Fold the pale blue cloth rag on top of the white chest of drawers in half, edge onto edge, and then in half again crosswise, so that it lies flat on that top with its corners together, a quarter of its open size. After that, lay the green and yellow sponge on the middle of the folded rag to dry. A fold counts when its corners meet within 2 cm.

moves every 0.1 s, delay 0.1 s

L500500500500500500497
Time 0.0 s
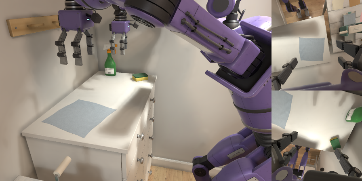C525 R478561513500600500524500597128e551513554 L449545415500600500476500403128e505497354

R500500500500510500500 L499502500500498500500
R500500500500526500500 L497506500500496500493
R500500500500540500500 L495510500500493500500
R500500500500549500500e502494499 L494513501500491500488
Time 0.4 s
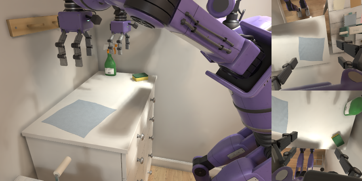C525 R478561513500600500556500583128e551513554 L448547415500600500482500402128e505498354

R500500500500553500500 L493514501500490500500
R500500500500554500500 L493514501500490500490
R500500500500554500500 L493514501500490500500
R500500500500554500500e502494499 L494514501500490500495
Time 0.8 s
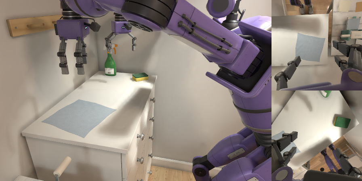C525 R478561513500600500599500515128e551511554 L445553415500600500497500400112e503500355

R500500500499554500500 L494514500500490500500
R500500499499554500500 L493513500500490501496
R500500500500554500500e501494498 L493514500500490501500
R500500500500554500500 L493514500500491500496
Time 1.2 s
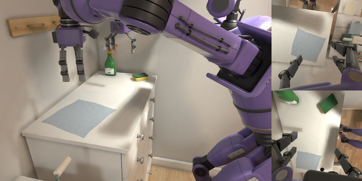C525 R478561513500600500578500437128e552509553 L442559416500600500513500401103e502502356

R500499500500554500500 L493514500500491500500
R500500500500554500500e502493498 L494513501500490500495
R500500500500555500500 L494514501500490500500
R500500500500555500500 L493514501500490500496
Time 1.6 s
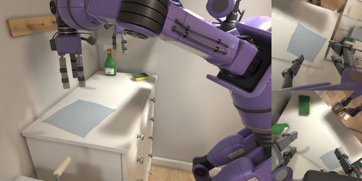C525 R478561513500600500517500401128e552507553 L439565416500600500525500403093e500504357

R500500500500554500500 L493513501500490501500e498502503
R500500500500554500500 L494514501500490501496e498501503
R500500500500550500500 L494514501500490500500
R500500500500543500493 L493514500500490500495
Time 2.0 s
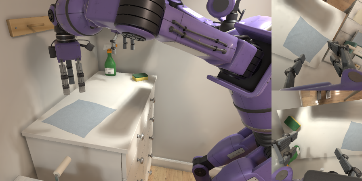C525 R478561513500600500432500427128e553504552 L436572416500600500542500409085e498506360

R496504494500532500500 L493514500500490500500
R490509485500520500483e489497490 L493514500500490500496
R485515476500514500500 L493514500501491500500
R482519469500515500487 L493514500501491501496
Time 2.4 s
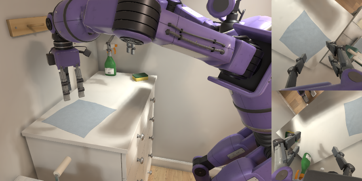C525 R475565507500600500410500457111e548503548 L433578416501600500555500416076e496509361

R480522466500517500500 L493513501500490501500
R479522466500518500486 L494514501500490500495
R479522466500518501500 L493514501500490500500
R480522465500518501486 L493514500500490500496
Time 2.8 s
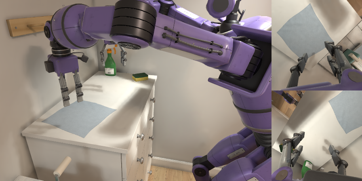C525 R465575492500600500402500483090e536506538 L430584417500600500567500426066e495511363

R480521465500518501500e476504471 L494514501500490500500
R479521466500518500486 L494514501500490500496e497503507
R479521466500518501500 L493513500500490500500
R479522467500518501487 L493513501500490501496
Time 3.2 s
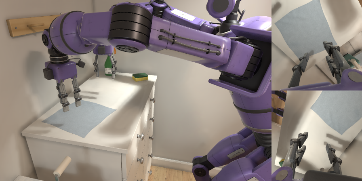C525 R456584477500600500401500511069e525509524 L427590417500600500578500437058e493514367

R480522467500518501500 L493515501500490501500
R480521466500518501490 L494516501500491500497
R481522468500516501500 L494517500500491500500
R483525472500514501500 L495519500500492500500
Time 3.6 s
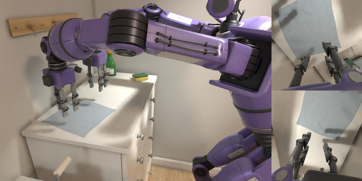C525 R447594463500600500407500537051e516516509 L424597417500600500586500449051e491517369

R488525480500510501500 L497518500500495500500
R494522490500505501500 L498514501500497500500
R498515497499502501500 L499508501
hold
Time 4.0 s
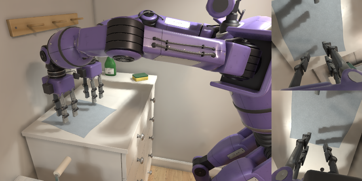C525 R444603457500600500411500546052e512522502 L423603418501600500589500454051e490521371

R500500500500500500500
hold
hold
R500506499 L501506499
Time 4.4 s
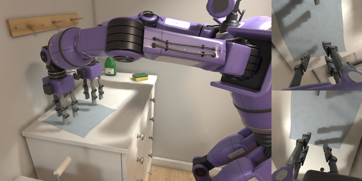C525 R444603457500600500411500546051e512522502 L423603417500600500589500454051e490521371

R501514496 L503514498
R501518495 L503518498
R500516497 L501517499
R500514500 L500514500
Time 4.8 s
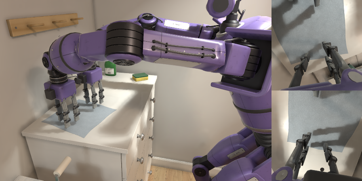C525 R444609455500600500411500546051e512525501 L424610417501600500589500454051e490524370

R500512501 L499511500
R500507500 L500507500
R500504500500500500497
hold
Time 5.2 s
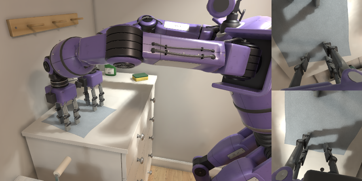C525 R444612456500600500411500546051e511527501 L424612417500600500589500454051e489525370

hold
hold
R500504500
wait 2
R500503501500500500490 L500504500500500500490
R500503501500500500490 L500504500500500500490
R500503501500500500490 L501503501500500500490
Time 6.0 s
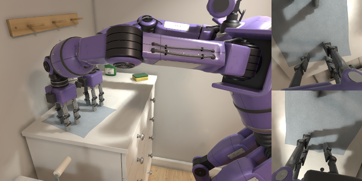C525 R444612456500600500411500546049e511527501 L424612417500600500589500454051e489525370

R501503502 L501504501500500500490
L500504501500500500490
R500504502500500500490 L500504501500500500490
R500504502500500500490 L500505501500500500490
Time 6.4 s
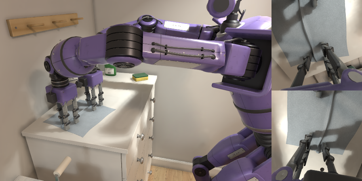C525 R445612456500600500411500546039e511527501 L425612417500600500589500454032e489525370

R500504502500500500490 L500505501500500500490
R500505502500500500490 L500505501500500500490
R500505502500499500490 L501506502500500500490
R500506502500499500491 L501506502500500500494
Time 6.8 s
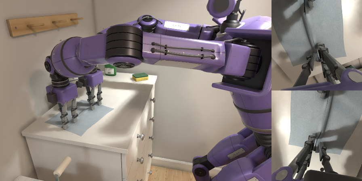C525 R445612456500600500411500546019e512527502 L425612418500600500589500453013e489525371

R500506503500500500494
R500503502500500500495 L500503500500500500495
R500500502 L500501500
R499497501502500503500 L498498499502499503500
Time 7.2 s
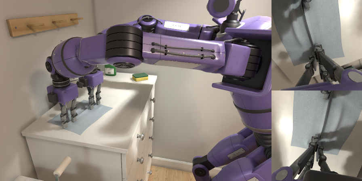C525 R445613457500600500411500546001e512527503 L425613419500600500588500453000e489525370

R499495501504500507500 L498495498504499507500
R497492501506499511500 L498492496505498511500e510484478
R495490501506497513500 L499490496506497513500
R490487501506493514500 L499488497506494514500
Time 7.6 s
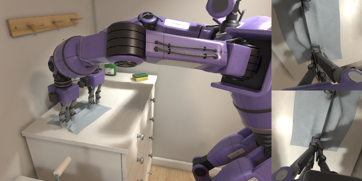C525 R444610457488599506411486544000e513520504 L424610418488599506589514456000e493519362

R486487502506491514500 L499488496506490513500
R483486503506490514500 L498485496506489514500
R481485502505489514500 L497484496505489514500
R480484502504489514500 L496484497504489514500
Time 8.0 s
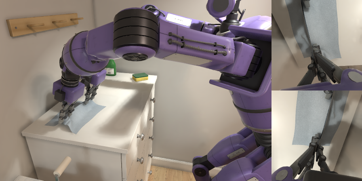C525 R437604458466593511412464530000e515513504 L424604416466593511589536470000e499513352

R478483502503489514500e504488502 L494485498504489514500
R477484502503489515500 L493484499503490515500
R476483501503489515500 L492483498503489515500
R476484501502489515500e503501511 L492483499502489515500
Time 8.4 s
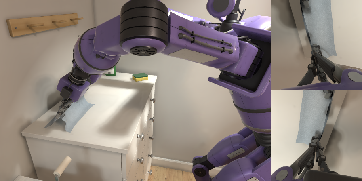C525 R428597459445583509418444513000e517509506 L421597415445583509582556487000e501510349

R475484500501489516500e502512519 L491485500501489515500
R476486501500489516500e500524525 L492486501500489515500
R478488501500490514500e501526525 L493488501500490514500
R486493501500494509500 L496493501500494509500
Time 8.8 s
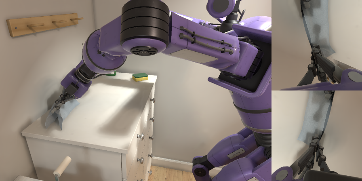C525 R417590459427568499432427499000e518517515 L418590415427568499568573500000e500511351

R495498500
L500500498
L500500499
hold
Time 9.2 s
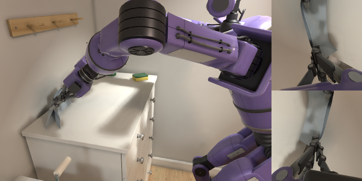C525 R415589459424564497436423497000e518518516 L417589415424564497564577503000e500511351

R500500501
hold
hold
hold
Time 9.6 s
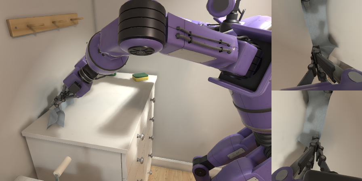C525 R415589459424564497436423497000e518518516 L417589415424564497564576502000e500511351

hold
hold
hold
hold
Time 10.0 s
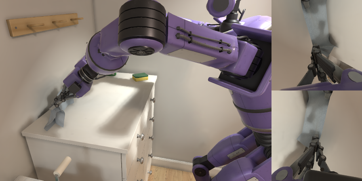C525 R415589459424564497436423497000e518518516 L417589415424564497564576502000e500511351

hold
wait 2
R509501503e503506511 L508500503
R518501507e507510522 L518500507
R525501511e510513529 L526500510
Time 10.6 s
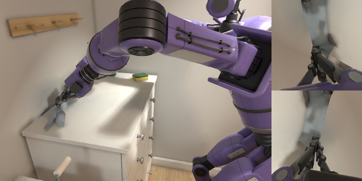C525 R419590460424565497435424497000e519520521 L421590417424565497565576502000e500511351

R529500511e513516531 L530500511e501496501
R532504511e514520532 L532504510e499498504
R532504510e515521530 L532505511e498498505
R530509509e514524526 L531509509e497501506
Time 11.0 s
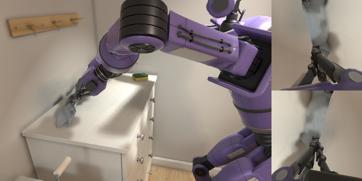C525 R430590464423564497436423497000e524526531 L433590421423564497564577502000e500510351

R526510506e511523520 L526510506e497503504
R515507503e507515511 L515508502e498503503
R504503500e503505505
R499500500e500500500 L500500500
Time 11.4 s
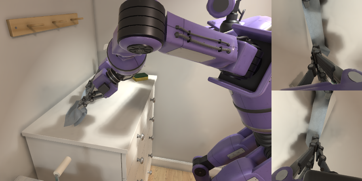C525 R439593466423564497436423497000e528534539 L441593423423564497564577502000e499511353

hold
hold
hold
hold
R509503500e504508506 L508503500
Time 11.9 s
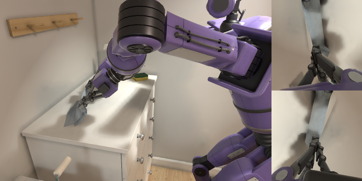C525 R440593466424564497436423497000e528534539 L442593423424564497564576502000e499511353

R519507501e507516510 L518507501
R526513502e509524512 L526512502
R527517501e511530514 L528516502
R526521501e511533511 L526520501
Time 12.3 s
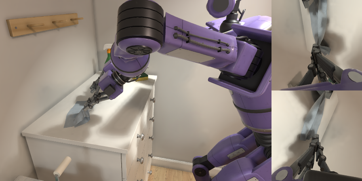C525 R448597467424564497436424497000e532544544 L450597423424564497564576502000e498513354

R523522501e511532509 L523523501
R520523501e511530508 L521523501
R518523501e510528505 L518523501
R514519500e509525504 L513519501
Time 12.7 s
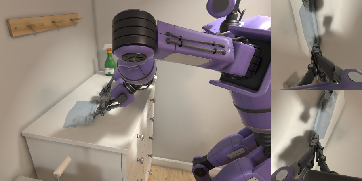C525 R458606467424564497436424497000e537557547 L460607424424564497564576502000e494519358

R509514500e509525503 L509514501
R505509500e507520501 L506509500
R503505500e505514501 L503505500
hold
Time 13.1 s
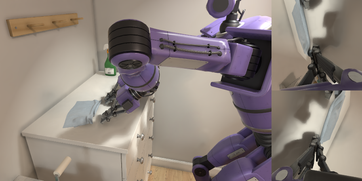C525 R461612467424564497436423497000e540566547 L464612424423564497564577502000e493522360

hold
R500501500
R500501500
hold
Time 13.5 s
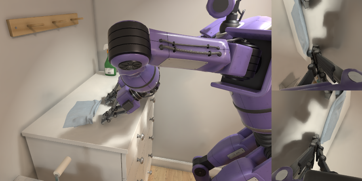C525 R462612467423564497436423497000e540566547 L464612424424564497564576502000e493522360

hold
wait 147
R497493500500500496513e498498498 L498493498500500496510
R495485499500500491533e493495494 L495485497501500491518
R492479498500501487500e486485491 L493479496501500486500
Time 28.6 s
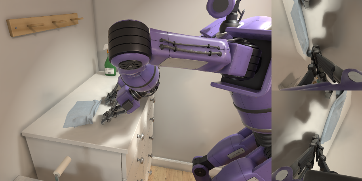C525 R461611467425566497434425497000e540566547 L463611423425566497566575502000e494521359

R490479497501501484540 L492478494500500483527
R486481496501500483540 L488481494501501483500
R483488496501500483540 L485487492501500483527
R480494496501500483530 L483492491501500483500
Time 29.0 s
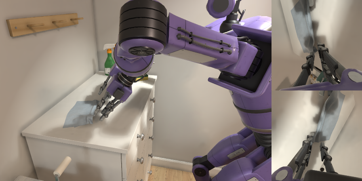C525 R456602466444583498417444497048e530556540 L459602421445583498583555503031e502509348

R478497495501500483526 L481495491501500483508e505493496
R477499495501500484500 L481498490501500483500e501496501
R477500495501501484520 L481498490501500483507e498499504
R478503495501501484500 L482501490501500483500
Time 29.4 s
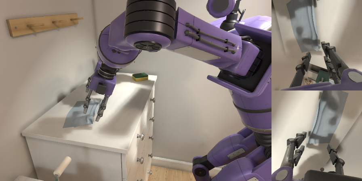C525 R446601464467595499406467496086e520552526 L451600417468595499595532503046e503508348

R479505495501501484506 L483504491501500484500
R481510497501501485500 L485510492501500485500
R484513497500501488500 L487513494501499486500
R488513498500501491500 L491513495500499489500
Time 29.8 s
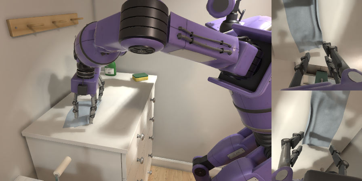C525 R439603462489599500401489497097e514550511 L444602414489599500599511504050e500511351

R492510500501501494500 L494509497500500493500
R496505500501501497500 L497505498500500497500
R499501500
hold
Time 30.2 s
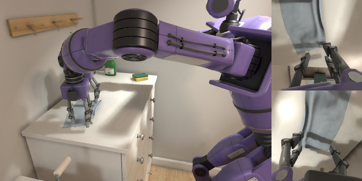C525 R435608461501600500400501498097e510549499 L441606412502600500600498504050e496516356

hold
R500508500 L500507500
R500514500 L500513500
R500514500 L500514500
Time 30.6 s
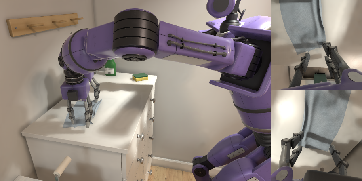C525 R435610461500600500400500498097e510551499 L441608412501600500600499505050e496517356

R499510500 L499510500
R500507500 L500507500
R500505500500500500495 L501505500500500500506
R500502501 L501504500500502500500
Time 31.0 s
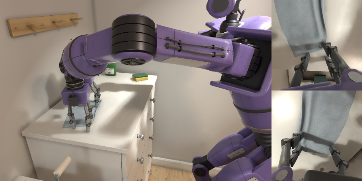C525 R435613461500600500400500498097e511552499 L441612412501600500600499505050e495518356

R501501501500500500490 L502504499500504500512
R502501500 L503504498499506500500
R502502500500500500490 L503504498499507500507
R503501500 L503504498500507499500
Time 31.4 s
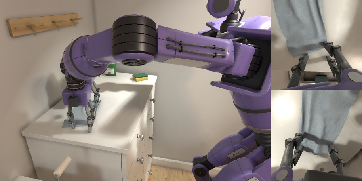C525 R436613461500600500400500498085e511552499 L442612412501600500600499498064e496519355

R503502500500500501490 L503503498500506499507
R503502501 L504503497499505499500
R502503501500500500494 L504503498499505500507e502497498
R502503501 L504503498500505500500e501497499
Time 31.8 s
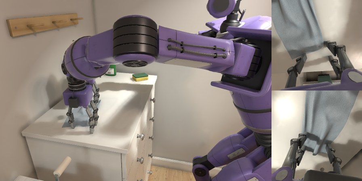C525 R437612461500600500400500498069e511552502 L443612411501600500599499489078e496518354

R503503500500500500494 L503503498500504499507
R503502501 L504503498500504499500
R503503501500500501493 L504503498500504499507
R503502500 L504503498500503499500
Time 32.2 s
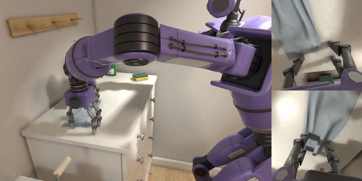C525 R438612462500600500400500498061e511552503 L445613410501600500599499484090e497518353

R503503500 L503502499500502499500
R502503500 L503503498500502499500
R502503501 L503503498
L502503499499501499500
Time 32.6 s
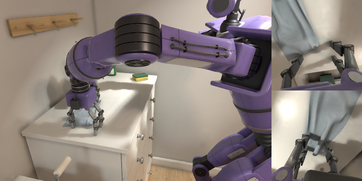C525 R440612462500600501400500498054e512553505 L446614409501600501598499480097e498518352

hold
hold
hold
hold
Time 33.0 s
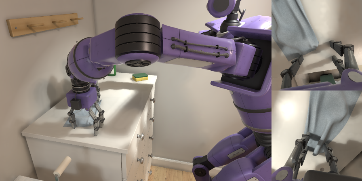C525 R440612462500600500400500498054e512553505 L446614409500600500598500479097e497518352

hold
R500501500499500505500 L497494502500498497496
R502500500499500509490 L492485505499496496487
R503500501500500507490 L485483510499494494500
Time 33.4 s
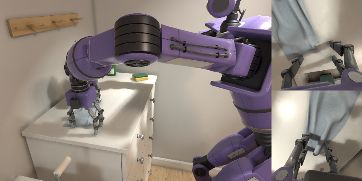C525 R440611462493600500400493498054e514553510 L445611410503600500598497482096e497518354

R503501500500500503500 L480487514499491492479
R503502500499500501500 L477492515499490491500
R503503500 L477495514499490492495
R501504500500500495500 L480500513499492493500
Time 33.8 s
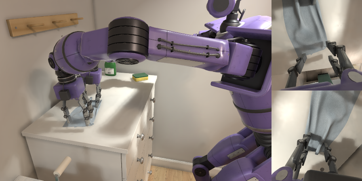C525 R442611462490600500400490498044e515554513 L436606416516599500599484496069e491522367

R499505500500500490508 L484506510500494495500
R499505499500500492500 L490510505500497498500
R501503499500500497507 L496511500
R503502500 L500507500
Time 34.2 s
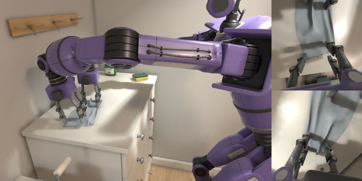C525 R441612462500600500400500498059e513553507 L431610419521598501598479501070e488528376

R504502501500500500507 L501505500
R504502500 L502503500
R504502500500500500507 L505503499
R504502500 L509503499
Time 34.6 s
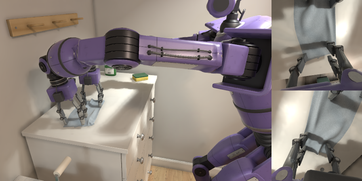C525 R443612462500600500400500498072e513553509 L432610419520598501598480501070e488527374

R503502500500500499507 L511503498
R503502500 L512503498e503493492
R504502500500500500507 L513503498
R504502500 L514503498
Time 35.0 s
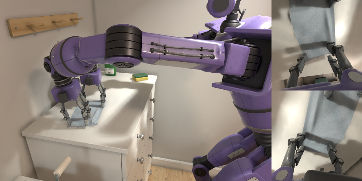C525 R445613462501600500400501498081e513554509 L436610419519598501598481501070e489525371

R503502500500500500507 L514503498
R503502500 L513503497
R503502500 L512503498
R503501500 L508503499
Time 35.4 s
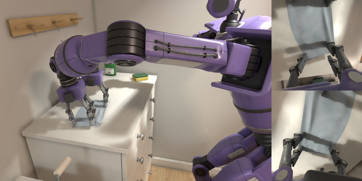C525 R446613462500600500400500498092e514555511 L442610418519598501598481501070e491522366

R502502500
L501503499
hold
hold
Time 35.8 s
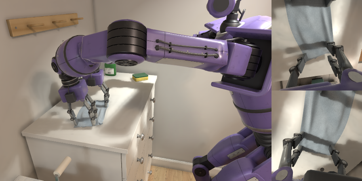C525 R447613462500600500400500498093e514555512 L443610418519598501598481501070e491522366

hold
R499500501500500495500 L502503499500500499512
R499498500500500492500 L504503499500500499524
R499499499500500494500 L506504499
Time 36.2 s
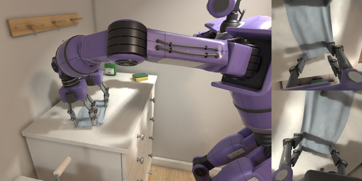C525 R447613462505600500400505498093e514554510 L444610418520598501598480501070e491522365

L508505499499500501500
R500501500 L508507499499500505500
L506507500500500509500
L504507499500500511500
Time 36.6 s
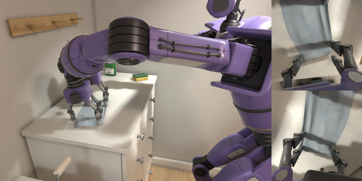C525 R447612462508600500400508498093e513554507 L446612418514599500599486501094e492520363

L503507500500500511493
L503505500500500507500
L503502500500500502490
L502501500500500500490
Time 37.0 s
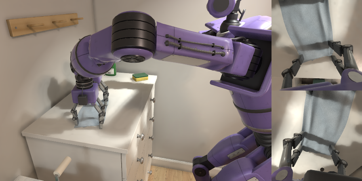C525 R447612462508600500400508498093e513554507 L448614418500600500600500501094e495517357

L503501500500500499490
L504501499499500499490
L503502499499500500490
L503502499500500500490
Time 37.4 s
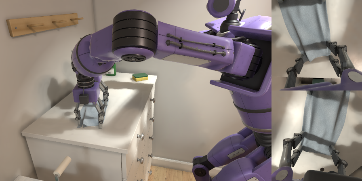C525 R447612462508600500400508498093e513554507 L449612418500600500600500501075e496516357

L503503499500500499490
R499501500 L503503499499500500490e500497502
L504503500499500500490
L504503500
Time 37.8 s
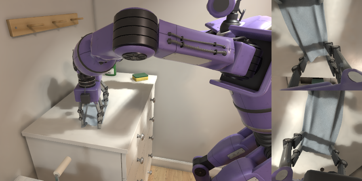C525 R447612462508600500400508498092e513554507 L451612418500600501600500501057e496515356

L503503499
L503503499
hold
L503501499499499504500
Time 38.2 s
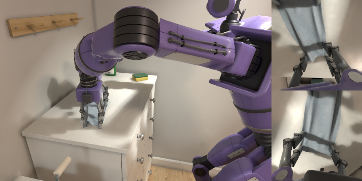C525 R447612462508600500400508498092e513554507 L452612418500600501600500501055e497515356

L503500499499499509490
L503500499500500507490
L503501499500500503490
L503502500499500502500
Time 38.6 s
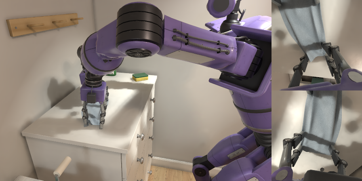C525 R447612462508600500400508498093e513554507 L453611418491600501600509502054e498513353

L504502500499500500500
L501504499500500494490
L498505499500500489505
L498504500500501492500
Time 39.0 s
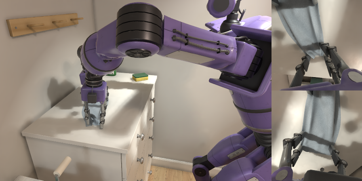C525 R447612462508600500400508498093e513554507 L454612418498600500600502502045e497514355

L501503500500501497511
L504503500
L504504500500501499522
L503504499
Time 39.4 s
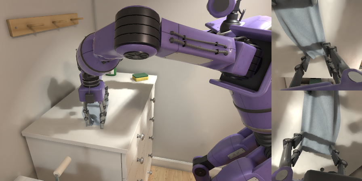C525 R447612462508600500400508498093e513554507 L455612418501600500600499501063e497515355

L503503499500501500507
L504503499
L504503499500501499506
L504503500
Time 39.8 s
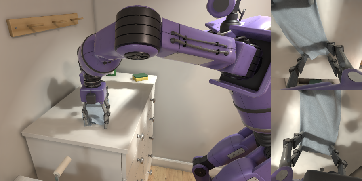C525 R447612462508600500400508498092e513554507 L456612418500600501600500500073e497514354

L504502500499501499507
L505503499
L504503500500500500506
L504503500
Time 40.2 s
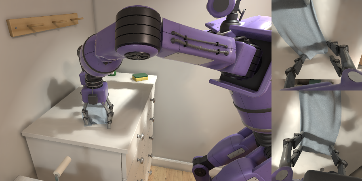C525 R447612462508600500400508498092e513553507 L458613418501600500600499499086e498514354

L503502500
L503502499500501499500e500499501
L502503499e500497502
Le500500500
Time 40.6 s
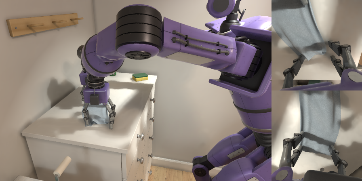C525 R447612462508600500400508498093e513554507 L459613418500600500600500498090e498514353

hold
hold
L501502500
R500501500500500500500
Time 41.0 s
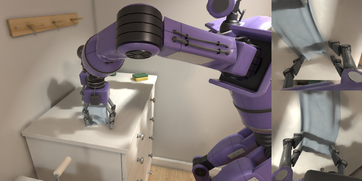C525 R447612462508600500400508498092e513554507 L459613418500600500600500498089e498514353

R500503500500500504500 L501503502
R501505500500500507500 L500503504
R501504501500500505500 L499502505
L499501504
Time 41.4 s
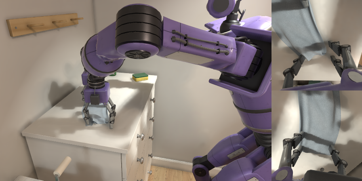C525 R447613462501600501400501498093e514555511 L459613419500600500600500498089e498514354

L499497502
L500490501500500499491
L499483500
L499481498500501500484
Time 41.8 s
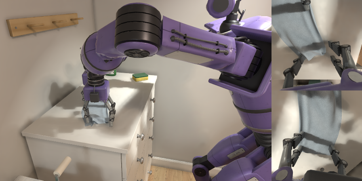C525 R447613462501600500400501498093e514555512 L459609419501600500600499498089e498512354

L499487496500502500500
L499495493500503499475
L498498491500506499500
L497499490500507500493
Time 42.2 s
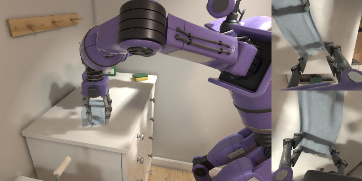C525 R447613462501600500400501498093e514555512 L459606417501600500600499493063e500512351

L497502490500506500500
L498505491500505500497
L498507494500504500500e500500500
L499507497500503500500
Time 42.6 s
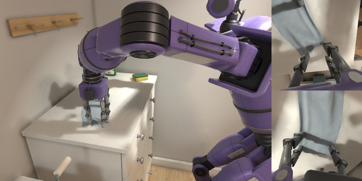C525 R447613462501600500400501498093e514555512 L458607413501600500599499485053e501512349

L499504499
L500502499
hold
hold
L502501498500493500500
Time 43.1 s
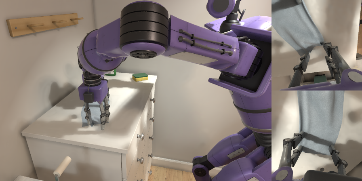C525 R447613462501600500400501498093e514555512 L457608413501600500599499483053e501512349

L503502497500487500500
L503505497500488500500
L501507498500494499497
L500506501500503499500
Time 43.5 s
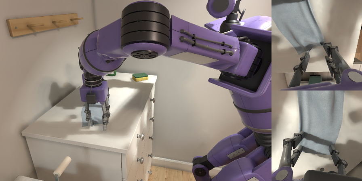C525 R447613462501600500400501498093e514555512 L459610411501600500600499498053e501513348

L499503503500509500500
L499504502500507501500
L499506501500503500508
L499505500500500500500
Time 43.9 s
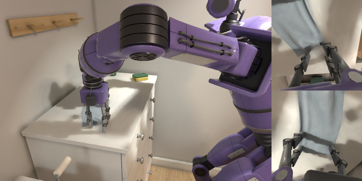C525 R447613462501600500400501498093e514555512 L458611412501600500599499490050e500514349

L498504499500498500515
L497504498499497500500
L497504498499497500515
L497503498
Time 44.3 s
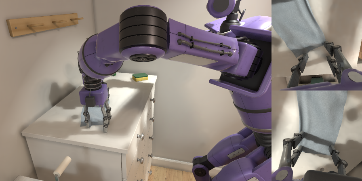C525 R447613462501600500400501498093e514555512 L458612412502600501600499492065e500514349

L497503497500498500506
L497504497
L497503498499499500506
L496503498
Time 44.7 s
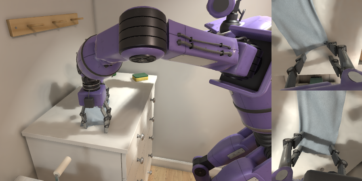C525 R447613462501600500400501498093e514555512 L456613411502600501600498494078e500515349

L496503499499499500507
L496503499
L496503499500501501506
L496503499
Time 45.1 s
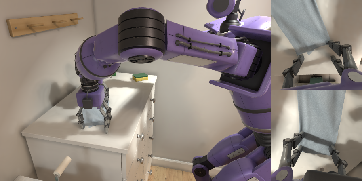C525 R447613462501600500400501498093e514555512 L455613411502600500600498496091e499515350

L496503499500501500506
L496503499
L496503499
L497502499
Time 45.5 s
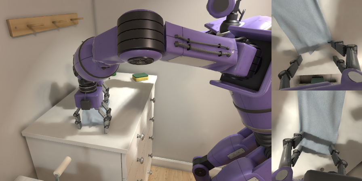C525 R447613462501600500400501498093e514555512 L453614410502600501600498494103e499516350

L497503499
hold
L499502499499501501500
hold
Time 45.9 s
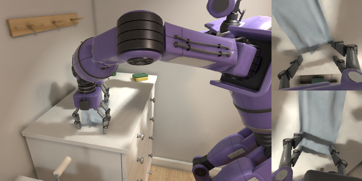C525 R447613462501600500400501498093e514555512 L453614410502600501600498494103e499516350

hold
hold
R500497500 L499498499
R500492500 L499494499500500500490
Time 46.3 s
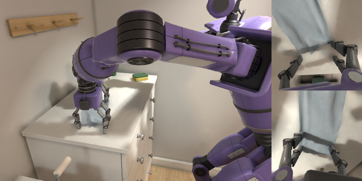C525 R447613462501600500400501498093e514555512 L453614410502600500600498493103e499516350

R499486499 L499490500500500500490
R500485499 L500488501500499500490e502492501
R500490500 L503491501500498500500
L505494501500497500460
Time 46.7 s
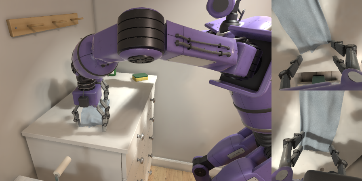C525 R447608462501600500400501498092e514552512 L452610410502600501600498494093e500514350

R500500500 L508496501499496500461
L508495501499496500500
L507495501500496499500
L505498501
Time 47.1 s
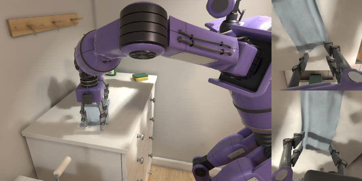C525 R447608462501600500400501498092e514552512 L455608411501600500600499499054e501512349

L503504501500499500500
L501510500500500500495
L500509501500505500500
L499505502500510500500
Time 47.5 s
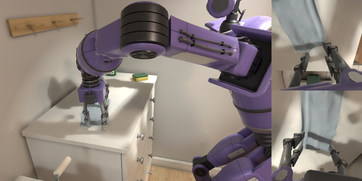C525 R447608462501600500400501498092e514552512 L457610411502600500600498500049e500513349

L499505502500507500500
L500508501500502500507
hold
L502505500500499500514
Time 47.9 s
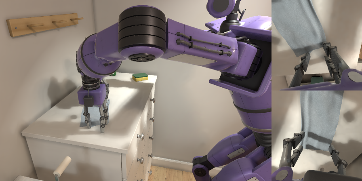C525 R447608462501600500400501498092e514552512 L457612412502600500600498492049e500514349

L503505500
L504505500499498500514
L504504500499497500500
L504504500500498500506
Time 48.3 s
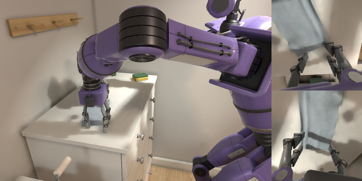C525 R447608462501600500400501498092e514552512 L457612412502600500600498494069e500514349

L505504499500499499500
L505504499499498499506
L505504499
L504504500500499500506
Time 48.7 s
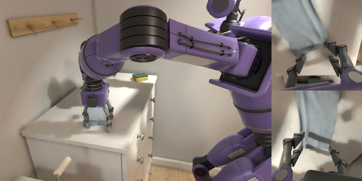C525 R447608462501600500400501498092e514552512 L459613412502600500600498497082e500514349

L505504499500499499500
L504503499500499499506
L505504500499499499500
L504503500
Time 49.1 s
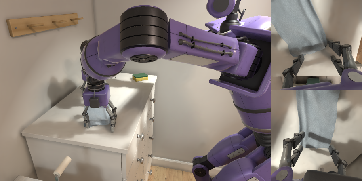C525 R447608462501600500400501498092e514552512 L461614412501600501600499498095e501514348

L504503500500499499500
L503504499
hold
hold
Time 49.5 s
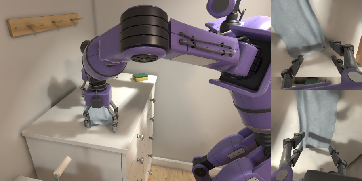C525 R447608462501600500400501498092e514552512 L462614412501600501600499499096e501514348

R498503500500495501503 L500500499499499492500e495500509
R497504499500490501507 L499497499499499486489
R497505498500489500500 L497497501500496486500
R497505498499490500500 L497498503501491489480
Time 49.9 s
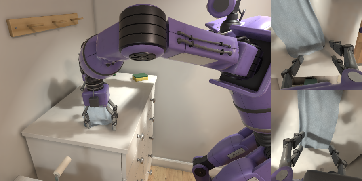C525 R446609462500600500401500489098e514552511 L461612412512599500599488500095e499515351

R499508499500493500500 L496498503501488492500
R500512500 L494499503500487494489
R500512500 L493500503500487497500
R500508500500500500494 L494501502500488499497
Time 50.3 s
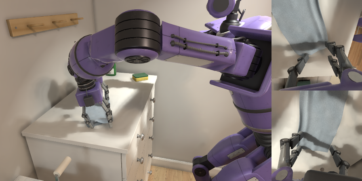C525 R446613461500600500402500481099e514554511 L459611414521598504596478518069e497517354

R501504500 L497502501499493505500
R501501500500500500490 L501504501497497511500
R503500501500500500490 L502505501496499513500
R503499501499500500490 L502505501496500512500e504490499
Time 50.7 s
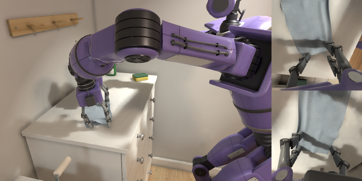C525 R446614461500600501402500480096e514554511 L458612414511599503596489527066e498514352

R503501501499501500490 L501504501498500507500e503493499
R503501501500501500490 Le501497500
R503500501500500500490
R503500501500500500490 L499503499
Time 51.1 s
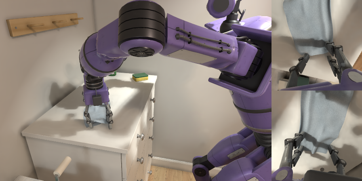C525 R448613461500600500402500481080e515554513 L459612415502600501596498527067e499512352

R503501501500500500490
R502501501
R502500500
R502500500
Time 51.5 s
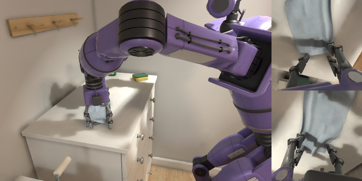C525 R449613462501600500402501481076e515554514 L459612414502600501596498527067e499512352

R500502501500500500497
hold
R499502500
hold
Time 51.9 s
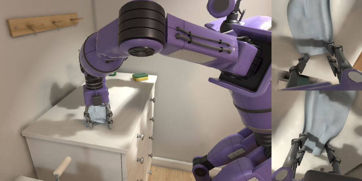C525 R450612462501600500402501481068e515554514 L459612415502600501596498527067e499512352

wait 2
R501500501498500508490
R502497501497500514490
R504498502497500511490
R504501501498500505489
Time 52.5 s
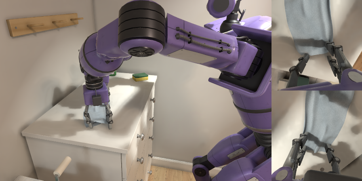C525 R451611462488599498403488481060e518555520 L459612414502600501596498527067e499512352

R503502500500500501500
R502503500501500497500
R500505500502500491500
R498506500502500486506 L499503500499500500505
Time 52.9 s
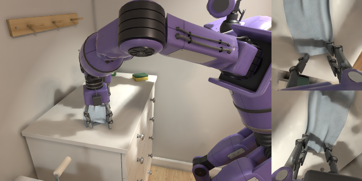C525 R452611462492600499402492481054e518555521 L459612415502600501596498527067e499512352

R498505499502500490500 L500503499
R500503499501500497511 L500504499500501500509
R502503501 L501504500500502500500
R503503501500500500513 L502504500499502500510
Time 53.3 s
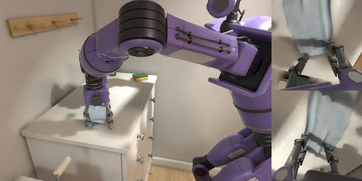C525 R452612462501600500402501481064e516554516 L459613414502600501596498527075e499512352

R502503501 L502503500499502500500
R502502501500500499506 L502503499500502499503
R503503501 L503503499500502499500
R503502501500500500506 L503503500500502499504
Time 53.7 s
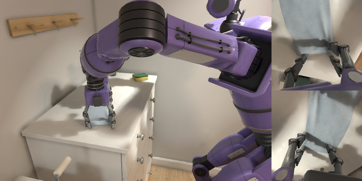C525 R453612462501600500402501481077e516555517 L460613414501600501597498524084e500512351

R504503501 L503503500
R503502501500500500505 L502503500500501500500
R503502501 L502503499500501500497
R503502501500500499506 L502503499500501499500
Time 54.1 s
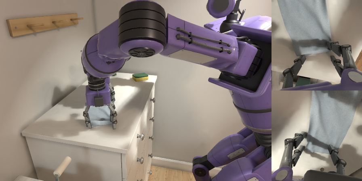C525 R455613463500600500402500481088e517555519 L461613415501600501598499522089e500512351

R503503501 L501503499500501499508
R502502500 L501503499499501498510
R502502500
R502503501 L501504500500500499500
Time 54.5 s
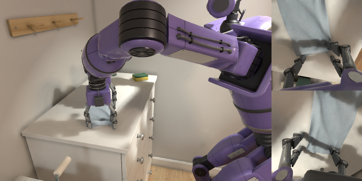C525 R456613463501600500402501481095e518556520 L461613414501600500598499521088e500512351

L501504500500500499490
L500501499500500499490
hold
L499501500
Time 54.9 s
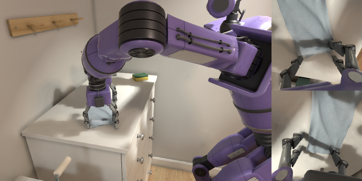C525 R456614463500600500402500481095e518556520 L461614414502600501598498521092e500512351

hold
hold
hold
R500497500 L500498500
R500492500 L500493500
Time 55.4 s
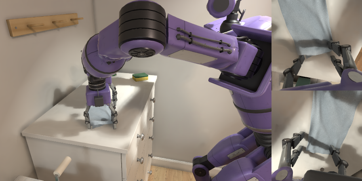C525 R456613463500600500402500481095e518556520 L461613414502600501598498521089e500512351

R499486500 L500487500
R499484500500500500509 L500484501500500500511
R497490500500499500500 L499490506
R494499500500499500523 L498499511500500501528
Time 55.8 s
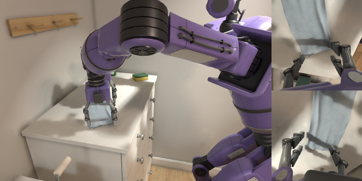C525 R456608463501600500402501481094e517553520 L461608415502600501598498521089e501510350

R490505499500498500500 L497505516499499501500
R488505500500498501529 L497506517499499501532e492498518
R490503500500498501500 L498504514500499501500
R494502500 L499502510
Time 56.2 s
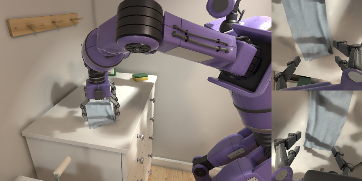C525 R452609463501600500402501478124e516553517 L460610421501600500597499522124e498510357

L499501505
hold
hold
R500500500
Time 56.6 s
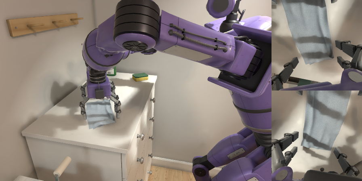C525 R451610463500600500403500477124e516553516 L460610423500600500597500523124e497510358

R500501499 L501501500500500500495
R501509496 L502507500
R503516494 L504512500
R503516495 L503513500
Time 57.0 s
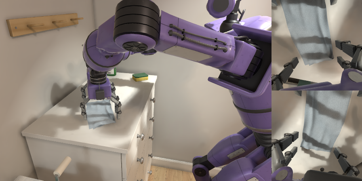C525 R451613462500600500403500478124e516555516 L461613423500600500597500523121e497511358

R501510498 L501510501
R500507500500499500500 L500507501
R500505500500499500497 L500505500500500500495
L501502500
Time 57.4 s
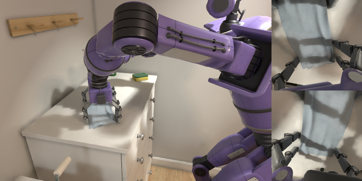C525 R451616461500600500403500477124e516556516 L461616423500600500597500523118e496513359

R502501500500500500492 L503502500500500500493
R502500500 L503501500
R503499500500500500490 L502502500500500499493
R502500500 L502502500
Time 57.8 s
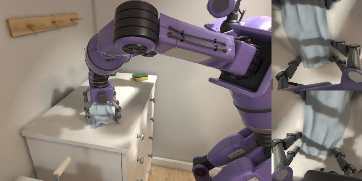C525 R453615461499600500403499477113e516556517 L462615424500600501597500523105e496512358

R502501500 L502502500499500500497
R502501501 L502502500
L502502500
hold
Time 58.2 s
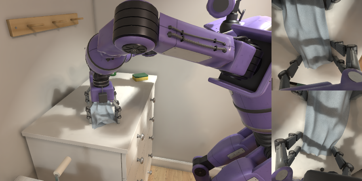C525 R453615462499600499403499477111e517556518 L463614424499600500597501523103e497512358

R500501500 L502502500500500499500
hold
hold
R501498500502501494500 L501499499501500494500
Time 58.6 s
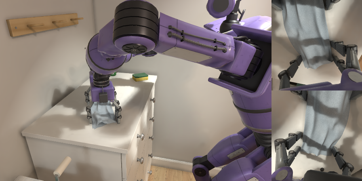C525 R453615462499600499403499477111e517556518 L463614424499600500597501523103e497512358

R501496500504501488500 L501497499502500488500
R500494500504500486500 L500495499504500484500
R500494500504500486489 L500493500504500481490
R500494500503500489500 L498492500504500481500
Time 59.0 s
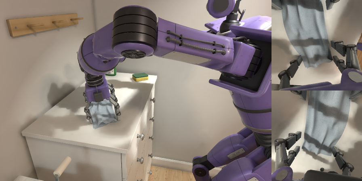C525 R454612462518598504404518478111e512553507 L463611424520598505595479522103e495516358

R499495500502500492479 L496492499504500482490
R497496499502500495500 L494493499504500484500
R495498499502500496479 L493496499503500487476
R494500499 L493498499501500493500
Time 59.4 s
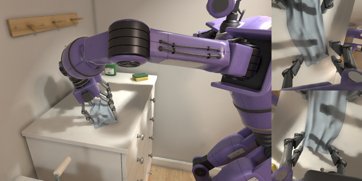C525 R452610461526596506406527478084e510551498 L460608423542590510588457520086e492523363

R494501499500499499485 L494501499500500497477
R495500499 L495501499e498501506
R495500499501500500486 L494501498500500500488e499499504
R493501498 L494501498
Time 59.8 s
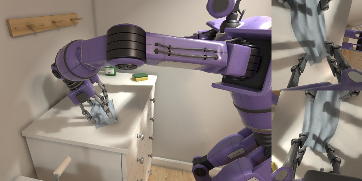C525 R450610461527596506407528477067e510550494 L458608423545589510587454520061e491524365

R493501498500500500486 L495502498500500500488
R494501499 L495502499
R494501499500500501486 L494502500500500500488
R494501499 L494503499
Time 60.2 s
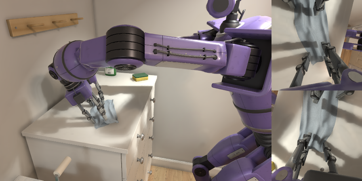C525 R447610460527596506407528478045e509549488 L456609422545589511587454520041e490525366

R494502498500500502487 L495503498500500501488
R495502498499500503500 L495503498
R495502499499500503487 L495503499500500500488
R495503500499500503500 L496503500499500501500
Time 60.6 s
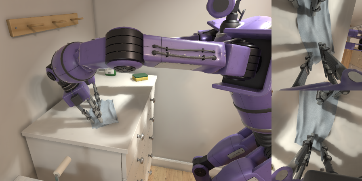C525 R445611460524597505406524477025e509549486 L453610421544589511587455520022e490526367

R495503498499500504500 L496504499499500502500
R496503499499500504500 L498503499499500506500
R497503499499500503500 L499504500498500510500
R499503500499500502500 L501504500497500512500
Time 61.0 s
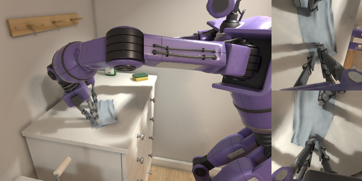C525 R443612459518598504405519477016e509549489 L452611421538592509590461521014e490526367

R500502500500500502500 L502503501496500513500
R500502500500500502500 L502503501497500512500
L502503501498501511500
R500502500 L501502500498501507500
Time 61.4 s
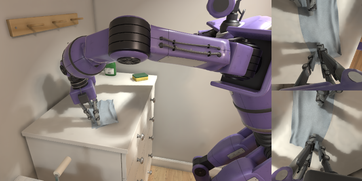C525 R443612459515599503404515477016e509550493 L453612421521598506595478522013e493520362

hold
L500502500
hold
R500502500500501500511 L500501500
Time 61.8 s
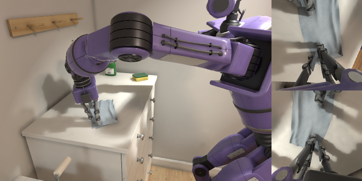C525 R443612459515599503404515477016e510550493 L453612422517599505596483522013e494518361

R501502500 L500498500
R502501501500500500523 L500495500
R504501501500500501500 L500489500e502493500
R507501502500500503515 L499484500e503490500
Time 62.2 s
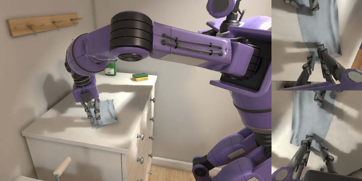C525 R443612459514599503404514477038e510550496 L453610421517598504596483522014e494516361

R508501503500500503500 L499482500
R508501503499500503515 L500483500
R507501502499500502500 L500490500
R507501502499500502515
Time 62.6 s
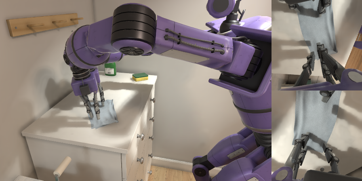C525 R447612460509600502403509477063e512552505 L453603421517599504596483522014e495513360

R507501502 L500500500
R507502502500500501500
R506502501
R505502500
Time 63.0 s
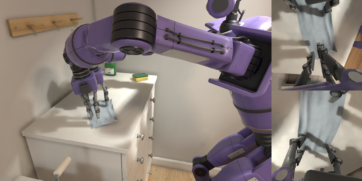C525 R450612461506600502403506477074e513552510 L453603421517598504596483522014e495513360

hold
hold
hold
R500498501
R500493501 L500500500500500500506
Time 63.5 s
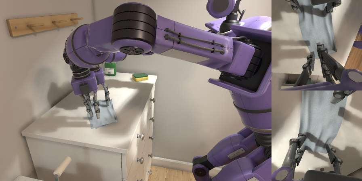C525 R450612461506600502403506477074e514552511 L453603421517598504596483522014e495513360

R500488500 L499501501499500502500
R499486499499500500491 L499501501499500504512
R496489498 L500501501499500504500
R493494498500500501482 L499501501499499504505
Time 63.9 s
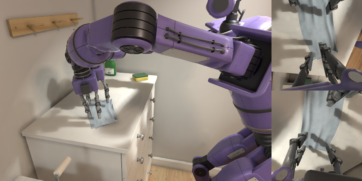C525 R450606461506600501403506477073e513550510 L453603422513599503597487522026e496512360

R492497496 L499502501499500504500
R491497496500500501485 L499502501499500504506
R491496495 L500502502499501504500
R491496494500500500489 L500502502498501504500
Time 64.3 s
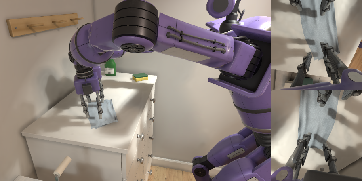C525 R446606460505600500403505477047e512549507 L452604422507600504597492523038e497511358

R491496494501500500500 L500502501497501503500
R491495495
R494496495
hold
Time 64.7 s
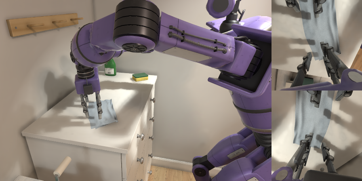C525 R442604458504600500403504476038e511548504 L452604422505600504597494524038e497511358

hold
R501499498502501500500 L501501502
hold
hold
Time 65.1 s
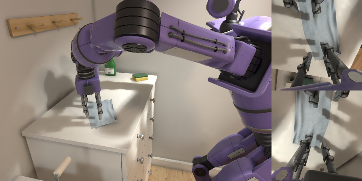C525 R443604458504600499403503477038e511548504 L452604422505600504597494523038e497511357

R500503500 L501505500
R501507502 L502509499
R501512503 L501513499
R500514501 L500514500
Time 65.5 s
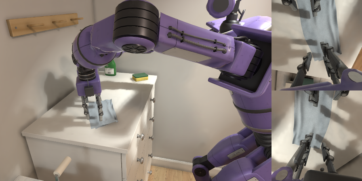C525 R443607459504600500403504477038e511549504 L452607422505600503597495523038e496512358

R500513500 L500513500
R500509499 L500510500
R500506500501500500500 L500507500
R500505500501500500490 L500505500499500501490
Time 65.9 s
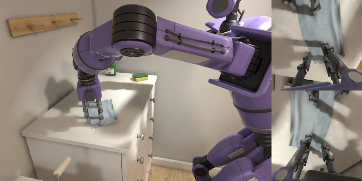C525 R443611459504600500403504477038e511551504 L452611422505600502597495523038e495514359

R501503500 L501504500
R501503500501500500490 L502504500499500500490
R501504500
R502504501 L502504501499500499490
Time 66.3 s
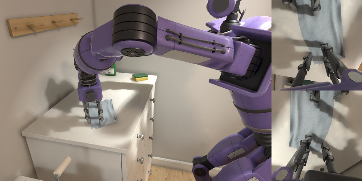C525 R443612459503600500403503477029e512552505 L453612422503600502597496523027e495514359

R501503501501500499490 L501504500499500499490e499497505
R501503500 Le499497505
R500503500501500499497
hold
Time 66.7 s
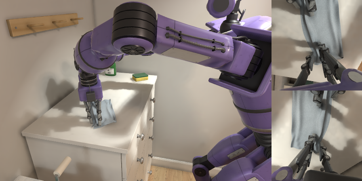C525 R443612459504600500403504477017e512552504 L453612422504600502597496523018e495513360

hold
hold
R501502500500500506500 L501502500497500506500
R502500501498501512491 L502501500496500512491
R503501501498500509500 L503501501497501509500
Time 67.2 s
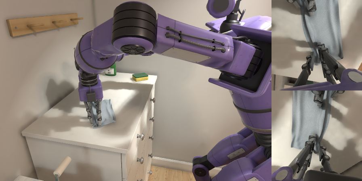C525 R443612459498600499403498477015e514553511 L453612422498600500597502523017e496510359

R502501500500500503495 L502502501498500503491
R500502499 L499503500499500501492
L500503500
R502502500 L502503501499500500495
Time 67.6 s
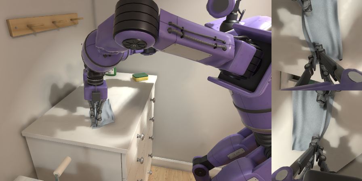C525 R444612459492600498403492477000e515553514 L454612422492600499597508523005e497510359

hold
R501500500 L500501500
R500499500 L500498499
R500497500 L500496500
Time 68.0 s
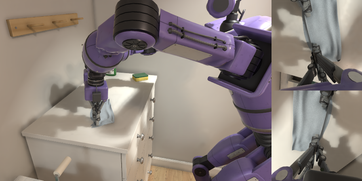C525 R445612459492600498403492477000e515553514 L454613422492600500597508523000e497510359

R501496500 L501495500
R502493500 L501493501
R502490501 L502490501
R503487500 L503487501
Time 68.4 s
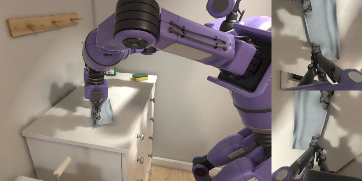C525 R445610460493600497403492477000e515552514 L455610422492600499597508523000e497509359

R504486501 L504487501
R503491500 L502491501
hold
R500501500
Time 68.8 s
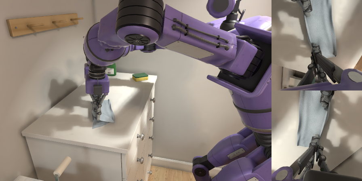C525 R446605460493600497403492477000e515550516 L456605422492600499597508523000e499507357

L500501500
R500500500
hold
L500500500
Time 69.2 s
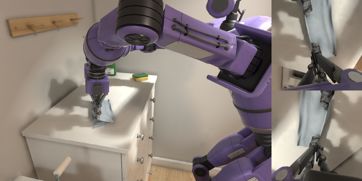C525 R446605460493600498403492477000e515550516 L456605422492600499597508523000e499507357

R502497500 L502497501
R505491501 L505491502
R510486502 L510486503
R514483503 L513483503
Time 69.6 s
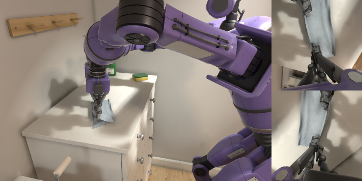C525 R448603460493600497403492477000e516548518 L457603423492600499597508523000e500505356

R516483504 L516483504
R518484504 L518484504
R521487505 L521487506e506488500
R523490506 L524490506
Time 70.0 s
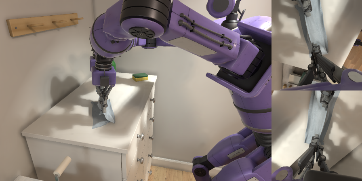C525 R454596462492600498403492477000e518546522 L464597424492600499597508523000e502502354

R525495506 L525494506
R525499506 L524498506
R522504505 L522503506
R519506505 L519506505
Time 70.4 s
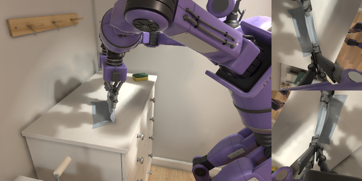C525 R466594464492600498403492477000e523546532 L475594427492600499597508523000e504499354

R513506503 L513505504
hold
hold
R499500499501500500500
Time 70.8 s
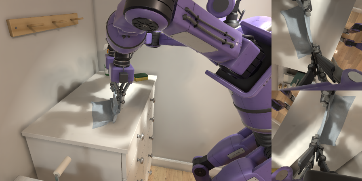C525 R470596465492600497403492477000e524547534 L480596428492600499597508523000e504499355

L500500500
R500500500
hold
R500498500 L500498500
R500492500 L500492500
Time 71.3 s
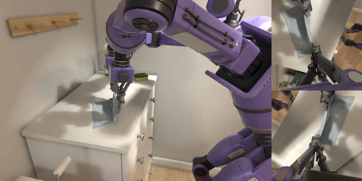C525 R470596465492600497403492477000e524547534 L480596428492600499597508523000e504499354

R499486500 L499486500e504492500
R497482499 L497482500
R495481499 L495481499
R494480498 L494480499
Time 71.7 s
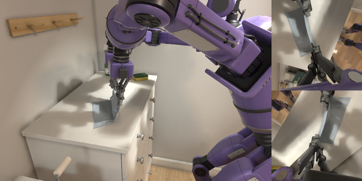C525 R470590465492600497403492477000e524544533 L479590428492600499597508523000e506497354

R494481498 L494481498
R494482498 L494482498
R495487499 L495487499
hold
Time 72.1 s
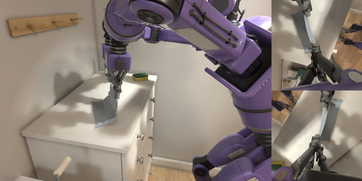C525 R467582465493600498403492477000e522540531 L477582427492600499597508523000e508495352

R500500500
L500500500
hold
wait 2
R507505502 L507505502
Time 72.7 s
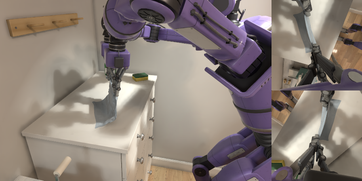C525 R467580465493600498403492477000e522539530 L476580427492600499597508523000e508495352

R515510503 L514511504
R521517505 L521517506e498498506
R524521506 L524522506e496499509
R524526506 L525525506e493502510
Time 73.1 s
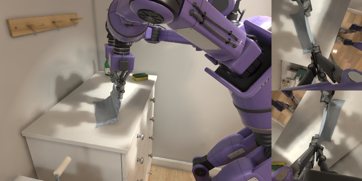C525 R473586466492600498403492477000e526543536 L483586429492600499597508523000e507495353

R523527506 L523527506e491504512
R521528505 L520528506e490505513
R518526504 L517526504e490507513
R513521503 L513521503e492505511
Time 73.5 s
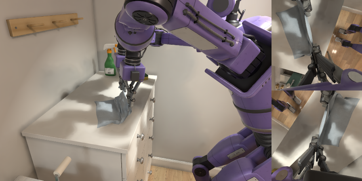C525 R483598468492600497403492477000e531549542 L493598431492600499597508523000e503497358

R509516502 L509516502e494503510
R504509501 L505509501
hold
hold
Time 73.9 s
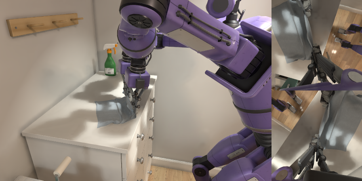C525 R486603469492600498403492477000e532551544 L496604432492600499597508523000e502498360

hold
hold
R496496498 L496495499
R491491497 L491491498
R485489496 L485489496
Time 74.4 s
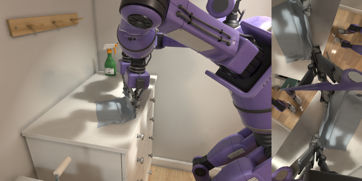C525 R485602469492600497403492477000e531551542 L495602431492600499597508523000e502498359

R481490495501500502500 L481490495499500501500
R478493494500500503500 L477493495499500503500
R477497494500500504500 L476497494499500504500
R476502494500500506500 L476501494498500505500
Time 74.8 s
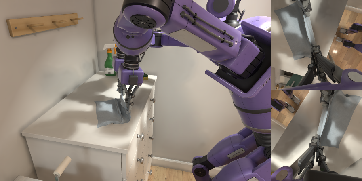C525 R478599467491600497403490477000e528549539 L487599430490599499597510523000e503498357

R475505494499500507500 L476505494498499506500e498500505
R476508494498500508500 L476508494498500507500
R477510494498500508500 L476509494498500507500
R479511495499500508500 L479511494498500507500
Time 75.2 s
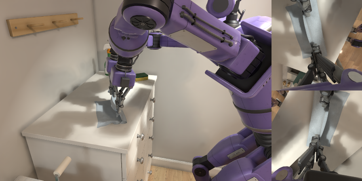C525 R467600464482598495404482477000e526551536 L477601427482598496596519522000e503499357

R481511495499500507500 L481511495498499507500
R484510496499500507500 L484510496498499506500
R488509497498500506500 L488508498499500505500
R494505498 L494504499
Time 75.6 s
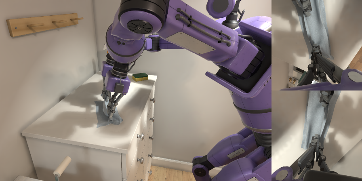C525 R458605462473596494407472478000e525554534 L468605425472596493593529522000e501501359

hold
L500500499
hold
hold
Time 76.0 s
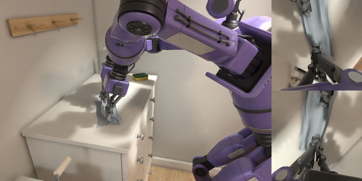C525 R457606462470595493407469478000e525555534 L467606425470595493593531521000e500502359

hold
R496501499501500497500 L494499498501499496500
R492501497502500493500 L488498496502499492500
R491503496503500492500e488492481 L485499495502500490500e500502496
R493505497503499493500 L486501496502499490500
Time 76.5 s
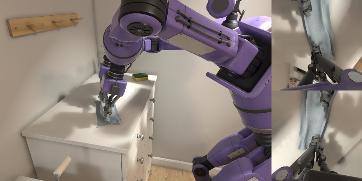C525 R455606462476597494406475478000e523555530 L465606424474596494594526522000e500502358

R497506499502499495500 L491503498502498493500
R500508500501499498500 L496506499502498495500
R501507500501499501500 L499508500502498495500
R502508500501499501500 L502508500
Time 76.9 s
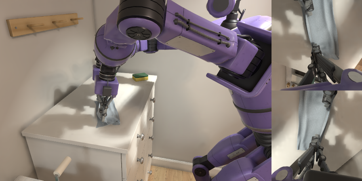C525 R453609461487599496403486478000e519553524 L461608423483598496596517521000e499505358

R502507500500499500500 L502508500501498496500
R502506501500499500500 L502507501501498496500
L501505501
L501502501500499498500
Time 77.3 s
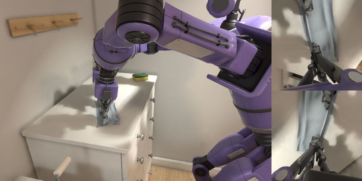C525 R453611461489599497403488478000e519554523 L462611423486599497597514522000e499506358

hold
hold
L500495500
L500489500499499501500
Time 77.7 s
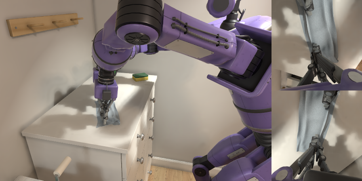C525 R454611461488599496403487477000e519555524 L462612423488599497597513523000e498507358

L499485499499500502500
L498484499499500502500
R500500500501500500500 L495487498499500502500
L493491497499500502500e504493499
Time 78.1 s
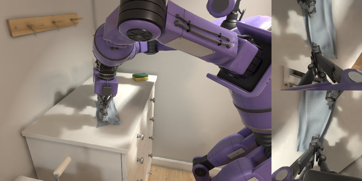C525 R454611461488599496404487477000e519555524 L462606423485599497596515523000e500504357

L493495497
L495498498
L497499499
hold
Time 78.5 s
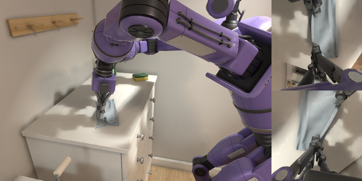C525 R454611461488599497404487477000e519555524 L459603422484599496596517522000e501503357

L500500500500500501500
hold
L500500500
hold
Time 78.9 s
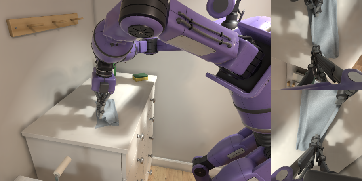C525 R454611461488599497404487477000e519555524 L459603422483598496596518523000e501503357

R500501500500500499500 L500501500
R499503500501500496500 L500506500
R498505500502500493511 L500510499
R498504499502500491500 L501512498
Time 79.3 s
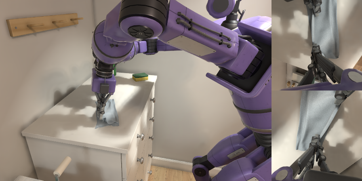C525 R453612461493600498403493477000e518555520 L459605422483598496596518523000e500504357

R497502499502500491522 L503512499
R496501499502500494500 L506509501
R494500498501500497533 L508504502
R494501498 L509501503
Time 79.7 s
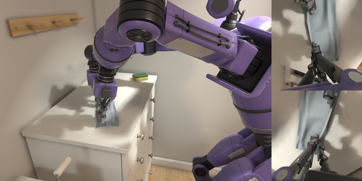C525 R451612460503600501403503477024e515553513 L461609422483598496596518523000e500505357

R494502499500500500512 L509499503
R494502499 L509498502
R494502499 L508498502
R496502499 L505499502
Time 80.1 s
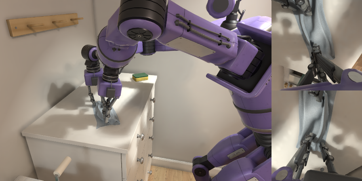C525 R449612460504600501403504477035e514553511 L465609423483598496596518523000e500504357

L502499501
hold
R499502500
hold
hold
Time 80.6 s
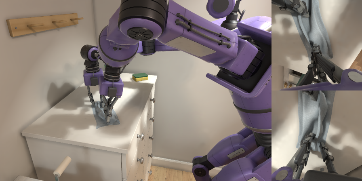C525 R449612459503600501403503477035e513553510 L466608423483598496596518523000e500504357

R499499501 L497502499
R499495501 L494503497
R499490500 L492503497
R500485500 L491503497e499500501
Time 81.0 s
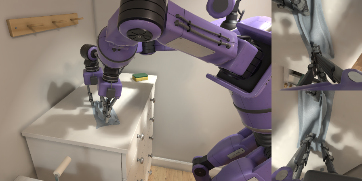C525 R448610460503600501403503477036e513552511 L464609422483598496596518523000e500505357

R501482500 L493502497e500498501
R500481500 L494501497500500500512
R500483499
R500485500 L497499499500500500524
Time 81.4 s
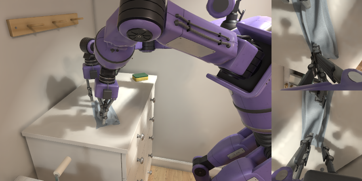C525 R449602459503600501403503477036e513547511 L461610421483598496596517523000e500505357

R502491502 L497498499
R503494503500500501503 L495497499
R503496503500500501503 L495497499
R503497504 L496496499
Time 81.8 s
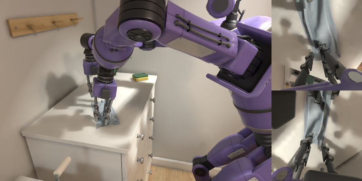C525 R450599460502600501403502477036e513546512 L460609421483598496596517522024e500505357

R503497504499500501500 L498492499500500499500
R503497504 L500487500501500498500
R504497504500500501500 L503483499501500496500
R504497503500500501500 L506480497501500494510
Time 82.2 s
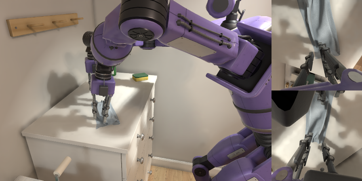C525 R451597462500600500403500477039e515546516 L460603420486599497596514523024e501504355

L507481494502500492500
L506484493502500492500
L503492495501500495500
hold
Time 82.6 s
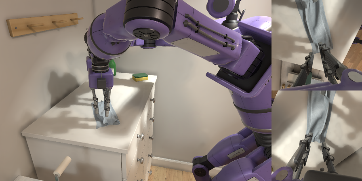C525 R452597462500600500403500477039e515546517 L462597418496600499597504523031e504503351

L500500501
hold
L500500500
hold
hold
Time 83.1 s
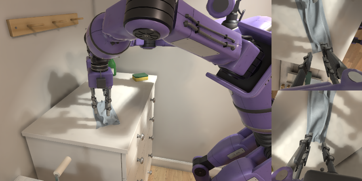C525 R452597462500600500403500477039e515546517 L462597418496600499597504523034e504503351

R500501501500503500500 L501502500500496499500
R500503501500506500500 L501503500500491499500
R499505501500508500500 L502504500501487499500e500498502
R499506501500510500500 L503505500501484499503
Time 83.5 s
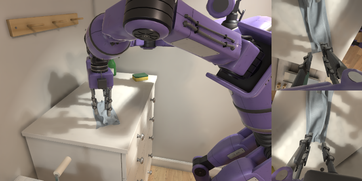C525 R451598463500600500401500484039e515546517 L462598418498600499594502534034e503503352

R499506502500510500500 L503506499500484499500
R499506502500510500497 L502506500500484499500
R499508502500510500500 L502506500501483499500
R500510501500510500500 L502508500501484499500
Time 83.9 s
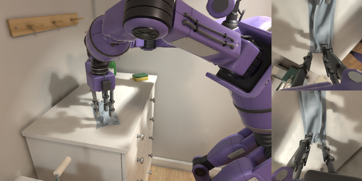C525 R451601464500600500400500500039e516548517 L463601418499600500582501557037e503503352

R501513501500508500500 L503514500500487500500
R501516500500505500500 L503518501500491500500
R501516500 L503518502500495500500e495504506
R502514500 L503515503e496502506
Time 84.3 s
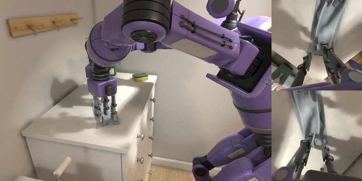C525 R451607464500600500400500508036e516551518 L465607418500600500573500568037e502505353

R503511500 L503511504e497502504
R503509500 L504508503e497503503
R502506499 L503506503e498502502
R502506499500500500506 L503506502500500499509e498501503
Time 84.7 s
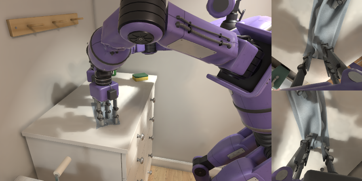C525 R452611464500600500400500508036e517553518 L466611419499600500573501568037e500506355

R501505500 L502505501
R499504501500500500512 L499504499500500500517
R498503501 L498504498
R497503501500500500505 L497504497500500500520
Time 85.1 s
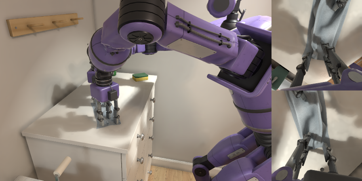C525 R452612464500600500400500508048e517554518 L466612420500600500573500568053e500506356

R496503501 L496503497
R496503501500500500506 L496503496500500500508
R496503501 L496503496
R496503500 L496503496
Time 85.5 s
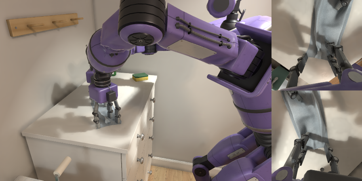C525 R451612464500600500400500508059e516554517 L465612418500600501573499568069e500507355

R497503500 L496503496
R497503500 L497503497
L498503498
R498503501 L498503498
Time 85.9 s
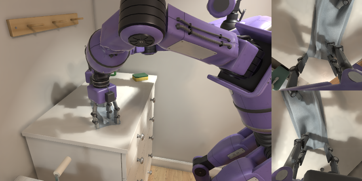C525 R450612464500600500400500508059e516554516 L464612418501600501573499568069e500507355

hold
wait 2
L499499499
L499493499
L499485500500505501500
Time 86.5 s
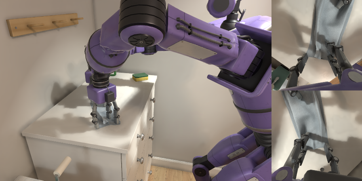C525 R450612464500600500400500508059e516554516 L464612417500600500573499568069e500507354

L499480502500510500497
L499484504500514500500
L499491505500516500496
L500496505500517500500
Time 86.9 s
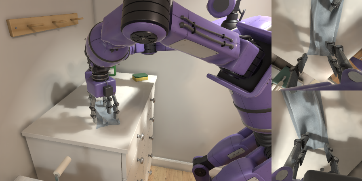C525 R450612464500600500400500508059e516554516 L464605418500600501581500558069e501505353

L500498506500517500500e498498506
L499500507500517500500
L499500507500517500496
L499499506500517500500
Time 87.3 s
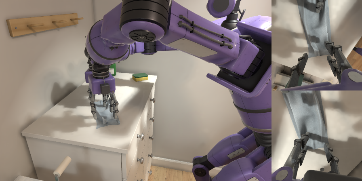C525 R450612464500600500400500508059e516554516 L464604421500600500594500535065e501505355

L499499506500517500500
L499499506500517500500
L499500506500517500496
L499501505500517500500
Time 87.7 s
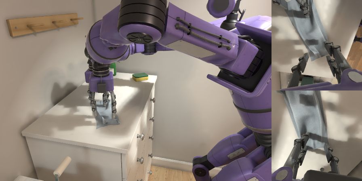C525 R450612464500600500400500508059e516554516 L464603423500600500600500506059e499506356

L500503505500516500500
L500506502500514500500
L500507500500512500500e499501502
L499505500
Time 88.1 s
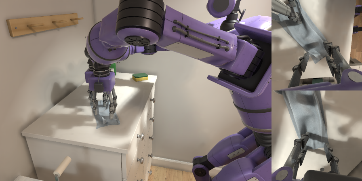C525 R450612464500600500400500508059e516554516 L464605425500600500599500483057e499508357

L499502500500502500500
hold
hold
L501504500500500500496
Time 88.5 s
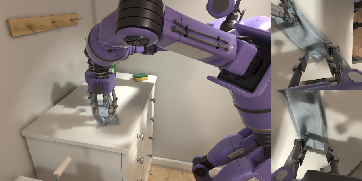C525 R450612464500600500400500508059e516554516 L464606425500600500598500479057e498508357

L501508501
L501509502
L501508503
L502508502
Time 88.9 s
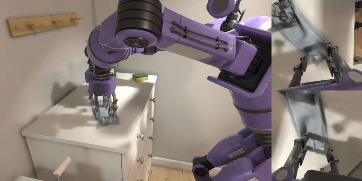C525 R450612464500600500400500508059e516554516 L464609425500600500598500479053e498509358

L503508502
L502507501
R499504501 L501507501500500500508
L500505501
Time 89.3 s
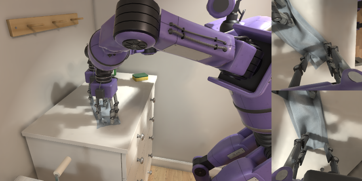C525 R450612464500600500400500508059e516554516 L465611426500600500598500479053e497510359

L499504501500500500516
L497504501
L495505501500500499524
L494504501
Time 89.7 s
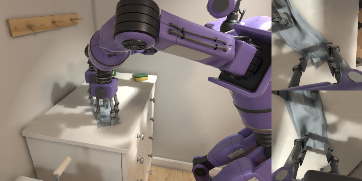C525 R450612464500600500400500508059e516554516 L465612426500600500598500479072e496511360

L494503501
L495503500
L496503500
hold
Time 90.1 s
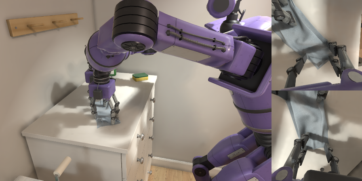C525 R450612464500600500400500508059e516554516 L463613427500600500598500479078e496511360

hold
hold
L500503496
L502503492
L503503488
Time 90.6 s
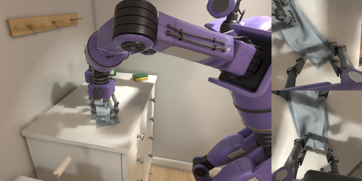C525 R450612464500600500400500508059e516554516 L463613426500600500598500479078e496511359

L504503486500499500494
L505503486500497500500
L506503488500494500500
L506503489499492499500
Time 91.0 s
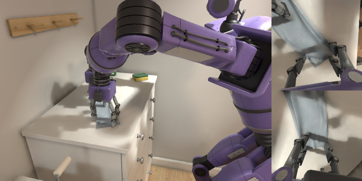C525 R450612464500600500400500508059e516554516 L464612421499600501598501482075e499511354

L505504488499491499496e504496495
L504503488499489499500
L505504489499488499500
L504504490499489499500
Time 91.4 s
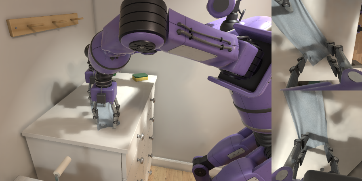C525 R450612464500600500400500508059e516554516 L466612418499600501600501496069e501509351

L503503490499490499500
L502503491499491499500
L502504494499493499500
L501503496499496499500
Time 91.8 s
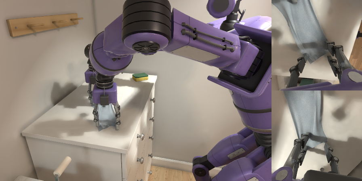C525 R450612464500600500400500508059e516554516 L467612415499600501599501510069e502509349

hold
L500503497499499499500
hold
hold
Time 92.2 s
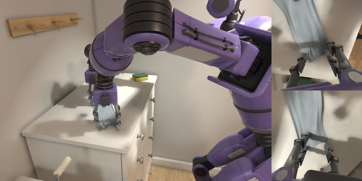C525 R450612464500600500400500508059e516554516 L467612414499600501599501512069e502509349

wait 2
R500501501 L500500498
R500497501 L500497498
R499490501 L500489499
R499481501 L500481500
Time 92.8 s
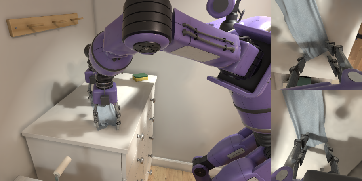C525 R450610464500600500400500508059e516553517 L467610414500600500599500513068e503508348

R501476500 L501476500
R501476499 L501476500
R500484499 L500485500
R499495500 L499496500
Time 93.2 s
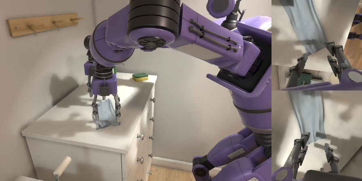C525 R450601464499600500400499508059e515548517 L468601414500600500599500512068e505505346

hold
hold
L499500499501496497497e499499502
L497500498502493493491
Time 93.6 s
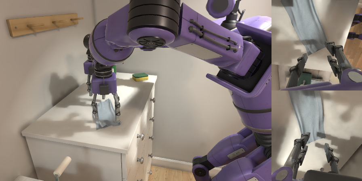C525 R450601464500600500400500508059e515548517 L467601414502600501599498515068e505505346

L495500498504490491500
L494501497504488489485
L494501496504487489500
L494501497504487489483
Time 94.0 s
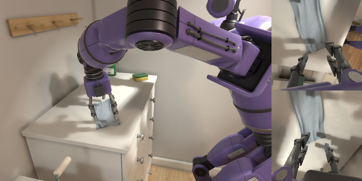C525 R450601464500600500400500508059e515548517 L465601413515599507594484529058e504507347

L494501497504487489500
L495503497504488489496
L496510498503490491500
L498516500502492493500
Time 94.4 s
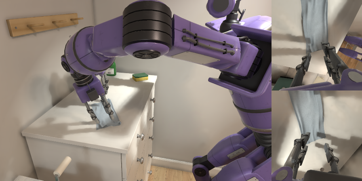C525 R450601464500600500400500508059e515548517 L463603411530594517582466545043e501513347

L500516501
L501512501501499499500e497504503
L502508502e499500502
L503505502
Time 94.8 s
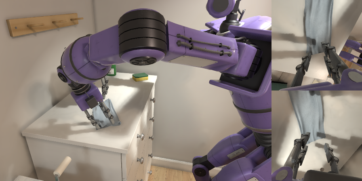C525 R450601464500600500400500508059e515548517 L463609412533593520579462548043e500516349

L504502504
L506500505
L506497506
L505495505
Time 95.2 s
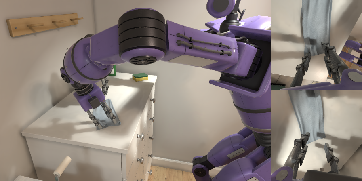C525 R450601464500600500400500508059e515548517 L465609414532593520579462548043e500515349

L506493505
L506492506
L504495504
hold
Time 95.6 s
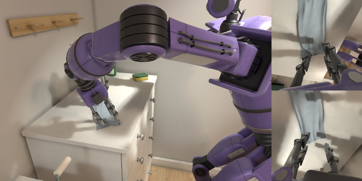C525 R450601464500600500400500508059e515548517 L468606416532593519579462548043e501514348

L500500499
hold
L500500500500499501500
L501500503498495503500
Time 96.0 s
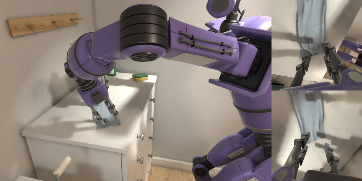C525 R450601464500600500400500508059e515548517 L468606416532593520579463548043e501514348

L502500506497491504500
L503500507496489506500
L503501507495488506500
L503502508495488506500
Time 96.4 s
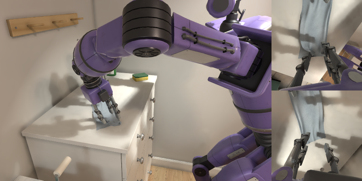C525 R450601464500600500400500508059e515548517 L469606418523596518574471560043e502511347

L503502508495489505500e501488507
L502501504497494503500e501491505
hold
L500500500500500500500
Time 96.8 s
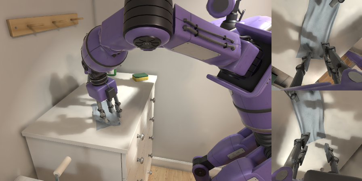C525 R450601464500600500400500508059e515548517 L470607421515598515568479570043e503507349

hold
L500501500499500501495
L501503500497502503500
L502504501495504505490
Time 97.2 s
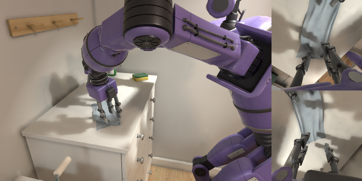C525 R450601464500600500400500508059e515548517 L470607420513598514568481571043e503507350

L501506501494505506500e497498507
L501507500493505507500e496502506
L501507500494504506500e496502506
L501506501496504505500e497499507
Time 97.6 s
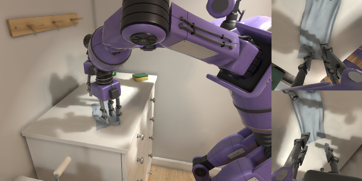C525 R450601464500600500400500508059e515548517 L470610421504600504575495566033e501506353

L501506501497503504500
L502507501498501502507
L501506500499500501500
L500505499499500500515
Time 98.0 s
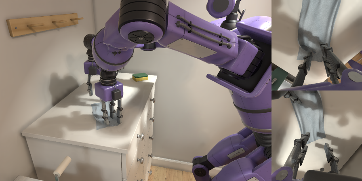C525 R450601464500600500400500508059e515548517 L471612421499600500576500564033e500505356

L498504498
L497504497500500499523
L496504496
L497504496
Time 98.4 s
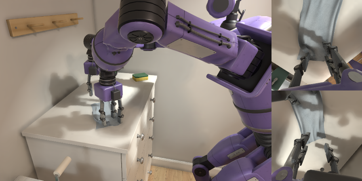C525 R450601464500600500400500508059e515548517 L469612420500600500577500564056e500506356

L497503496
L497504496
hold
hold
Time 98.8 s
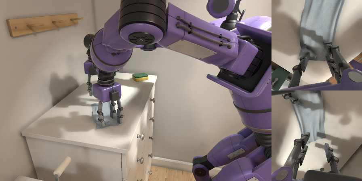C525 R450601464500600500400500508059e515548517 L469612420501600500577500564056e500506355

hold
L499504498500500501508
L498504497500500501516
L497504496
L496505496500500500524
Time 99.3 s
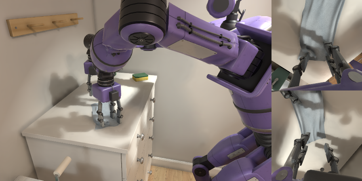C525 R450601464500600500400500508059e515548517 L468612419500600500577500564066e500507355

L496504496
L496503497500499501507
L497503496
L497503497500500500506
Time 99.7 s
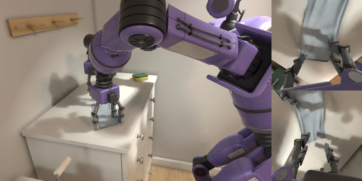C525 R450601464500600500400500508059e515548517 L467613418500600500576500565088e500507354

L496503496
L496502497500500500506
L497503497
L497503498
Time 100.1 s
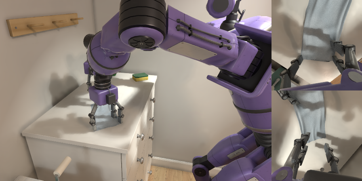C525 R450601464500600500400500508059e515548517 L465614417500600500576500565100e500508354

L498503498
L498503497
hold
hold
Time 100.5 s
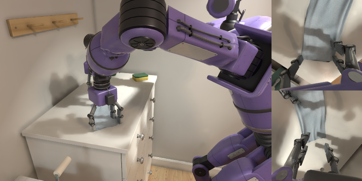C525 R450601464500600500400500508059e515548517 L465614416500600500576500565100e500508353

L499503499
hold
R501500499
R509497496497499499500 L500501499497500503500
R519494492494499498500 L501499498495500506500
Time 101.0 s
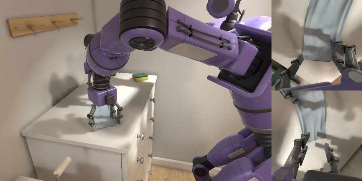C525 R451601464500600500400500508059e515548517 L464614416500600500576500565100e500508353

R528492489492498498500 L501499495496500505500e501500498
R533491486491497497500 L502501492e502506491
R535490484491497497500 L502502490
R535490484491497496500 L502501490
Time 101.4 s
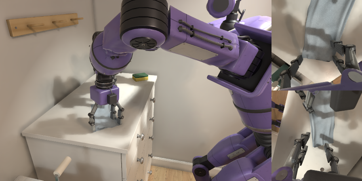C525 R465596457503599486400504504059e520551526 L465613413495600496576506565100e501508351

R535490484490497496500 L502497493
R535490485490497496500 L501492498499499500497
R536490485490497496500 L501483502500496499500
R536489484490497497500 L501477503501491499493
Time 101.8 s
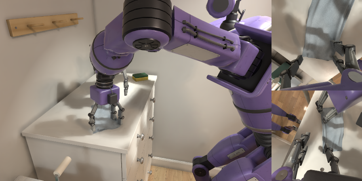C525 R481592451508596473400508498059e524554533 L466609412496600496574506566099e503507349

R536489484489497497500 L500479506502487499500
R536490484490497496500 L499484510502484499495
R535492484490497496500 L498491513501483499500
R535493484489497496500 L496495514501483499496
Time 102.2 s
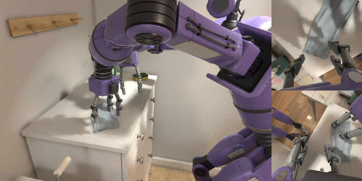C525 R494588444513591461401511493059e528557537 L466602415497600498560503580087e504505349

R536499484489497496500 L496497514500483499500e494495515
R536505484489497496500 L496497514500483500495e495494515
R535510484488497496500 L496497515501483500500e496495513
R534513484488496496500 L497498514501482500496
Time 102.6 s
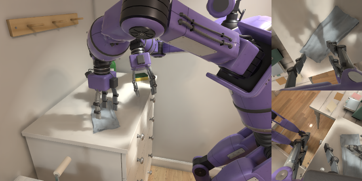C525 R512589436519582445402514487059e534567541 L464601422499600498534502594078e501503356

R533514484489496496500 L497497514501483500500
R533515484489497497500 L496497514501483500496
R533515485489497497500 L496497514500483500500
R533515485489496496500 L496497514500483500495
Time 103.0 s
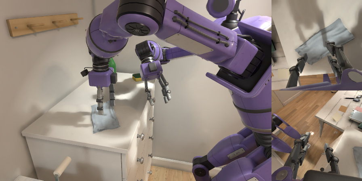C525 R526596429526571434403516479059e542579543 L462600428499600499508501600070e499502362

R533515485488496496500 L497497515501483500500
R533515485488497497500 L496497514501483500497
R531513486490498497500 L497499512501485500500
R527512487491498497500 L498503511500487500500e497498513
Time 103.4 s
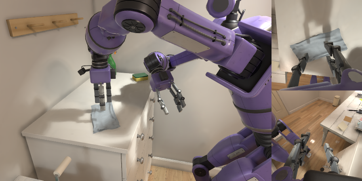C525 R540602423532557425405516472059e551592543 L461598434500600500483500599061e498501367

R521509490493498498500 L498509508500490500500e496501512
R515507494495498499500 L498513506501494500500e496504508
R508504497 L499510502501497500500
hold
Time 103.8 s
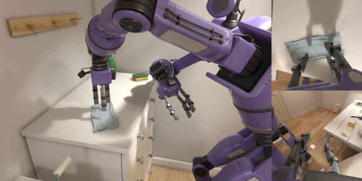C525 R547605419535551421406516468059e557598542 L460603437500600500472500596061e496502371

L500500500
hold
R498499501
R489495508503501500500 L502500498
R480491517507502502500 L504500495501500500500
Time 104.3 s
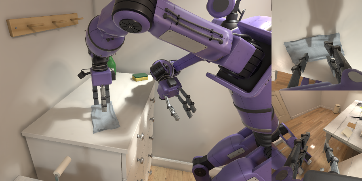C525 R547605420535551422406516468059e556596543 L460603437500600500472500596061e496502371

R472487524510503503500 L506499494502500501500
R467484528512503503500 L508499493503500501500
R465483530513503503500 L508499493
R464483531513504504500 L507499493502500500500
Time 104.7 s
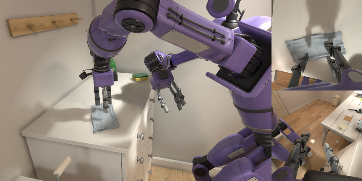C525 R534598431529564429405516475059e549582548 L463602434499600504472496596061e498501365

R464483531513504504500 L507499493503500501500
R464482531513503503500 L508499492503500501500
R464483530513503503500 L508499492503500501500
R463484529514504504500 L507500493
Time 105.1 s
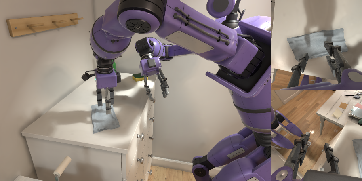C525 R518591445522578441403516484059e544567551 L467602431498600508472492596061e501501359

R460488526514503504500 L507500493502500500500
R456492521515502503500 L507500493503500500500
R453498513516501502500 L507500492503500500500e506507481
R451502507516501502500 L508500492502500501500e506509481
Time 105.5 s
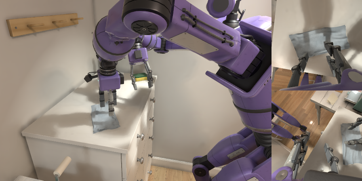C525 R503586455517588456401514490059e538558548 L469602428497599511472489595061e503501354

R450504505517501501500 L508501492502500501500
R451505505517500501500e471474465 L507502493503500500500
R450505505516500502500e474470464 L506502494
R450507505516500503500e476470461 L506504494502500500500
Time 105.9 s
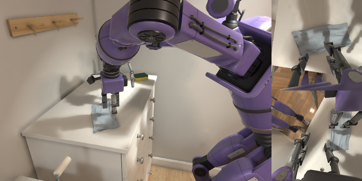C525 R479587458516597481401515494059e522546530 L473602425496599515473484595061e506504346

R452513502514500502500e479476459 L504503496
R456519498512500502500 L503502497501500501500
R466527495507500502500
R475531492503500502500
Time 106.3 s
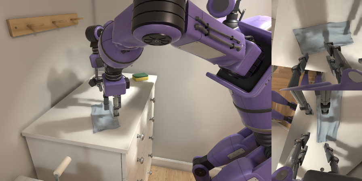C525 R461592459516599498401516497059e515539516 L474603423495598517473483595061e507504344

R483528493
R489523494 L500501500
R494521496 L501509500
R498521499 L501516500
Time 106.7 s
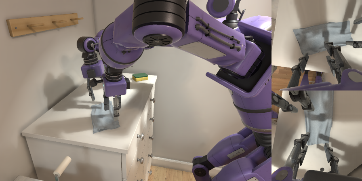C525 R453604456515599500401515498059e512545506 L474604423495598517473482595061e507505344

R500517500 L500516500
R500512500 L499512500
R500509499 L500509500
R500507499 L501507499
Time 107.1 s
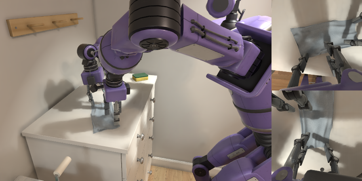C525 R453610456514599500401514497059e512548506 L474610423495598517473483595061e505507345

R500504500 L502504498
L504504496
L505503494
L506502492501500500497
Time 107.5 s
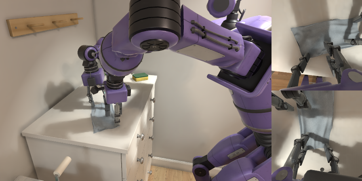C525 R452611456513599500401513497059e512548506 L476611422495599516473483595060e506507344

L506501492500500500497
L505501493500500500497
hold
hold
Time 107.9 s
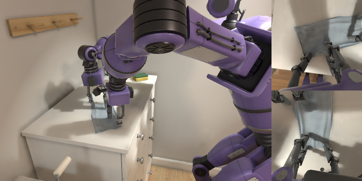C525 R452611456513599500401513497059e512548506 L478611419495598517473482595057e508508341

hold
hold
hold
L498490494497500500500
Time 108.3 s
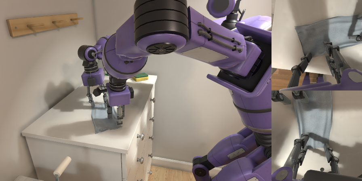C525 R452611456513599500401513497059e512548506 L478611419495598517473482595057e508508341

L495481487493500501500
L492483479489499502500
L490491473485499502500e499497503
L490500475485499502500e495504504
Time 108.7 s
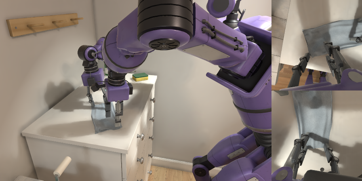C525 R452611456513599500401513497059e512548506 L476606413493599507472491596058e510505340

L491506480488500502500
L495511488493500501500
L498512496
L500512500
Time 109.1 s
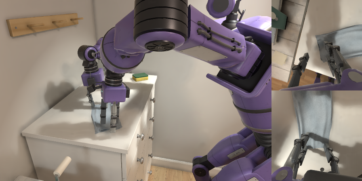C525 R452611456513599500401513497059e512548507 L473608404491599490472507596059e507507342

L501509500
L502505498
L504504494
L506504491
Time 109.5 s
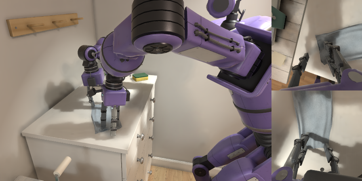C525 R452611456513599500401513497059e512548506 L473611404490599491472506596059e507508341

L507504490
L507504491
L506504492
L504504494
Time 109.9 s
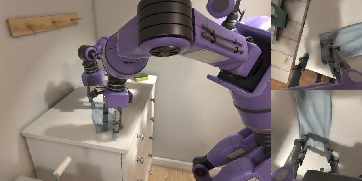C525 R452611456513599500401513497059e512548506 L476611401490599492472505596059e510509337

hold
hold
hold
hold
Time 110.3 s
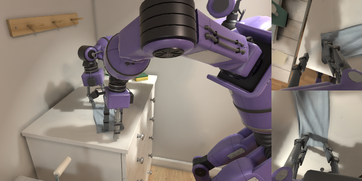C525 R453611456513599500401513497058e512548506 L476611400490599492472505596059e510509337

R500502501500500499497 L502504496
R500502501500500499508 L503503495
L503502496
L500499499
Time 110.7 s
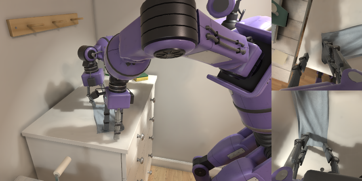C525 R453611456514599500401514497056e512549506 L477611399491599492472505596059e511509336

R500498500 L499494501
R500493500 L498489502
R500484500 L498484502
R501479500 L499482502
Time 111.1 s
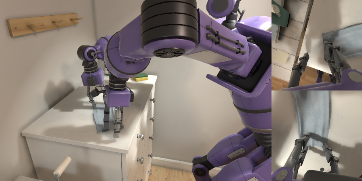C525 R453609456514599500401514497057e512547506 L476607400491599490472506596059e512508336

R501485500 L499488501
Le501495501
hold
hold
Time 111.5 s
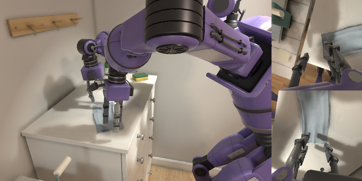C525 R453604456514599500401514497057e512545507 L476603400490599490472507596059e512506336

hold
hold
R506489503
R514477507
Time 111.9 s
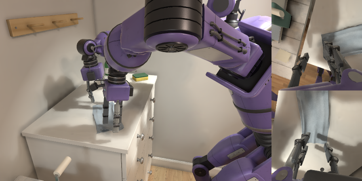C525 R453604456514599500401514497057e512544508 L476603400490599490472507596059e512506336

R523467509499500500500
R531467508497500500500 L501499501
R538475504492500499500 L499495504
R545486500487500498500 L497491507
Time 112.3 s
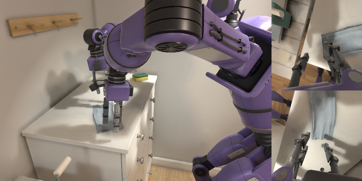C525 R464590459513599497401513497057e517539522 L476603400491599490472507596059e512506336

R549493497485500498500 L495491512501500499500
R550495495484500498500 L494493517
R550496494484499497500 L493495519502500498500
R550496494484499497500 L493497519502501498500
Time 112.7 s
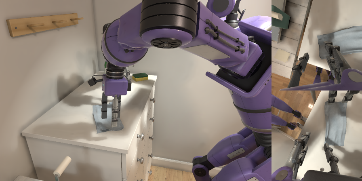C525 R482587458513597478401512495057e526543536 L474599405491599491472506596059e510504340

R550497492483499497500 L492498519502501498500
R549500489483499497500 L493498519
R546506483484498496500 L493499519502500499500
R542511476485497496500 L492499519502500499500e492497516
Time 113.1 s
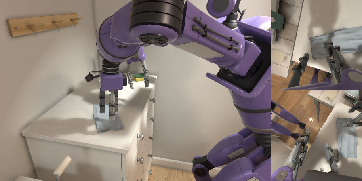C525 R506586453516587454401513490057e541552552 L471598415494600494473504596059e505504348

R538515471486497496500 L492499518502500498500
R537517469486496495500 L492498520502501498500
R536518468486496495500 L492498520502501499500
R535518468486496496500 L493499519502500499500
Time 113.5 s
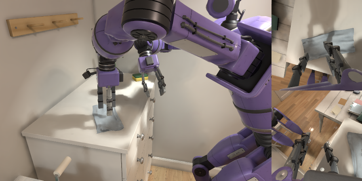C525 R523593441524575438403516482057e546565553 L467597423497600497474502596059e501504355

R536517468487496496500 L493501519502500499500
R536517469487496496500 L493503518502500499500
R533516471487497497500 L494508514501500499500
R529514475489497497500 L496511510501500499500
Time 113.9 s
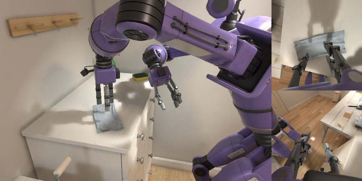C525 R538600427531561427405516473057e549579550 L464598431499600499473500596059e498506361

R522511480491498497500 L498511505
R516508485494498498500 L499509502
R509504492497499499500
L500501500
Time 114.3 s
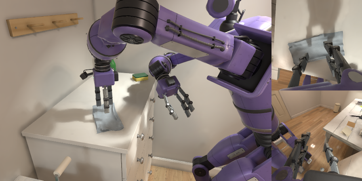C525 R547605419536551422407516468057e552588546 L464603433500600500474500596059e496508363

hold
hold
L498510502
L497520503500499500500
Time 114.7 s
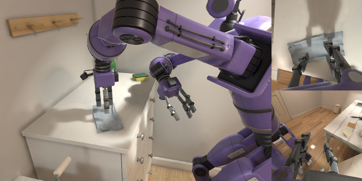C525 R547605419535551421407516468057e552588547 L464603433500600500474500596059e496508363

L497522502e495506508
L498516501e497504504
L500510500e498504502
L501508500500500500489
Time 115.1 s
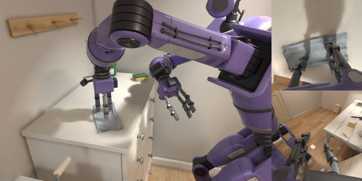C525 R547605419535551421407516468057e552587547 L462611434500600500473500596059e494511366

L500504500
L499503499500500500490
hold
L499503499500500500490
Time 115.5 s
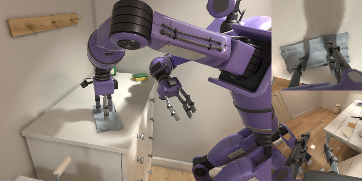C525 R547605419535551421407516468057e552588547 L463612434500600500473500596055e494511366

L499503499500500500490
L498503499500500500490
L498504499500500500490
L499505499500500500490
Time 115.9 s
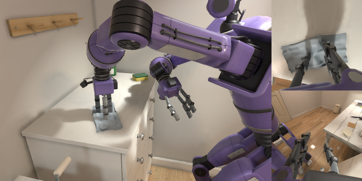C525 R547605419535551421407516468057e552588547 L462612434500600500473500596039e494511366

L498505499500500500490
L498506499500500500490
L498507499500500500490
L498508498500500500490
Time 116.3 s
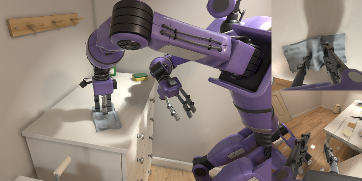C525 R547605419535551421407516468057e552588547 L462612434500600500473500596033e494512366

L499505498500500500490
L499503498499500499490
L499501498495500498490
L500498497491500498490
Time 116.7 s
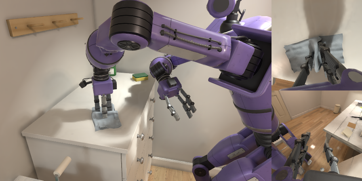C525 R547605419535551421407516468057e552588547 L461612434501600499473501596018e493512368

L501494496487500497491
L502489495485500495495
L503486492483500495500
L503485489483500495500
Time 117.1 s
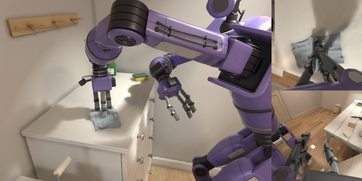C525 R547605419535551421407516468057e552588546 L462609432505598483473518595002e492511375

L504483487483500495500
L505483484483500495500
L505482482483500495500
L506482481482500495500
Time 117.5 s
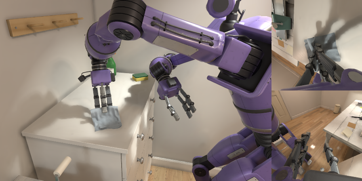C525 R547605419535551421407516468057e552588547 L463601425513589456476546586001e491508387

L506482480482500495500
L506482479483500495500e502495516
L506483480483500495500
L505486483484500496500
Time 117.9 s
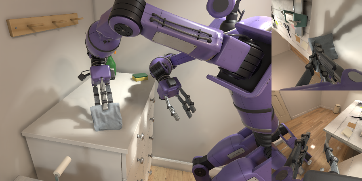C525 R547605419535551421407516468057e552588547 L466593416519574435480568571001e492506394

L503493490490500497500
L501498497496500499500
L500500499
hold
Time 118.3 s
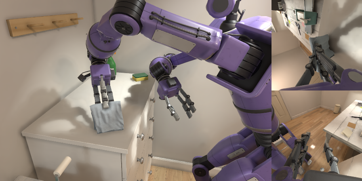C525 R547605419535551421407516468057e552588547 L467591413521565427482576562001e492507397

hold
hold
hold
hold
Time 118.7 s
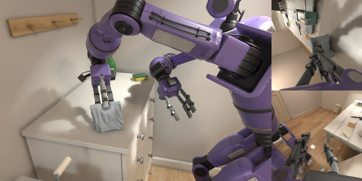C525 R547605419535551421407516468057e552588547 L467591413521564426482577562001e492507397

hold
hold
hold
hold
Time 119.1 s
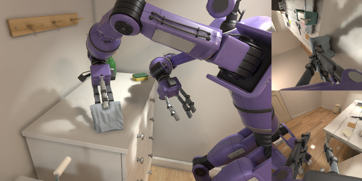C525 R547605419535551421407516468057e552588547 L467591413521564426482576562001e492507397

hold
hold
hold
hold
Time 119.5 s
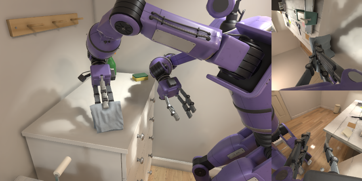C525 R547605419535551421407516468057e552588547 L467591413521564426482576562001e492507397

hold
hold
hold
hold
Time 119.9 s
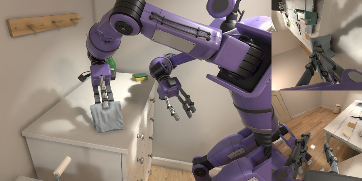C525 R547605419535551421407516468057e552588547 L467591413521564426482576562001e492507397

hold
hold
hold
L498502507
L496505515
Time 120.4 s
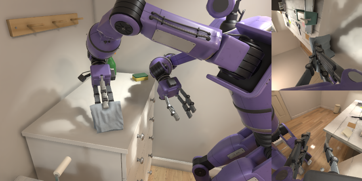C525 R547605419535551421407516468057e552588547 L467591413521564426482576562001e492507397

L494511523
L492515528
L491520529
L492523528
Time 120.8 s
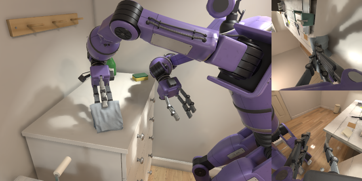C525 R547605419535551421407516468057e552588547 L464596423521564426482577562001e491516409

L493525525
L493526523
L494524520
L496521516
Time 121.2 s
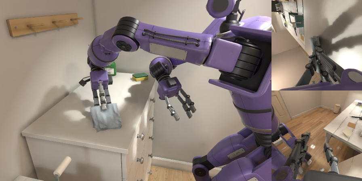C525 R547605419535551421407516468057e552588547 L461607434522564426482577562001e491529421

L497515512
L497509508500501500515
L498500503
L500494499500500500530
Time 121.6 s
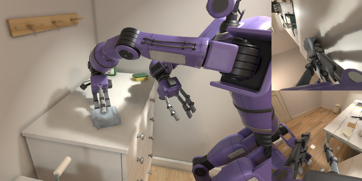C525 R547605419535551421407516468057e552588547 L460612439521564426483577562001e492534425

L501491497
L501492496501500500526
L500495498
L499498503501500501500
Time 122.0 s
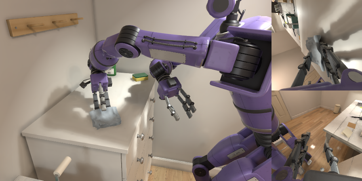C525 R547605419535551421407516468057e552588547 L460609438521565427483576562036e492531423

L496498516505500502500
L492495526511500503500
L493482524515500504500
L495472516515500505500
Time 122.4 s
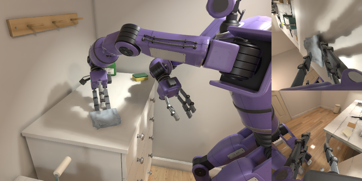C525 R547605419536551421407516468057e552588547 L458607445519573434480569570036e492527423

L498479508510500503500
L500493503504500501500
hold
hold
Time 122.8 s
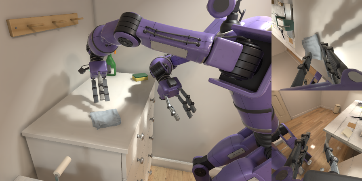C525 R547605419535551421407516468057e552588547 L457600449516581443478559578036e492520418

hold
hold
L500500499
L500501499
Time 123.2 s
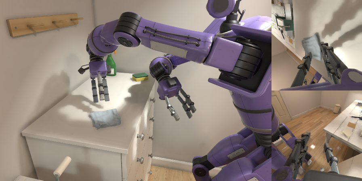C525 R547605419535551421407516468057e552588547 L457600448516581443478559578036e492520418

hold
hold
hold
L498500494504500501500
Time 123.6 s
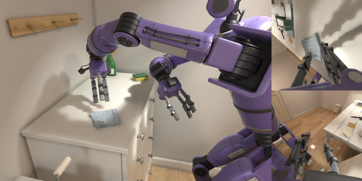C525 R547605419535551421407516468057e552588547 L457600448516581443478559578036e492520418

L496500488509499503503e496484472
L494499482513498504500e497478460
L494500480515499504504e497481453
L494500479515499504500
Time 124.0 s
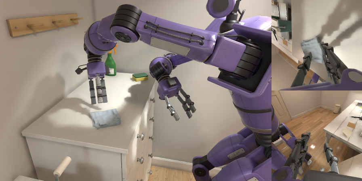C525 R547605419535551421407516468057e552588547 L455600441512590458474544586040e491513402

L493499480515499505500
L493500479515498505500
L494500479516498504503
L494500479516499504500
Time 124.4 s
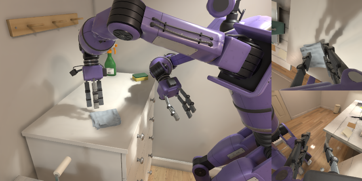C525 R547605419535551421407516468057e552587547 L452600434506597477470524592042e491509385

L493500479515499505500
L493501480515499505500
L494503481514499504500
L496511485511499503500
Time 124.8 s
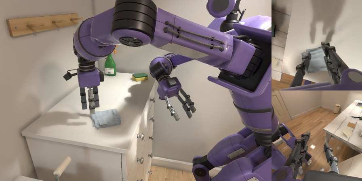C525 R547605419535551421407516468057e552587547 L449600424499600502468497595043e497510359

L497520490507499502503
L498522495503499501503
L499518499501500500503
L500513500500500500503
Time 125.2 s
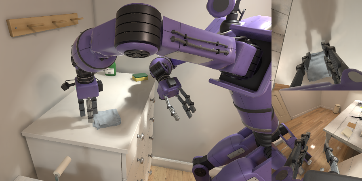C525 R547605419535551421407516468057e552587547 L448609421497600509467490594043e497514354

L500510500500500500503
L500507500e499499503
L500505500
L500505500500500501497
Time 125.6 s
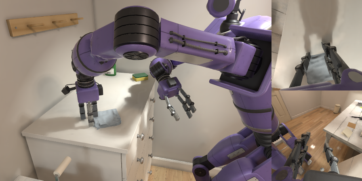C525 R547605419535551421407516468057e552587547 L448611421497600509467490594046e497514355

L500505500500500500508
hold
hold
hold
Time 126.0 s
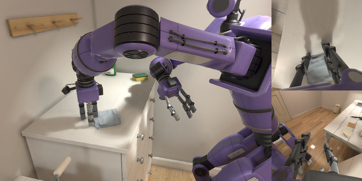C525 R547605419535551421407516468057e552587547 L448611421497600508467491594045e497514356

hold
hold
L500505500499500500500
L500505500498500499500
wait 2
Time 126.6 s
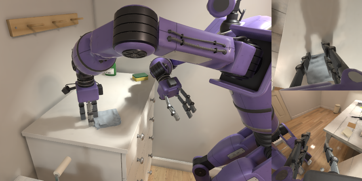C525 R547605419535551421407516468057e552587547 L448611421498600506467494594045e496514357

L500504500500500500500
hold
L500504500500500500507
L500504500
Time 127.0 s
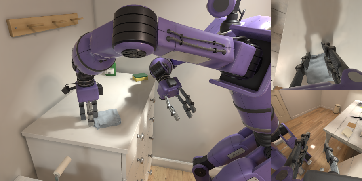C525 R547605419535551421407516468057e552587547 L448611421498600505467494594045e496514358

L500504501500500500513
L499505502
L499504502500499500505
L499503503
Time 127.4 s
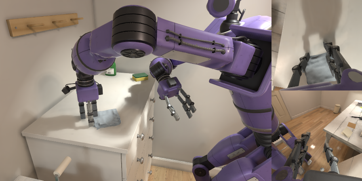C525 R547605419535551421407516468057e552587547 L448612422498600505467495594062e495515359

L499503503500500500500
L499503503
L499504502
hold
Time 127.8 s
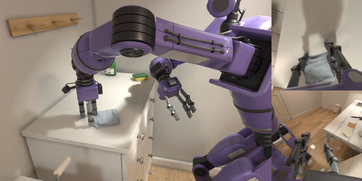C525 R547605419535551421407516468057e552587547 L447612423499600504467496594063e495515360

hold
L500503500502500501500
L500503500504500501506
L500503500503500501500
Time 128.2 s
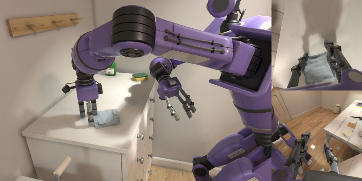C525 R547605419535551421407516468057e552587547 L447612423498600506467494594063e495515359

L500504501501500501512
L499505503
L499505503
L499504502
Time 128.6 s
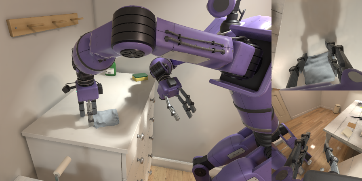C525 R547605419535551421407516468057e552587547 L447612424497600506467493594075e495515359

L500503502500500500500
L500503502
hold
hold
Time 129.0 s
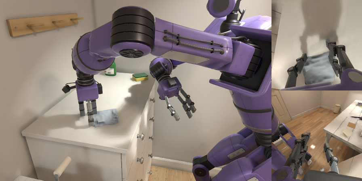C525 R547605419535551421407516468057e552587547 L447612425498600506467494594075e495515360

hold
L500504500501500500504
L500504501501500500508
L499504502
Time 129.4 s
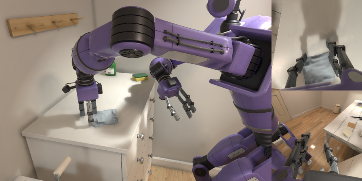C525 R547605419535551421407516468057e552587547 L447612425498600506468494594079e494515361

L499504503500500500500
L499504502499500499500
L499504502498499499500
L500501502
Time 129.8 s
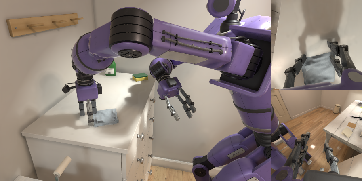C525 R547605419535551421407516468057e552587547 L446613426499600504467496594083e494515362

L500496501
L498490499
L497483499
L498474500
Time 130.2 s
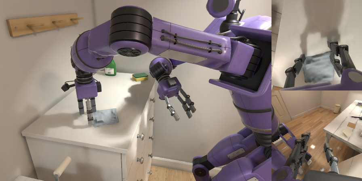C525 R547605419535551421407516468057e552587547 L446610426499600503467496594083e494515363

L499469500
L500479500
L500494500
R500501500
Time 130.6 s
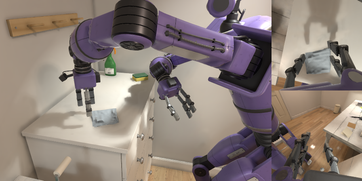C525 R547605419535551421407516468057e552587547 L446600426499600504467496594083e496511361

hold
hold
hold
L512499497500501499492
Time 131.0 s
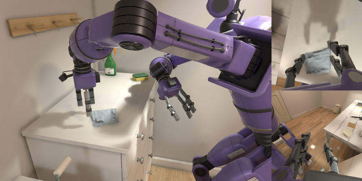C525 R547605419535551421407516468057e552588547 L445600426499600504467496594083e496511361

L524499493499502499479
L534498490498502499500e511488485
L539498489497502498466
L541498490497502497500
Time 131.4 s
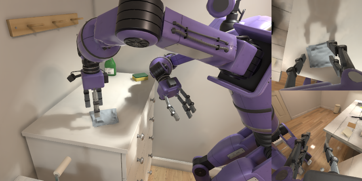C525 R547605419535551421407516468057e552588547 L459599422500600501470499595065e500507355

L542499489497502496473
L541501489
L540503490498501497493
L534509493498501497500e505498493
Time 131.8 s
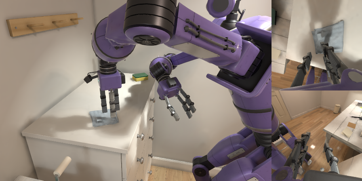C525 R547605419535551421407516468057e552588547 L477600417504600498472503596034e505505347

L525514496499501498500
L514517499
L506517500
L503516500
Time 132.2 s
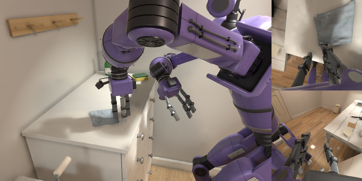C525 R547605419535551421407516468057e552588547 L484606416505600497473505596034e505506347

L503513500
L503510501
L502506501
L501498500
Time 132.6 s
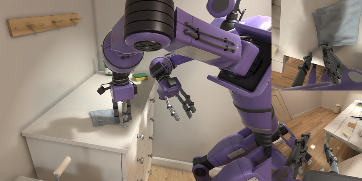C525 R547605419535551421407516468057e552587547 L485611416505600497473505596034e503508348

L500489501
L496473506
L493461511e505484505
L495472508e504486505
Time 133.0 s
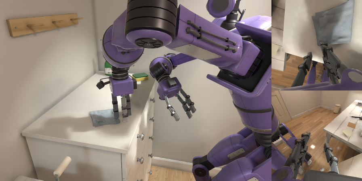C525 R547605419535551421407516468057e552588547 L484600419505600497473504596034e505504348

L499490503e501495503
L500500500
hold
hold
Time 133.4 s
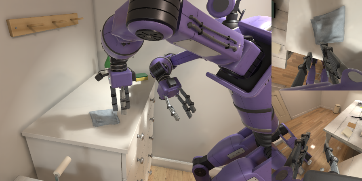C525 R547605419535551421407516468057e552588547 L483598419505600497473505596034e505503348

hold
hold
L499500501
hold
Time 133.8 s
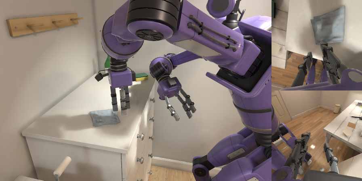C525 R547605419535551421407516468057e552588547 L483598420505600497473505596034e505503348

L500500500
hold
hold
L499498515500500500503
L498495531501499499507
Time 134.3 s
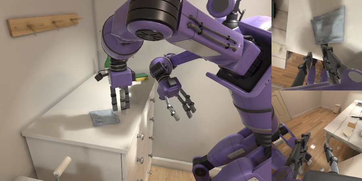C525 R547605419535551421407516468057e552588547 L483597422505600497473505596034e504503351

L496493543502499499500
L496492549503499499511
L496492552503499499500e487495541
L496492552503498499505
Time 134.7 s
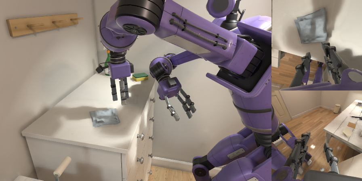C525 R547605419535551421407516468057e552588547 L482595439507600500471503596045e499502362

L496492553503498499500
L497492552504499499504
L500493552504499499500
L504494552504498500505
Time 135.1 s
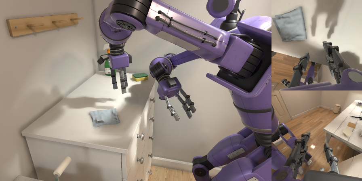C525 R547605419535551421407516468057e552588547 L481591463509599504469499595054e495502381

L509496552504498500500e499500540
L513497551504498499505
L514498551503498499500
L515499550503499499504
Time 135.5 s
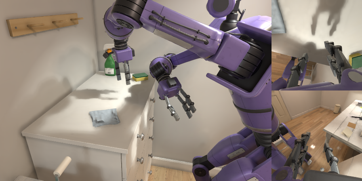C525 R547605419536551421407516468057e552588547 L486589488511599509466495594065e494504403

L515499551504499499500
L515498551504498499505
L515498550504498499500
L515498550504498500504
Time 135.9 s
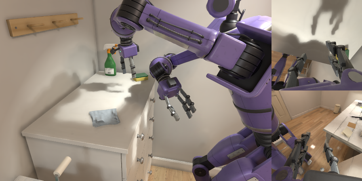C525 R547605419536551421407516468057e552588547 L493589510513598514464492593074e497507421

L515499550504498500500
L515499551504499499505
L515499551504499499500
L514499550503498499503
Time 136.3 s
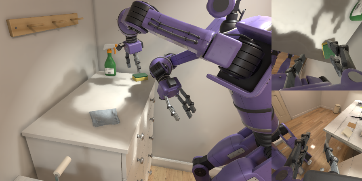C525 R547605419536551421407516468057e552588547 L500588532514597519462488592084e504513439

L513502546503498500500
L511507539503499500500
L507513525503499500500
L502516512
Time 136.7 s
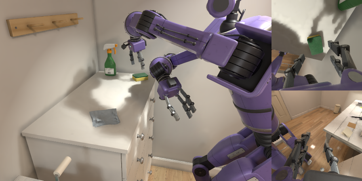C525 R547605419536551421407516468057e552588546 L505590548515596522460486590087e512519451

L499511504
hold
hold
hold
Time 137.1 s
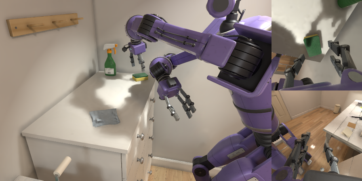C525 R547605419535551421407516468057e552588547 L505594550515596523459485590087e513523454

hold
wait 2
L499500499
hold
hold
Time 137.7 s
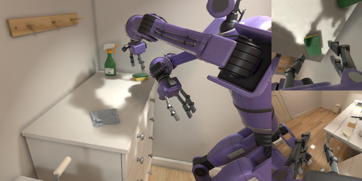C525 R547605419535551421407516468057e552588547 L505594550515596523459485590087e513523454

hold
L502509498
L503518497500501500500
L501526498
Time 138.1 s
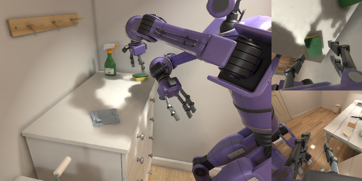C525 R547605419535551421407516468057e552588547 L505596549515596523460485590087e513523453

L500528499
L500524500
L500517500500500500486
L500509500
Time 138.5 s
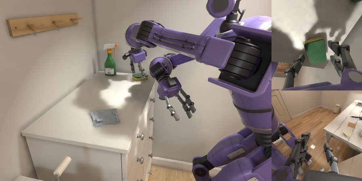C525 R547605419535551421407516468057e552588547 L505608549515596523460485590087e512530454

L500504500500500500471
hold
L500501500500500500469
L500502500
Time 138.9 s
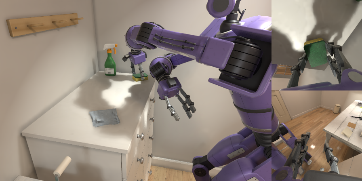C525 R547605419535551421407516468057e552588547 L505608549515596523460485590057e512531454

hold
hold
L500500500
L500494499
L501487499
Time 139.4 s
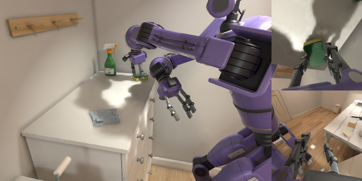C525 R547605419535551421407516468057e552588547 L505608549515596523460485590051e512530454

L500477500
L500470501
L500471500
L501479500
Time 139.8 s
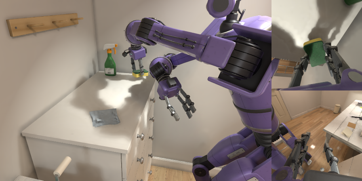C525 R547605419535551421407516468057e552588547 L505599549515596523460485590051e512526453

L500489500
hold
hold
hold
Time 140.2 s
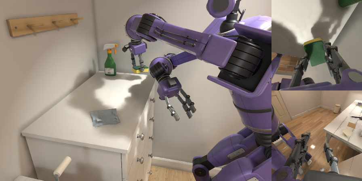C525 R547605419535551421407516468057e552588547 L505594549515596523460485590051e512523453

hold
hold
L501500500
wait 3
Re500500501 L494499487e491490487
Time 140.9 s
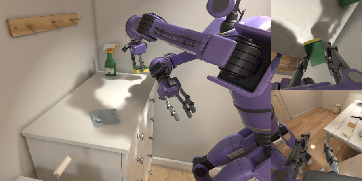C525 R547605419535551421407516468057e552588547 L506594549515596523460485590051e512522453

L488498472500501500500
L482497460
L480498454500501500500
L479498451500501500500
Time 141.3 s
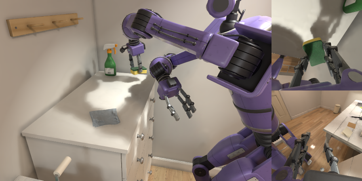C525 R547605419535551421407516468057e552588547 L500593536515596523461484591051e502516438

L479498450499502499500
L479497451499502499500
L479497451
L479498451500501500500
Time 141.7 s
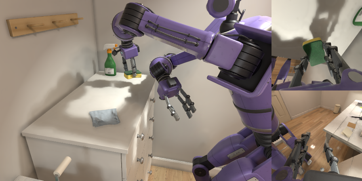C525 R547605419535551421407516468057e552588547 L491592515515596523463484592051e494512417

L479498451499502500500
L480499451499502499500
L482500451
L483501449499501499500e498498457
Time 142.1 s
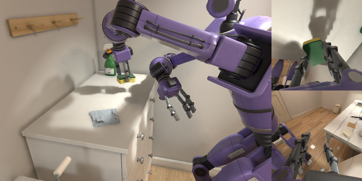C525 R547605419535551421407516468057e552588547 L482591493516596523465484592051e491511397

L484501449499502500500e501497457
L485502450e503498458
L485503450499501500500
L485503449499502500500
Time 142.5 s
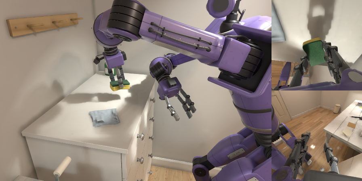C525 R547605419535551421407516468057e552588547 L475592471516596522466484593051e492510378

L486503449
L485503449500501499500
L485504450500501499500
L486510452499501500500e510505469
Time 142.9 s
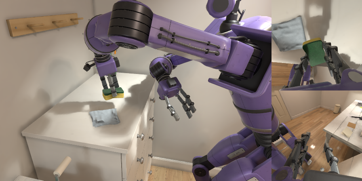C525 R547605419535551421407516468057e552588547 L469593452517596522468484593051e494512365

L487517456499501500500e508506476
L489523466
L492525476
L496521488
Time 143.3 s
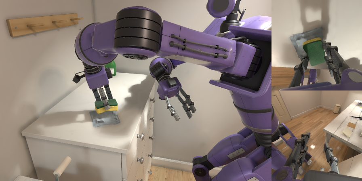C525 R547605419535551421407516468057e552588547 L463601432517596522469484594051e498517352

L498515497
L500509501
L500506501500500500511
L500504500
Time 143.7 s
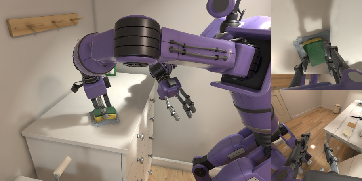C525 R547605419535551421407516468057e552587547 L462607430517596521469485594051e497519352

L500502500500500500522
hold
L500499500500500500508
L500498500
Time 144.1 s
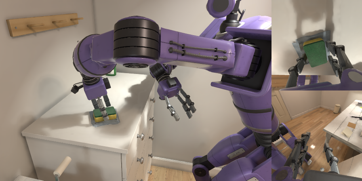C525 R547605419535551421407516468057e552588547 L462608430517596521469485594075e497519352

L500497500
hold
hold
hold
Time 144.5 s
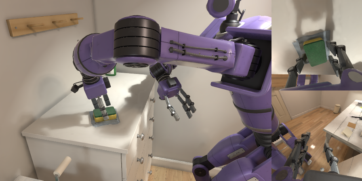C525 R547605419535551421407516468057e552588547 L462607430517596521469485594076e497519352

L500493500500500500522
L499487499499500501540
L495486497498500504540
L491489494496501507540
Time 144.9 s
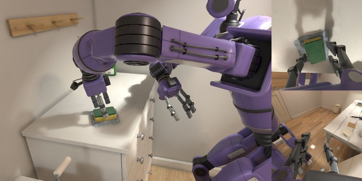C525 R547605419535551421407516468057e552587547 L461603430516597521470485594076e498517352

L485499489494500510540
L481510487493500512539
L483520489494500510500
L486523493497500507500e496503506
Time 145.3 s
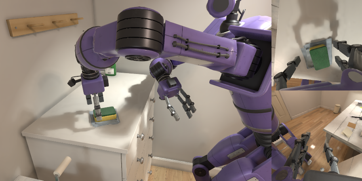C525 R547605419535551421407516468057e552588547 L454606425500599512472489595116e498515352

L492523496498500503500
L497517499
L500512502
L500507504
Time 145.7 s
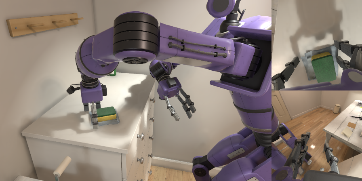C525 R547605419535551421407516468057e552587547 L452614424497599510472490596119e496517354

L499503505
L498501505
L497500506
L497500506
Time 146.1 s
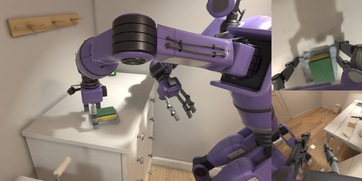C525 R547605419535551421407516468057e552587547 L451614426497599510472490596119e495518357

L497500505
L497500504
hold
hold
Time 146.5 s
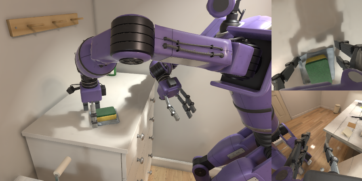C525 R547605419535551421407516468057e552587547 L450614428497599510472490596119e494519358

L500500500
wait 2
L501500497
L502500493
L502497490
L502492490
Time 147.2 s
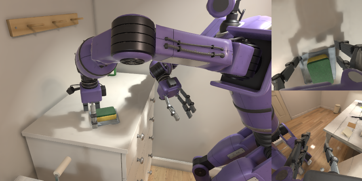C525 R547605419535551421407516468057e552587547 L450614426497599510472490596119e495518356

L502478493
L501466497
L500474500
hold
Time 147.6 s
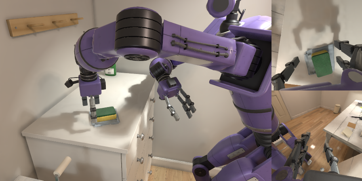C525 R547605419535551421407516468057e552587547 L451603424497599510472489595120e498514352

hold
L500501500
L501502500
L501512501502500501500
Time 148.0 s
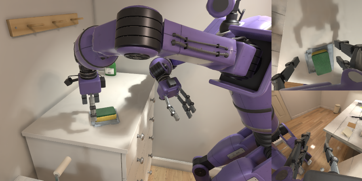C525 R547605419535551421407516468057e552587547 L451604424497599510472490596119e498514352

L501524502504500501500
L501524502504500501500e498507500
L500517503e499504500
L500508506e498504502
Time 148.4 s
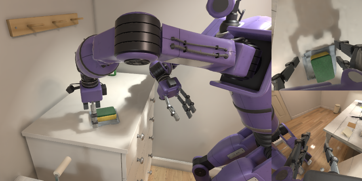C525 R547605419535551421407516468057e552588547 L451613425496599514473485595119e497518352

L499502507501500500500e497502505
L497500507
L497499506
L499499506
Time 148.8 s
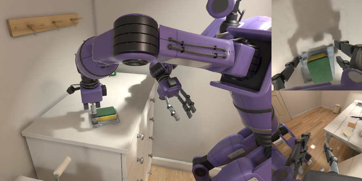C525 R547605419535551421407516468057e552588547 L450613428496599515473484595119e496518355

L499499505
L498499503
hold
L500500497
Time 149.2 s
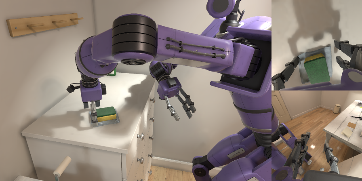C525 R547605419535551421407516468057e552588547 L450613429496599515473484595119e496518356

L502500492
L503498488
L503493487
L503476491
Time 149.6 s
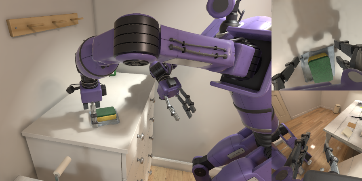C525 R547605419535551421407516468057e552588547 L451611425496599515473484595119e498517352

L501462496
L500471499
hold
hold
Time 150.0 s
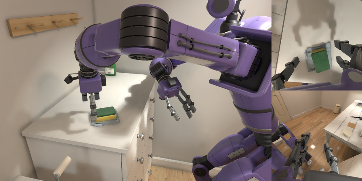C525 R547605419535551421407516468057e552588547 L451601424496599515473484595119e500514349

L500501500
L500500500499500500460
L498500502498501500460
L495500505496502499460
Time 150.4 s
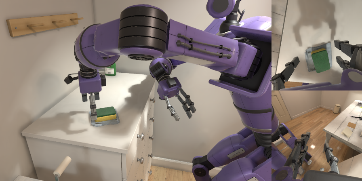C525 R547605419535551421407516468057e552588547 L451601424496599514473485595119e500514349

L493500506495502498500
L493500506494502499500
L494500505494502499500
L494501505495502499500
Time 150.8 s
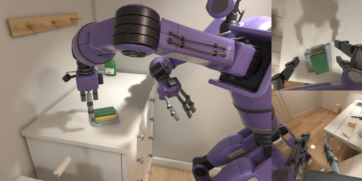C525 R547605419535551421407516468057e552588547 L448601426499600506476494597119e496514358

L496506503
L499512501499501500461
L500517499e497504504
L500519500
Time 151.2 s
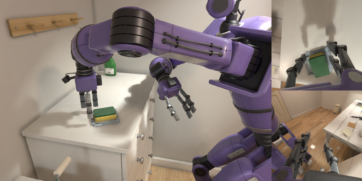C525 R547605419535551421407516468057e552587547 L447606427500600503478497597079e494515361

L500517500
L500515500
L500510500
L500507500
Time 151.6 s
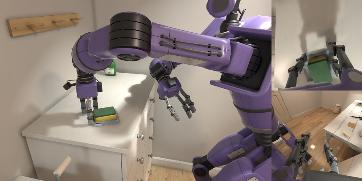C525 R547605419535551421407516468057e552587547 L447612427499600503478497597074e493517362

L500504500
hold
hold
L500504499501500500505
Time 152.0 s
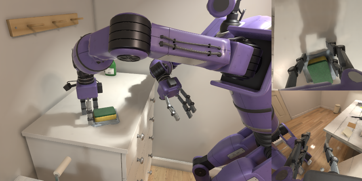C525 R547605419535551421407516468057e552587547 L447612427499600503478497597074e493518363

L501504499501499500511
L501504498
L501505497500500500500
L501505497
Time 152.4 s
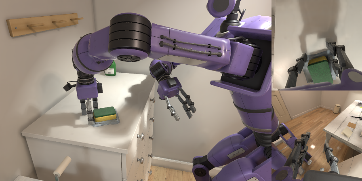C525 R547605419535551421407516468057e552587547 L447612427499600503477497597075e493518362

L501504497
hold
hold
L500502499
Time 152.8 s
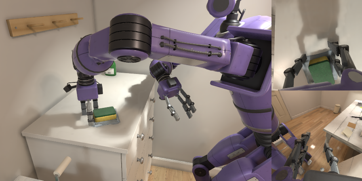C525 R547605419535551421407516468057e552587547 L447613426499600503477497597085e493518362

hold
L500502499500500500505
L500503499
L500503498501500500509
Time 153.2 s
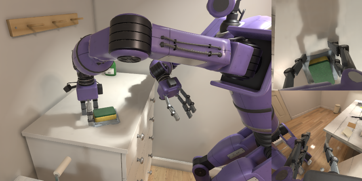C525 R547605419535551421407516468057e552587547 L447613426499600503477497597085e493518361

L500504497
L501505497
hold
L500502498500500500497
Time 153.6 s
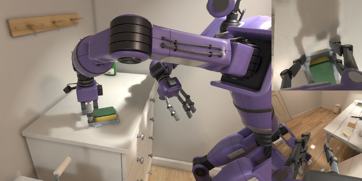C525 R547605419535551421407516468057e552587547 L448614425499600504477496597094e494519360

L500503498
hold
L500503498499500500496
L500503499
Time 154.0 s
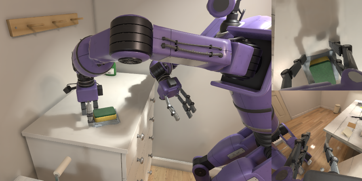C525 R547605419535551421407516468057e552587547 L448614425499600504477496597091e494519360

hold
hold
L500501499
L500499499499500500495
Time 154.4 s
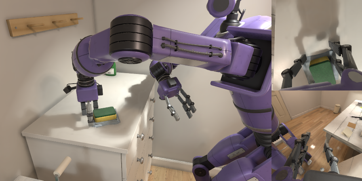C525 R547605419535551421407516468057e552587547 L448614425500600504477496597091e494519360

L500496500
L499493501
L499487502
L499480501
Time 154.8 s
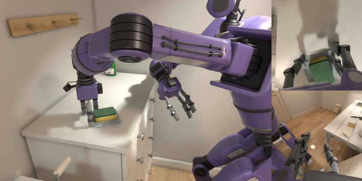C525 R547605419535551421407516468057e552587547 L448611425499600503477497597088e494518360

L500471499
L501467498501500500503e507484495
L501478499500500500503
hold
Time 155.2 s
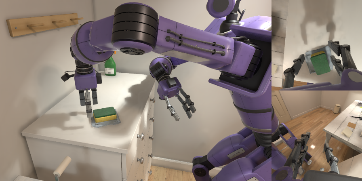C525 R547605419535551421407516468057e552588547 L448599425499600504477496597088e497512358

hold
hold
hold
hold
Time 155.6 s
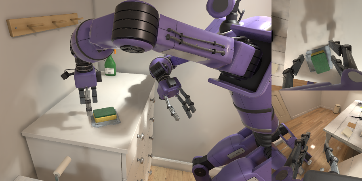C525 R547605419535551421407516468057e552588547 L448599425499600503477497597091e496512359

L514500505499498500497
L527501510498495500495
L532501513498494499500
L530502512498494499500
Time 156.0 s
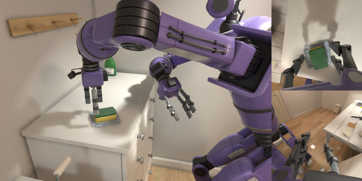C525 R547605419535551421407516468057e552588547 L457599428499600501471499596086e497510359

L519511507
L506520502500499499494
L500521500
L499516500500500500484
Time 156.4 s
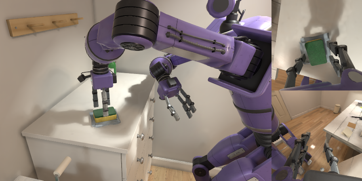C525 R547605419535551421407516468057e552588547 L462605430500600500468500595080e496511360

L500508500
L501504500500500500481
hold
L500502500
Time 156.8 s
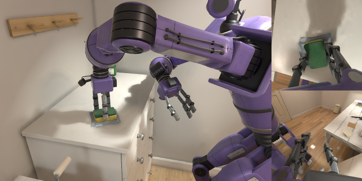C525 R547605419535551421407516468057e552588547 L462608430500600500468500595055e495513361

hold
L500500500
L500495499
L500488499e503492499
L500478500e505488498
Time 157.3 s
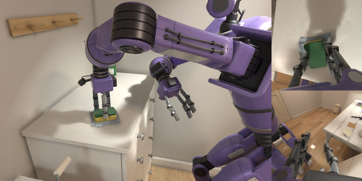C525 R547605419535551421407516468057e552588547 L462606430500600500468500595055e496511360

L500472501e506487497
L500480500
hold
hold
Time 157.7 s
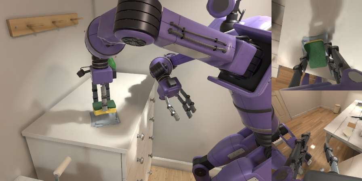C525 R547605419535551421407516468057e552588547 L462597430500600500468500595055e498508359

hold
hold
L497501513
L494502527
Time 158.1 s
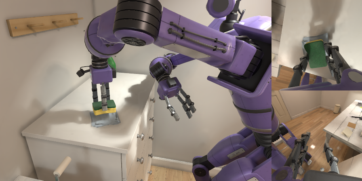C525 R547605419535551421407516468057e552588547 L462598431500600500468500595055e497508361

L491502538
L489503543
L489506546
L490510543
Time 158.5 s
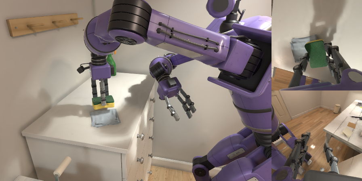C525 R547605419535551421407516468057e552588547 L458599448500600500468501595055e491511378

L492515534e493510535
L494519524
L497519512
L499516503
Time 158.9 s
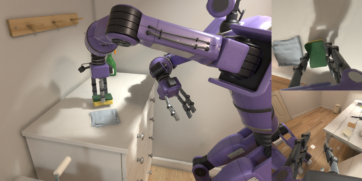C525 R547605419535551421407516468057e552587547 L455606461501600499468501595055e489516390

L500510500
L501506500501500500513
L500505499
L500505499500501500527
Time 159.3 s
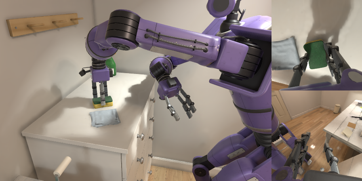C525 R547605419535551421407516468057e552587547 L455609462500600500468500595055e488518390

hold
L500501499
L500494500
L500483500
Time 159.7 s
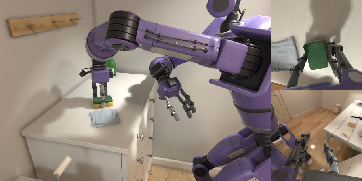C525 R547605419535551421407516468057e552587547 L454609461500600500469500595082e489517390

L501473500
L500469499500502500495
L500479500500514500500
L500493500499528500488
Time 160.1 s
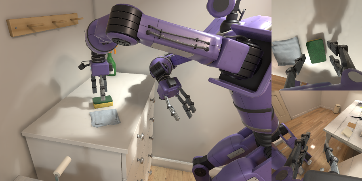C525 R547605419535551421407516468057e552587547 L454598461500600501472499596082e490512388

L500500500499539500500
L500501500500546500481e499504498
L500501500500548500500
L500500500500547500495
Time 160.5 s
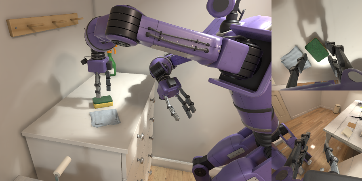C525 R547605419535551421407516468057e552588547 L455598461500600500533500594063e489515387

L500500500500542500500
L500500498500535500500
L502500488500524499500
L505501475501514498496
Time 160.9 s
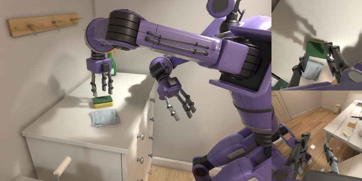C525 R547605419535551421407516468057e552588547 L455598461500600500580500560058e489517384

L507501464501511498500
L508501457501511497497e508498460
L508501456501512497500e510498460
L509501456501513497500e512499460
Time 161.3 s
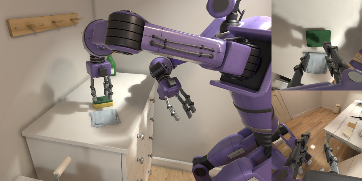C525 R547605419535551421407516468057e552588547 L458598444503600501589497545051e492517367

L509501456501513497500e513499463
L509502455501512497495
L509503455500512496500
L508505457500512497500
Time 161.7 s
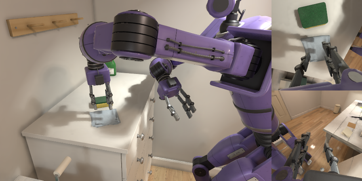C525 R547605419535551421407516468057e552588547 L461598427506600502596493529046e497517354

L506512468500510498500
L505518479500506498500
L502513490500503498500
hold
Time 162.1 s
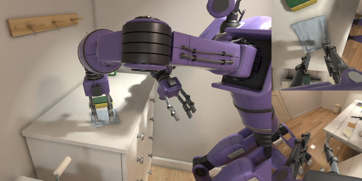C525 R547605419535551421407516468057e552588547 L464604412511599502598489514046e502520343

hold
L500499500
L500501500
L499508501
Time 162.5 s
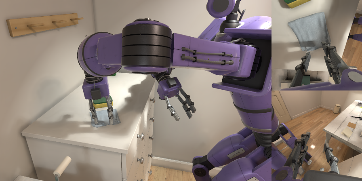C525 R547605419535551421407516468057e552588547 L464604412511599502598489513046e502520343

L499514503
L500514502
L500511501
L500508500
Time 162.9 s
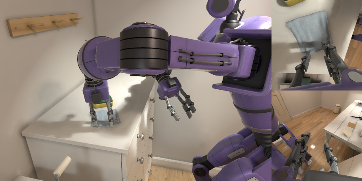C525 R547605419535551421407516468057e552588547 L464609413511599501598489514046e500522345

L500506500
L500505500
L500506500
L501506500500500500500
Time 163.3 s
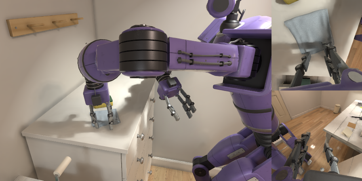C525 R547605419535551421407516468057e552588547 L463611413510599502598489514046e500523345

hold
L501505499500500499497
hold
L502504499
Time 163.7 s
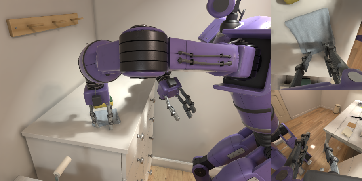C525 R547605419535551421407516468057e552588547 L463611413509600502599490514045e500523344

hold
hold
hold
hold
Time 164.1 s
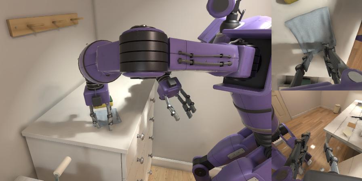C525 R547605419535551421407516468057e552588547 L463612413510600502599490514042e500523344

L501503499499500497506
L501502500500500496511
L502503500500500498500
L504503500500500500516
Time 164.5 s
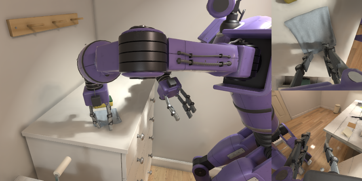C525 R547605419535551421407516468057e552588547 L463612413512599502598487514045e500523345

L504502500
L504501500499500501504
L504501500e501496500
L503501500500500501503e501496500
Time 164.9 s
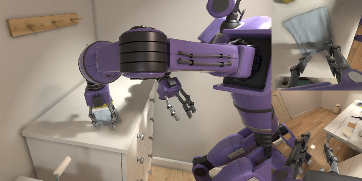C525 R547605419535551421407516468057e552588547 L465612413511599502598489514063e500523344

L503502500
L503502500
L503502500500500500500
hold
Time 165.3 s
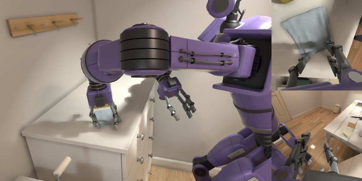C525 R547605419535551421407516468057e552588547 L466612413510600502599490514067e501522344

hold
L501501500
hold
hold
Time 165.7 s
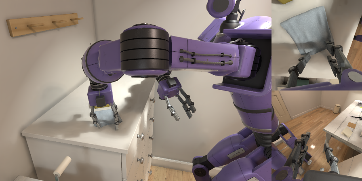C525 R547605419535551421407516468057e552588547 L467612413509600502599491514067e501522344

L501501500500500499503
L501501500500500499508
L501502500
L502502500499500500510
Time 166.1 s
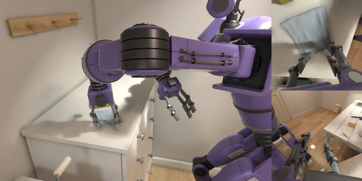C525 R547605419535551421407516468057e552588547 L467612413509600502599490514067e501522344

L503502500
L503501501
hold
L502502500
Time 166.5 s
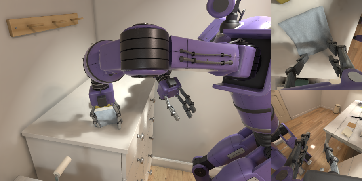C525 R547605419535551421407516468057e552588547 L468612413509600501599491514078e501522344

hold
hold
hold
L501502500500500500505
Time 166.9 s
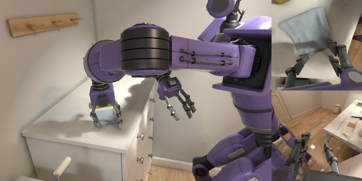C525 R547605419535551421407516468057e552588547 L468612413509600501599491514078e501522343

hold
L502502500
L502502500
hold
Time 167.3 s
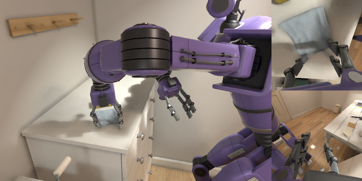C525 R547605419535551421407516468057e552588547 L469613414508600501599492514084e501522343

L501501500500500499497
hold
L501501500500500500496
L500501500500500500508
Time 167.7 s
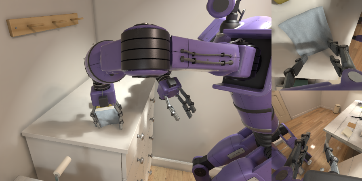C525 R547605419535551421407516468057e552588547 L469613414508600501599492514084e501522343

L500501500500501499490
L500502500500501499505
hold
hold
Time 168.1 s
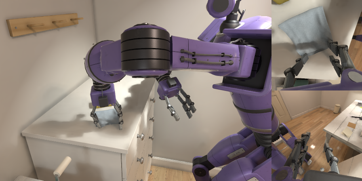C525 R547605419535551421407516468057e552588547 L469613414508600501599492514081e501522343

hold
L500500500500500500495
hold
hold
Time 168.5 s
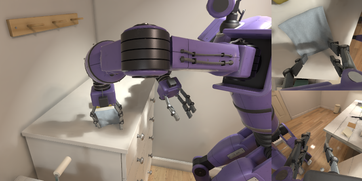C525 R547605419535551421407516468057e552588547 L469613414508600501599492514086e501522343

L500502500500500501500
L501504500500500502500
L501504500499500502500
L501503500499500501493
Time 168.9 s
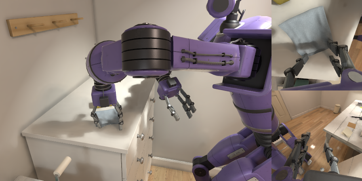C525 R547605419535551421407516468057e552588547 L469613414505600501599495514082e502522343

L501503500499500502500
L501503499499500503494
L502501499499500505500
L504500500498500507500
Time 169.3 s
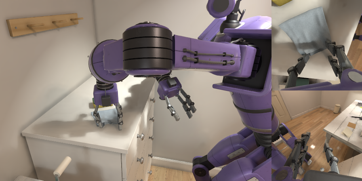C525 R547605419535551421407516468057e552588547 L470612414502600501599498513072e502521342

L505499500498500509500
L504497500498500510500
L503496500498500509500
L501494500499500506500
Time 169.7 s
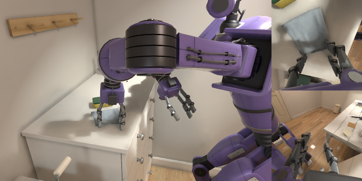C525 R547605419535551421407516468057e552588547 L471611414489599499598511514072e504520340

L500490500
L499485500500500498500
L499480500500500494500e502491501
L499479500501500493500e503490500
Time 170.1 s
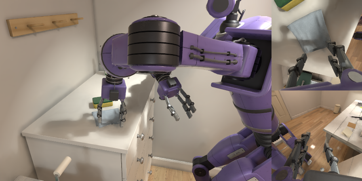C525 R547605419535551421407516468057e552588547 L471605414490599499599510514073e505517339

L499487500
L499496500500500498500
L500500500
hold
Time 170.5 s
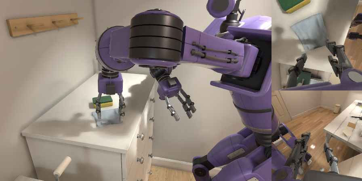C525 R547605419535551421407516468057e552588547 L471601414494600499599506514073e506516339

L500500501500499500503
L499499505500495500500
L497498509500490500504
L495497513500486499500
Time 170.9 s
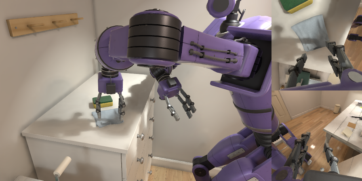C525 R547605419535551421407516468057e552588547 L470601416494600499598506521073e504515341

L494496516501483499505
L494496517501482499500
L494496517501483499500
L494496517501483499500
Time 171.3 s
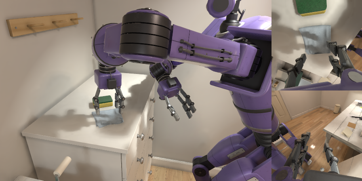C525 R547605419535551421407516468057e552587547 L468599422496600499590504543078e501515346

L494496517501482499503e493495516
L495496517501482499500
L494495517501483499500
L494496516500483499500
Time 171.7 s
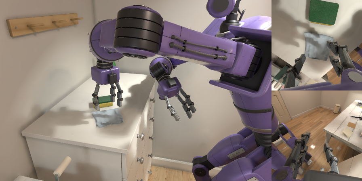C525 R547605419535551421407516468057e552588547 L465597430499600500573501568081e497514355

L494496517500482499503
L494497517501482500500
L494498517501483500500
L494500517501483500500
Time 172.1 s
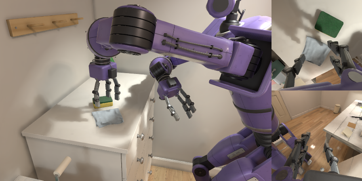C525 R547605419535551421407516468057e552588547 L463596437500600500555500584084e495514361

L494502517500482500500
L494504517500482500500
L494504517500483500504e496498517
L495504516500483500500
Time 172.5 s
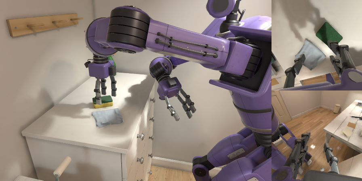C525 R547605419535551421407516468057e552588547 L461597444501600500530500595084e492514368

L494503516500482501505
L494504516500482501500
L494504517500483500506
L494504517500483500500
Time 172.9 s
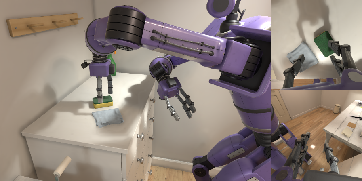C525 R547605419535551421407516468057e552588547 L458598452500600500503500600090e491514376

L494504517501482500500
L495503515501484500500
L495503513500486501500
L496502511500489501500
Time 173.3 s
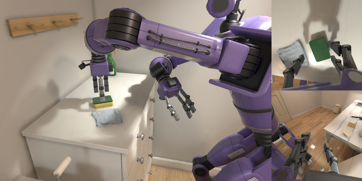C525 R547605419535551421407516468057e552587547 L455600459500600500475500597090e489516385

L498501508500492500500
L499501504500496500500
hold
hold
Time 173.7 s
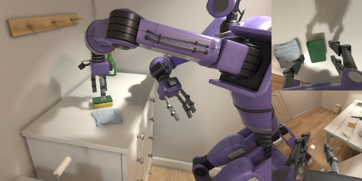C525 R547605419535551421407516468057e552587547 L455601461500600500468500595090e489517388

hold
L500508500500501500497
L501515501500501500492
L501518500500501500500
L500515500500501500480
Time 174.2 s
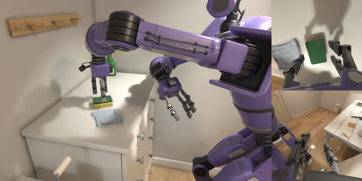C525 R547605419535551421407516468057e552588547 L455605462500600500469500595090e488519388

L500511500
L500505500
L500502500
hold
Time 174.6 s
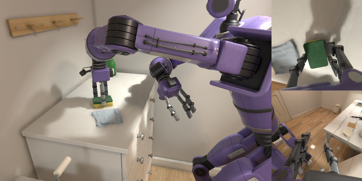C525 R547605419535551421407516468057e552588547 L455609462500600500470500595070e488521389

hold
L500500500500500500486
hold
hold
hold
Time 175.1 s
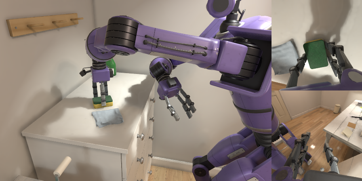C525 R547605419535551421407516468057e552588547 L455609462500600500470500595070e488521389

hold
L500501499500500500497
L500501499500500500495
hold
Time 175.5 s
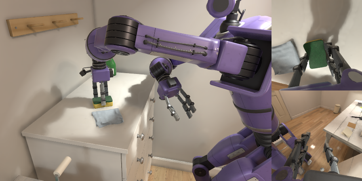C525 R547605419535551421407516468057e552588547 L455609462500600500470500595054e488521389

L500501500
hold
L500500500
L500495500e501495501
L500489500e502491501
L500480500
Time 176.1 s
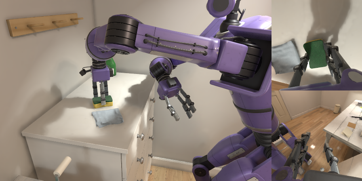C525 R547605419535551421407516468057e552587547 L455606462500600500470500595053e488519389

L500477500
L499482501
hold
hold
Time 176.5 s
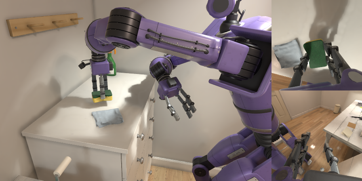C525 R547605419535551421407516468057e552588547 L455600461500600500470500595053e489516388

hold
L504498489
L508496478
L511495468
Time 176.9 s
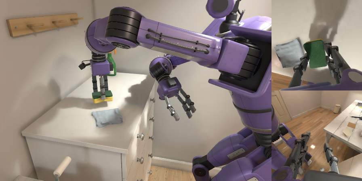C525 R547605419535551421407516468057e552588547 L457599457500600500470500595053e490514383

L513496462
L514499460
L514504461
L512509465e510498469
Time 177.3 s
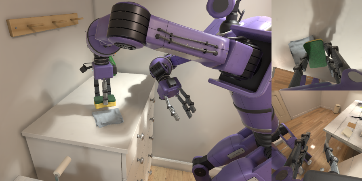C525 R547605419535551421407516468057e552588547 L462599440500600500470500595053e494512366

L510512470
L507513479
L505513487
L502511494
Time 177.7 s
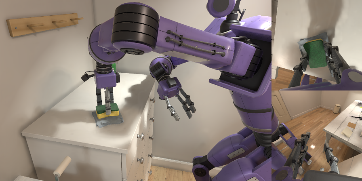C525 R547605419535551421407516468057e552587547 L466604430500600500470500595053e496513357

L501509498
L500507500
L500504501
hold
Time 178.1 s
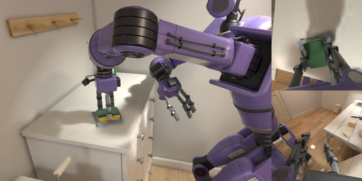C525 R547605419535551421407516468057e552587547 L466608430500600500470500595053e496515357

L500500500
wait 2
L500500500500500500512
hold
L500501500
hold
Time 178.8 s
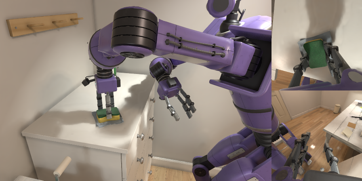C525 R547605419535551421407516468057e552587547 L466608430500600500470500595053e496515357

hold
hold
L500499500500500500512
hold
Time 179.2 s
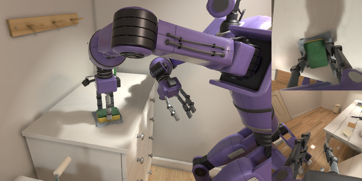C525 R547605419535551421407516468057e552587547 L466608430500600500470500595068e496515358

L500495500500500500507
L500488500
L500478500
L500469500
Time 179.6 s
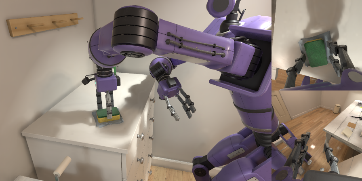C525 R547605419535551421407516468057e552587547 L466605430500600500470500595080e496514357

L500461500e508483496
L500454500e510480496
L500453500e509482497
L500457500e508484498
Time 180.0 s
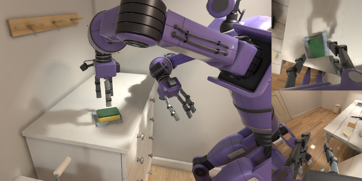C525 R547605419536551421407516468057e552588547 L466586430500600500470500595080e501505355

L500465500
L500475500
L499485500
hold
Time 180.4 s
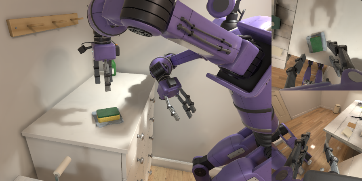C525 R547605419535551421407516468057e552588547 L466572430500600500470500595080e503501354

hold
hold
hold
hold
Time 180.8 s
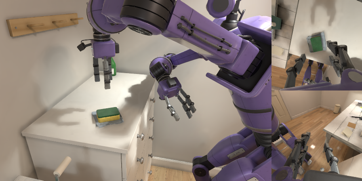C525 R547605419535551421407516468057e552588547 L466572430500600500470500595080e503501355

hold
hold
hold
hold
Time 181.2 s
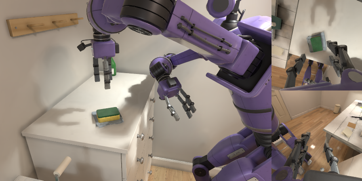C525 R547605419535551421407516468057e552588547 L466572430500600500470500595080e503501355

hold
hold
hold
hold
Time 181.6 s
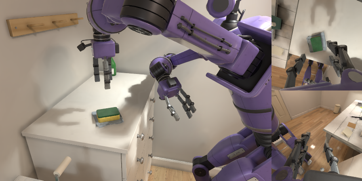C525 R547605419535551421407516468057e552588547 L466572430500600500470500595080e503501355

done
